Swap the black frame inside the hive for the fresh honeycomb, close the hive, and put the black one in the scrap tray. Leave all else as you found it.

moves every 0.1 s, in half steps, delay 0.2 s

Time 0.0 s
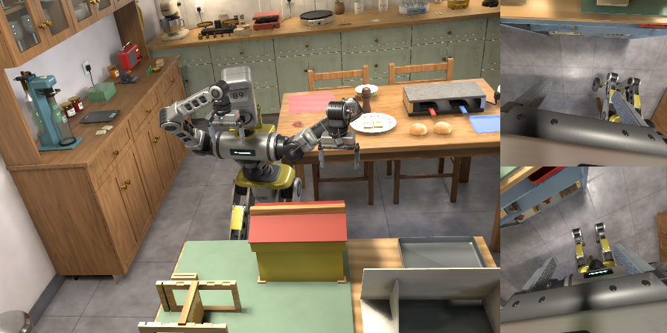C530 R449695647500600500405500532110e392674674 L549710602500600500405500532110e571684664

hold
R500498500 L500498500
R500490500e500490500 L500490500e500490500
R500480500e500478500 L500480500e500480500
R500470500e500470500 L500470500e500470500
R500462500e500464500 L500464500e500464500
R500454500e503458500 L500454500e497456500
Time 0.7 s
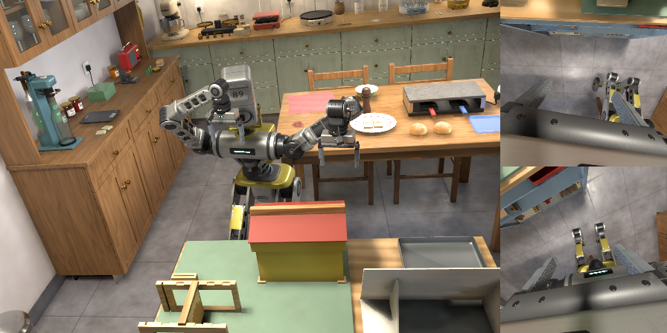C530 R449691647500600500405500532110e392670674 L549706602500600500405500532110e571680664

R502450501e504456501 L500448500e496454499
R500452500e504456501 L500452500e496456499
R500458500e502458501 L500458500e500458500
R500460500e500460500 L500460500e500460500
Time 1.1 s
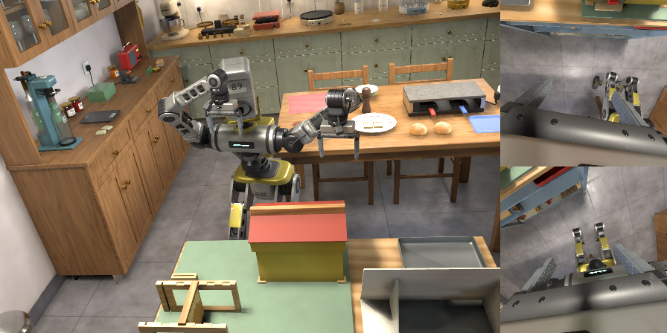C530 R449681647500600500405500532110e393660674 L549696602500600500405500532110e570670664

R500462500e498460499 L500462500e502462501
R500460500e498460499 L500462500e500460500
R500458500e500460500 L500458500e500458500
R500460500e500460500 L500460500e500460500
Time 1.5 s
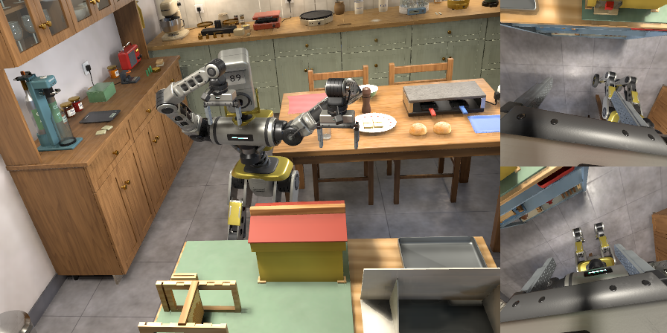C530 R449673647500600500405500532110e392651674 L549687602500600500405500532110e570661664

R500464500e498460499 L500462500e500462500
R500462500e500460500 L500460500e500460500
R500460500e500460500 L500460500e500460500
R500458500e500460500 L500460500e500460500
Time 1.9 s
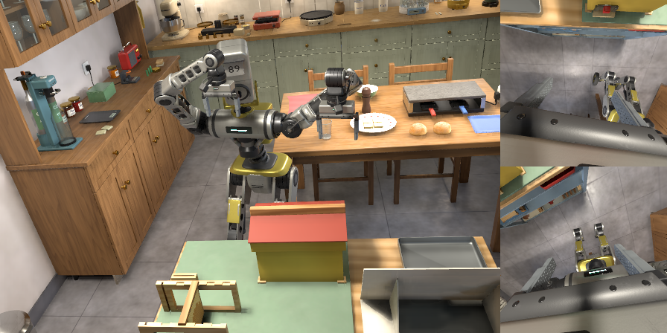C530 R449664647500600500405500532110e392643674 L549679602500600500405500532110e570652664

R500458500e500460500 L500460500e500460500
R500458500e500458500 L500458500e500458500
R500460500e498458499 L500460500e500458500
R500460500e498458499 L500460500e500458500
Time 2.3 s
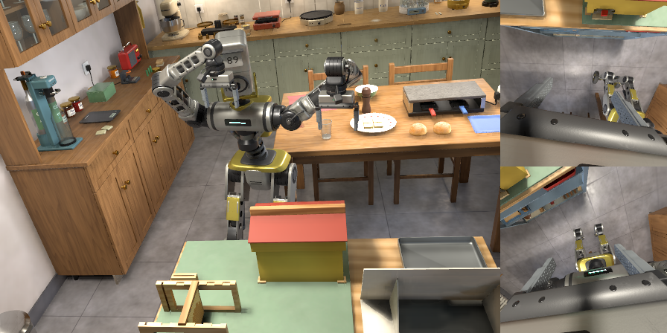C530 R449653647500600500405500532110e393634674 L549668602500600500405500532110e570643664

R500460500e500458500 L500460500e500460500
R500458500e500460500 L500458500e500460500
R500460500e500460500 L500460500e500460500
R500462500e500460500 L500462500e500460500
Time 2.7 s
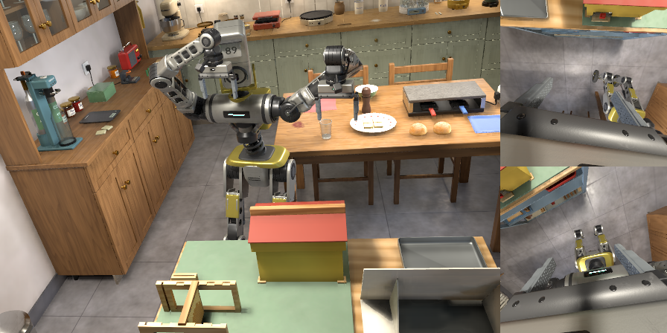C530 R449644647500600500405500532110e392625674 L549659602500600500405500532110e570634664

R500466500e497462500 L500466500e503462500
R500472500e494464498 L500472500e506468502
R500484500e494476498 L500482500e504478501
R500494500
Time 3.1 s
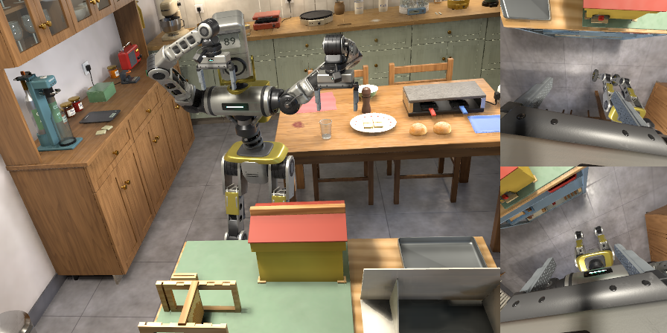C530 R449638647500600500405500532110e392616674 L549652602500600500405500532110e571626664

hold
hold
R500498500
hold
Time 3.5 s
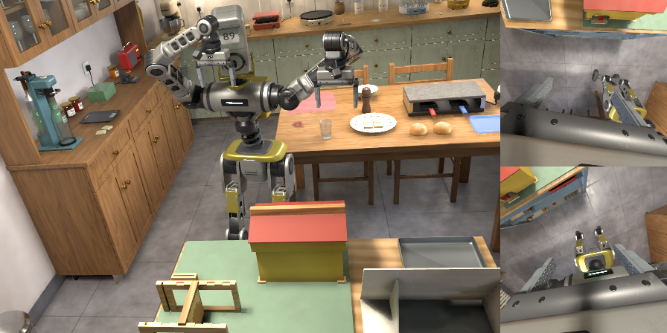C530 R449636647500600500405500532110e391615674 L549651602500600500405500532110e571625664

hold
B501500504
B504500512
B507500520
R501500498 B510500528
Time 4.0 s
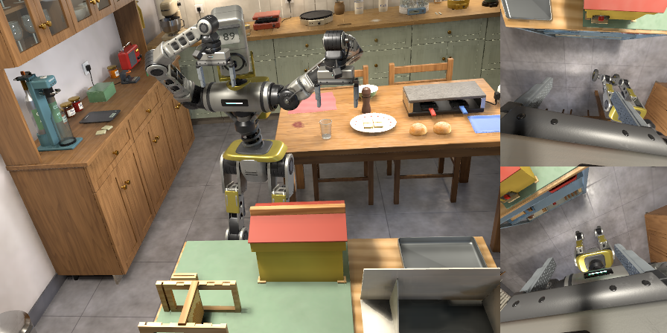C530 R450636646500600500405500531110e392615672 L551651603500600500405500530110e571625665

B512500536
L502500501 B515501544
B517501551
B519501557
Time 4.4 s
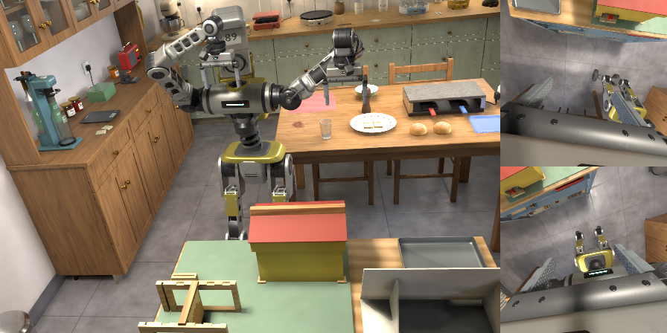C530 R456636640500600500402500520110e395615660 L560651607500600500402500520110e575625672

R501500498 B521501562
L502500501 B523502568
B524502572
B525502576
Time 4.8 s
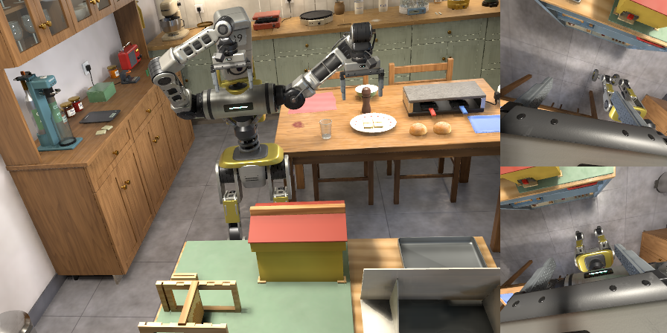C530 R468636630500600500400500502110e405615638 L577651618500600500400500502110e579625684

B526502579
B527502581
B527502581
B527502582
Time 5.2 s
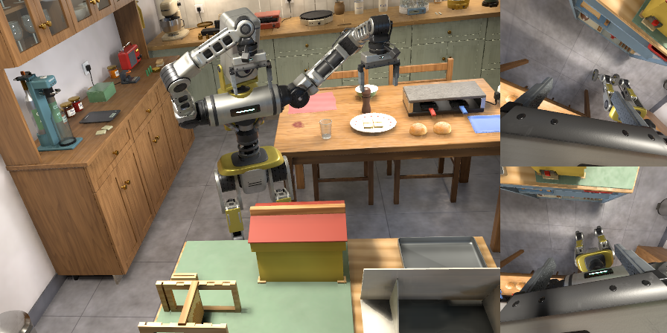C530 R486636621500600500402500478110e423615615 L594651636500600500403500478110e580626701

B527502581
B527502580
B526502578
B525501575
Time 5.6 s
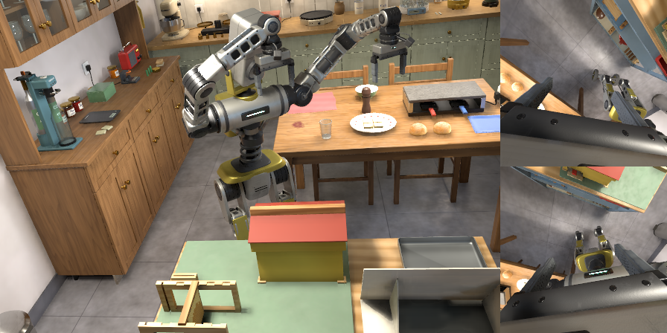C530 R506636617500600500411500455110e446615595 L607651658500600500411500454110e578626717

B523501570
B522501565
B520501560
B518501555
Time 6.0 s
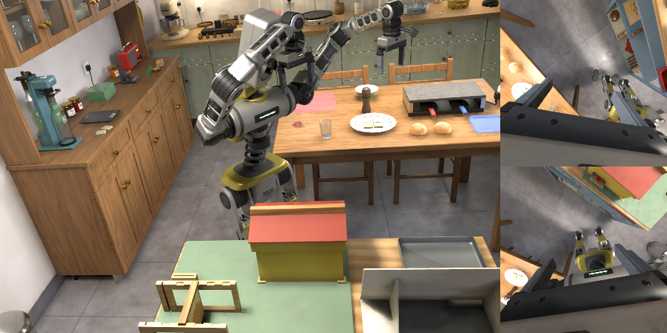C530 R525636618500600500424500435110e470615583 L614651682500600500424500435110e572626731

B516501548
L498498499 B514501540
B511500533
B508500525
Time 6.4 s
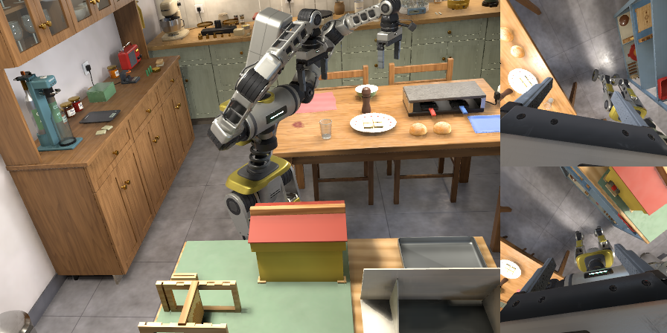C530 R535636621500600500433500426110e487615578 L616651695500600500433500426110e567625740

B506500517
R497500500 L498500499 B503500508
B503500496
B507500480
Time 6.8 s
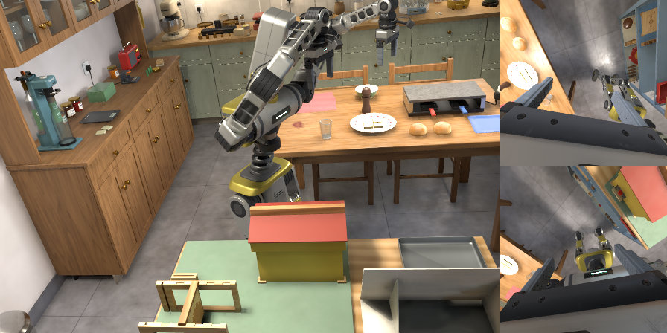C530 R540636622500600500437500422110e494615577 L616651701500600500438500422110e564625742

L501500498 B513500466
L505502494 B515500463
B511500474
L499498502
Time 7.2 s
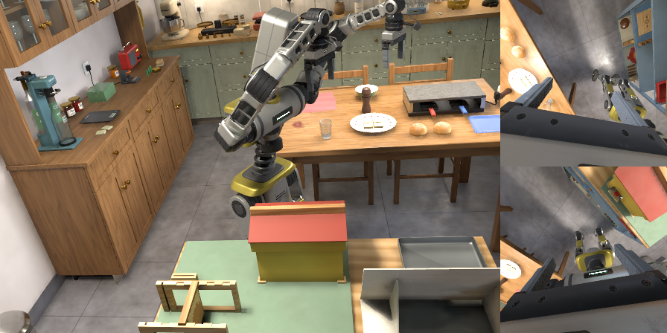C530 R540636613500600500430500428110e490615573 L623651683500600500430500428110e574625732

L496498509 B500499499
B500500499
B501500497
B502500495
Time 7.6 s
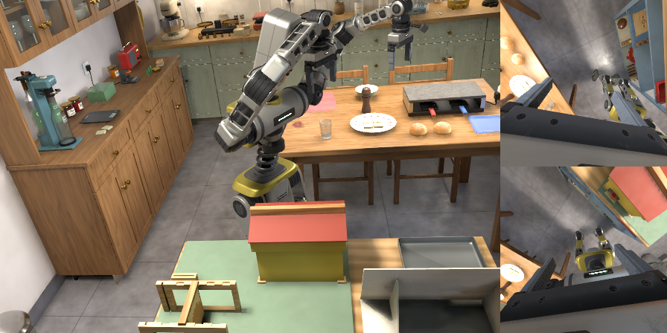C530 R539636613500600500430500429110e489615572 L623651683500600500430500429110e577625729

B503500493
B504500491
B504500490
R501500498 L501500498 B505500488
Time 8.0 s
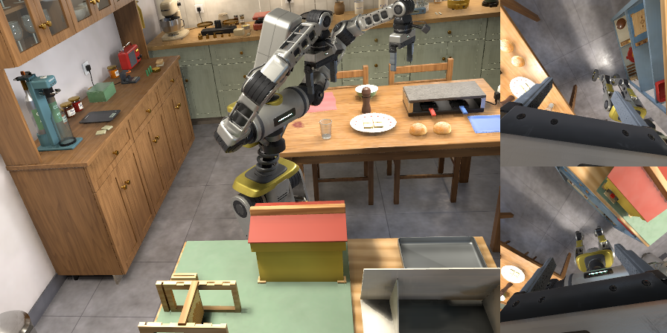C530 R539636611500600500428500430110e489615572 L624651679500600500428500430110e579625727

B505500487
B505500487
B506500486
B506500485
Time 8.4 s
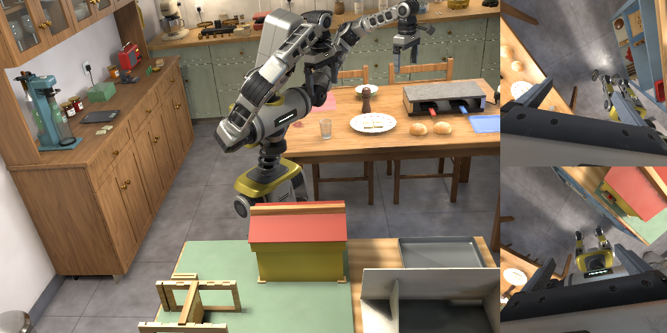C530 R539636607500600500425500434110e487615570 L627651671500600500425500433110e583625722

B506500484
B506500483
B507500483
B507500483
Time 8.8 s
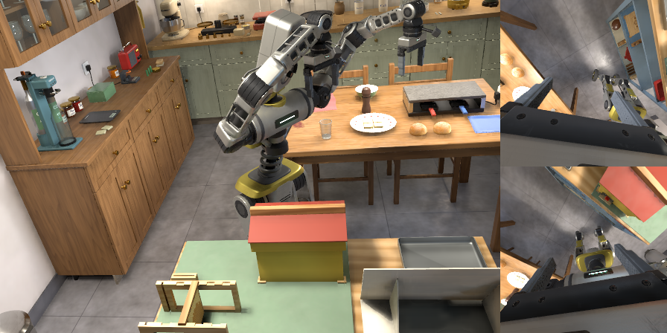C530 R538636602500600500422500437110e485615568 L630651662500600500422500437110e588625715

B507500483
B507500482
B507499482
B507499483
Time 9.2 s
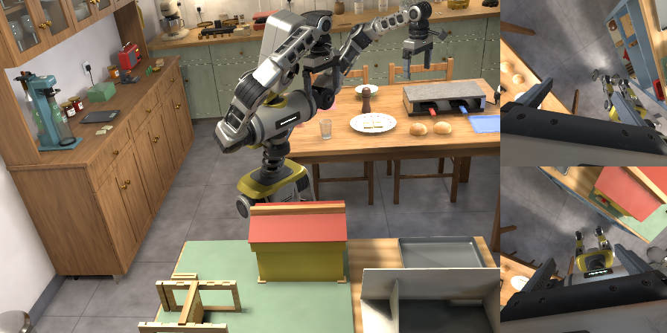C530 R537636597500600500419500442110e482615566 L632651652500600500419500442110e593625707

B507500483
B506500484
B506500484
B506500485
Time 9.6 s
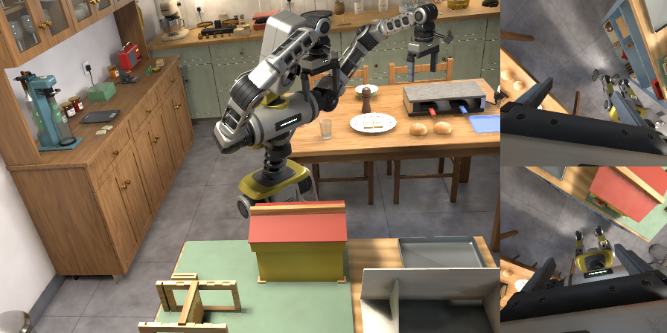C530 R536636593500600500416500445110e479615564 L633651644500600500416500445110e597625699

B506500486
B505500487
B505500487
B504500489
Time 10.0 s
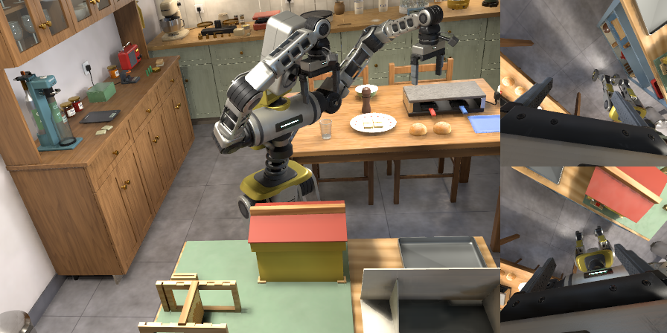C530 R535636589500600500414500449110e477615563 L634651636500600500414500449110e601625693

B504500490
B503500491
B503500493
B502500495
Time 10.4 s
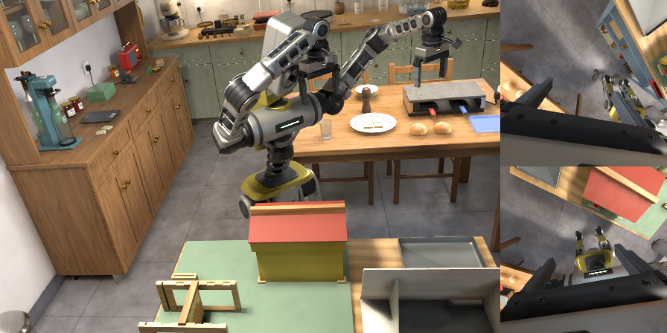C530 R534636586500600500412500452110e475615562 L635651630500600500412500452110e603625688

B502500496
B501500497
hold
hold
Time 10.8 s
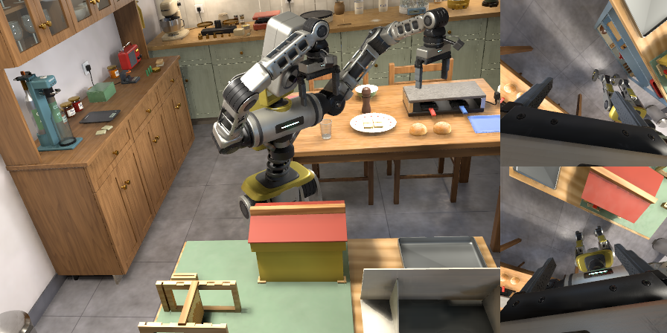C530 R534636585500600500412500453110e474615562 L635651627500600500412500453110e604625686

hold
hold
hold
hold
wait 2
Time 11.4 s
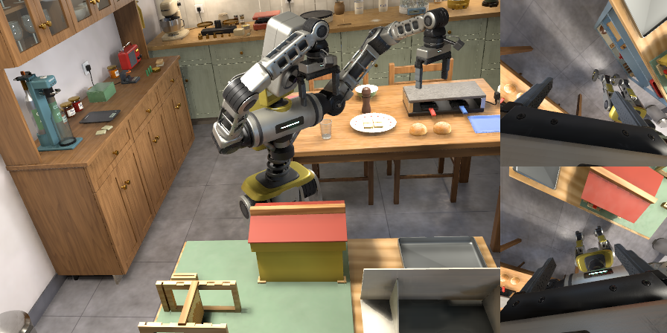C530 R534636585500600500412500453110e474615562 L635651627500600500412500453110e604625686

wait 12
R500504497500504500460
R496508492500508500460e487496501
R492514487500516500460e478496496
R489518482500522500474
R486522475500528500500
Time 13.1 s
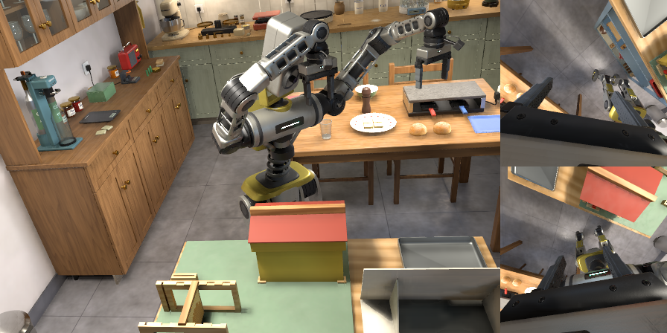C530 R533638584500600500409500459069e472615561 L635651627500600500412500453110e604625686

R486526472500532500500
R485530474500534500500
R485530474500534500500
R484528471500534500500
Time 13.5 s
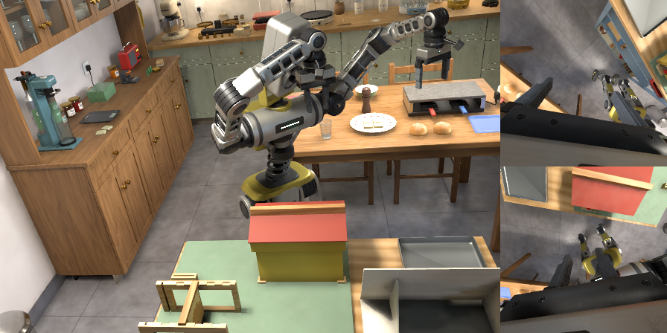C530 R530644578500600500402500481044e466616557 L635651627500600500412500453110e604625686

R486528472500534500500
R485528474500534500500e472504491
R483528473500534500500e470502493
R483526473500534500500
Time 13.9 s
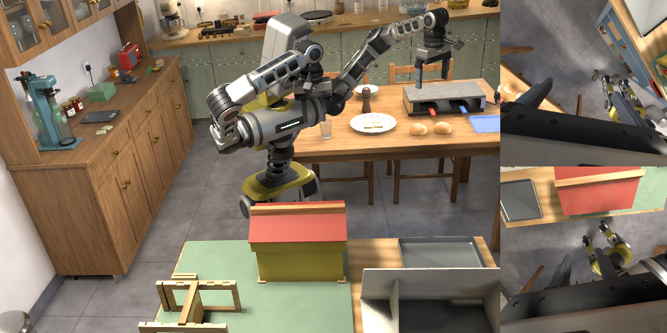C530 R526651571500600500401500510044e460618554 L635651627500600500412500453110e604625686

R485528474500532500500
R485528474500532500500
R485528474500534500500
R483528473500534500500
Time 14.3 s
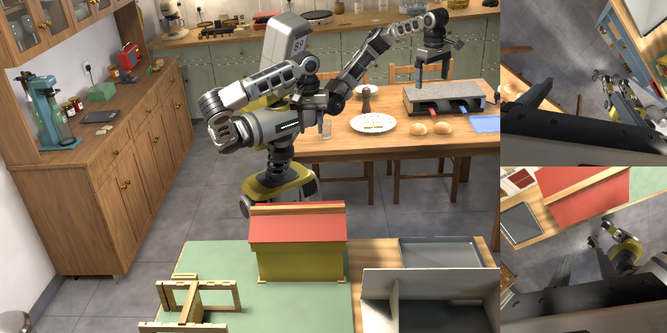C530 R523656566500600500405500532044e455619552 L635651627500600500412500453110e604625686

R484528471500534500500
R484528471500534500500
R485530474500532500500e477504498
R485530474500532500500
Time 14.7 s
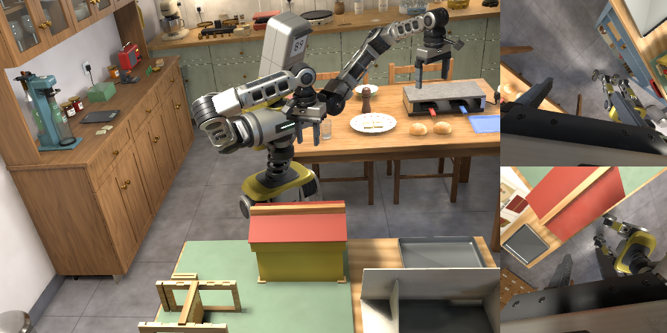C530 R519662560500600500417500555044e449622550 L635651627500600500412500453110e604625686

R485528474500534500500
R485528474500534500500
R486528472500534500500
R486528472500534500500
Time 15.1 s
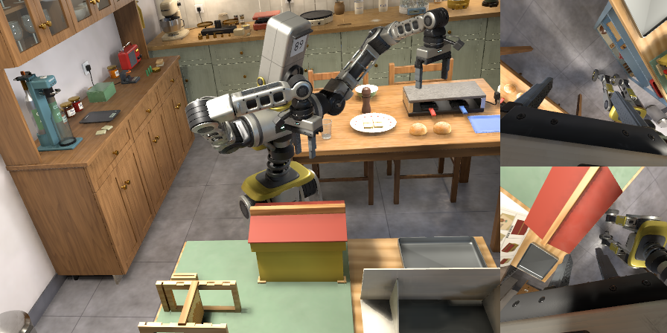C530 R516669554500600500433500575044e445623549 L635651627500600500412500453110e604625686

R483528473500534500500
R483528473500532500500
R484528471499532502500e484504501
R485528474499534502500
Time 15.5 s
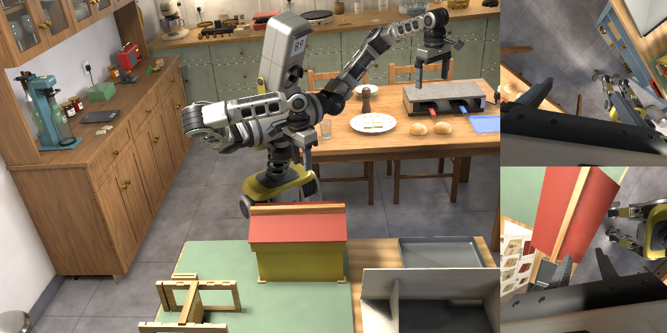C530 R513675548500600501455500589044e441626548 L635651627500600500412500453110e604625686

R485526474500534500500
R483528473500534500500
R484530471500534500500
R486530472498532499500
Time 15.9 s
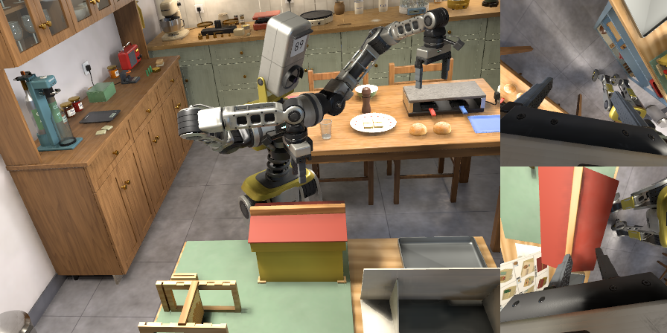C530 R509682541500600501482499598044e437628548 L635651627500600500412500453110e604625686

R485528474498532499500
R485524477500530500500
R488520479500526500500
R493514485500518500500
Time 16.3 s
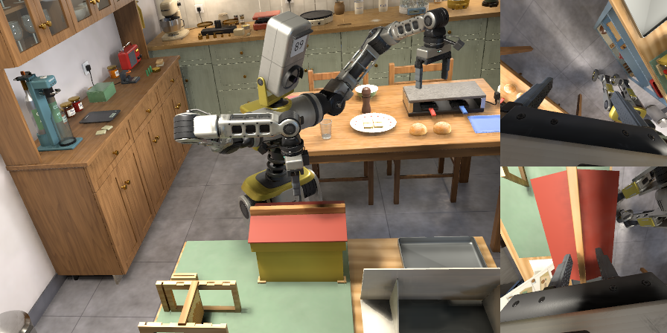C530 R506688536500600500503500600044e435630547 L635651627500600500412500453110e604625686

R496510492500510500500
R498504496500506500500
R498502499
hold
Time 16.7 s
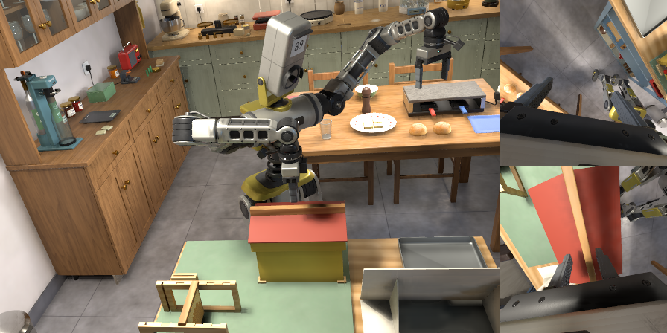C530 R505690534500600500513500599044e434631546 L635651627500600500412500453110e604625686

hold
R502504501e502494504
R500510503
R501520506
R502530504
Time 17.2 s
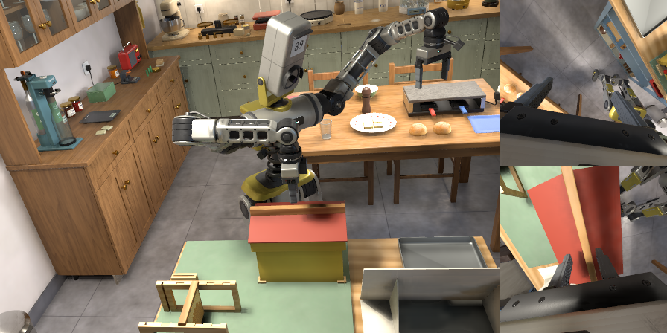C530 R505691534500600500513500599044e434631547 L635651627500600500412500453110e604625686

R502538504
R502542504
R502540501
R500534500
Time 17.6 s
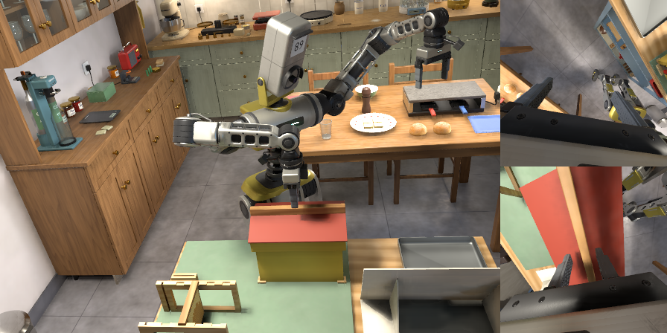C530 R505699535500600500513500599044e434633545 L635651627500600500412500453110e604625686

R500524500
R502514501
hold
R500502500
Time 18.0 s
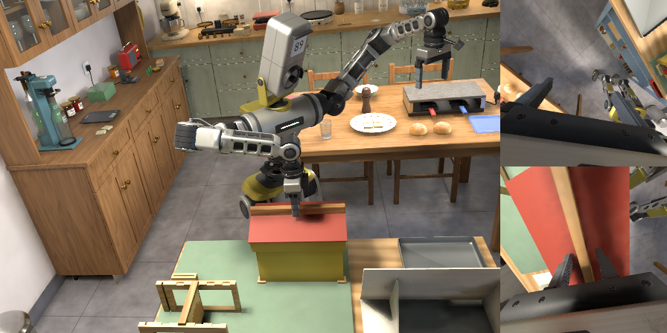C530 R505704535500600500513500599044e435635544 L635651627500600500412500453110e604625686

hold
hold
R500500500500500500460
R500500500500500500460
R500500500500500500460
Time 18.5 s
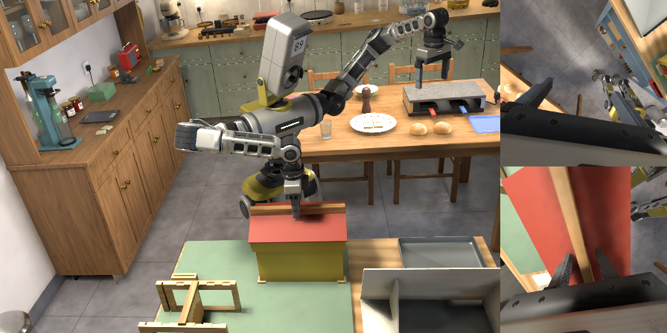C530 R505705535500600500513500599044e435635544 L635651627500600500412500453110e604625686

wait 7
R500498500
R500494500
R500490500
R500484500
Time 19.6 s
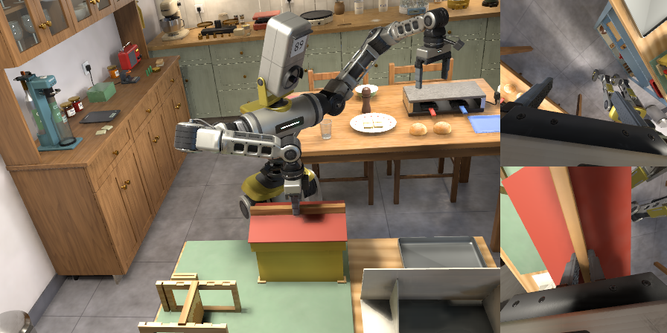C530 R505705535500600500513500599018e435635544 L635651627500600500412500453110e604625686

R500478500
R500474500
R500468500
R500466500e500484510
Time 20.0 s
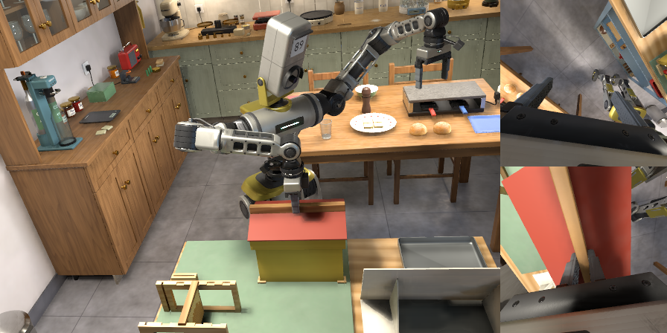C530 R505701535500600501513499599018e435634544 L635651627500600500412500453110e604625686

R502466501
R500470503
R500470500
R500470500
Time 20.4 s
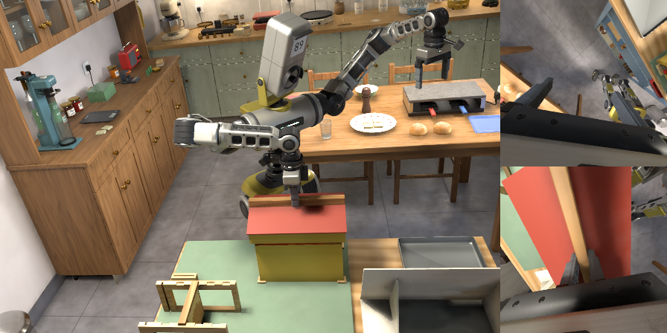C530 R505695535500600500513500599018e434632546 L635651627500600500412500453110e604625686

R500470500
R500470500
R500472500
R500474500
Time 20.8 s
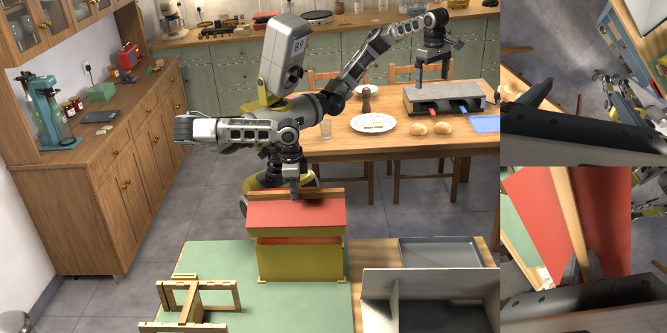C530 R505689535500600500513500599018e434630547 L635651627500600500412500453110e604625686

R500478500
R499482502
R500488503
R500492500
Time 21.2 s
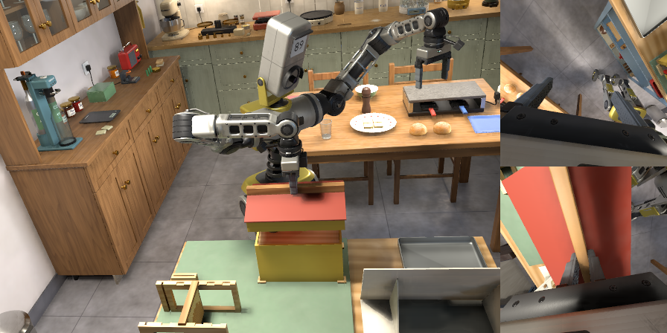C530 R505685535500600500513500599018e434629548 L635651627500600500412500453110e604625686

R500494500
hold
hold
hold
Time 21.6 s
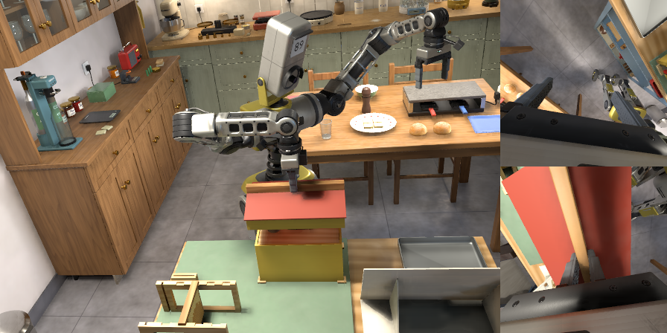C530 R505683535500600500513500599018e434629548 L635651627500600500412500453110e604625686

R499498494
R498498489
R497498478
R495498469
R495498456e505502496
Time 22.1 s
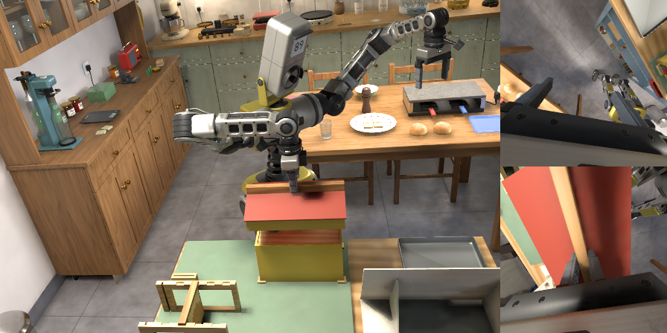C530 R505684532500600500513500599018e434630548 L635651627500600500412500453110e604625686

R492500447e506504495
R491500438e509508492
R490500433
R491500431
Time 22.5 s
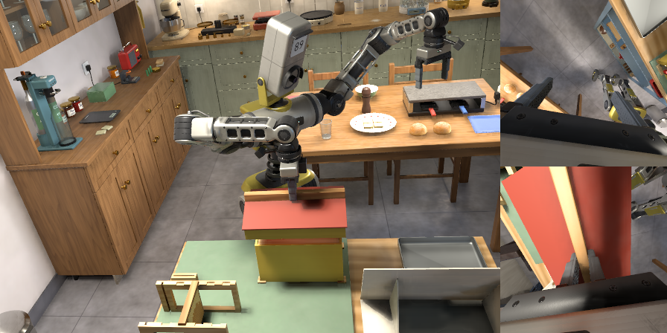C530 R503684519500600501513499599018e436631546 L635651627500600500412500453110e604625686

R491500431
R491500431
R491498431
R491498431
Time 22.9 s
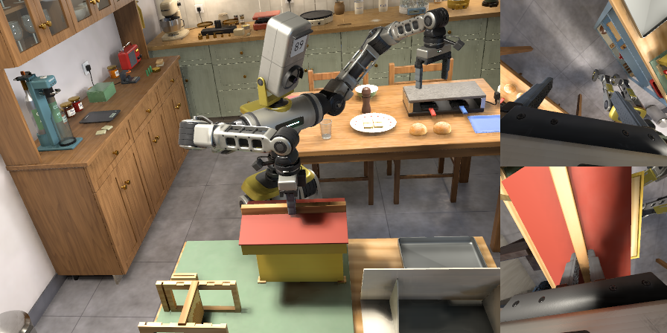C530 R501685504500600501513499599018e440634543 L635651627500600500412500453110e604625686

R490500433
R490504436
R491506438
R493512445
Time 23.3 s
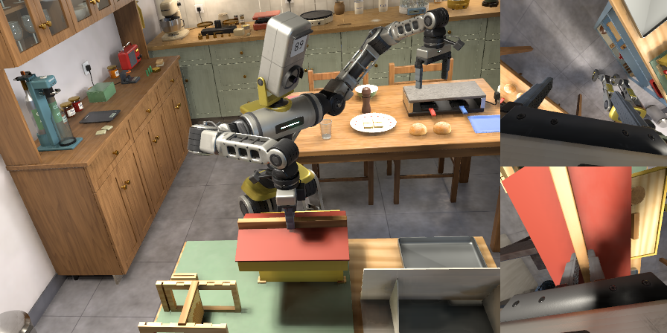C530 R499686489500600501513499599018e447638540 L635651627500600500412500453110e604625686

R494520454
R496532465
R496542475
R497550483
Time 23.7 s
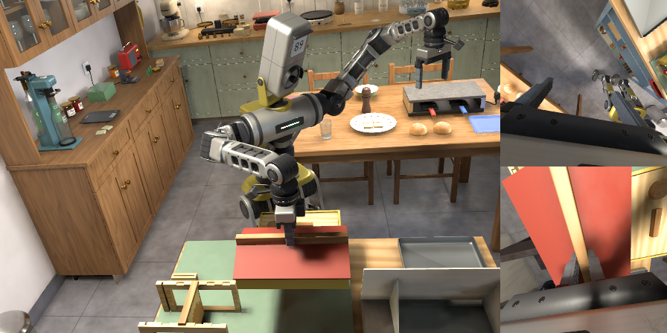C530 R498692480500600501513499599018e454644537 L635651627500600500412500453110e604625686

R499556492
R500562497
R500564500e494520495
R500566500e496520495
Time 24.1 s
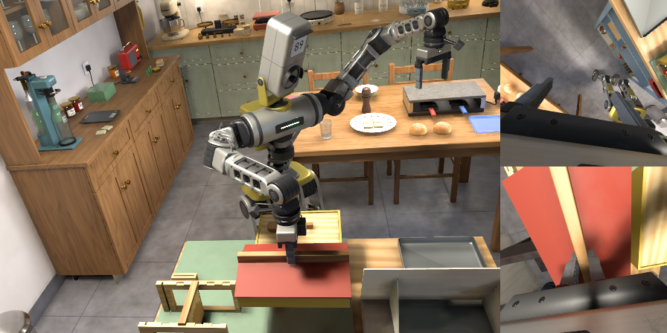C530 R498704478500600500513500599018e454650535 L635651627500600500412500453110e604625686

R500566500
R499566502
R499566502
R500562500
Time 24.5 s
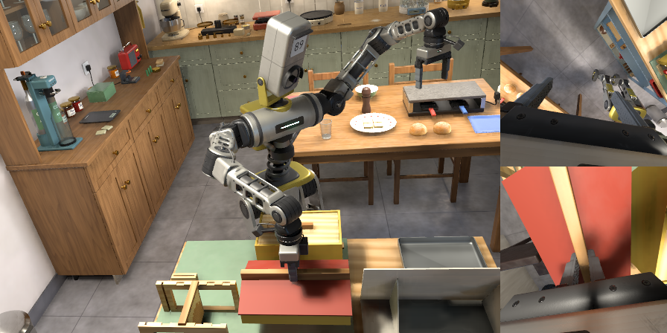C530 R497720478500600500513500599018e453655534 L635651627500600500412500453110e604625686

R502554501
R502542501
R499532502
R499520502
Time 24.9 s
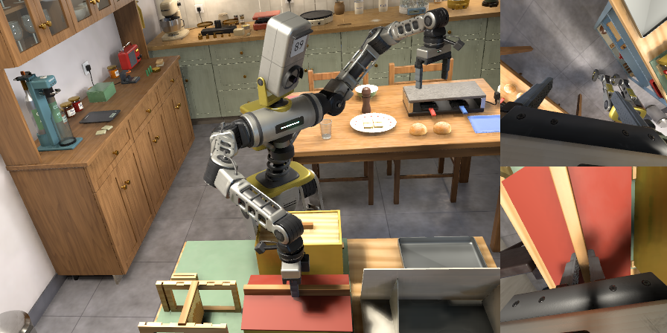C530 R498732478500600500513499599018e454661533 L635651627500600500412500453110e604625686

R500510500
R500504500
hold
hold
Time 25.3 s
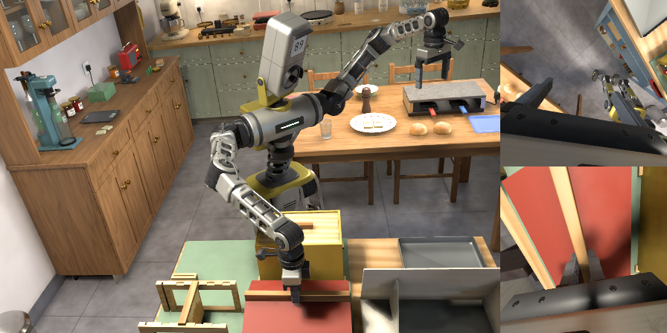C530 R497736478500600500513499599018e454663533 L635651627500600500412500453110e604625686

hold
hold
hold
R502494501
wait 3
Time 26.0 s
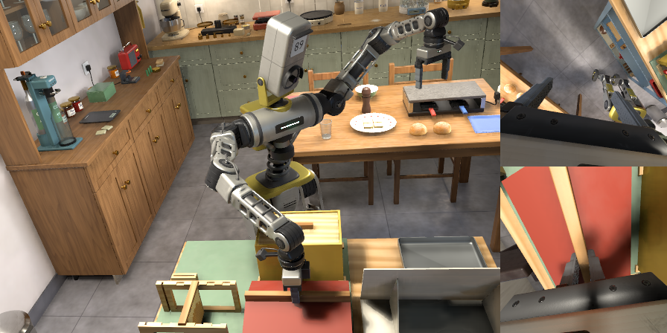C530 R498736478500600500513500599018e454663533 L635651627500600500412500453110e604625686

hold
R500500500
R500502500
R499502502
R499502502
R500504500
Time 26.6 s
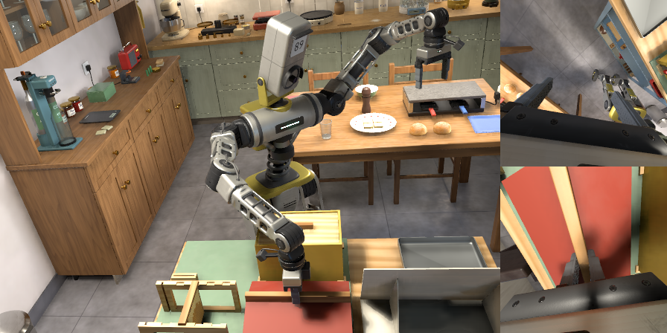C530 R498737478500600500513500599018e454664533 L635651627500600500412500453110e604625686

R500504500
R502502501
R499502502
R499506502
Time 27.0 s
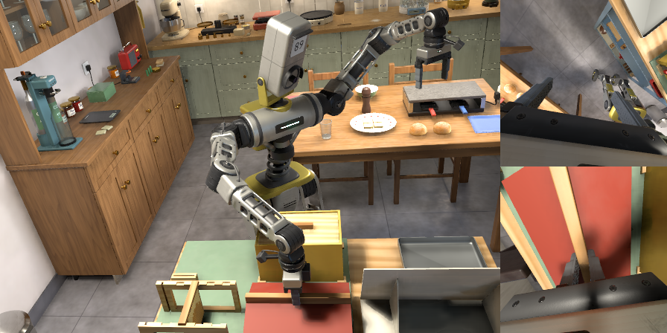C530 R498738478500600500513500599018e454664532 L635651627500600500412500453110e604625686

R500496500
hold
hold
hold
hold
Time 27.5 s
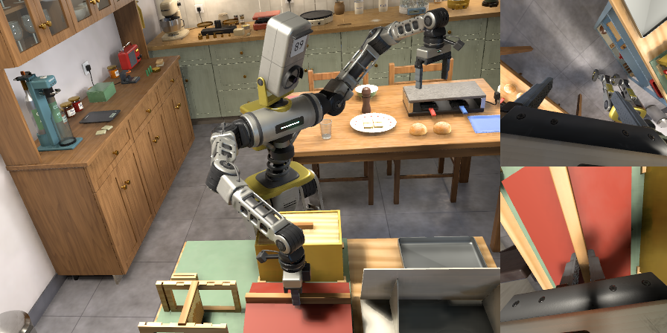C530 R498738478500600500513500599018e455664532 L635651627500600500412500453110e604625686

hold
R500498503
R499500502
R499500502
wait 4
R500496500
hold
hold
hold
R500500500500500500522
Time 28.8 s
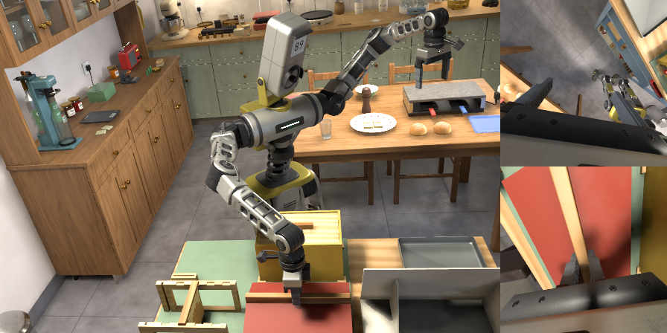C530 R498738478500600500513500599018e454664532 L635651627500600500412500453110e604625686

hold
hold
hold
hold
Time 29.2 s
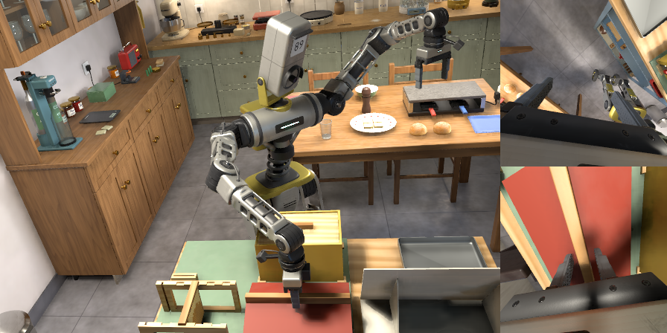C530 R498738478500600500513500599040e454664532 L635651627500600500412500453110e604625686

hold
hold
hold
R500502500
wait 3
R500496500
R499490502
R499480502
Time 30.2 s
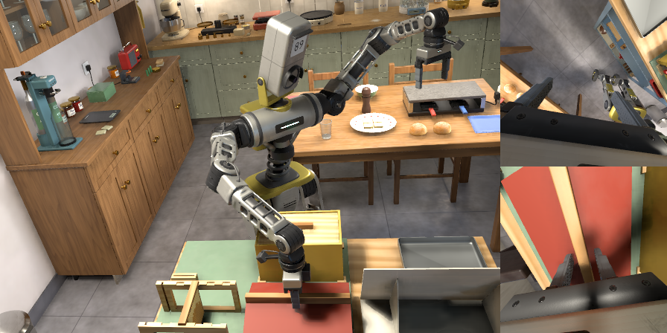C530 R498738478500600500513500599040e455665532 L635651627500600500412500453110e604625686

R500468503
R502454507
R502446511
R501444518
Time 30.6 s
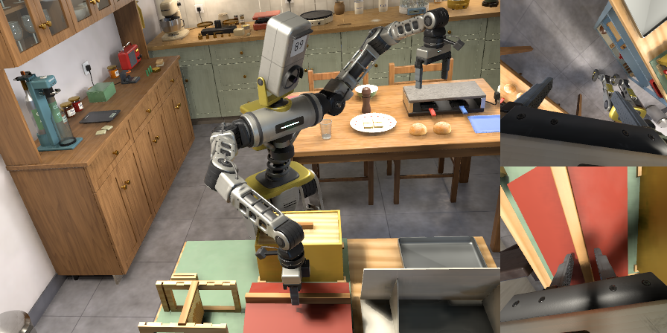C530 R498731479500600500513500599040e453661533 L635651627500600500412500453110e604625686

R504448525
R505452534
R507454538
R508456540
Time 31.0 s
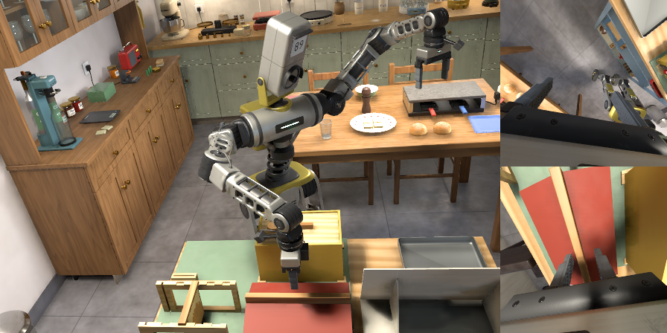C530 R498721483500600500513500599040e448653534 L635651627500600500412500453110e604625686

R506460542
R506464546
R506470549
R507480552e482476511
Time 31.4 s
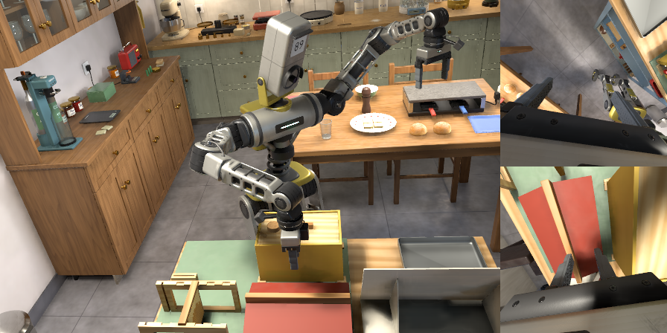C530 R500712492500600500513500599040e443647537 L635651627500600500412500453110e604625686

R507488555e482478511
R507494558
R508498560
R509502562
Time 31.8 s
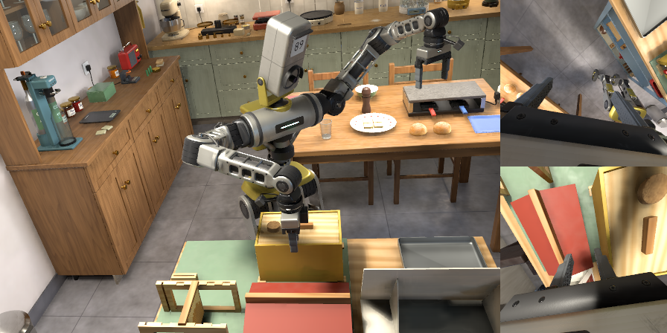C530 R501708504500600500513500599040e438643539 L635651627500600500412500453110e604625686

R511502560
R509502559
R508502560
R507502562
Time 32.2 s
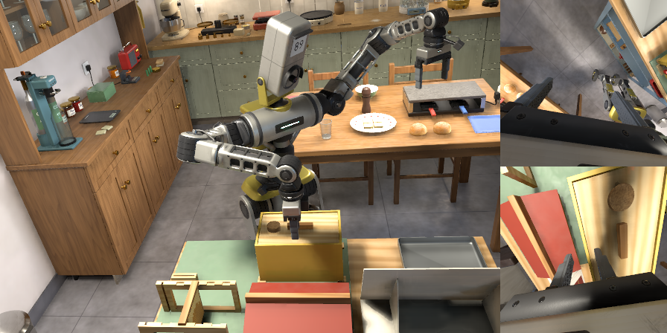C530 R503708517500600500513500599040e435641540 L635651627500600500412500453110e604625686

R508502560e500484507
R508502550
R506502539
R504500525
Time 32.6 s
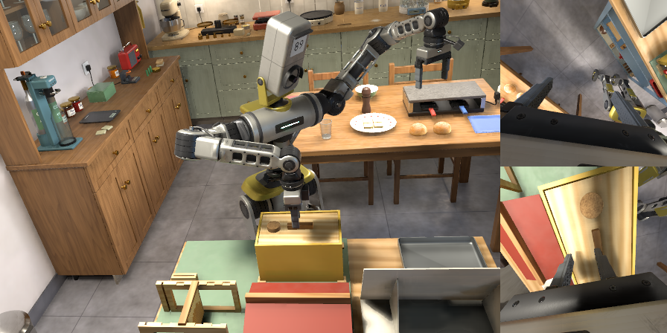C530 R505709530500600500513500599040e435638542 L635651627500600500412500453110e604625686

R501500516
R501500508
hold
hold
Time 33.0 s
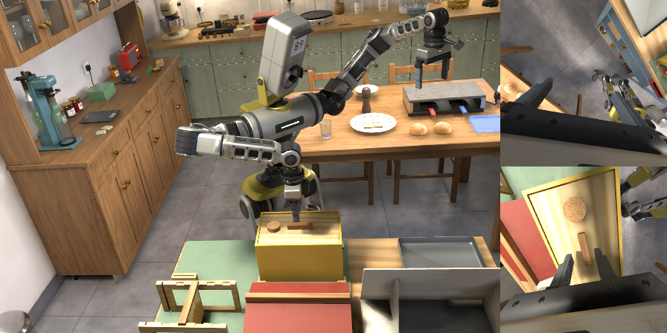C530 R505709535500600500513500599040e435638542 L635651627500600500412500453110e604625686

hold
R500504500
R500506500
R500510500
R498516499
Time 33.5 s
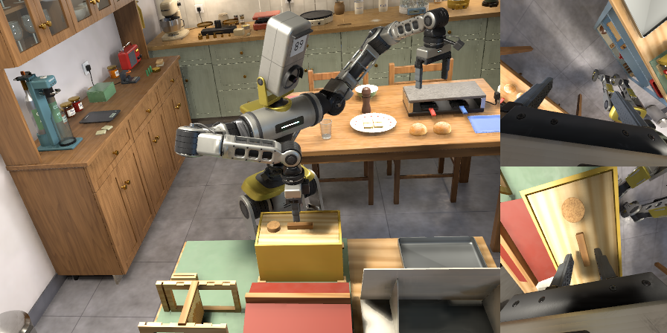C530 R505709535500600500513500599040e435638542 L635651627500600500412500453110e604625686

R498524499
R500528500
R500528500
R500528500
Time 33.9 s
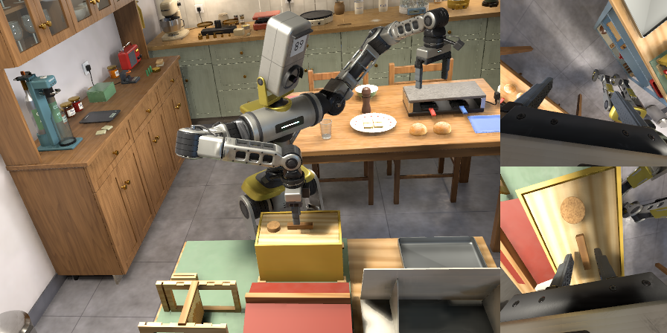C530 R505713535500600500513500599040e436640541 L635651627500600500412500453110e604625686

R500524500
R500520500
R502512501
R502508501
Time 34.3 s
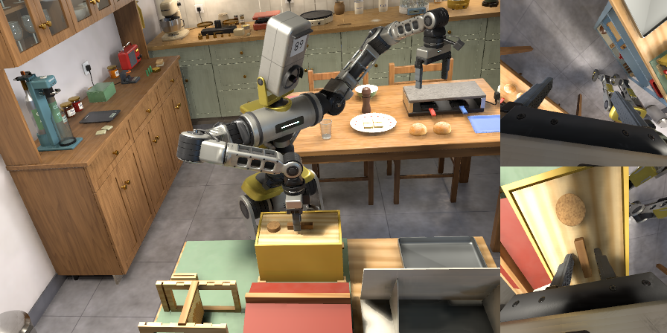C530 R505719535500600500513500599040e437642540 L635651627500600500412500453110e604625686

R500504500
hold
hold
R500500500500500500460
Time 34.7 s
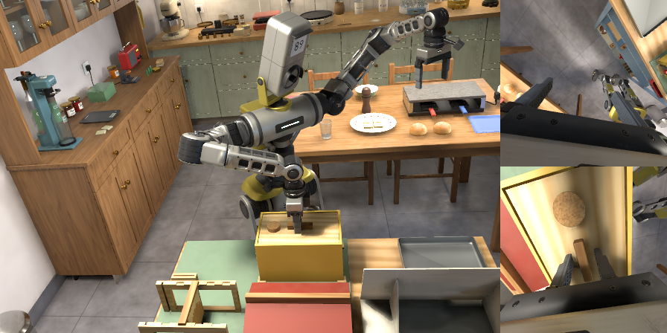C530 R505720535500600500513500599040e437643539 L635651627500600500412500453110e604625686

hold
hold
hold
hold
hold
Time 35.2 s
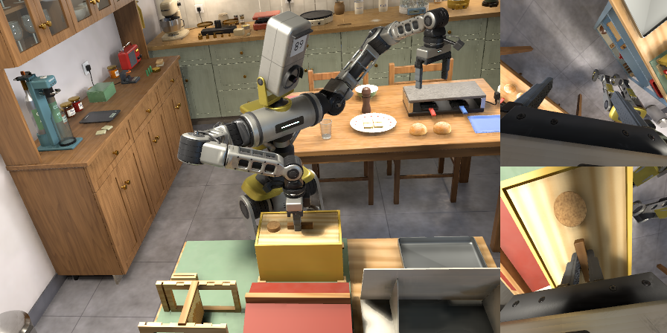C530 R505720535500600500513500599015e437643539 L635651627500600500412500453110e604625686

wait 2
R500498500
R500496500
R500490500
R500484500
R500480500
R500476500
R500474500
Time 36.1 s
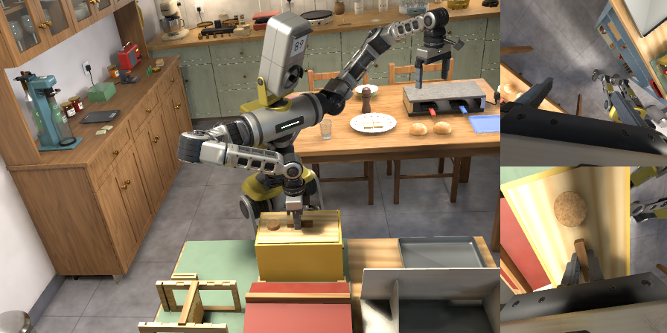C530 R505718535500600500513500599015e436642540 L635651627500600500412500453110e604625686

R500474500e498484509
R500476500
R500476500
R500480500
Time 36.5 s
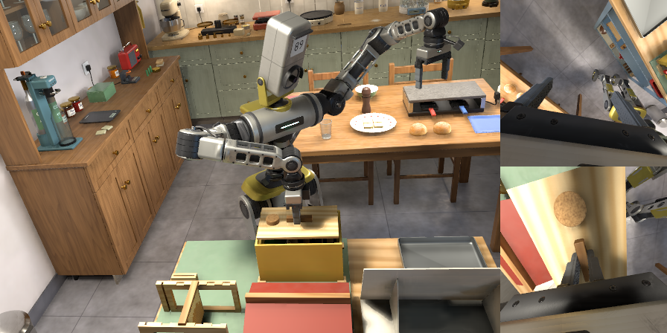C530 R505712535500600500513500599015e436639541 L635651627500600500412500453110e604625686

R500484500
R500488500
hold
hold
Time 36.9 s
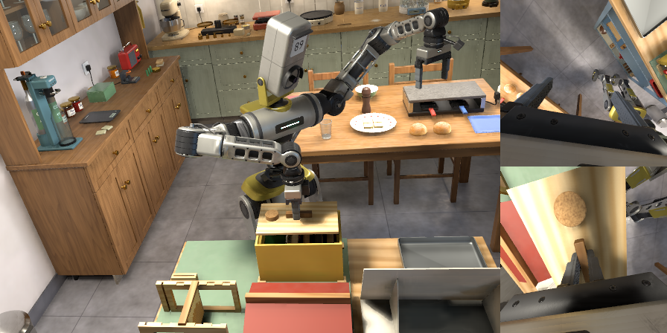C530 R505709535500600500513500599015e435638542 L635651627500600500412500453110e604625686

R500498500
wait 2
R496500502
R489500502
R478500503
R469500505
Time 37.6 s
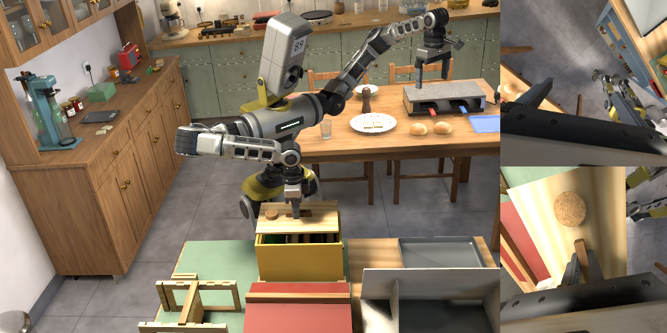C530 R505709535500600500513500599015e434638542 L635651627500600500412500453110e604625686

R457500508
R447500511
R439502512
R435502511
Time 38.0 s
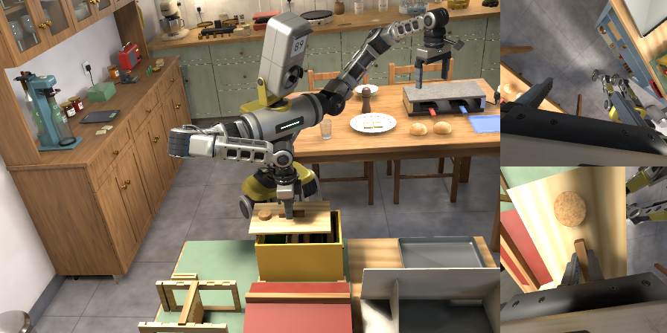C530 R495709537500600500513500599015e424640545 L635651627500600500412500453110e604625686

R433502513
R433502513e431544529
R433504510
R432504507
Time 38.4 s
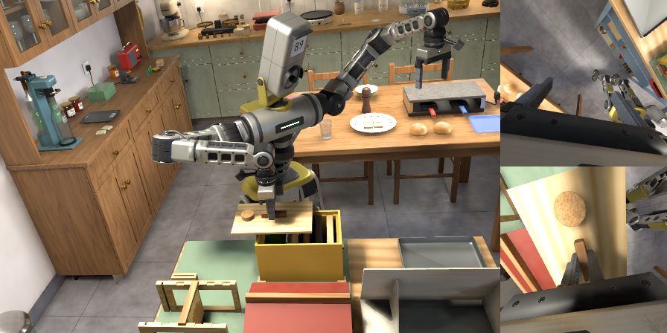C530 R481709540501600500513500599015e409648551 L635651627500600500412500453110e604625686

R433502510
R433502513
R433502513
R435502511
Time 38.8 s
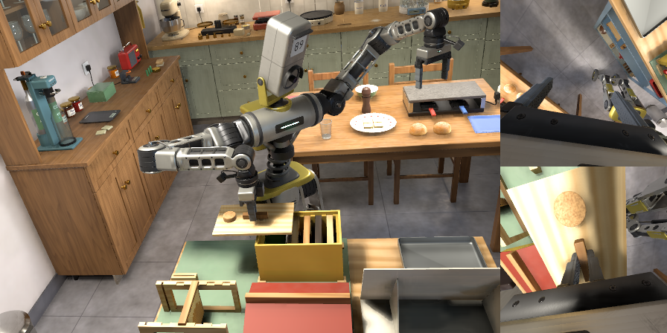C530 R466710542501600500513500599015e396660560 L635651627500600500412500453110e604625686

R435504511
R433504513
R433504513
R435504511e477548562
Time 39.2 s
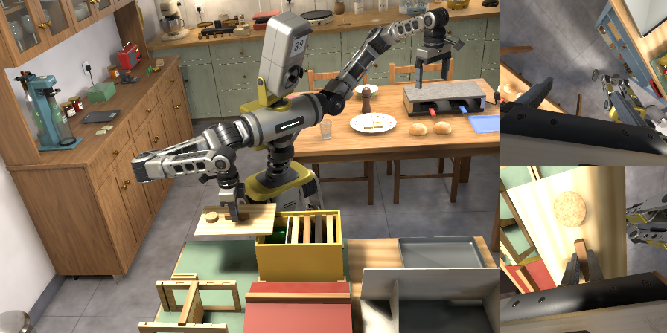C530 R453711544501600500513500599015e387675572 L635651627500600500412500453110e604625686

R438508509e479532562
R447516508e487524555
R459528505e488514551
R472540504e488502546
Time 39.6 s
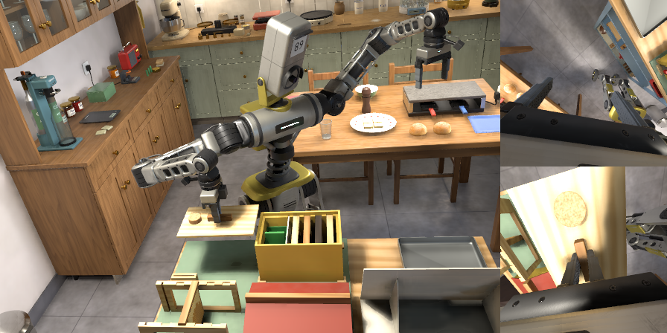C530 R439713547501600500513500599015e383684586 L635651627500600500412500453110e604625686

R483552503e490490537
R492558501e494490528
R497564500
R500564500
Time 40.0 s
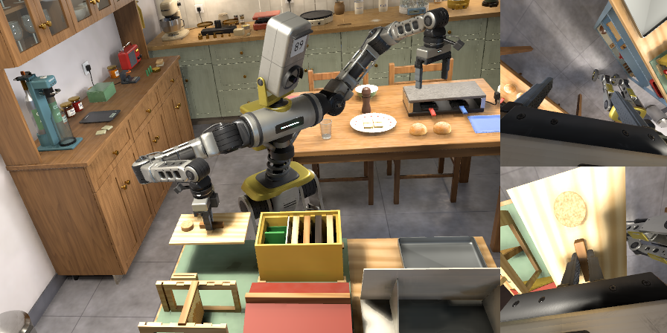C530 R434725547500600501513499599015e381683594 L635651627500600500412500453110e604625686

R500566500
R500564500
R500560500e500498497
R498556499e502502494
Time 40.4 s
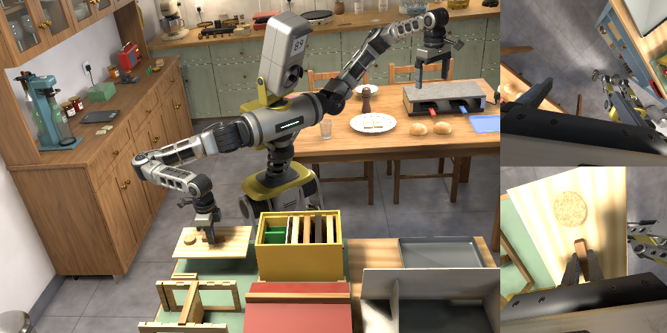C530 R434738547500600500513500599015e380681595 L635651627500600500412500453110e604625686

R500546500e501490488
R500534500e499476484
R500522500e501480486
R500512500
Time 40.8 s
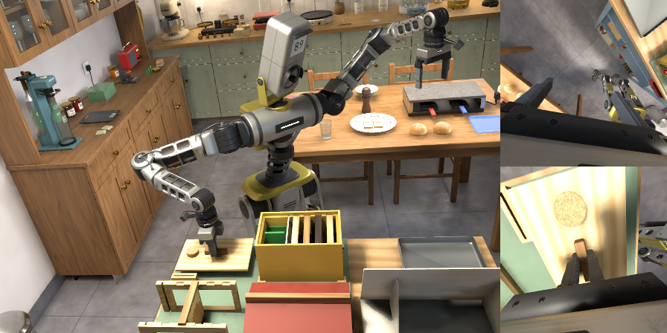C530 R433749547500600500513500599015e380679593 L635651627500600500412500453110e604625686

R500506500
hold
hold
hold
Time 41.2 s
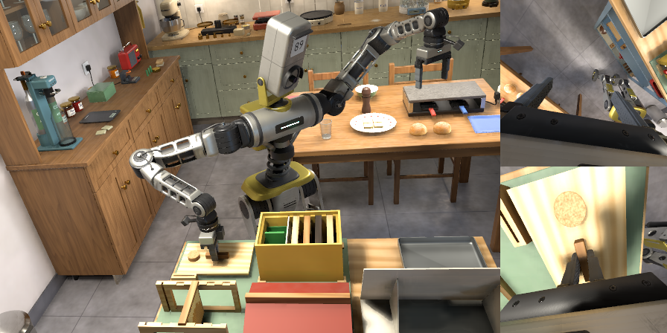C530 R433752547500600500513500599015e380678592 L635651627500600500412500453110e604625686

hold
R502502501
R502504501
R500504500
R500504500
R500504500
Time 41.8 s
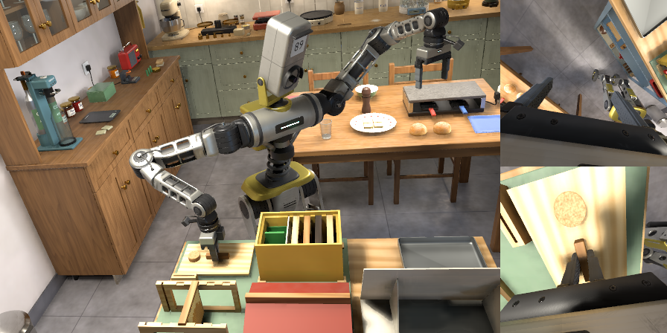C530 R434753547500600500513500599015e381678592 L635651627500600500412500453110e604625686

R500504500e502488491
R500504500e503486490
R502504501e502490491
R501504498e501496496
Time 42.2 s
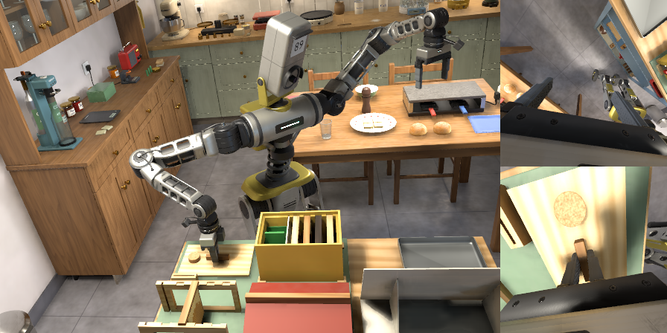C530 R434754547500600500513500599015e381676590 L635651627500600500412500453110e604625686

R502504501
R500504500
R500506500
R500498500
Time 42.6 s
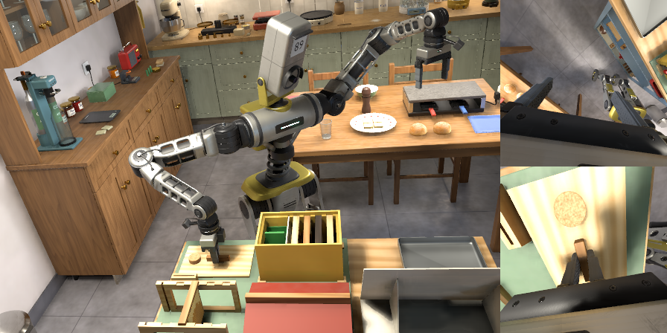C530 R434755547500600500513500599016e381675589 L635651627500600500412500453110e604625686

hold
R500500500
hold
hold
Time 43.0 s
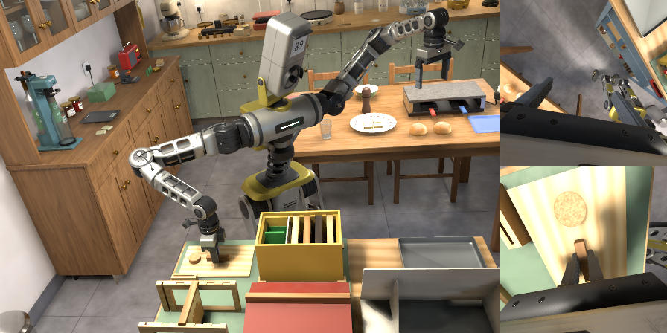C530 R434755547500600500513500599016e381675589 L635651627500600500412500453110e604625686

hold
R500500500500500500520
hold
hold
hold
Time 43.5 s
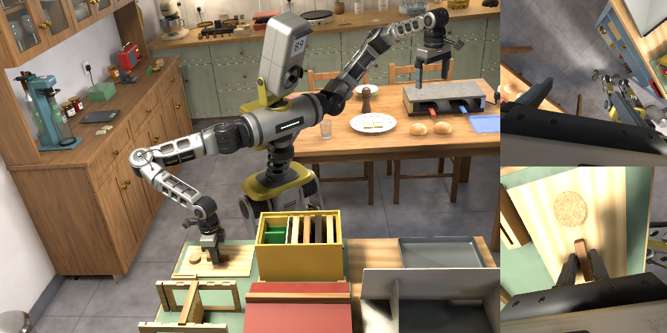C530 R434755547500600500513500599035e381675589 L635651627500600500412500453110e604625686

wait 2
R500494500
R500486500
R500474500500498500500
R500462497500496500500
R497452490500492500500
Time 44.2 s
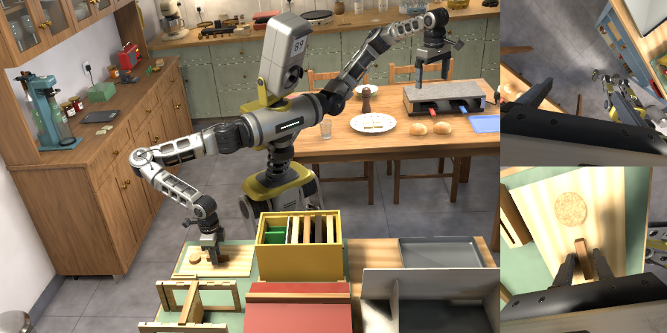C530 R434753547500600500513500599035e380675591 L635651627500600500412500453110e604625686

R497444483500486500500
R495444476500480500500
R492448470502474501500e502504487
R493452465502470501500e504508481
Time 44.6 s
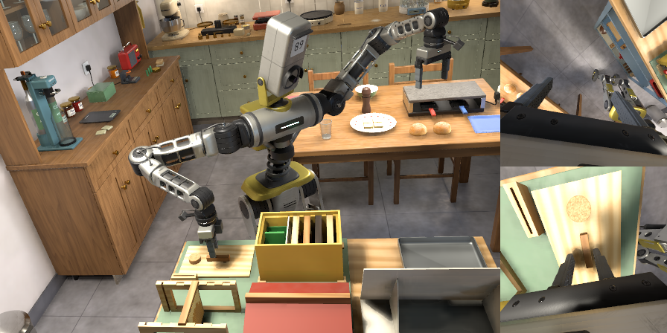C530 R433742544500600500505500600035e380675592 L635651627500600500412500453110e604625686

R494452464500470500500e507504478
R494454464500470500500
R494454464500470500500
R494454464500470500500
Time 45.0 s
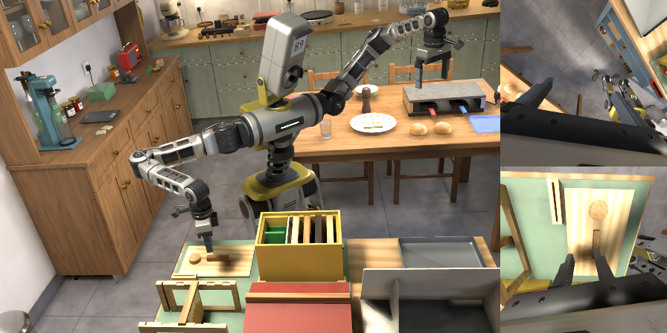C530 R432731537500600500483500598035e381676587 L635651627500600500412500453110e604625686

R494456464499468502500
R494462461499468502500
R493470455500470500500
R491480451500470500500
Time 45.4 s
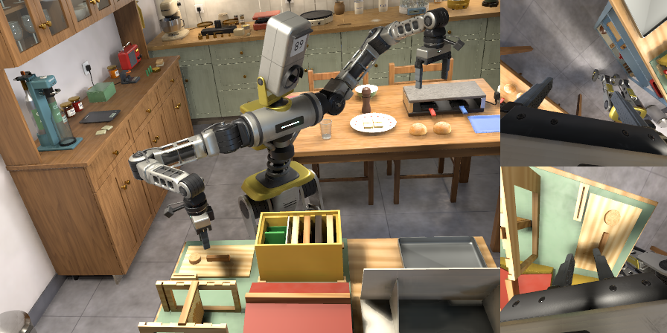C530 R431720528500600500457500590035e383674581 L635651627500600500412500453110e604625686

R492490447500470500500
R491496444500470500500
R493496442500468500500
R493498442499468502500
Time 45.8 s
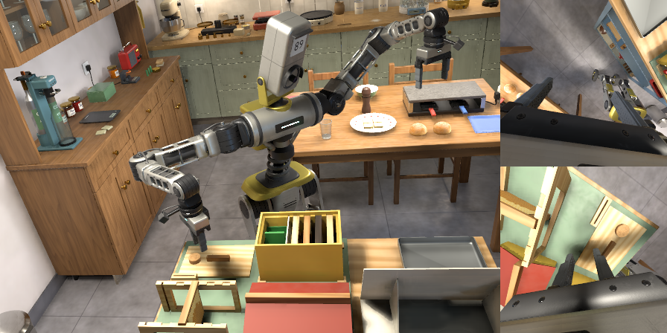C530 R429717516500600501438500578035e386671574 L635651627500600500412500453110e604625686

R490500443499470502500
R489500445500470500500
R491500444498470499500
R493500442497470500500
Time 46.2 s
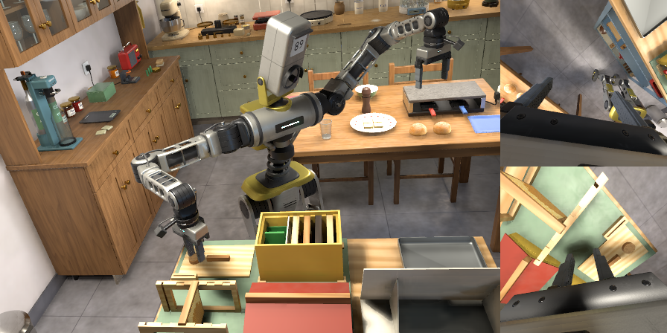C530 R427717505500600501423499564035e391669566 L635651627500600500412500453110e604625686

R490500443499468502500
R490498443500468500500
R491498441500470500500
R491498441499470502500
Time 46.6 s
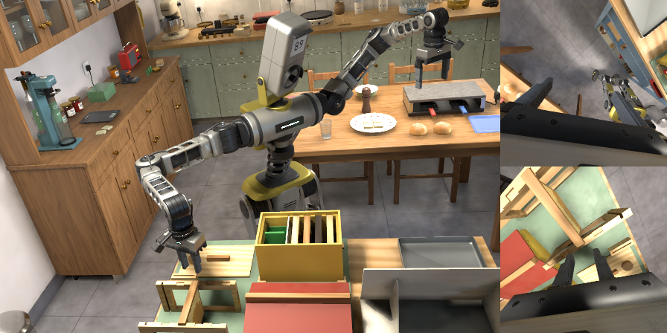C530 R425717493500600501410500543035e397667557 L635651627500600500412500453110e604625686

R493500442499470502500
R496500452498474499500
R496500462498480499500
R495498476499486502500
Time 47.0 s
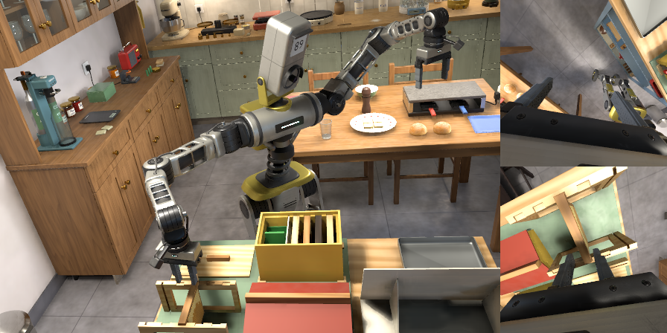C530 R424717479500600501402500520035e406666549 L635651627500600500412500453110e604625686

R498500486499492502500
R499500494500496500500
hold
R500500500
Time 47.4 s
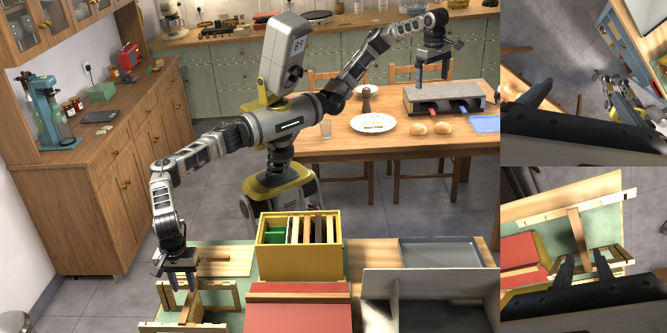C530 R423716476500600500401500513035e410666546 L635651627500600500412500453110e604625686

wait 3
L502504504
L506508509497500500500
L511514513
L514520515496498502500
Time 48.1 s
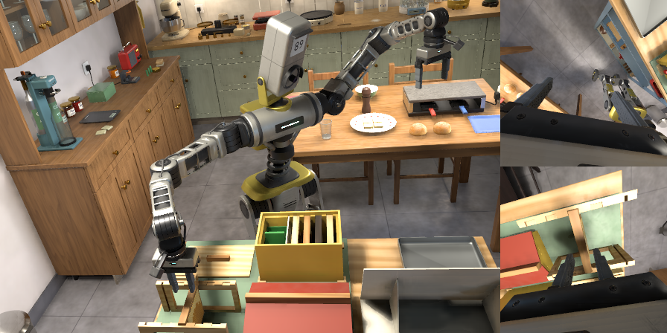C530 R423716475500600500401500513035e410666546 L635652628500600500412500453110e605626687

L513524517494498501500
L514530518494500501500e508530523
L515536516493502502500e508534523
Re501494498 L515542513492502504500
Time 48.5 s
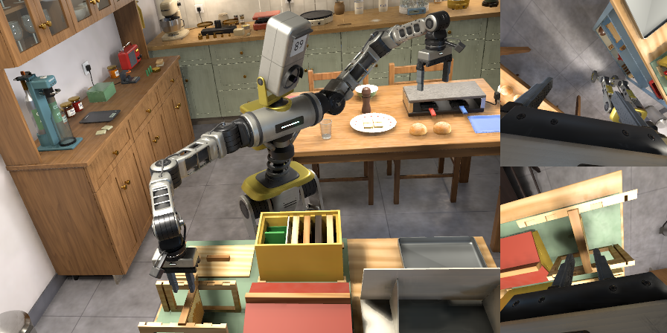C530 R423716476500600500401500513035e410666546 L638656631500600496412498452110e606632692

L513548509492504504500
L510554503490506503500
L506558492490510503500
L501560478489512502500
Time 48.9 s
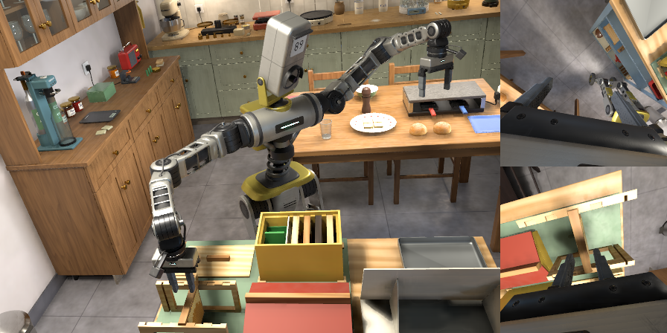C530 R423716476500600500401500513035e410665546 L641668634496599489411492455110e610644696

L496562468489514502500e522566497
L490562453487518501500e527572483
L483560435486520502500e531580471
L475556419485522504500
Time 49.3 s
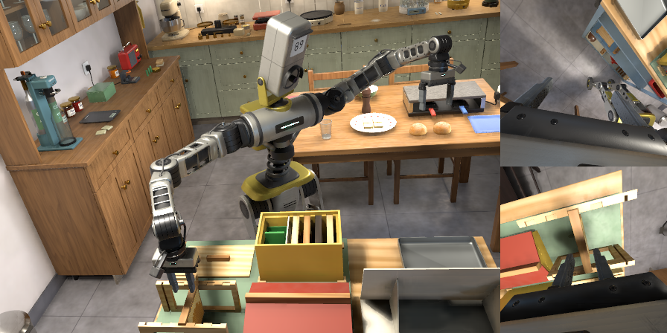C530 R423716476500600500401500513035e410665546 L641679628494598482407487465110e615659696

L467552409486520509500e531572441
L461546402488516513500e529566427
L455540395488514516500e523556418
L448536392491512518500e519548407
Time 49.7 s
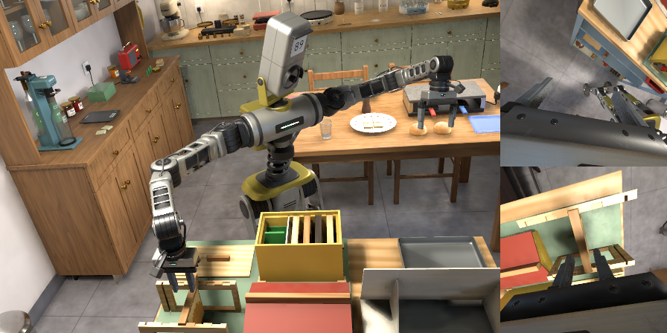C530 R423716476500600500401500513035e410665546 L634693607484595472404478482110e622675683

L439534391497508520500e511544404
L431530392502508521500e504536396
L422524393505510521500e497526393
L413518396505510516500e489518390
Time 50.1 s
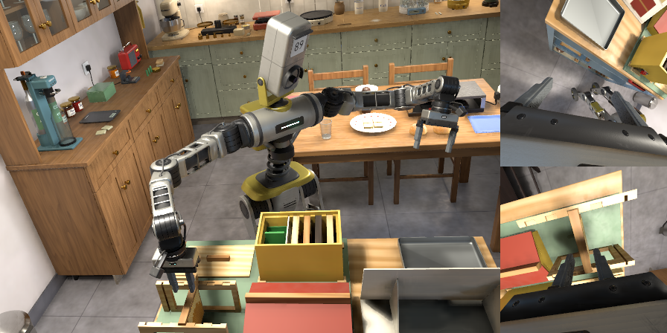C530 R423716476500600500401500513035e410665546 L623699586470591471407466490110e624684661

L403512399508512513500e481510391
L395508406508512509500e473502391
L391504412509512504500e465494392
L388500423510514500500e459486398
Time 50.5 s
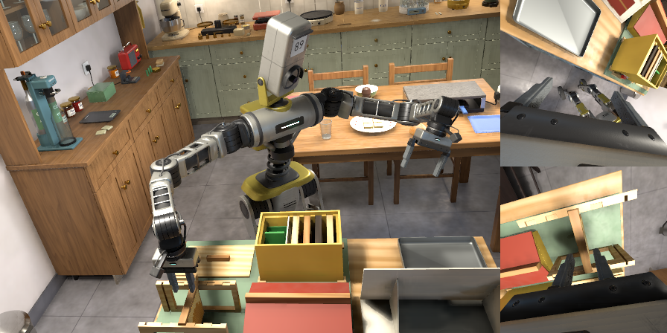C530 R423716476500600500401500513035e410665546 L603703564457588479411455495110e621686637

L387496432511514495500e451480402
L386494439509512492500e446476411
L387494447508512489500e442472420
L392494458508510486500e438466425
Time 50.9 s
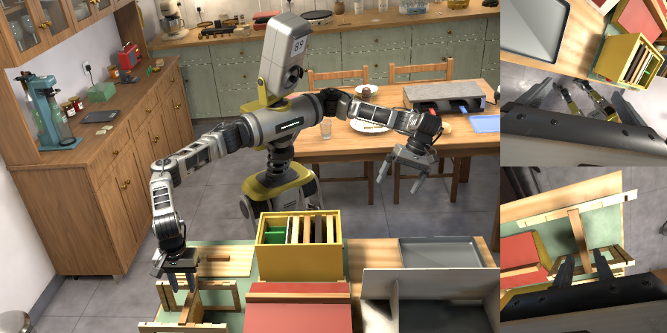C530 R423716476500600500401500513035e410665546 L578703547456590491410456501110e610682615

L396494466506508485500e435468433
L403494473503508482500e435466440
L409496478501508481500e438464452
L416496483501506481500e436464455
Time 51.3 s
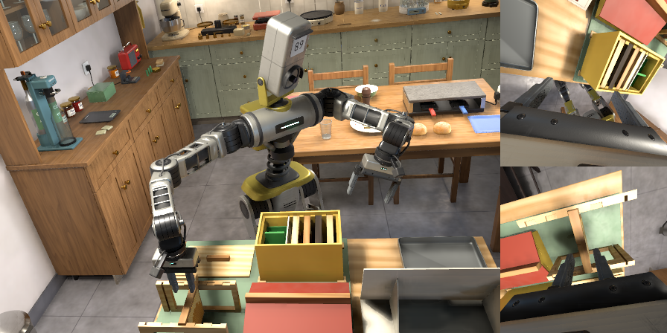C530 R423716476500600500401500513035e410665546 L555702538466594500406466505110e596675599

L424498489501506481500e437466464
L432498492500506480500e438472469
L440498493499504482500e443472476
L446500495497502483500
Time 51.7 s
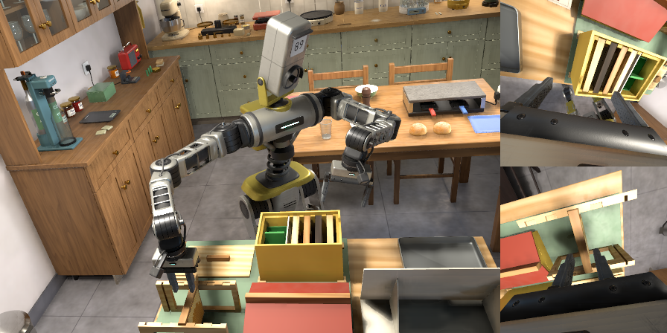C530 R423716476500600500401500513035e410665546 L537701535481598503402481510110e582668591

L454500498498502486500
L461500499497502488500
L468500499497502490500
L476500499499502492500e474484495
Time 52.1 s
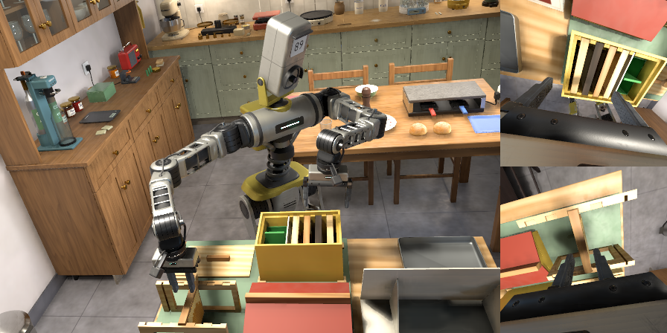C530 R423716476500600500401500513035e410665546 L525701534494600501401494512110e572664588

L483500500498500493500
L488500499498500496500
L494500501
hold
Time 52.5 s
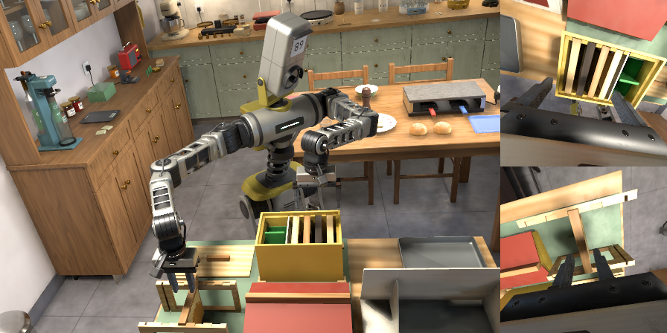C530 R423716476500600500401500513035e410665546 L521701534499600500401499513110e567661587

hold
L501502498500500500460
L501508498500500500460
L500516500500500500460
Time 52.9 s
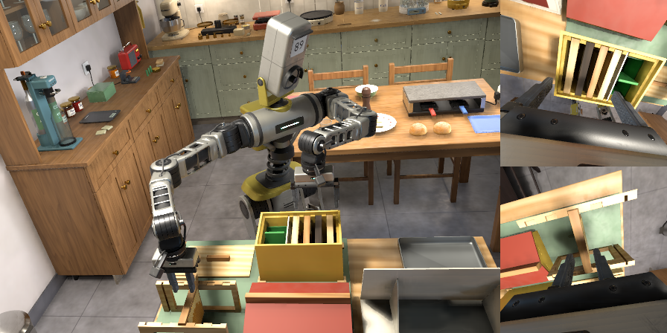C530 R423716476500600500401500513035e410665546 L520701534500600500401500513110e567661587

L500520500500500500460
L498528499500500500463
L497534500
L498536499
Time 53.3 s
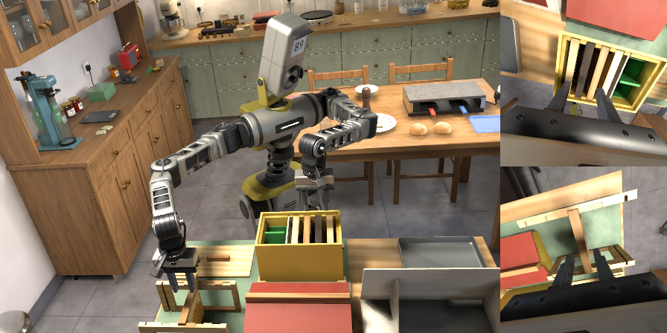C530 R423716476500600500401500513035e410665546 L521705533500600500401500513025e568664587

L498538499
L498536499
L500536500
L500530500
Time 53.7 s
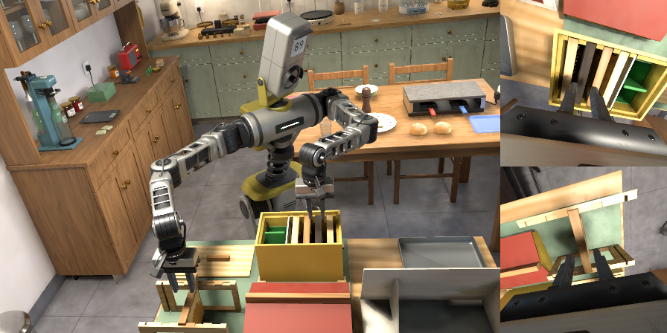C530 R423716476500600500401500513035e410665546 L520713533500600500401500513025e568669586

L498524499
L498514499
L500508500
L500504500
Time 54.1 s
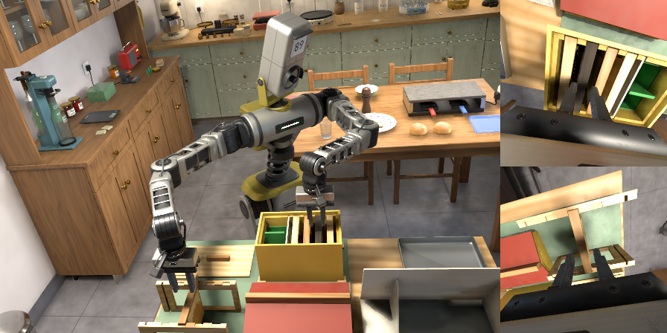C530 R423716476500600500401500513035e410665546 L520719533500600500401500513025e568671586

L500502500
hold
hold
L500502500
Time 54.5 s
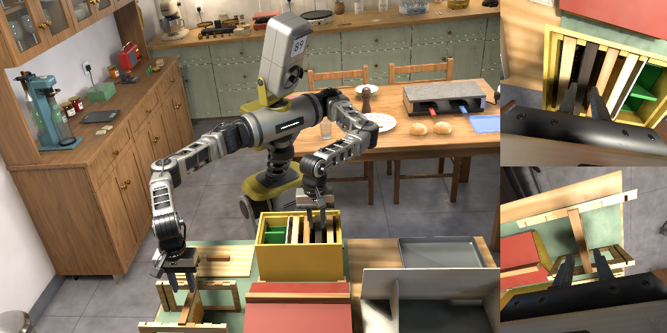C530 R423716476500600500401500513035e410665546 L520719533500600500401500513025e568672586

L502504501
L503506500
L503508500
L503510500
L500510500
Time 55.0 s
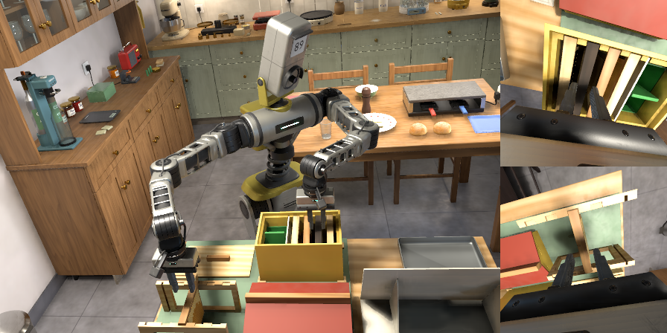C530 R423716476500600500401500513035e410665546 L520721533500600500401500513025e569673586

L500508500
L500508500e502498501
L500510500e502498501
L500510500
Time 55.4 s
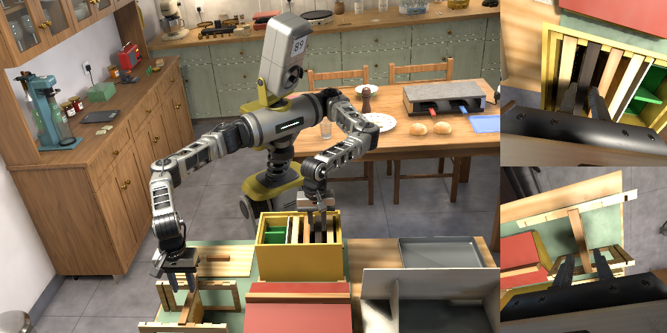C530 R423716476500600500401500513035e410665546 L520723533500600500401500513025e569673587

L500512500
L501510498
L500508500
L500508500
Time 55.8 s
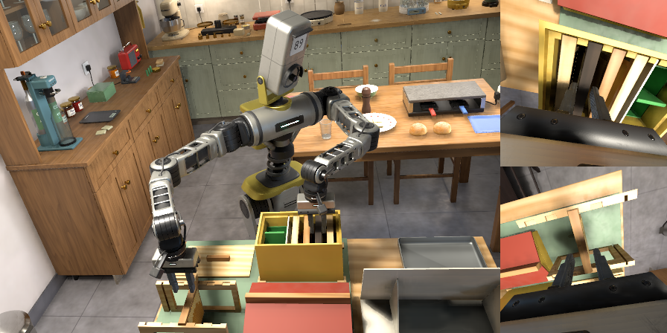C530 R423717476500600500401500513035e410664546 L520725533500600500401500513025e569674587

L500510500
L500508500
L500504500
hold
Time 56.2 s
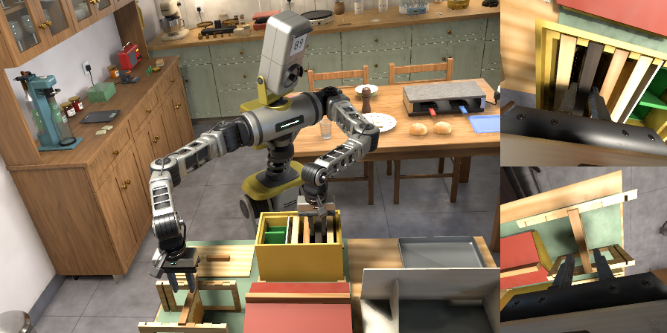C530 R423716476500600500401500513035e410664546 L520727533500600500401500513025e569675587

hold
L500500500500500500475
hold
hold
hold
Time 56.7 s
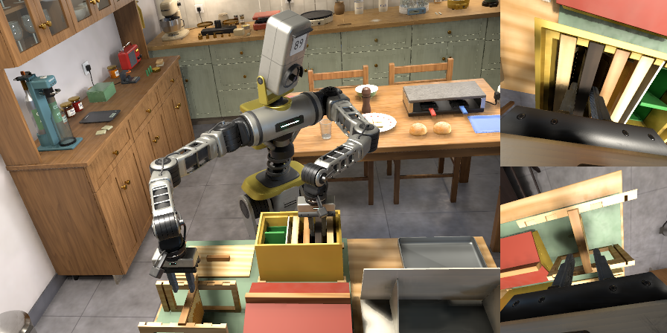C530 R423716476500600500401500513035e410664546 L521727533500600500401500513020e569675587

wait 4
L500498500
L500494500
L500490500
L500486500
L500480500
L500474500
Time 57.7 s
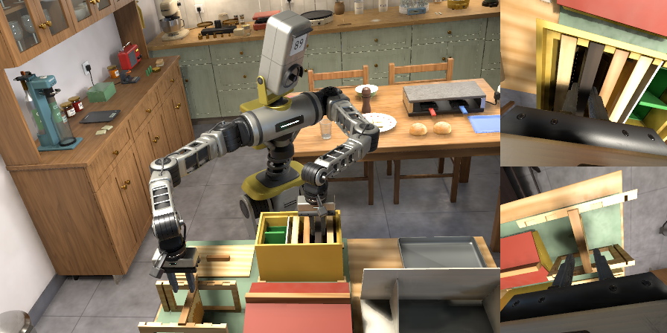C530 R423716476500600500401500513035e410664546 L521726533500600500401500513020e569674587

L500472500
L499470502
L499470502
L498470499
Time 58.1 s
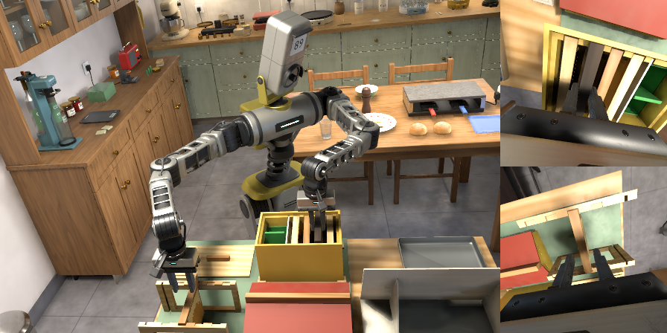C530 R423716476500600500401500513035e410664546 L521720533500600500401500513020e569671587

L500470500
L500468500
L500468500
L500470500
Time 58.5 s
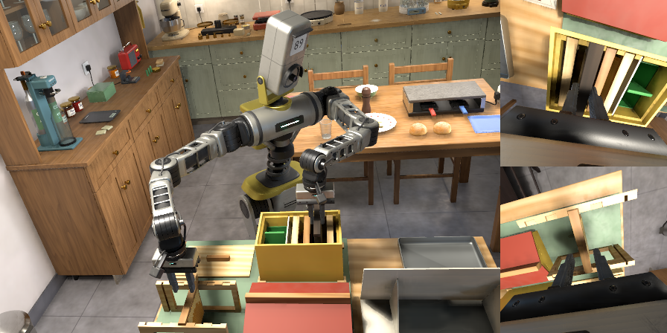C530 R423716476500600500401500513035e410664546 L520713533500600500401500513020e568668586

L500470500
L500470500
L500470500
L500470500
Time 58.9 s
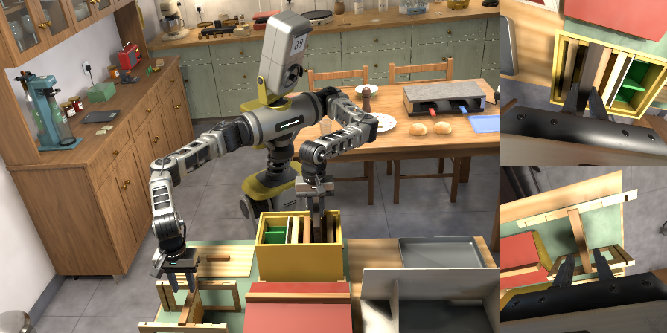C530 R423716476500600500401500513035e410664546 L520707533500600500401500513020e567665586

L500470500e496476502
L500470500e496468502
L500470500e496468502
L500470500e496470505
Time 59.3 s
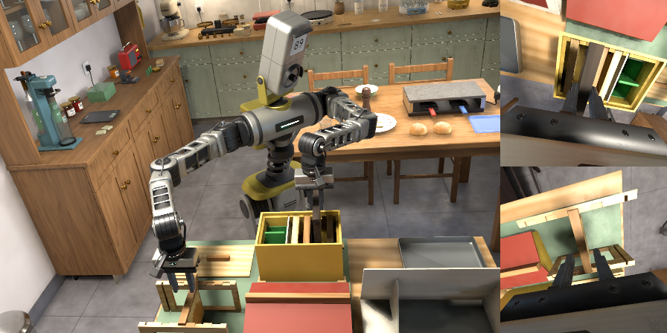C530 R423717476500600500401500513035e410664546 L520701533500600500401500513020e567660587

L500474500e495480504
L500474500
L500478500
L500484500
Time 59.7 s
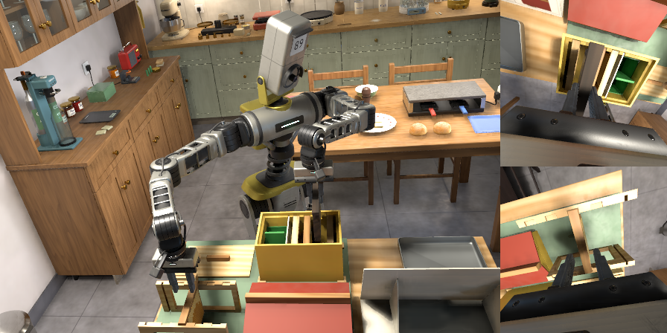C530 R423716476500600500401500513035e410664546 L520694533500600500401500513020e566655587

L500488500
L500492500
hold
hold
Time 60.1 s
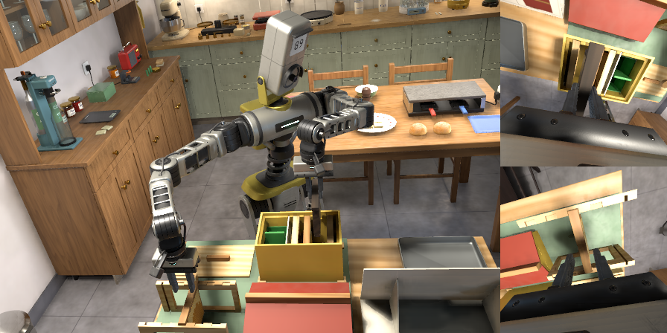C530 R423716476500600500401500513035e410664546 L520691533500600500401500513020e565654587

hold
L506498499
L513498499
L524500498
L534500498
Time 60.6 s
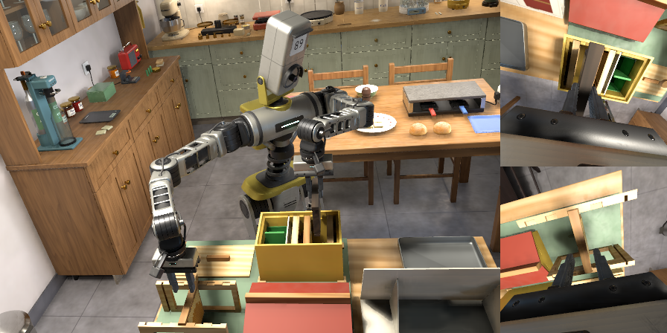C530 R423716476500600500401500513035e410664546 L521691533500600500401500513020e566654588

L550500497
L561500495
L568500495
L571500495
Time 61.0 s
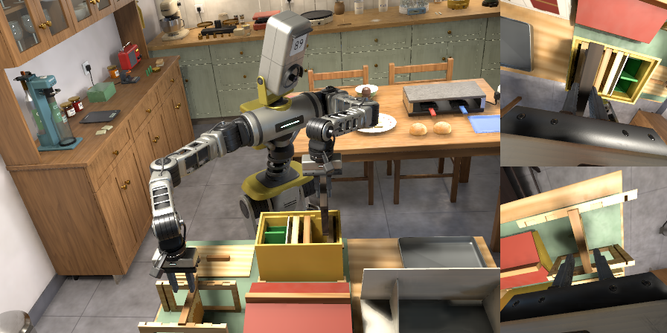C530 R423716476500600500401500513035e410664546 L530691532500600500401500513020e573654589

L574500494501500498500
L575502496500500497500
L575508496499500494500e537498517
L575512496499500494500
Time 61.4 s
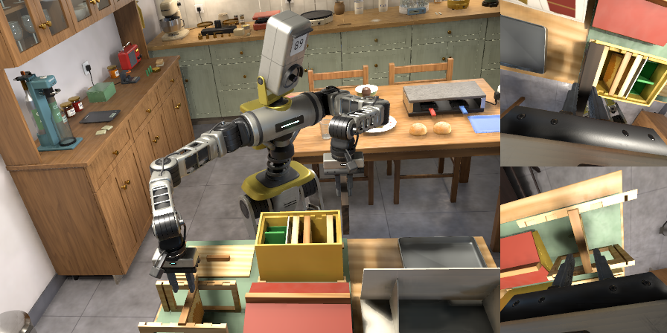C530 R423716476500600500401500513035e410664546 L548691531500600500401501513020e581656592

L574514497499500494500
L574516500499500494500
L573518502499500492500
L574518500499500492500
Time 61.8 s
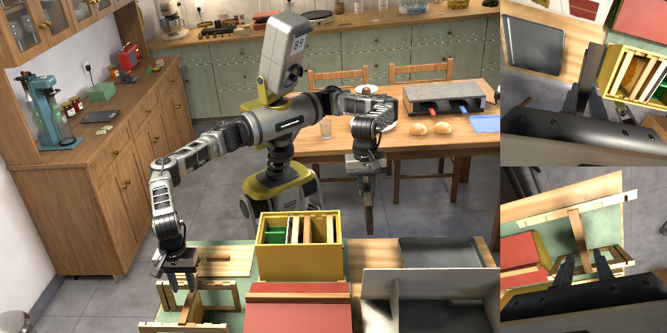C530 R423716476500600500401500513035e410664546 L562694531504600499401504513020e589657596

L574518500499500492500
L574516500500500493500
L574516500500500493500
L573518499499500492500e521500518
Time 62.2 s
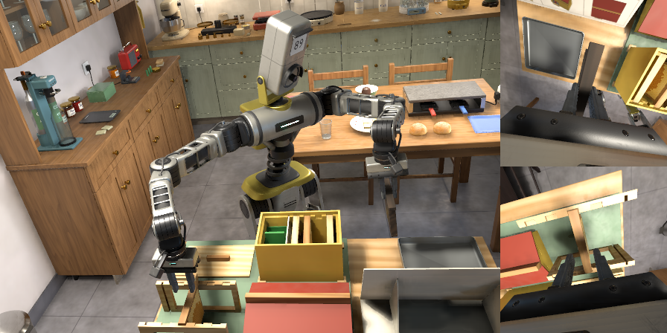C530 R423716476500600500401500513035e410664546 L578698531510599499401510513020e595659599

L573518499499500492500
L573514499498500493500
L567516500498500493500
L563514502500500493500
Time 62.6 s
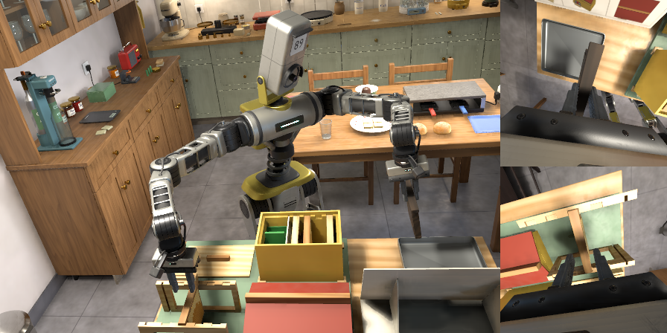C530 R423716476500600500401500513035e410664546 L595702531515599498402516513020e599659602

L550510499499500494500
L538508498
L527506500500500497500
L517504500
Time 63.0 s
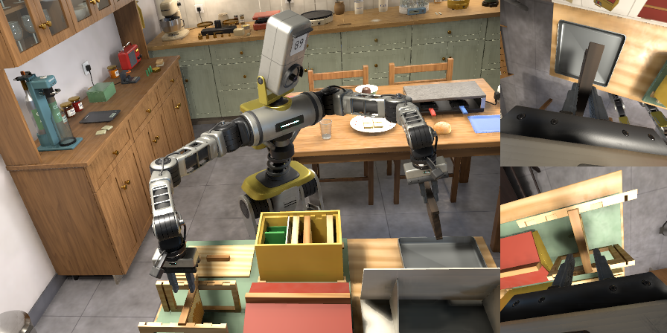C530 R423716476500600500401500513035e410664546 L607705531519598497403520513020e601661604

hold
hold
hold
hold
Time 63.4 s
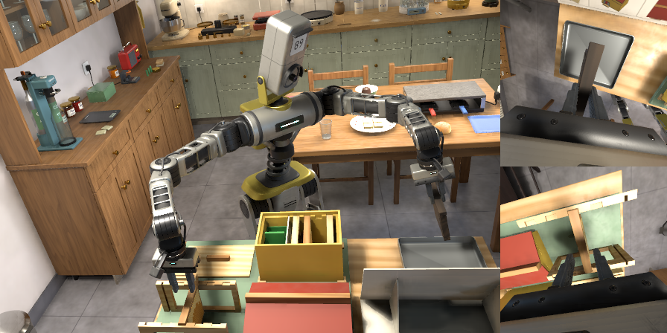C530 R423716476500600500401500513035e410664546 L610706531520598497403521513020e601661604

R500502500 L500498500
R500504500
R501510498
R500514497
R501518498
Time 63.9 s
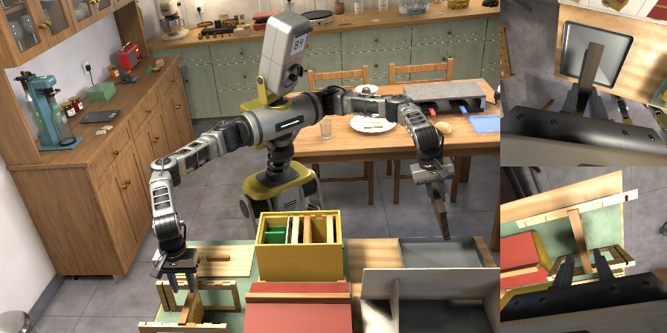C530 R423718475500600500401500513035e410664546 L610706531520598497403521513020e601661604

R501522498
R501524498
R500524500
R499526502
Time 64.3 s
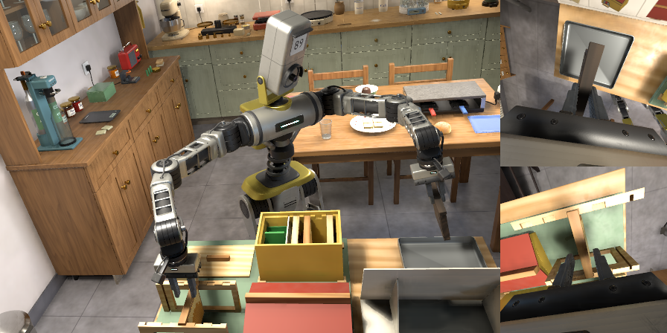C530 R423723475500600500401500513035e410666546 L610706531520598497403521513020e601661604

R499524502
R500520500
R501516498
R500510500
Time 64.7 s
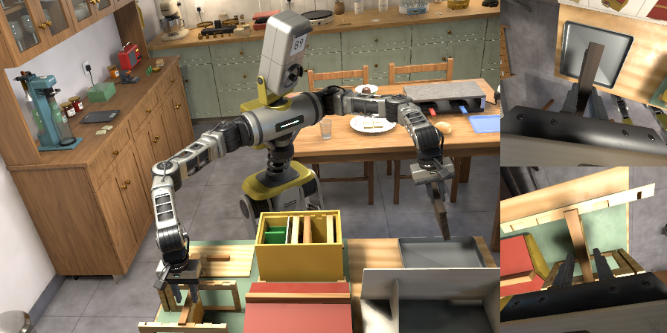C530 R423728475500600500401500513035e410668546 L610706531520598497403521513020e601661604

R500506500
hold
hold
R500500500
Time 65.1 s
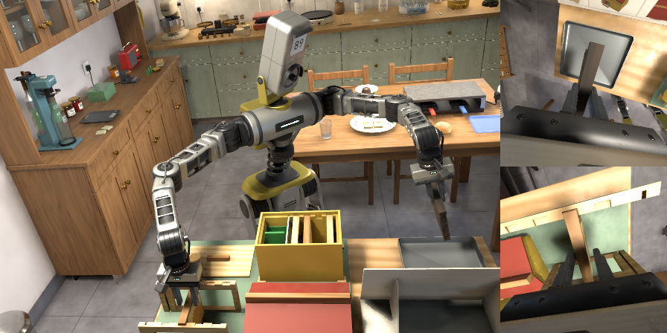C530 R423729475500600500401500513035e410668546 L610706531520598497403521513020e601661604

hold
R500500500500500500464
hold
hold
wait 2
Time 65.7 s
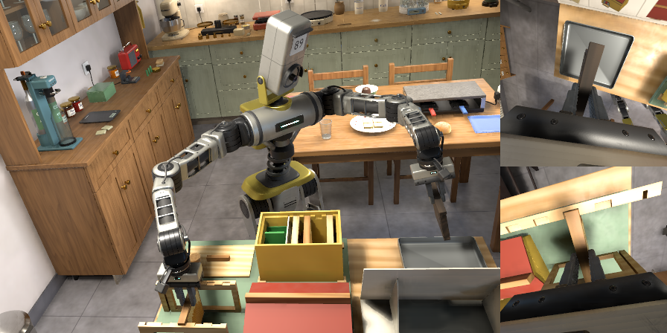C530 R423729475500600500401500513019e411668546 L610706531520598497403521513020e601661604

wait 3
R499498502
R499494502
R500488500
R500482500
R500476500
R500470500
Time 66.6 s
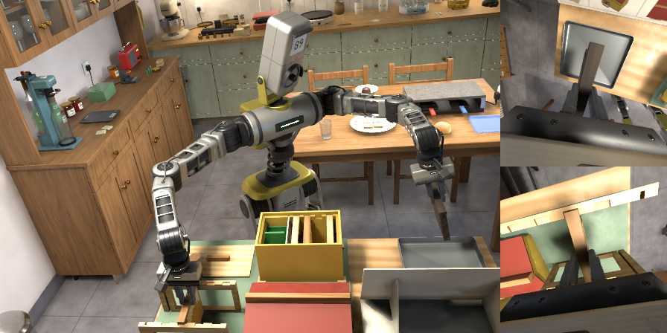C530 R423727475500600500401500513019e410667546 L610706531520598497403521513020e601661604

R500464500
R499462502
R500462500
R500464500
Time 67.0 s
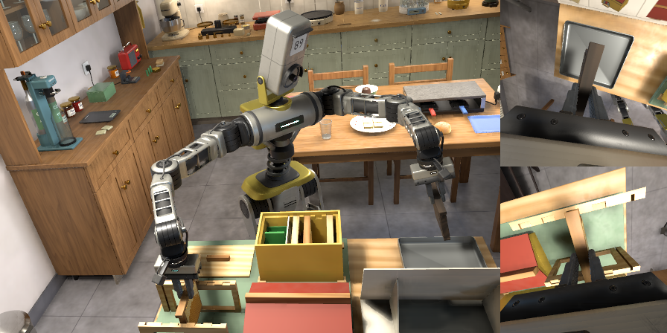C530 R423719475500600500401500513019e410665546 L610706531520598497403521513020e601661604

R502464501
R500464500
R501464498
R500464500
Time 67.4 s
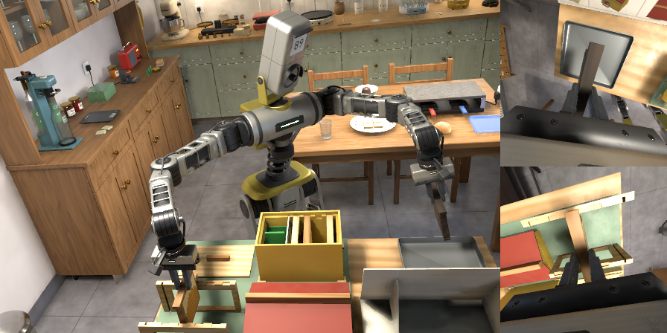C530 R423712475500600500401500513019e411663546 L610706531520598497403521513020e601661604

R500462500
R500462500
R503464500
R504466501
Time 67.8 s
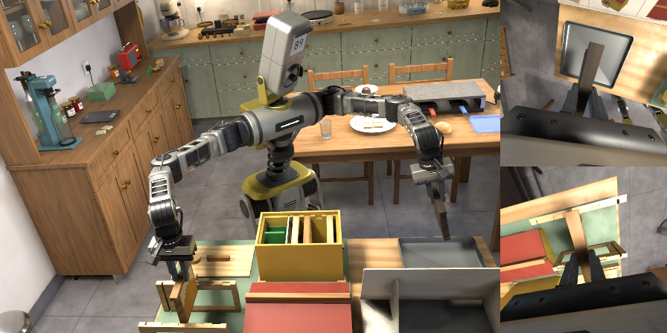C530 R423703475500600500401500513019e412660545 L610706531520598497403521513020e601661604

R506466505
R511468508
R524472515
R536478522
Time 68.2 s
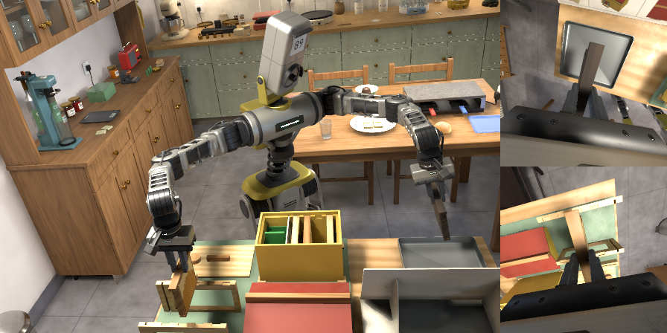C530 R425696476500600500401500513019e413658545 L610706531520598497403521513020e601661604

R548482530
R554486535
R560488537e491492508
R560488537
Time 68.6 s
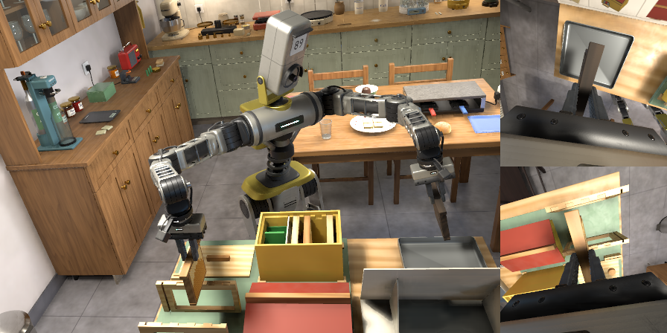C530 R436692483500600500401500513019e410658547 L610706531520598497403521513020e601661604

R562488538
R562488538
R563488536
R563490536
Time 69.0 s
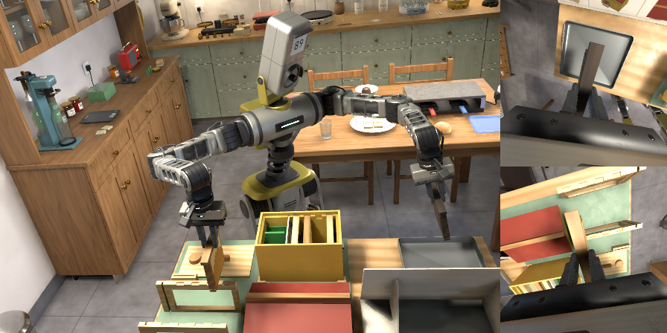C530 R448690490500600500401500513019e410656548 L610706531520598497403521513020e601661604

R562494538
R560496537
R560498537
R563500536
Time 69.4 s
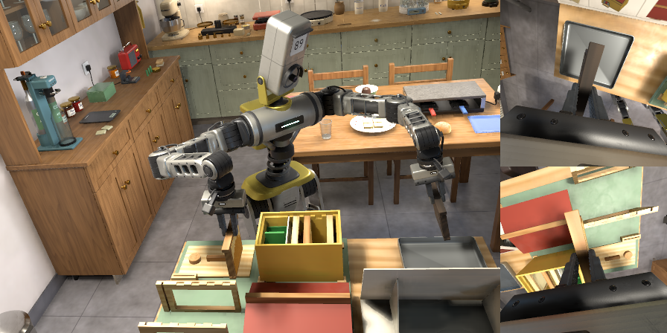C530 R461689498500600500401500513019e412655546 L610706531520598497403521513020e601661604

R563502536
R563502536e523486489
R563500536
R563498536
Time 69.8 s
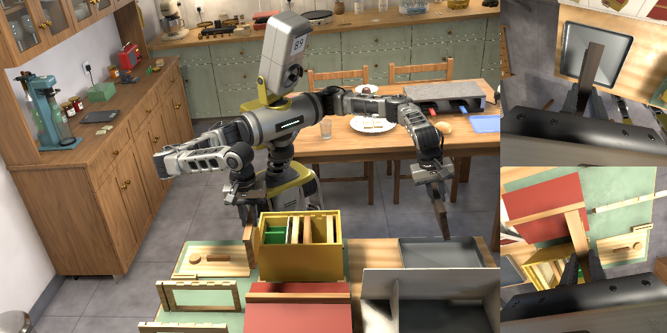C530 R477689507500600500401500513019e417654544 L610706531520598497403521513020e601661604

R563500536
R561502535
R561502535
R563502536
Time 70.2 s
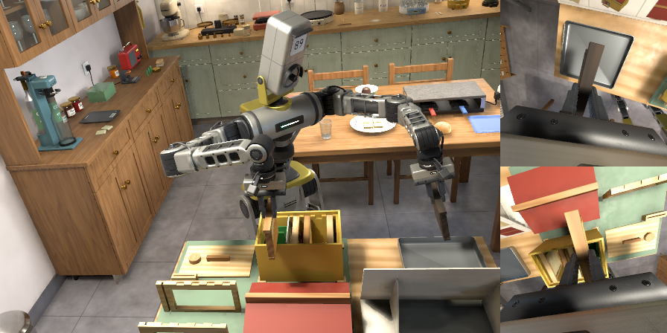C530 R489689514500600500401500513019e424652541 L610706531520598497403521513020e601661604

R563502536
R563500536e544484490
R561500535
R560500537
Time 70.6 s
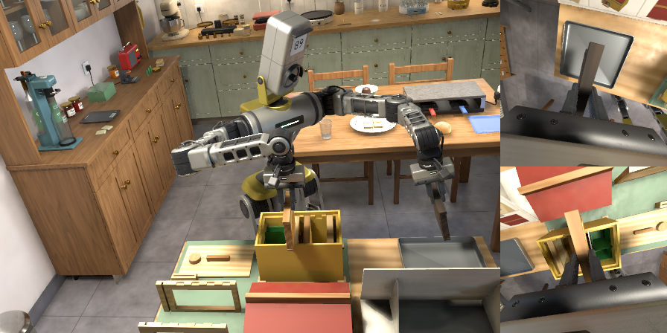C530 R502690522500600500401500513019e434649538 L610706531520598497403521513020e601661604

R557500534
R552500531
R544500525
R533502519
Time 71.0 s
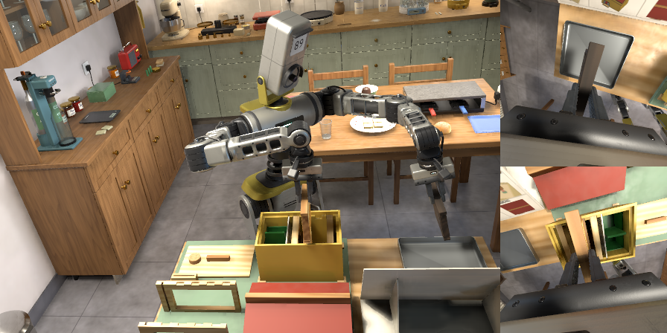C530 R515690529500600500401500513019e444647536 L610706531520598497403521513020e601661604

R522500514
R513500509
hold
hold
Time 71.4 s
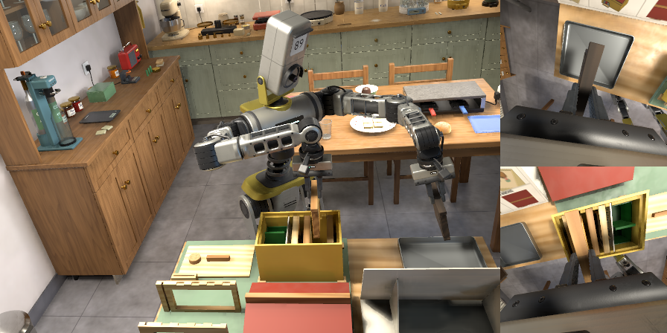C530 R520691533500600500401500513019e449647536 L610706531520598497403521513020e601661604

hold
R500500500
R500504500
R500508500
R500512503
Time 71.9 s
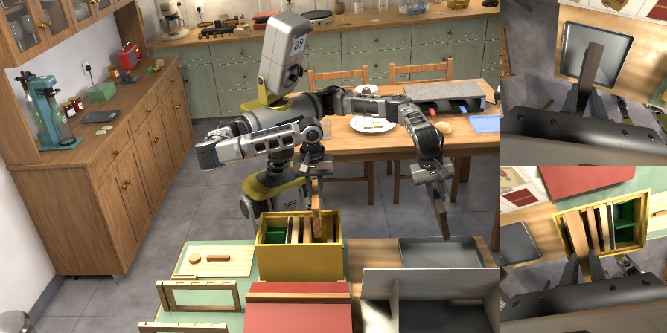C530 R520691533500600500401500513019e449647536 L610706531520598497403521513020e601661604

R500518503
R502524501
R502526501
R502528501e498504499
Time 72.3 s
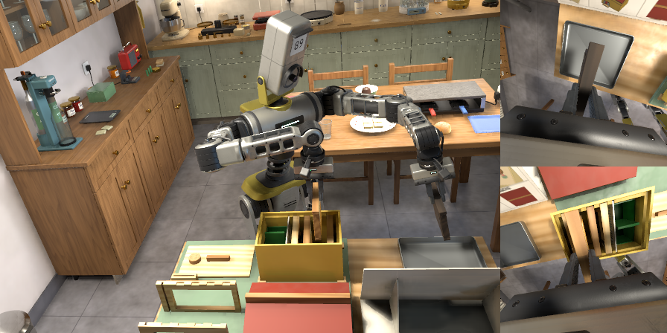C530 R521696533500600500401500513019e449649535 L610706531520598497403521513020e601661604

R499528502
R500528500
R500528500
R500528500
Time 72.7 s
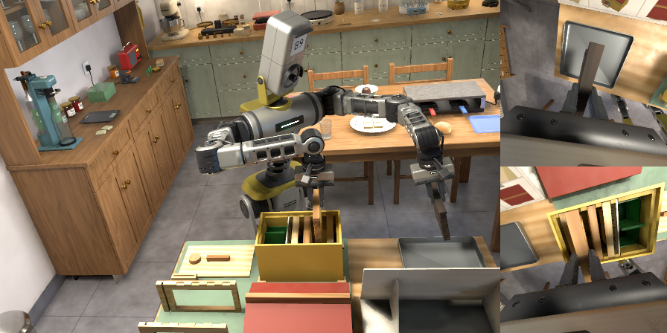C530 R521702533500600500401500513019e449651535 L610706531520598497403521513020e601661604

R499528502
R499530502
R500530500
R500528500
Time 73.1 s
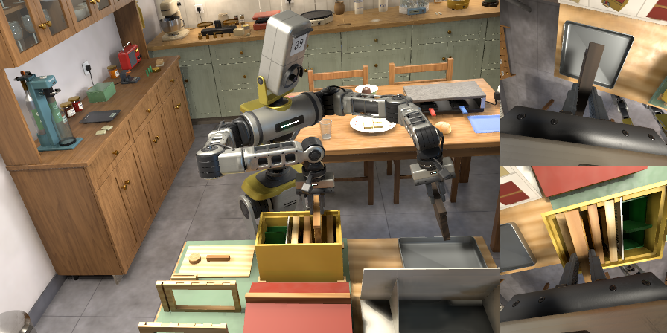C530 R521709533500600500401500513019e449654534 L610706531520598497403521513020e601661604

R500528500
R500528500
R497526500
R498524499
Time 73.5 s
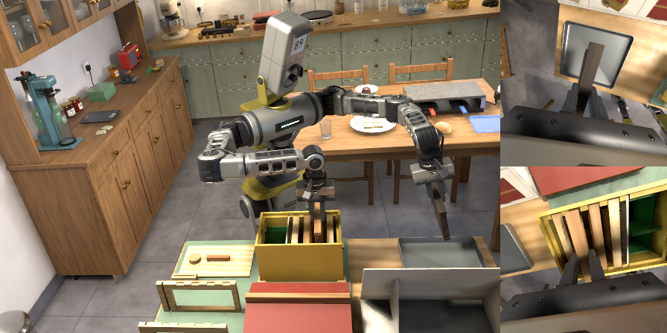C530 R521715533500600500401500513019e449657533 L610706531520598497403521513020e601661604

R500520500
R500514500
R500508500
R500506500
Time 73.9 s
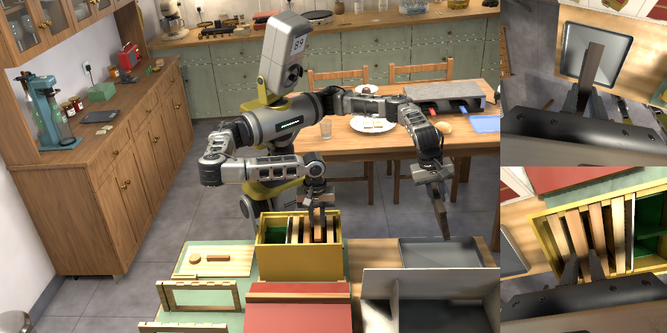C530 R521719533500600500401500513019e449659533 L610706531520598497403521513020e601661604

hold
hold
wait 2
R500500500
hold
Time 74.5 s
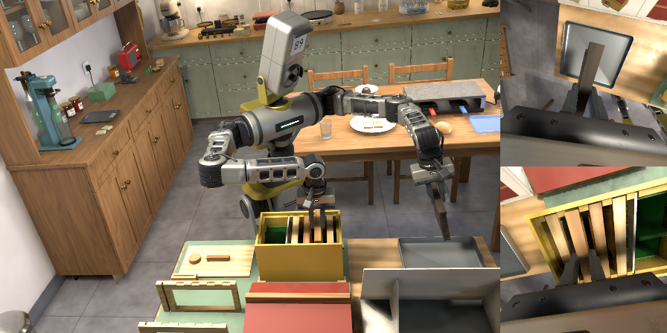C530 R521720533500600501401500513019e449659533 L610706531520598497403521513020e601661604

R500500497
hold
R500502497
R500502500
R500504500
R500506500
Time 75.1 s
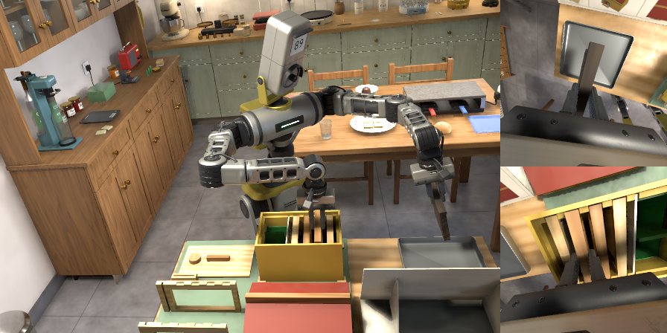C530 R521720533500600500401500513019e449660533 L610706531520598497403521513020e601661604

R500506500
R499506502
R499506502
R500506500
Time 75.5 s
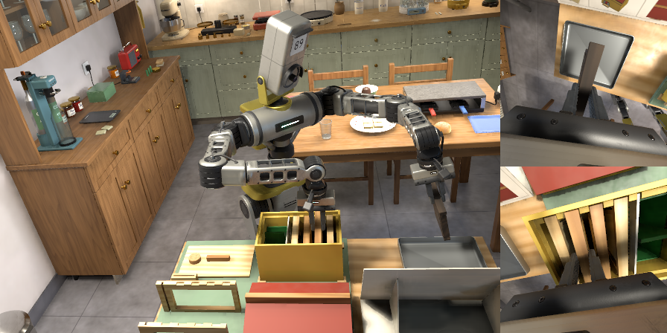C530 R520722533500600500401500513019e449660533 L610706531520598497403521513020e601661604

R500504500
R500504500
R500506500
R500506500
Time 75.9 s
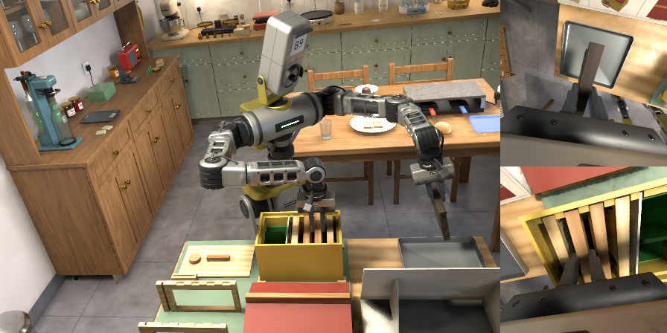C530 R521723533500600500401500513019e449661533 L610706531520598497403521513020e601661604

R500504500
R500504500
R500506500
R500506500
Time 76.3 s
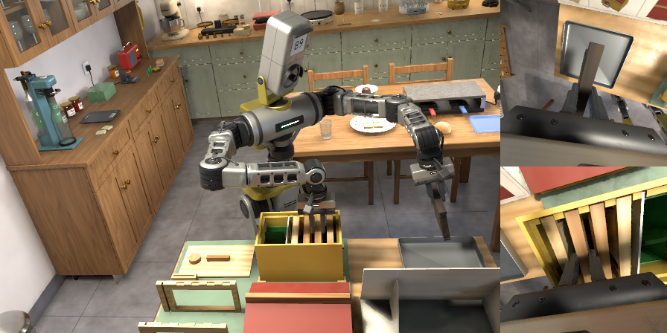C530 R520725533500600500401500513019e449662533 L610706531520598497403521513020e601661604

R500506500
R500508500
R500508500
R500500500
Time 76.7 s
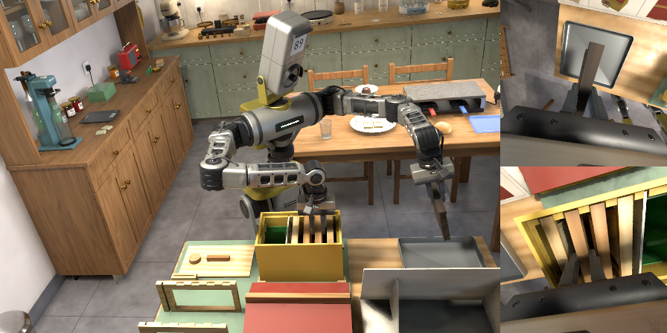C530 R521725533500600500401500513019e449662533 L610706531520598497403521513020e601661604

hold
hold
R500500500500500500500
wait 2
R500500500500500500515
R500500500500500500505
hold
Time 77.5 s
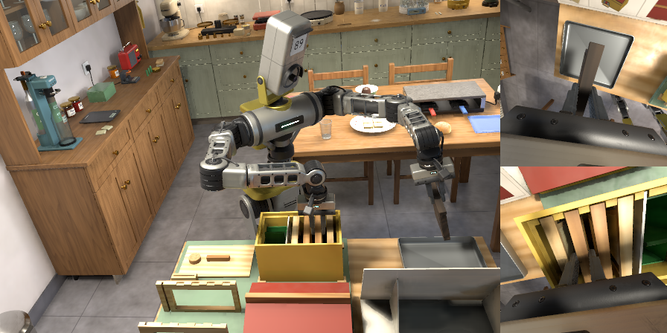C530 R521725533500600500401500513019e449662533 L610706531520598497403521513020e601661604

hold
hold
hold
R500498500
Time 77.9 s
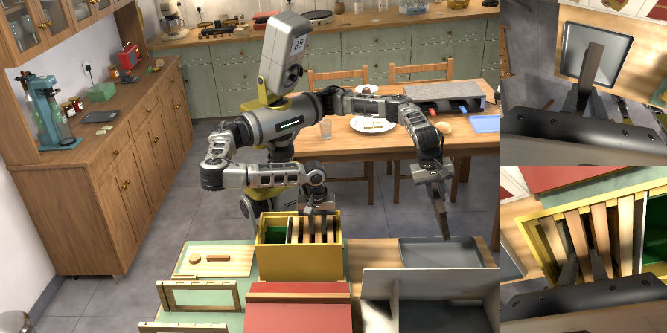C530 R521725533500600500401500513024e449662533 L610706531520598497403521513020e601661604

R500494500
R500486500
R500482500
R500478500
R500474500
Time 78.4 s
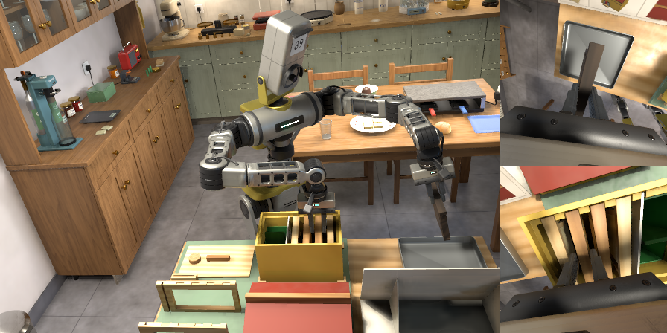C530 R521723533500600500401500513024e449661533 L610706531520598497403521513020e601661604

R500474500
R500474500
R500476500
R500480500
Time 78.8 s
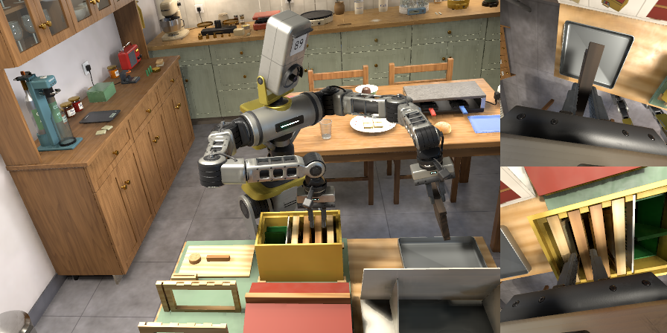C530 R521717533500600500401500513024e449659533 L610706531520598497403521513020e601661604

R500488500
R500492500
hold
hold
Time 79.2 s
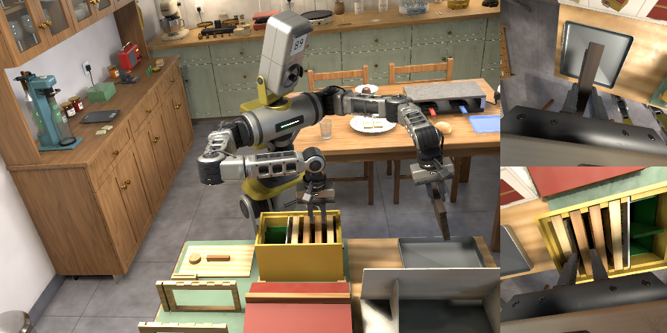C530 R521714533500600500401500513024e449657533 L610706531520598497403521513020e601661604

hold
R496500502500502500511
R490500503500506500500
R480500503500510500500
R470500503500514500500
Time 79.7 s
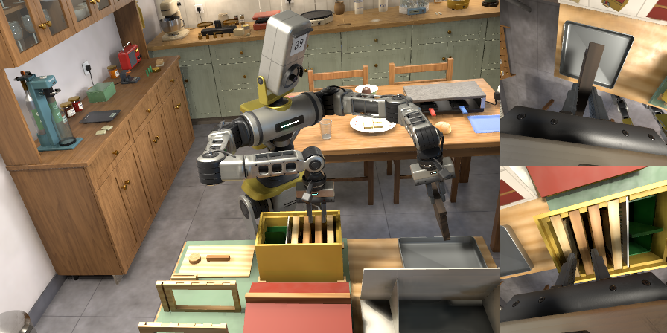C530 R520714533500600500401500515035e448657533 L610706531520598497403521513020e601661604

R461498506500520500500
R451498509500526500500
R444500509500530500500
R441500509502532501500
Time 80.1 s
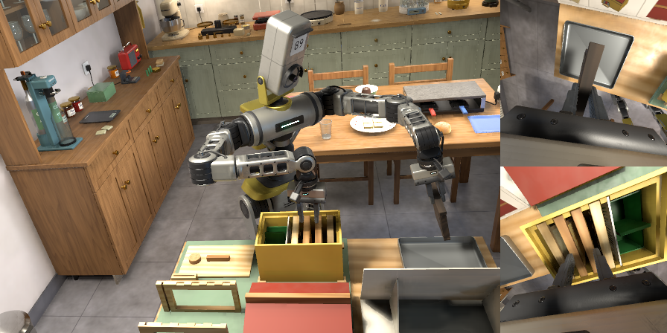C530 R510714535500600500405500532035e439657535 L610706531520598497403520513020e601661604

R440500511502532501500
R438498509500532500500
R438498509500532500500e439498525
R438498509500532500500
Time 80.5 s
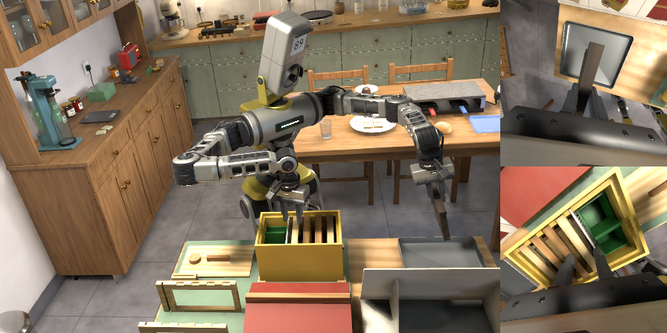C530 R498714536500600500414500552035e426658538 L610706531520598497403520513020e601661604

R440498511500532500500
R439498512502532501500
R439498512502532501500
R440498511500532500500
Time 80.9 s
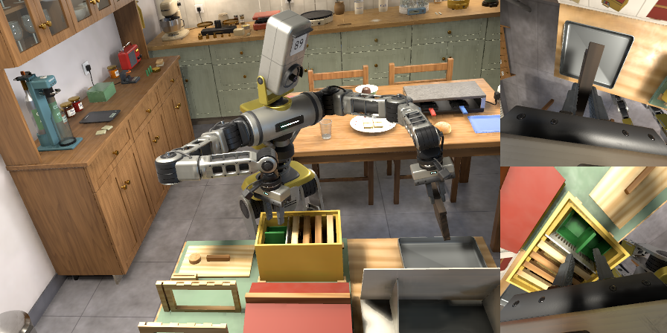C530 R485713538500600500430500571035e413659545 L610706531520598497403520513020e601661604

R440498511499532502500
R440498511500532503500
R440500511502532501500
R438500509500532500500
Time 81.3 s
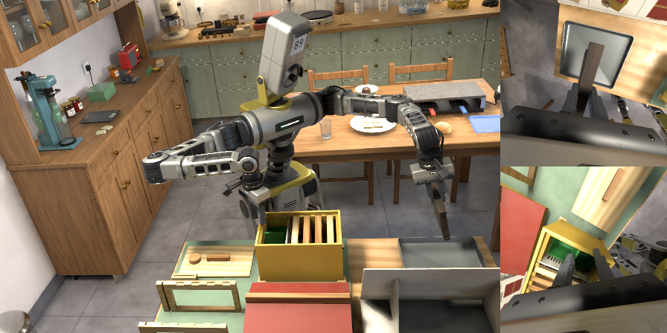C530 R470713541500600500452500588035e401663554 L610706531520598497403520513020e601661604

R438498509500532500500
R440498511500532500500
R440500511500532500500
R438500509502530501500
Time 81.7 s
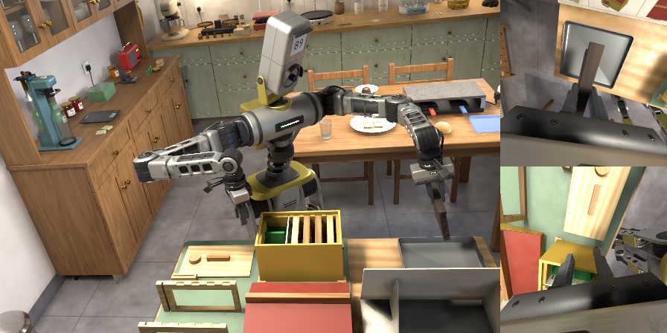C530 R458712543501600500472500596035e391668566 L610706531520598497403520513020e601661604

R441504509502530501500
R447512508499528502500
R451526509499524502500e483526554
R457538508500520500500
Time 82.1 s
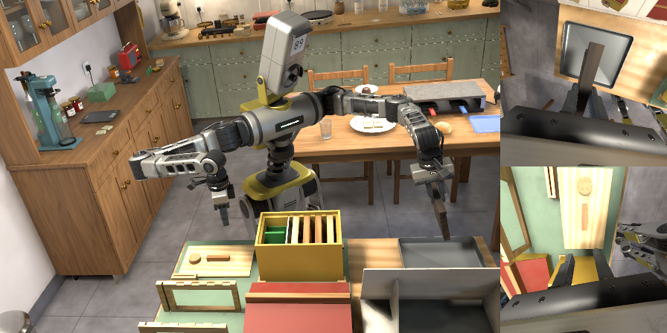C530 R446714545500600500494500600035e384673580 L610706531520598497403520513020e601661604

R465548507500516500500
R471556506502514501500
R475562504500512500500
R479564505500510500500e497508528
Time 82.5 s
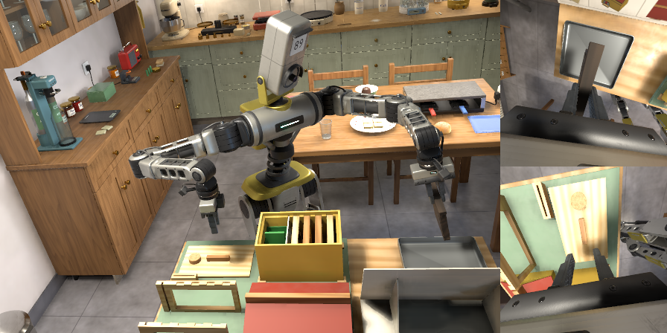C530 R438724546500600501507499600035e381676590 L610706531520598497403521513020e601661604

R486564505
R492564501499502502500
R496562502499502502500
R499554502
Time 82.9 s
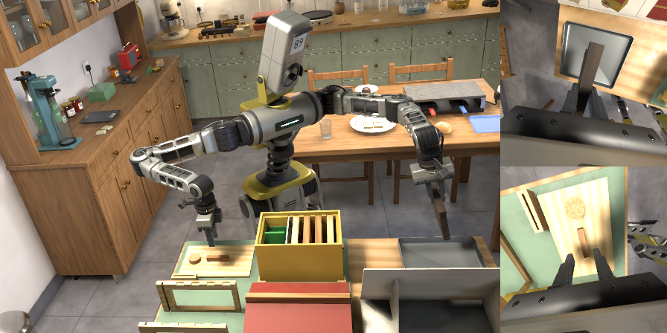C530 R434738547500600501512499599035e380676594 L610706531520598497403521513020e601661604

R500546500
R500540500e502504491
R500534500e500504493
R500526500
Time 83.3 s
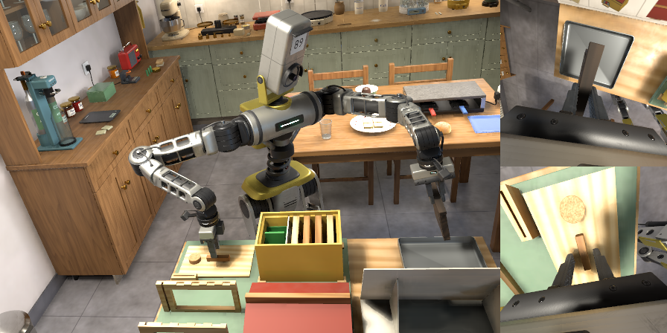C530 R434749547499600500513500599035e380676591 L610706531520598497403521513020e601661604

R500520500
R501516498
R500510500e500486490
R500506500
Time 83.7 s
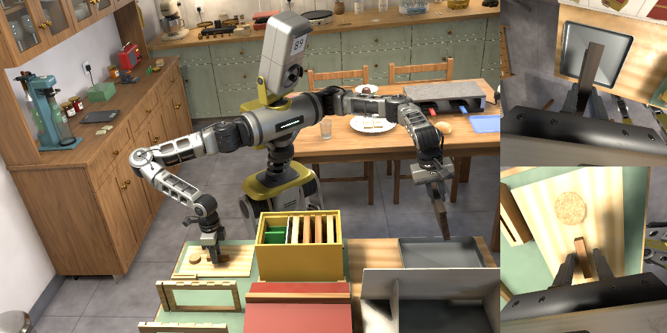C530 R434754547499600500513500599035e381675589 L610706531520598497403521513020e601661604

hold
hold
hold
R500500500500500500465
hold
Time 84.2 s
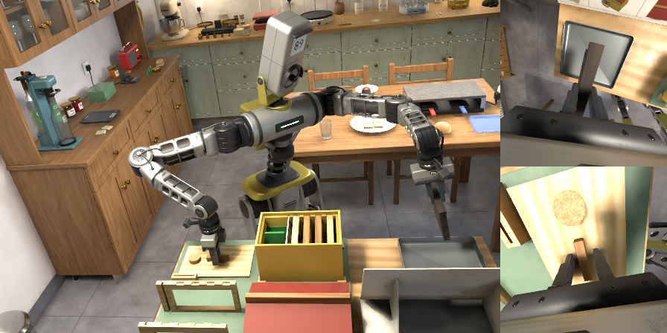C530 R434755547500600500513500599035e381674588 L610706531520598497403521513020e601661604

hold
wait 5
R500496500
R500490500
R500482500
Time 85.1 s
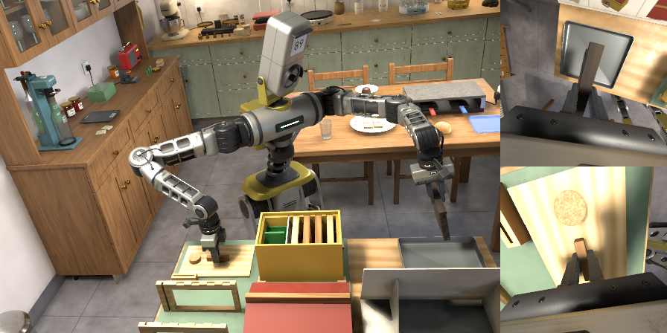C530 R434755547499600500513500599016e381674588 L610706531520598497403521513020e601661604

R500474500
R500464500
R500456500
R500452500
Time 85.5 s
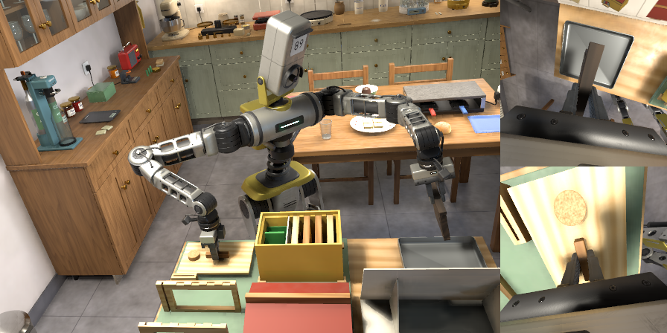C530 R434749547500600500513500599016e380674591 L610706531520598497403521513020e601661604

R502448501
R502446501
R500446500e497508510
R498446499e500512507
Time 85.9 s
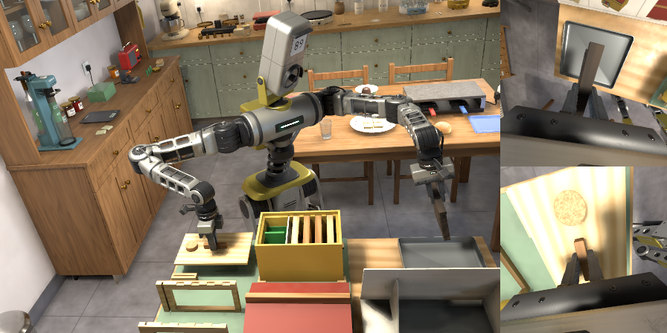C530 R434738547500600500513500599016e380674594 L610706531520598497403521513020e601661604

R498446499
R500446500
R502446501
R501446498
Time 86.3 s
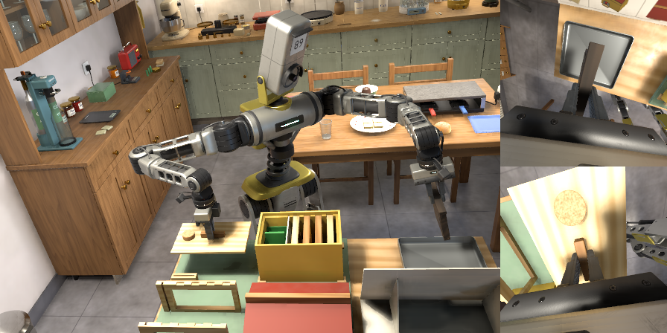C530 R434726547500600500513500599016e380675594 L610706531520598497403521513020e601661604

R504450498
R512456497
R524462495
R538470493
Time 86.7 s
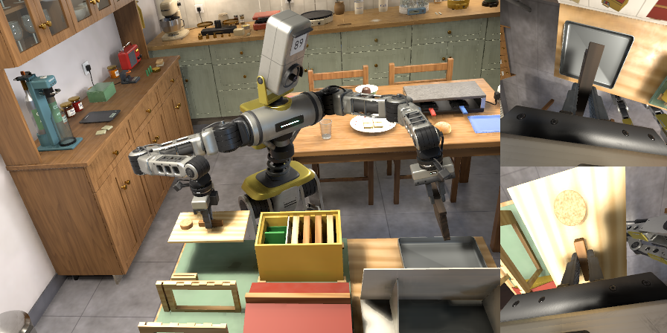C530 R436714547500600500513500599016e380675591 L610706531520598497403521513020e601661604

R552480491
R561486488
R565488489
R565488489
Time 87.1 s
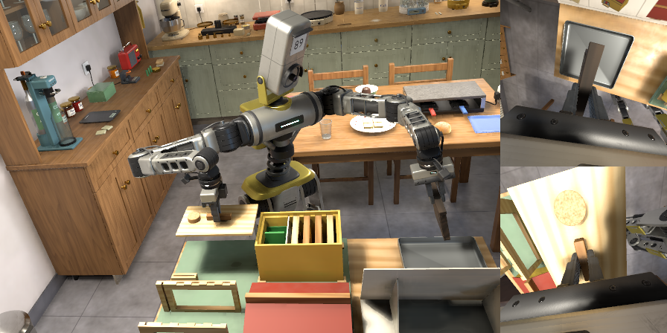C530 R446710545499600500513500599016e384671578 L610706531520598497403521513020e601661604

R565490489
R565494489
R565496489
R565498489
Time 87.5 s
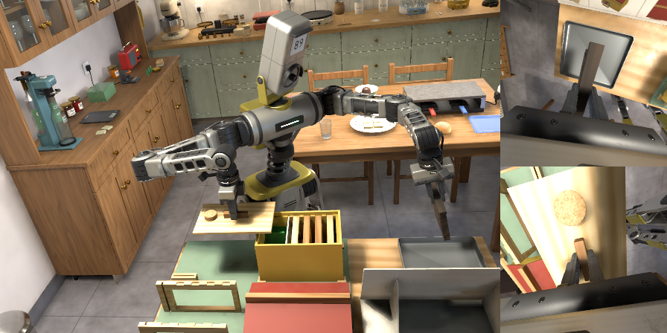C530 R460709542499600500513500599016e393667563 L610706531520598497403521513020e601661604

R567498490e549478447
R567500490
R567500487
R565502489
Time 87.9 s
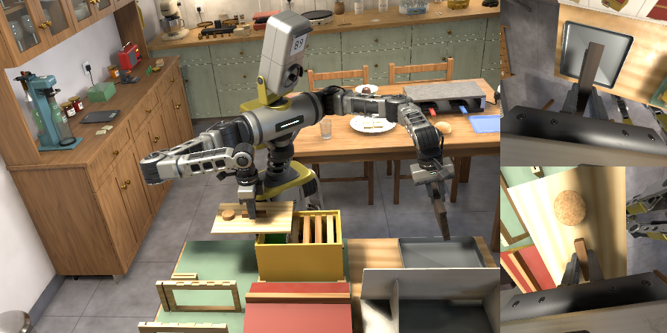C530 R477709540499600500513500599016e404662551 L610706531520598497403521513020e601661604

R565502489
R567502490
R567500490
R564502490
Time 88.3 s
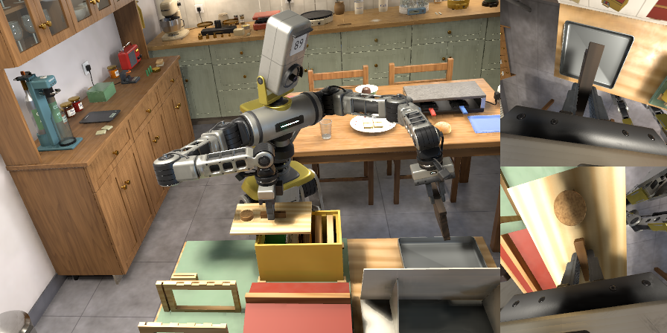C530 R489709537499600500513500599016e418660542 L610706531520598497403521513020e601661604

R559504491e553488479
R549508491
R539510494
R522514497
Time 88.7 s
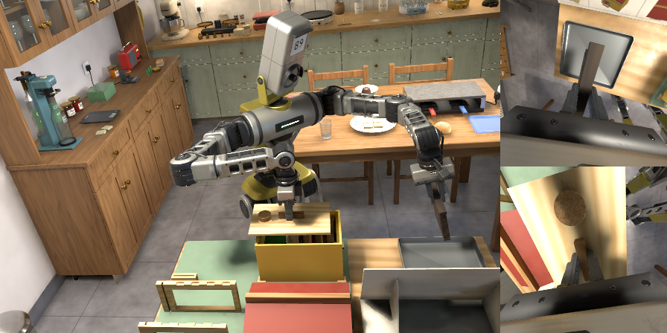C530 R502710535499600500513500599016e431658537 L610706531520598497403521513020e601661604

R511518498
R506516499
R502512501
R500508500
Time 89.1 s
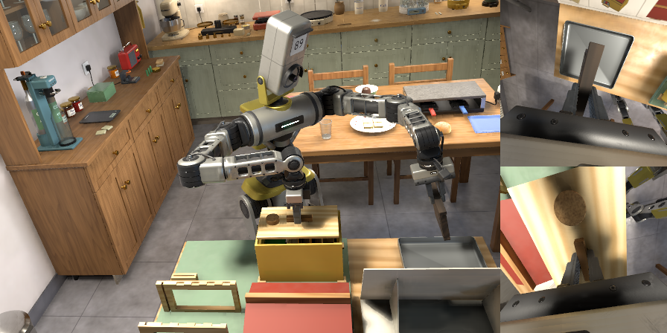C530 R506714535500600500513500599016e434659535 L610706531520598497403521513020e601661604

R497506500
hold
hold
hold
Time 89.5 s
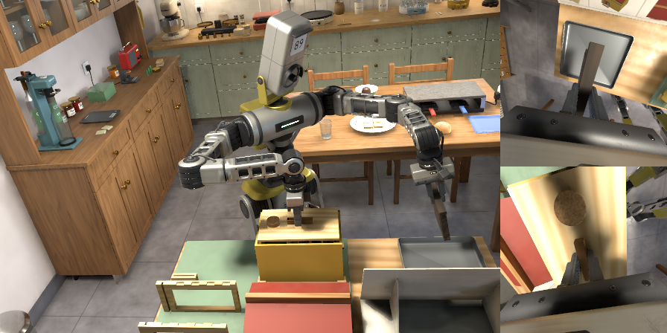C530 R506715535500600500513500599015e434660535 L610706531520598497403521513020e601661604

hold
R502500501
R500504503
R499506502
R500504500
R500504500
R502504501
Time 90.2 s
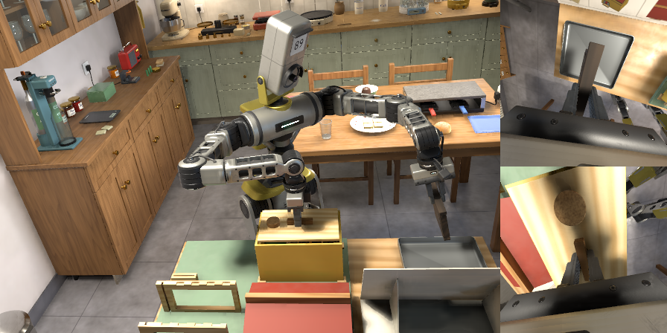C530 R506717535500600500513500599015e434660535 L610706531520598497403521513020e601661604

R500504500
R500504500
R500506500
R500500500
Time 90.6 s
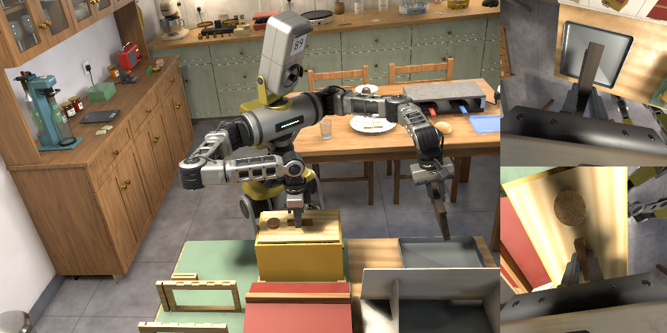C530 R506717535500600500513500599016e434661535 L610706531520598497403521513020e601661604

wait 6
R500498500
R498498499
hold
R498498499
hold
hold
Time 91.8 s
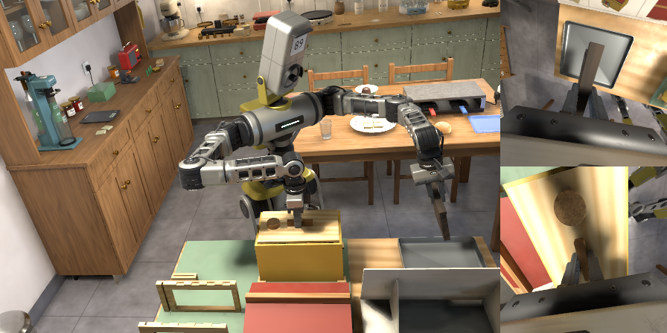C530 R506717535500600500513500599015e434661535 L610706531520598497403521513020e601661604

R500500500
R499502502
R499504502
R500504500
R500504500
hold
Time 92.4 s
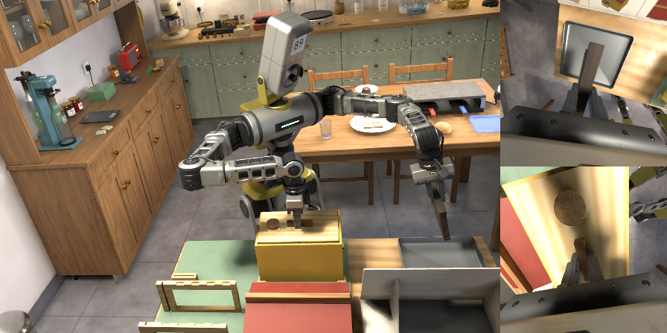C530 R505718535500600500513500599015e434661535 L610706531520598497403521513020e601661604

R500502500
R500504500
R500504500
R500504500
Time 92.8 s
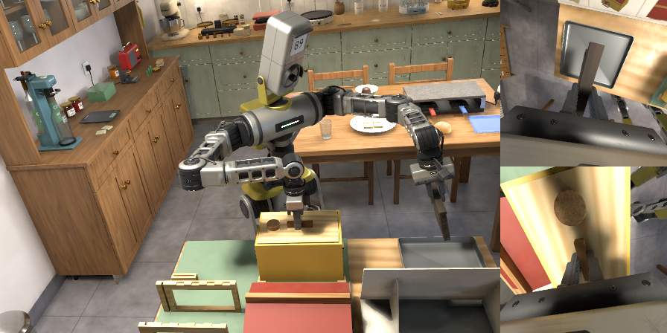C530 R505719535500600500513500599015e434662535 L610706531520598497403521513020e601661604

hold
R499504502
hold
R500504500
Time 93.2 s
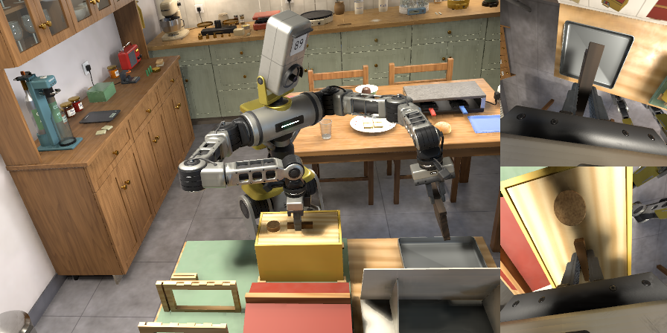C530 R505720535500600500513500599015e434662535 L610706531520598497403521513020e601661604

R500504500
R500498500
hold
hold
hold
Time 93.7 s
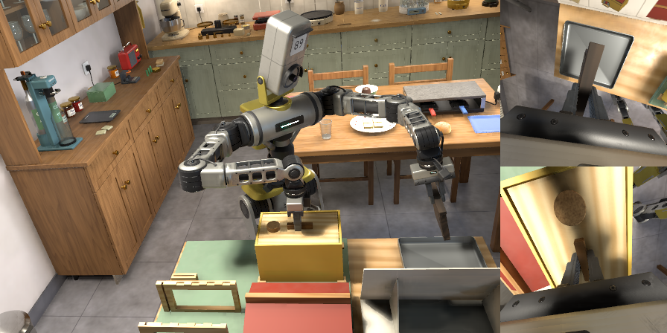C530 R505720535500600500513500599015e434662535 L610706531520598497403521513020e601661604

hold
hold
R500500500500500500525
hold
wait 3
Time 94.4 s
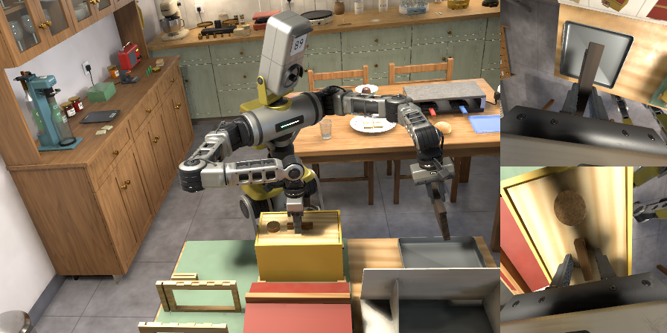C530 R505720535500600500513500599040e434662535 L610706531520598497403521513020e601661604

hold
R500496500
R500492500
R500484500
R500476500
R498468499
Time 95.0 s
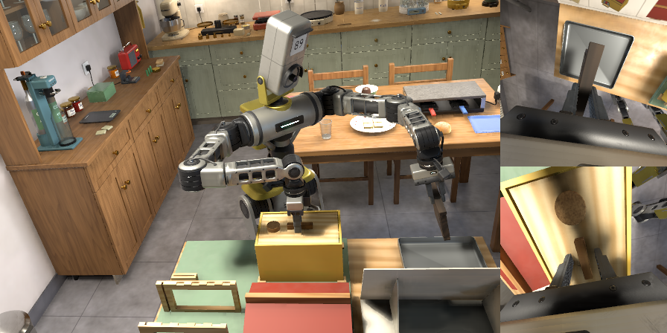C530 R505718535500600500513500599040e434662535 L610706531520598497403521513020e601661604

R499462494
R498464486
R496474475
R494484461
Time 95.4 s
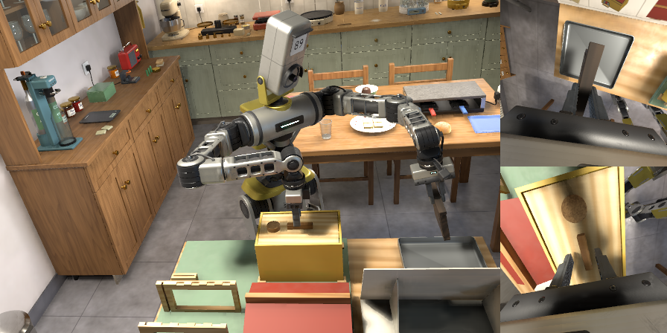C530 R505711534500600500513500599040e433659536 L610706531520598497403521513020e601661604

R493490448
R491496441
R491500438
R490500436
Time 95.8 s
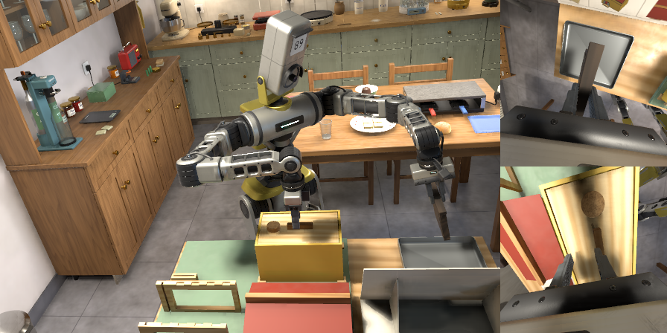C530 R504708523500600500513500599040e433659536 L610706531520598497403521513020e601661604

R490500436
R490500436
R490502436
R490502436
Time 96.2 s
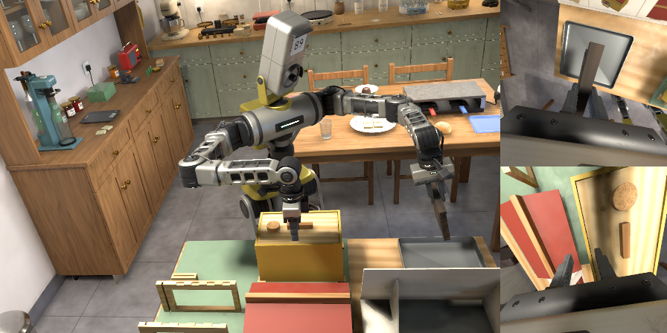C530 R501708507500600501513499599040e435660535 L610706531520598497403521513020e601661604

R492504437
R492510440
R491520444
R490530446
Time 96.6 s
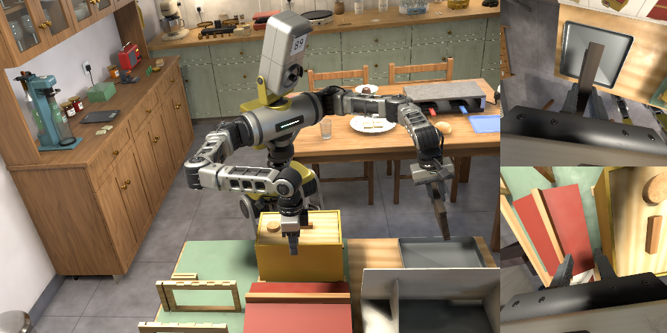C530 R500710495500600501513499599040e440661534 L610706531520598497403521513020e601661604

R492538450
R493544452
R495546456
R495550466
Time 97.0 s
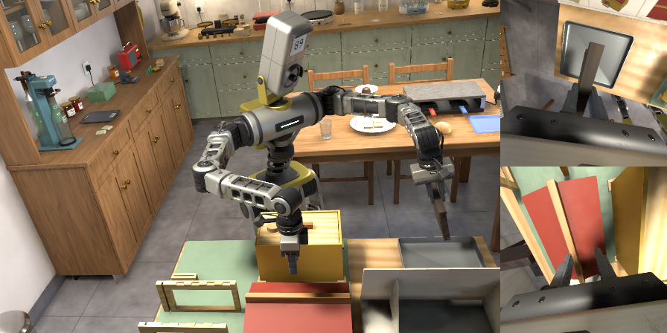C530 R498717484500600501513499599040e446664533 L610706531520598497403521513020e601661604

R497552478
R497550488
R499546494
R500540497
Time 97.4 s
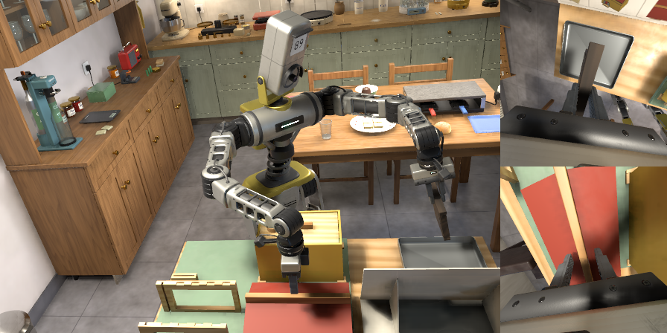C530 R497729479499600501513499599040e450670532 L610706531520598497403521513020e601661604

R500534497
R501526498
R502518501
R500512500
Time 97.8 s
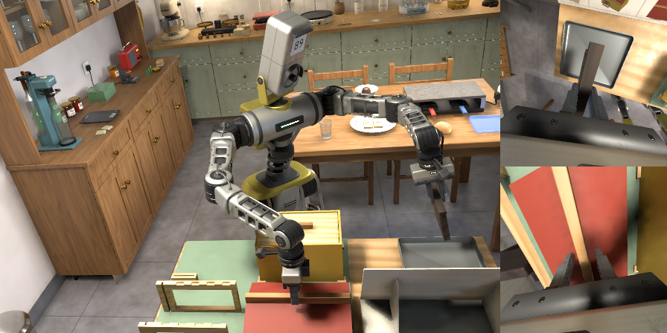C530 R497736478499600500513500599040e451673532 L610706531520598497403521513020e601661604

R500508500
hold
hold
hold
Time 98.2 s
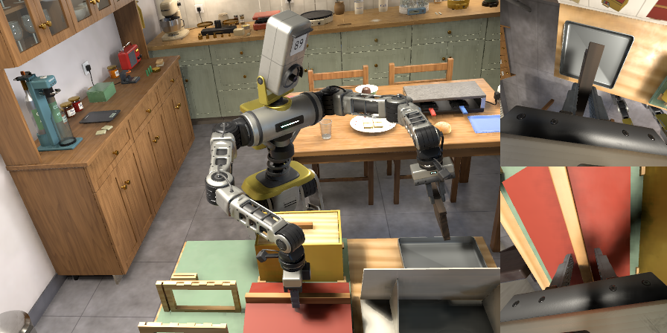C530 R497738478500600500513500599040e451674532 L610706531520598497403521513020e601661604

R500500500500500500460
hold
hold
hold
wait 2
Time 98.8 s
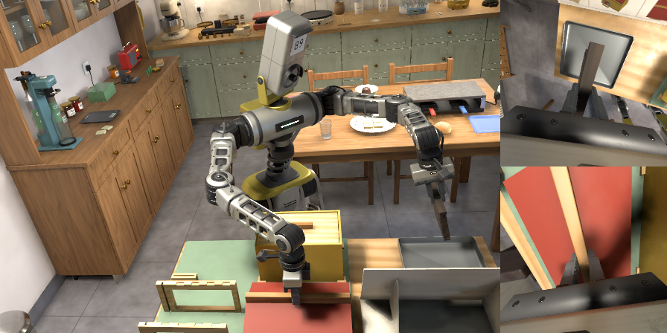C530 R497738478499600500513500599018e451674532 L610706531520598497403521513020e601661604

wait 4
R499496502
R499492502
R500482500
R500470500
R503460500
R500452500
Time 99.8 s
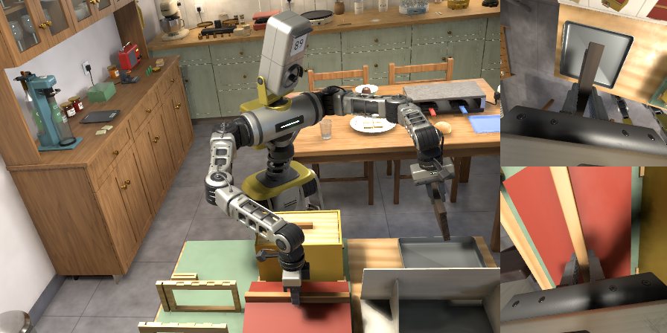C530 R497735478499600500513500599018e451673532 L610706531520598497403521513020e601661604

R502448501e496470499 Le500502500
R499448502
R500448500
R500448500
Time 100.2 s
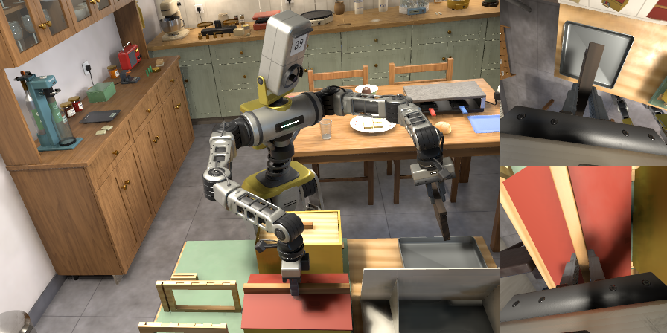C530 R497725478500600500513500599018e450667532 L610706531520598497403520513020e601661604

R500446500
R500446500
R500448500
R500448500
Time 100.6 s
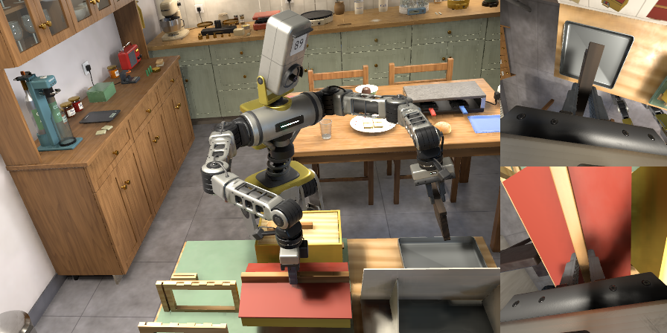C530 R497715478499600500513500599018e450663533 L610706531520598497403521513020e601662604

R502448501
R500446503
R500448503
R500448503
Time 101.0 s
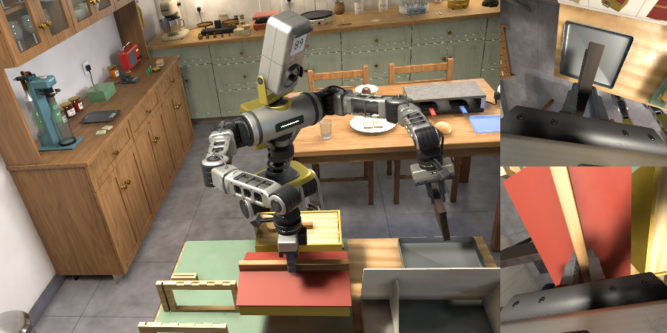C530 R497705478499600500513500599018e452658533 L610706531520598497403521513020e601662604

R501452508
R501454518
R502462531
R505468541
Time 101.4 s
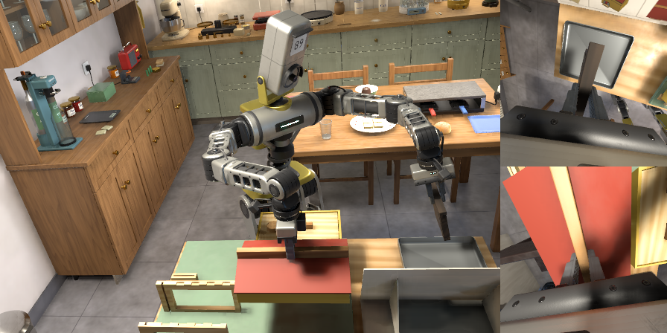C530 R498694480499600500513500599018e452653534 L610706531520598497403520513020e601662604

R508476550
R509480559
R508484563501500498500
R508488563
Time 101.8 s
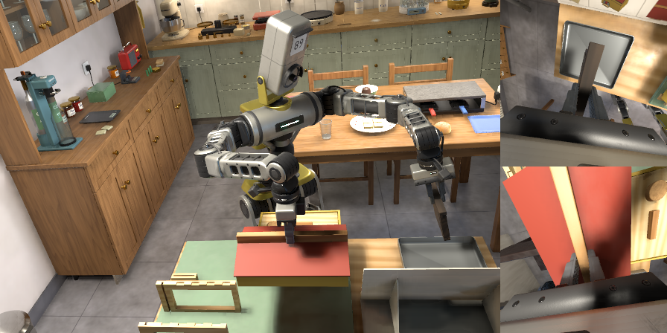C530 R499689489499600500513500599018e445651535 L610706531520598497403520513020e601662604

R508492563
R508496563e474492508
R508498563
R508498563
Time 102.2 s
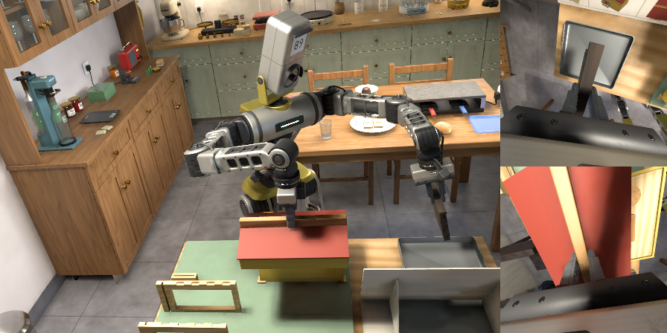C530 R501688503500600500513500599018e438651536 L610706531520598497403520513020e601662604

R508498563500500500500
R508498563
R508498563
R509498562
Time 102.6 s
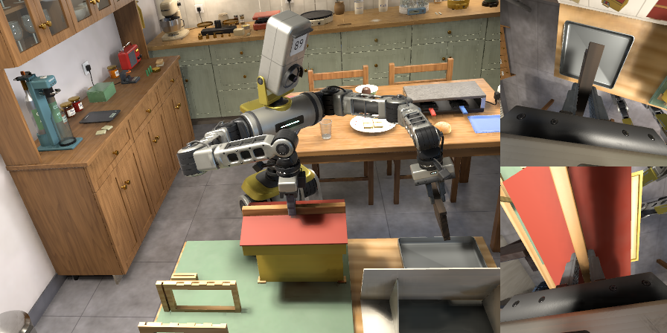C530 R502688518500600500513500599018e435650537 L610706531520598497403520513020e601662604

R509500559
R510502554
R506506542
R505510531
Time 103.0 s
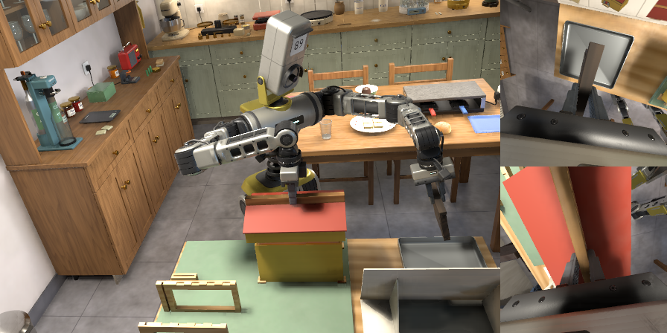C530 R504689529500600500513500599018e434650537 L610706531520598497403521513020e601662604

R501516518
R500520510
R500520503
R502518501
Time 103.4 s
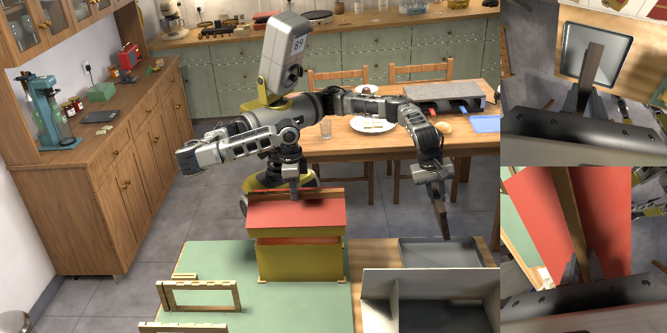C530 R505693535500600500513500599018e434651537 L610706531520598497403521513020e601662604

R500516500
R500512500
R500506500
R500502500
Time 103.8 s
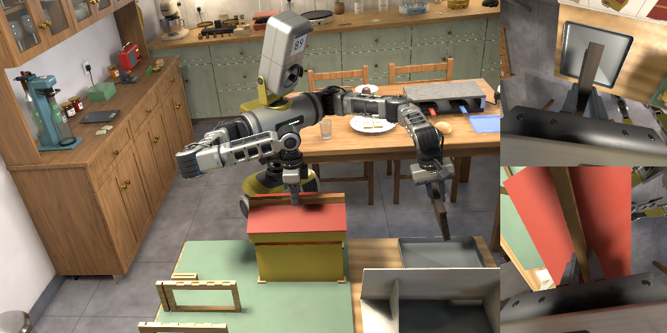C530 R505697535500600500513500599018e434653537 L610706531520598497403521513020e601662604

hold
hold
hold
R499498502
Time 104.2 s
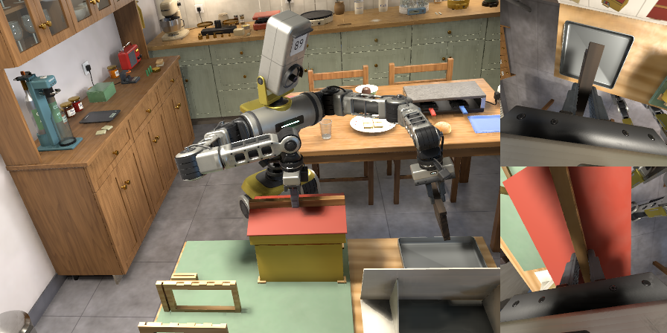C530 R505698535500600500513500599018e434653537 L610706531520598497403521513020e601662604

R499500502
R500502500
R500504500
R500504500
R500502500
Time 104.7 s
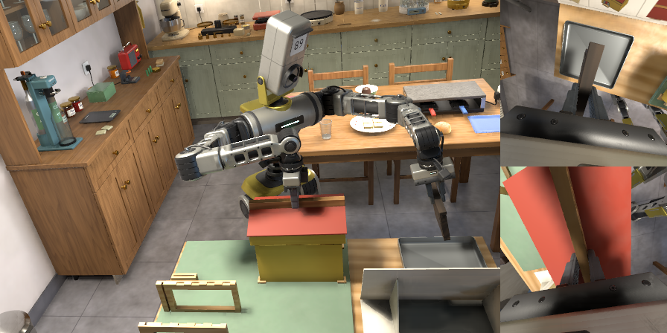C530 R505699535500600500513500599018e434654537 L610706531520598497403521513020e601662604

R502502501
R500504503
R499504502
R500502500
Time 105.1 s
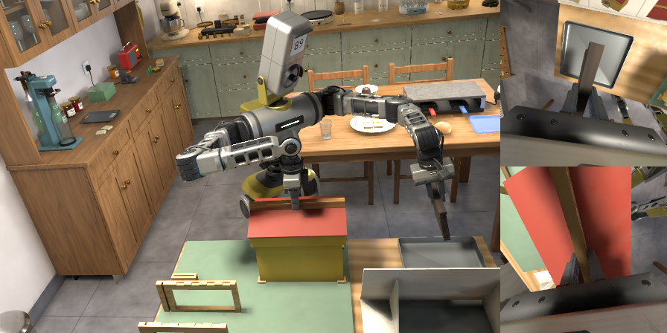C530 R505700535500600500513500599018e434654536 L610706531520598497403521513020e601662604

R500502500
R500502500
R499502502
R500502500
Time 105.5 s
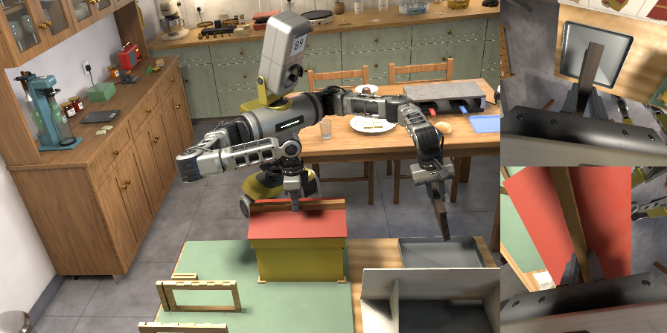C530 R505702535500600500513500599018e433655536 L610706531520598497403521513020e601662604

R500502500
R500504500e502494501
R499504502
R499502502
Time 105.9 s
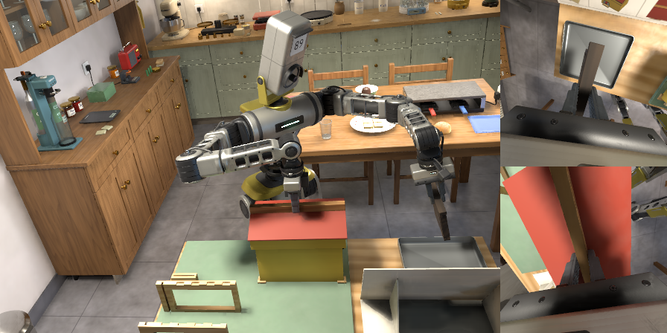C530 R505703535500600500513500599018e433655536 L610706531520598497403521513020e601662604

R500502500
R500502500
R500502500
R500504503
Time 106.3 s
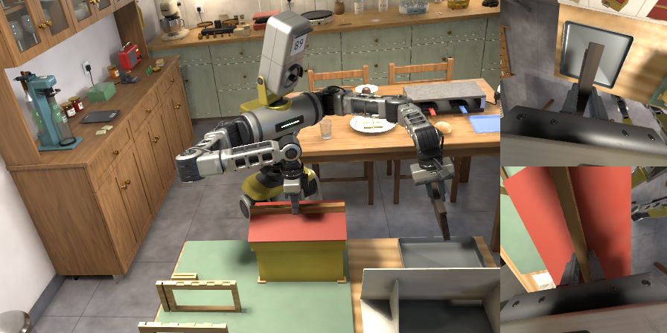C530 R505704535500600500513500599018e433655536 L610706531520598497403521513020e601662604

R500504503
R500496500
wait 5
R500498503
R500500503
hold
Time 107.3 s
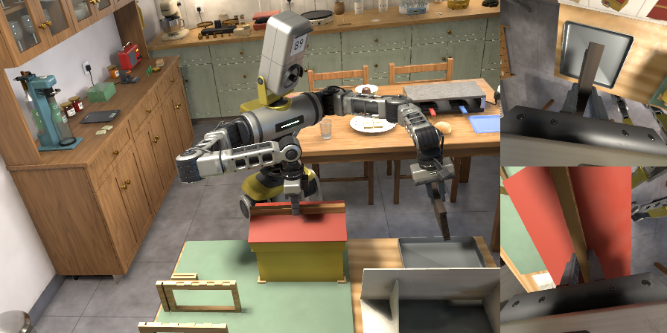C530 R505705535500600500513500599018e433655536 L610706531520598497403521513020e601662604

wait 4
R500496500
hold
hold
hold
R500500500500500500528
hold
hold
hold
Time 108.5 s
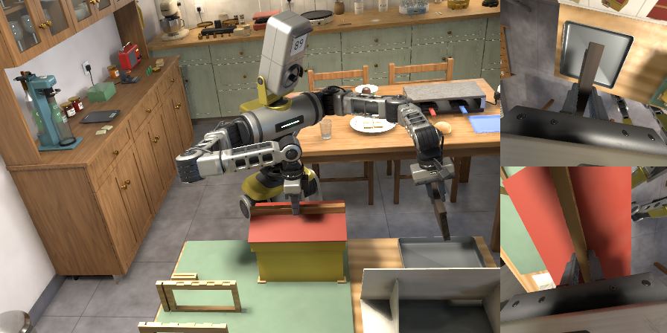C530 R505705535500600500513500599038e433655536 L610706531520598497403521513020e601662604

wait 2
R499498502
R499494502
R500486500
R500478500
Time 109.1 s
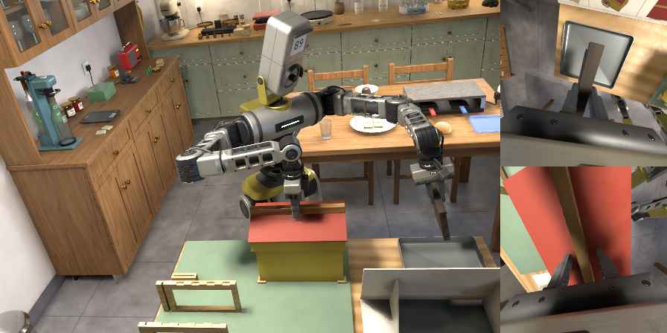C530 R505704535500600500513500599046e433655536 L610706531520598497403521513020e601662604

R500468500
R500460500
R497458500
R492460501500498500500
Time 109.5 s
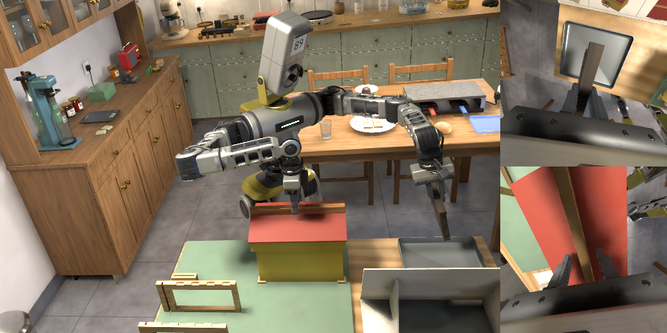C530 R505697535500600500513500599046e434653537 L610706531520598497403521513020e601662604

R482466504500496500500
R471472506500494500500
R460480508500492500500
R450484511500490500500
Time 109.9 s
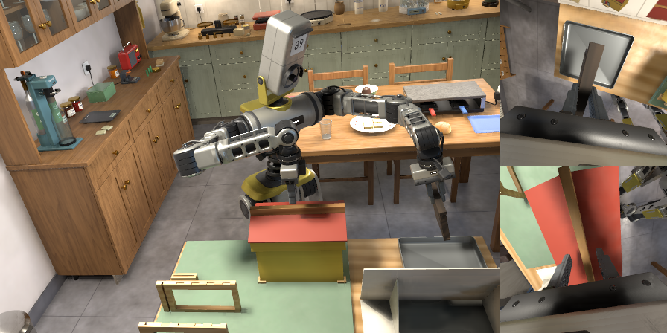C530 R501690536500600500510500599046e431650538 L610706531520598497403520513020e601662604

R445484511502488501500
R440486511502486501500
R440486511500486500500
R439486512500488500500
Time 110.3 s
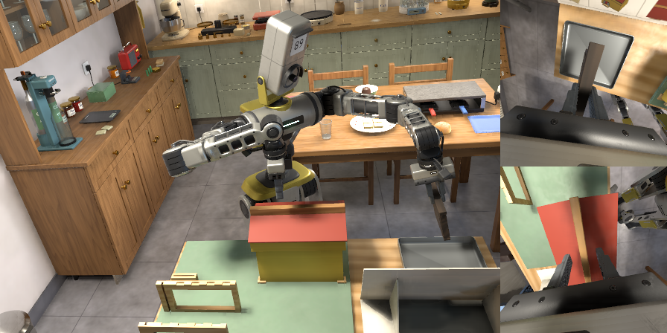C530 R491687538500600500503500600046e420652542 L610706531520598497403520513020e601662604

R439486512500488500500
R443486510502488501500
R451490509500490503500
R462494507499492502500
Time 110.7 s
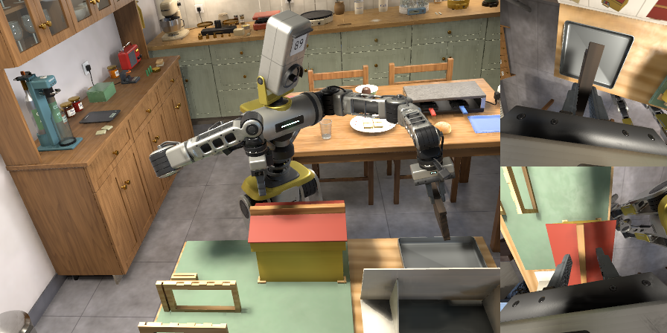C530 R478684541501600500493500600046e410655548 L610706531520598497403520513020e601662604

R475496507500494500500
R485496504502496501500
R492498501
R498500499500500500500
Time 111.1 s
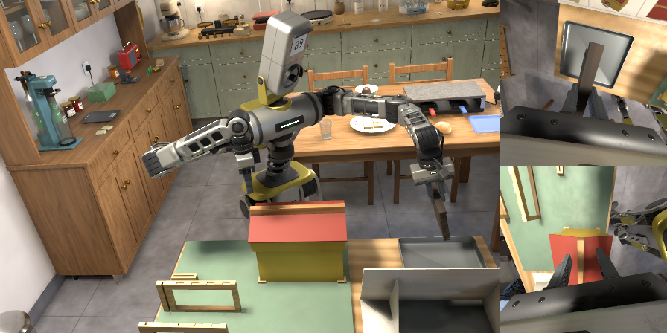C530 R471682542500600500487500599046e405656551 L610706531520598497403521513020e601662604

hold
R500500500
hold
L500502500500500497500
L501506498
L502510497500500493500
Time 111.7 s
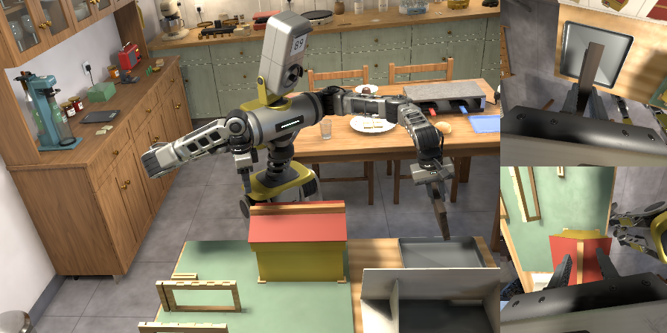C530 R470682542500600500487500599046e405657551 L610706531521598497403521513020e601662604

L501514496498500489500
L502522494497500483500
L506526492497500480500
L504530491497500478500
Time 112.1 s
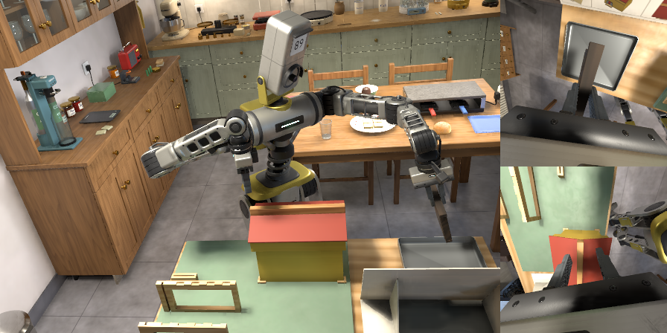C530 R470682542500600500487500599046e405657551 L611709530529596496405529513020e601663604

L504532491495500476500
L506532492496500475500
L506532492498500476500
L504532491498500476500
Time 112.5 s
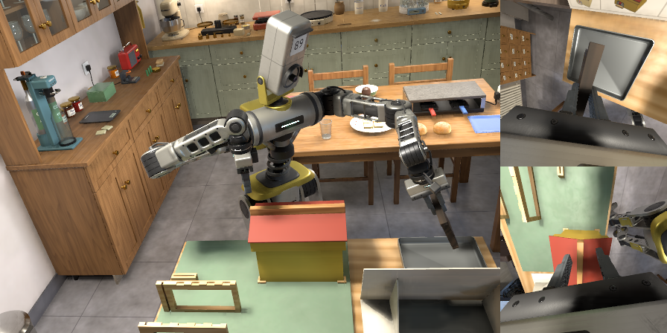C530 R470682542500600500487500599046e405657551 L612715528543590494411544512020e600666602

L504532491496500475500
L504532491496500475500
L502532491496502475500
L504530491496500475500
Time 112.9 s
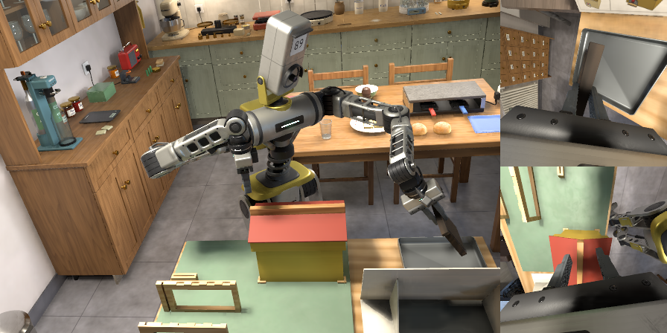C530 R470682542500600500487500599046e405657551 L613723526559580492421560510020e597670600

L504530491496500475500
L504532491498500476500
L503530492497500478500
L503528492497500478500
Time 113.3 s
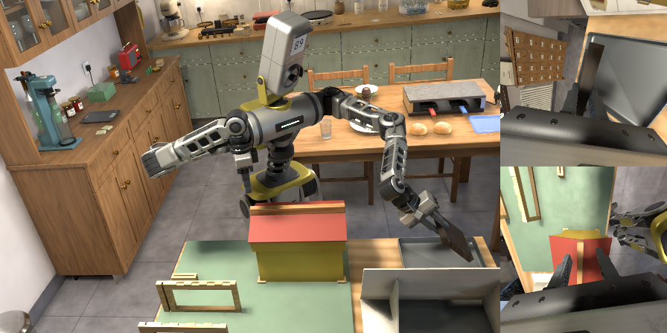C530 R470682542500600500487500599046e405657551 L614731524575566490435575509020e591676597

L503528492497500478500e468522486
L501528496497500483500
L500526497498500489500
L501522498499500492500
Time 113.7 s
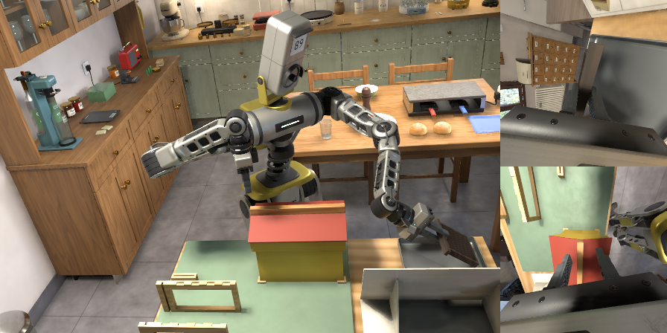C530 R470682542500600500487500599046e405657551 L615736522583554489446584507020e585681594

L500520500499500492500
L500516500
L500512500500500497500
L500508500500500497500
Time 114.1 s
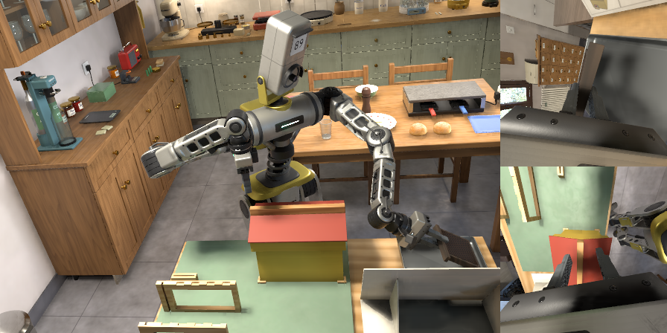C530 R470682542500600500487500599046e405657551 L615741522587549489452587506020e582685593

L500506500
hold
hold
hold
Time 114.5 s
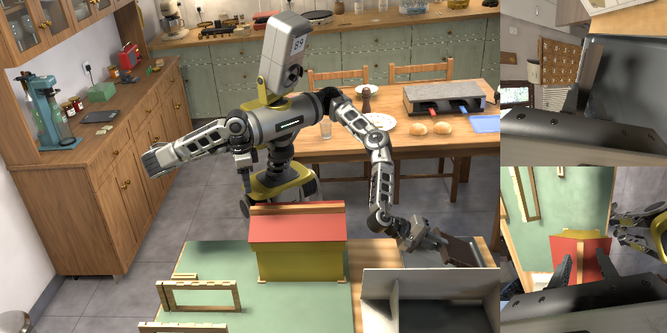C530 R470682542500600500487500599046e405657551 L615743522587547489453588506020e581687593

hold
L500502500
L500504500
L499506502
L499504502
L500504500
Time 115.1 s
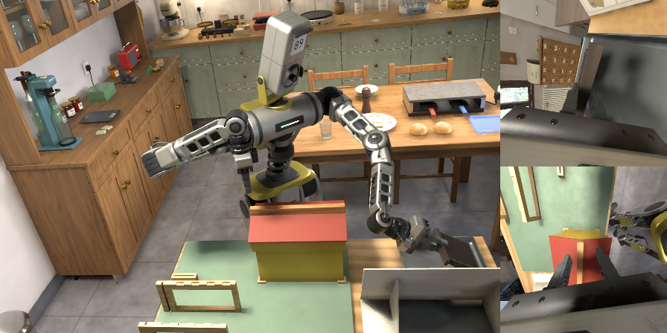C530 R470682542500600500487500599046e405657551 L615744522587548488453588506020e580687593

L500504500
L500504500
L500504500
L500504500
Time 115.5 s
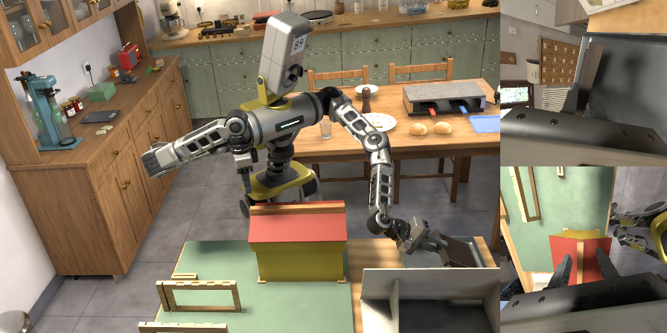C530 R470682542500600500487500599046e405657551 L615745522587547489453588506020e580688593

L500504500
L500504500
L498504499
L498504499
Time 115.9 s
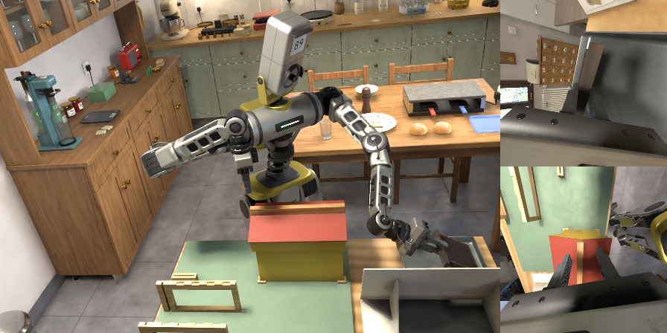C530 R470682542500600500487500599046e405657551 L615746522587547488453588506020e579689593

L500504500
L500504500
L499506502
L500500500500500500500
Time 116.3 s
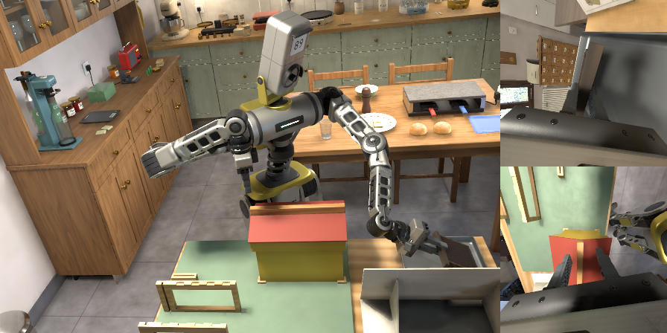C530 R470682542500600500487500599046e405657551 L615746522588547488454588506020e578690593

hold
hold
hold
hold
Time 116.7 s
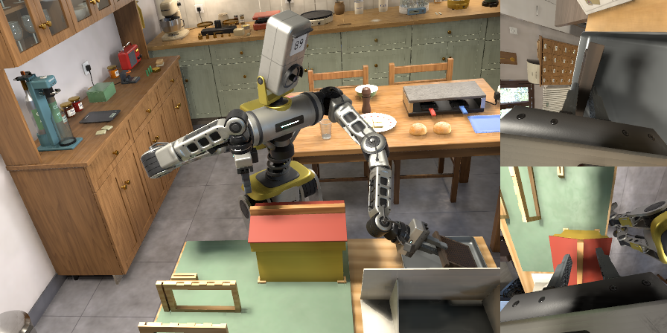C530 R470682542500600500487500599046e405657551 L615747522588547488454588506020e578690593

hold
L500500500500500500540
L500500500500500500540
L500500500500500500540
L499500502500500500528
hold
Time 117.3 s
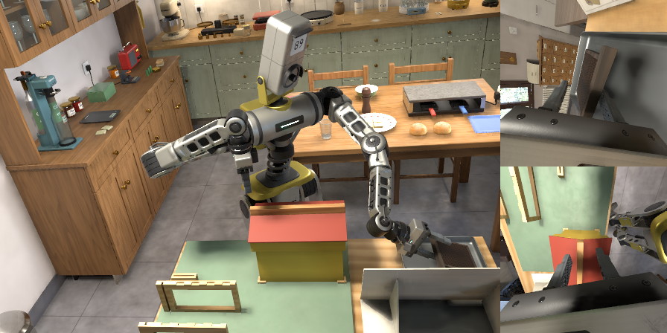C530 R470682542500600500487500599046e405657551 L615747522588547488454588506068e578690593

hold
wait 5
L497500500
L493500500
L490498500
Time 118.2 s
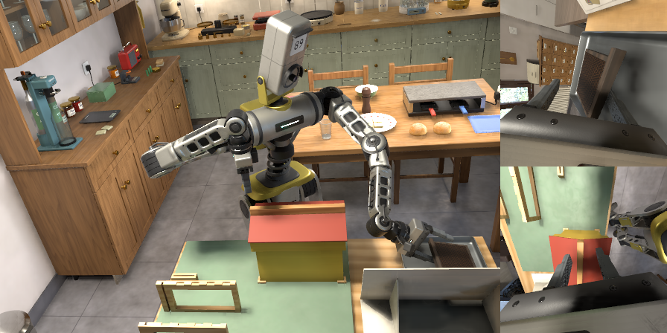C530 R470682542500600500487500599046e405657551 L615747522588547488454588506086e579689593

L489498502
L489498502
L489500502
L487500501
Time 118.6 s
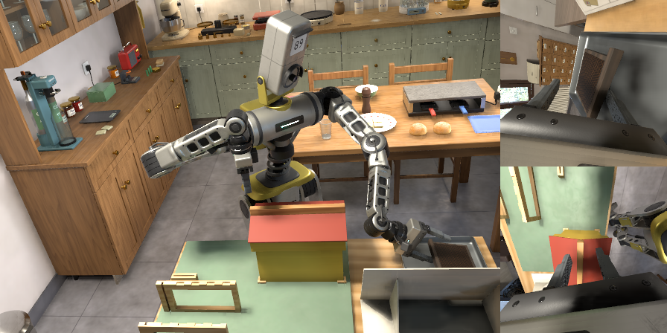C530 R470682542500600500487500599046e405657551 L612746523588547488454588506086e578689592

L489498502
L489498502
hold
L497500500
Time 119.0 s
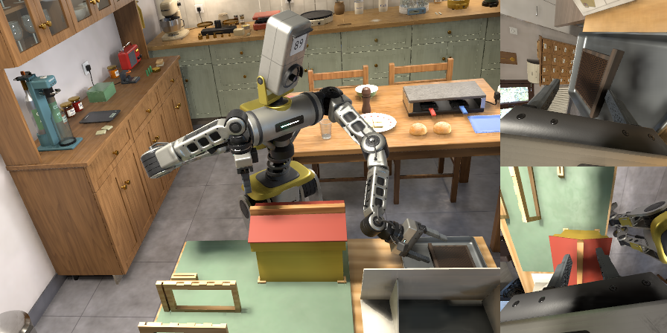C530 R470682542500600500487500599046e405657551 L610746523588547488454588506086e578689592

L497500500
hold
L500500500
hold
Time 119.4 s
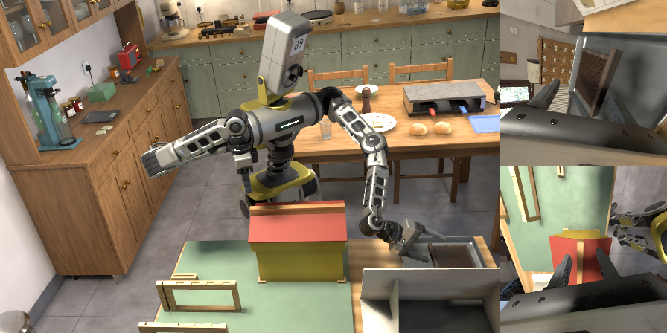C530 R470682542500600500487500599046e405657551 L609746523588547488453588506086e578689592

hold
L500496500
L500492500
L500486500
L502478501
L500468500
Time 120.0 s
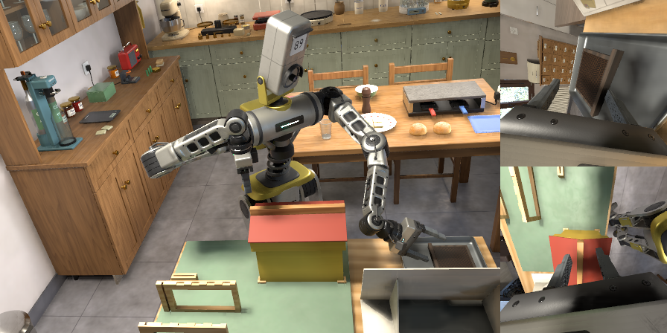C530 R470682542500600500487500599046e405657551 L609744523588547488454588506086e579688592

L499464502502500501500
L500460503500500503500
L500458503501500506500
L504454508502500511500
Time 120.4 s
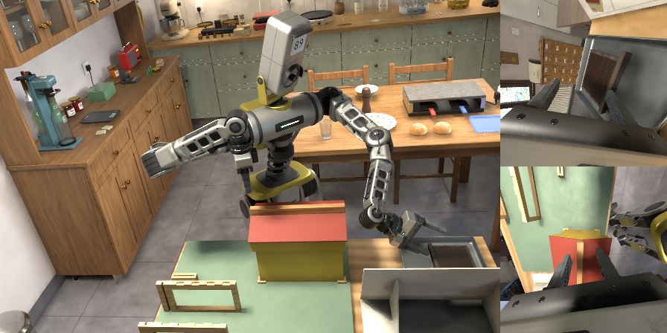C530 R470682542500600500487500599046e405657551 L609735523587548488452588506086e583683593

L504452515503500520500
L506450522504500525500e549450524
L505448524503500530500
L504446525505500531500
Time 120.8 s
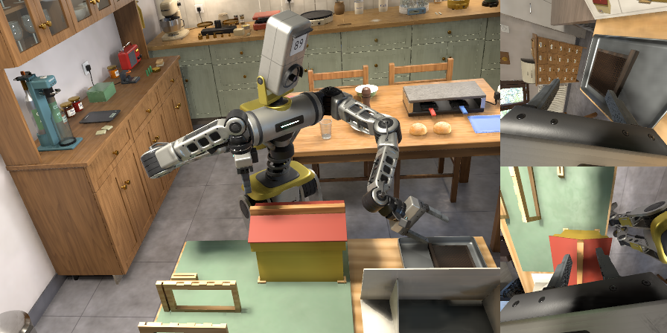C530 R470682542500600500487500599046e405657551 L610725527578561489439579508086e592674597

L503446527506500532500
L504446525505498531500
L504446525505498531500
L503454522504500525500
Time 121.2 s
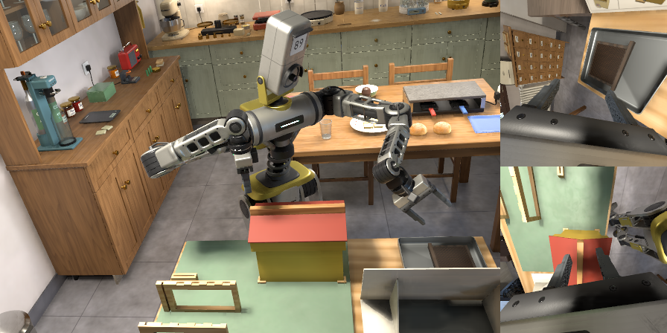C530 R470682542500600500487500599046e405656551 L611713533561578492422562510086e601666604

L503464517503500520500
L501476508502500514500
L499486504501500508500
L500494503
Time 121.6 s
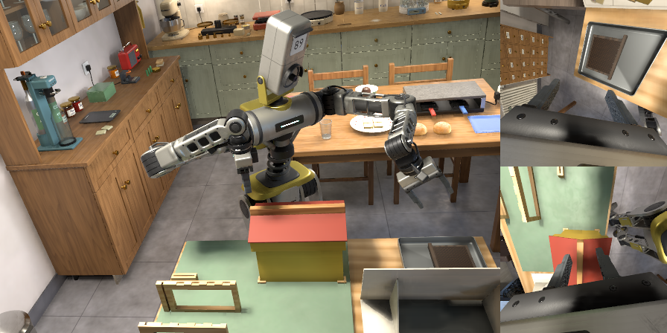C530 R470682542500600500487500599046e405656551 L611706536550586493414550512086e605662608

hold
hold
hold
hold
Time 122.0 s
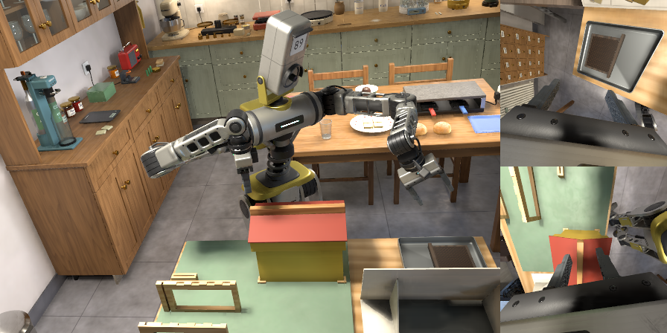C530 R470682542500600500487500599046e405656551 L611705536549587493414550512086e606662608

hold
hold
hold
hold
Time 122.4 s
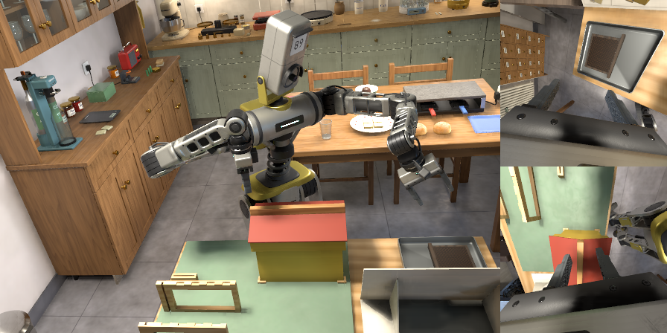C530 R470682542500600500487500599046e405656551 L611705536550587493414550512086e606662608

hold
hold
hold
hold
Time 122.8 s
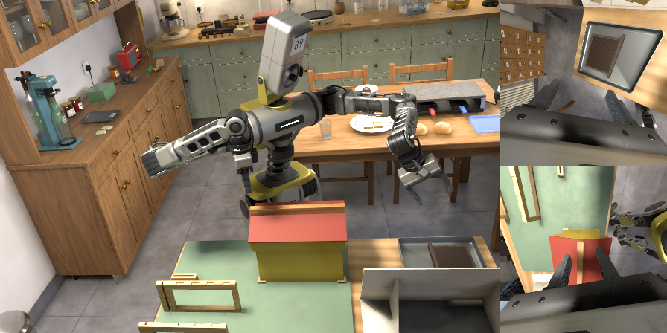C530 R470682542500600500487500599046e405656551 L611705536550587493414550512086e606662608

done
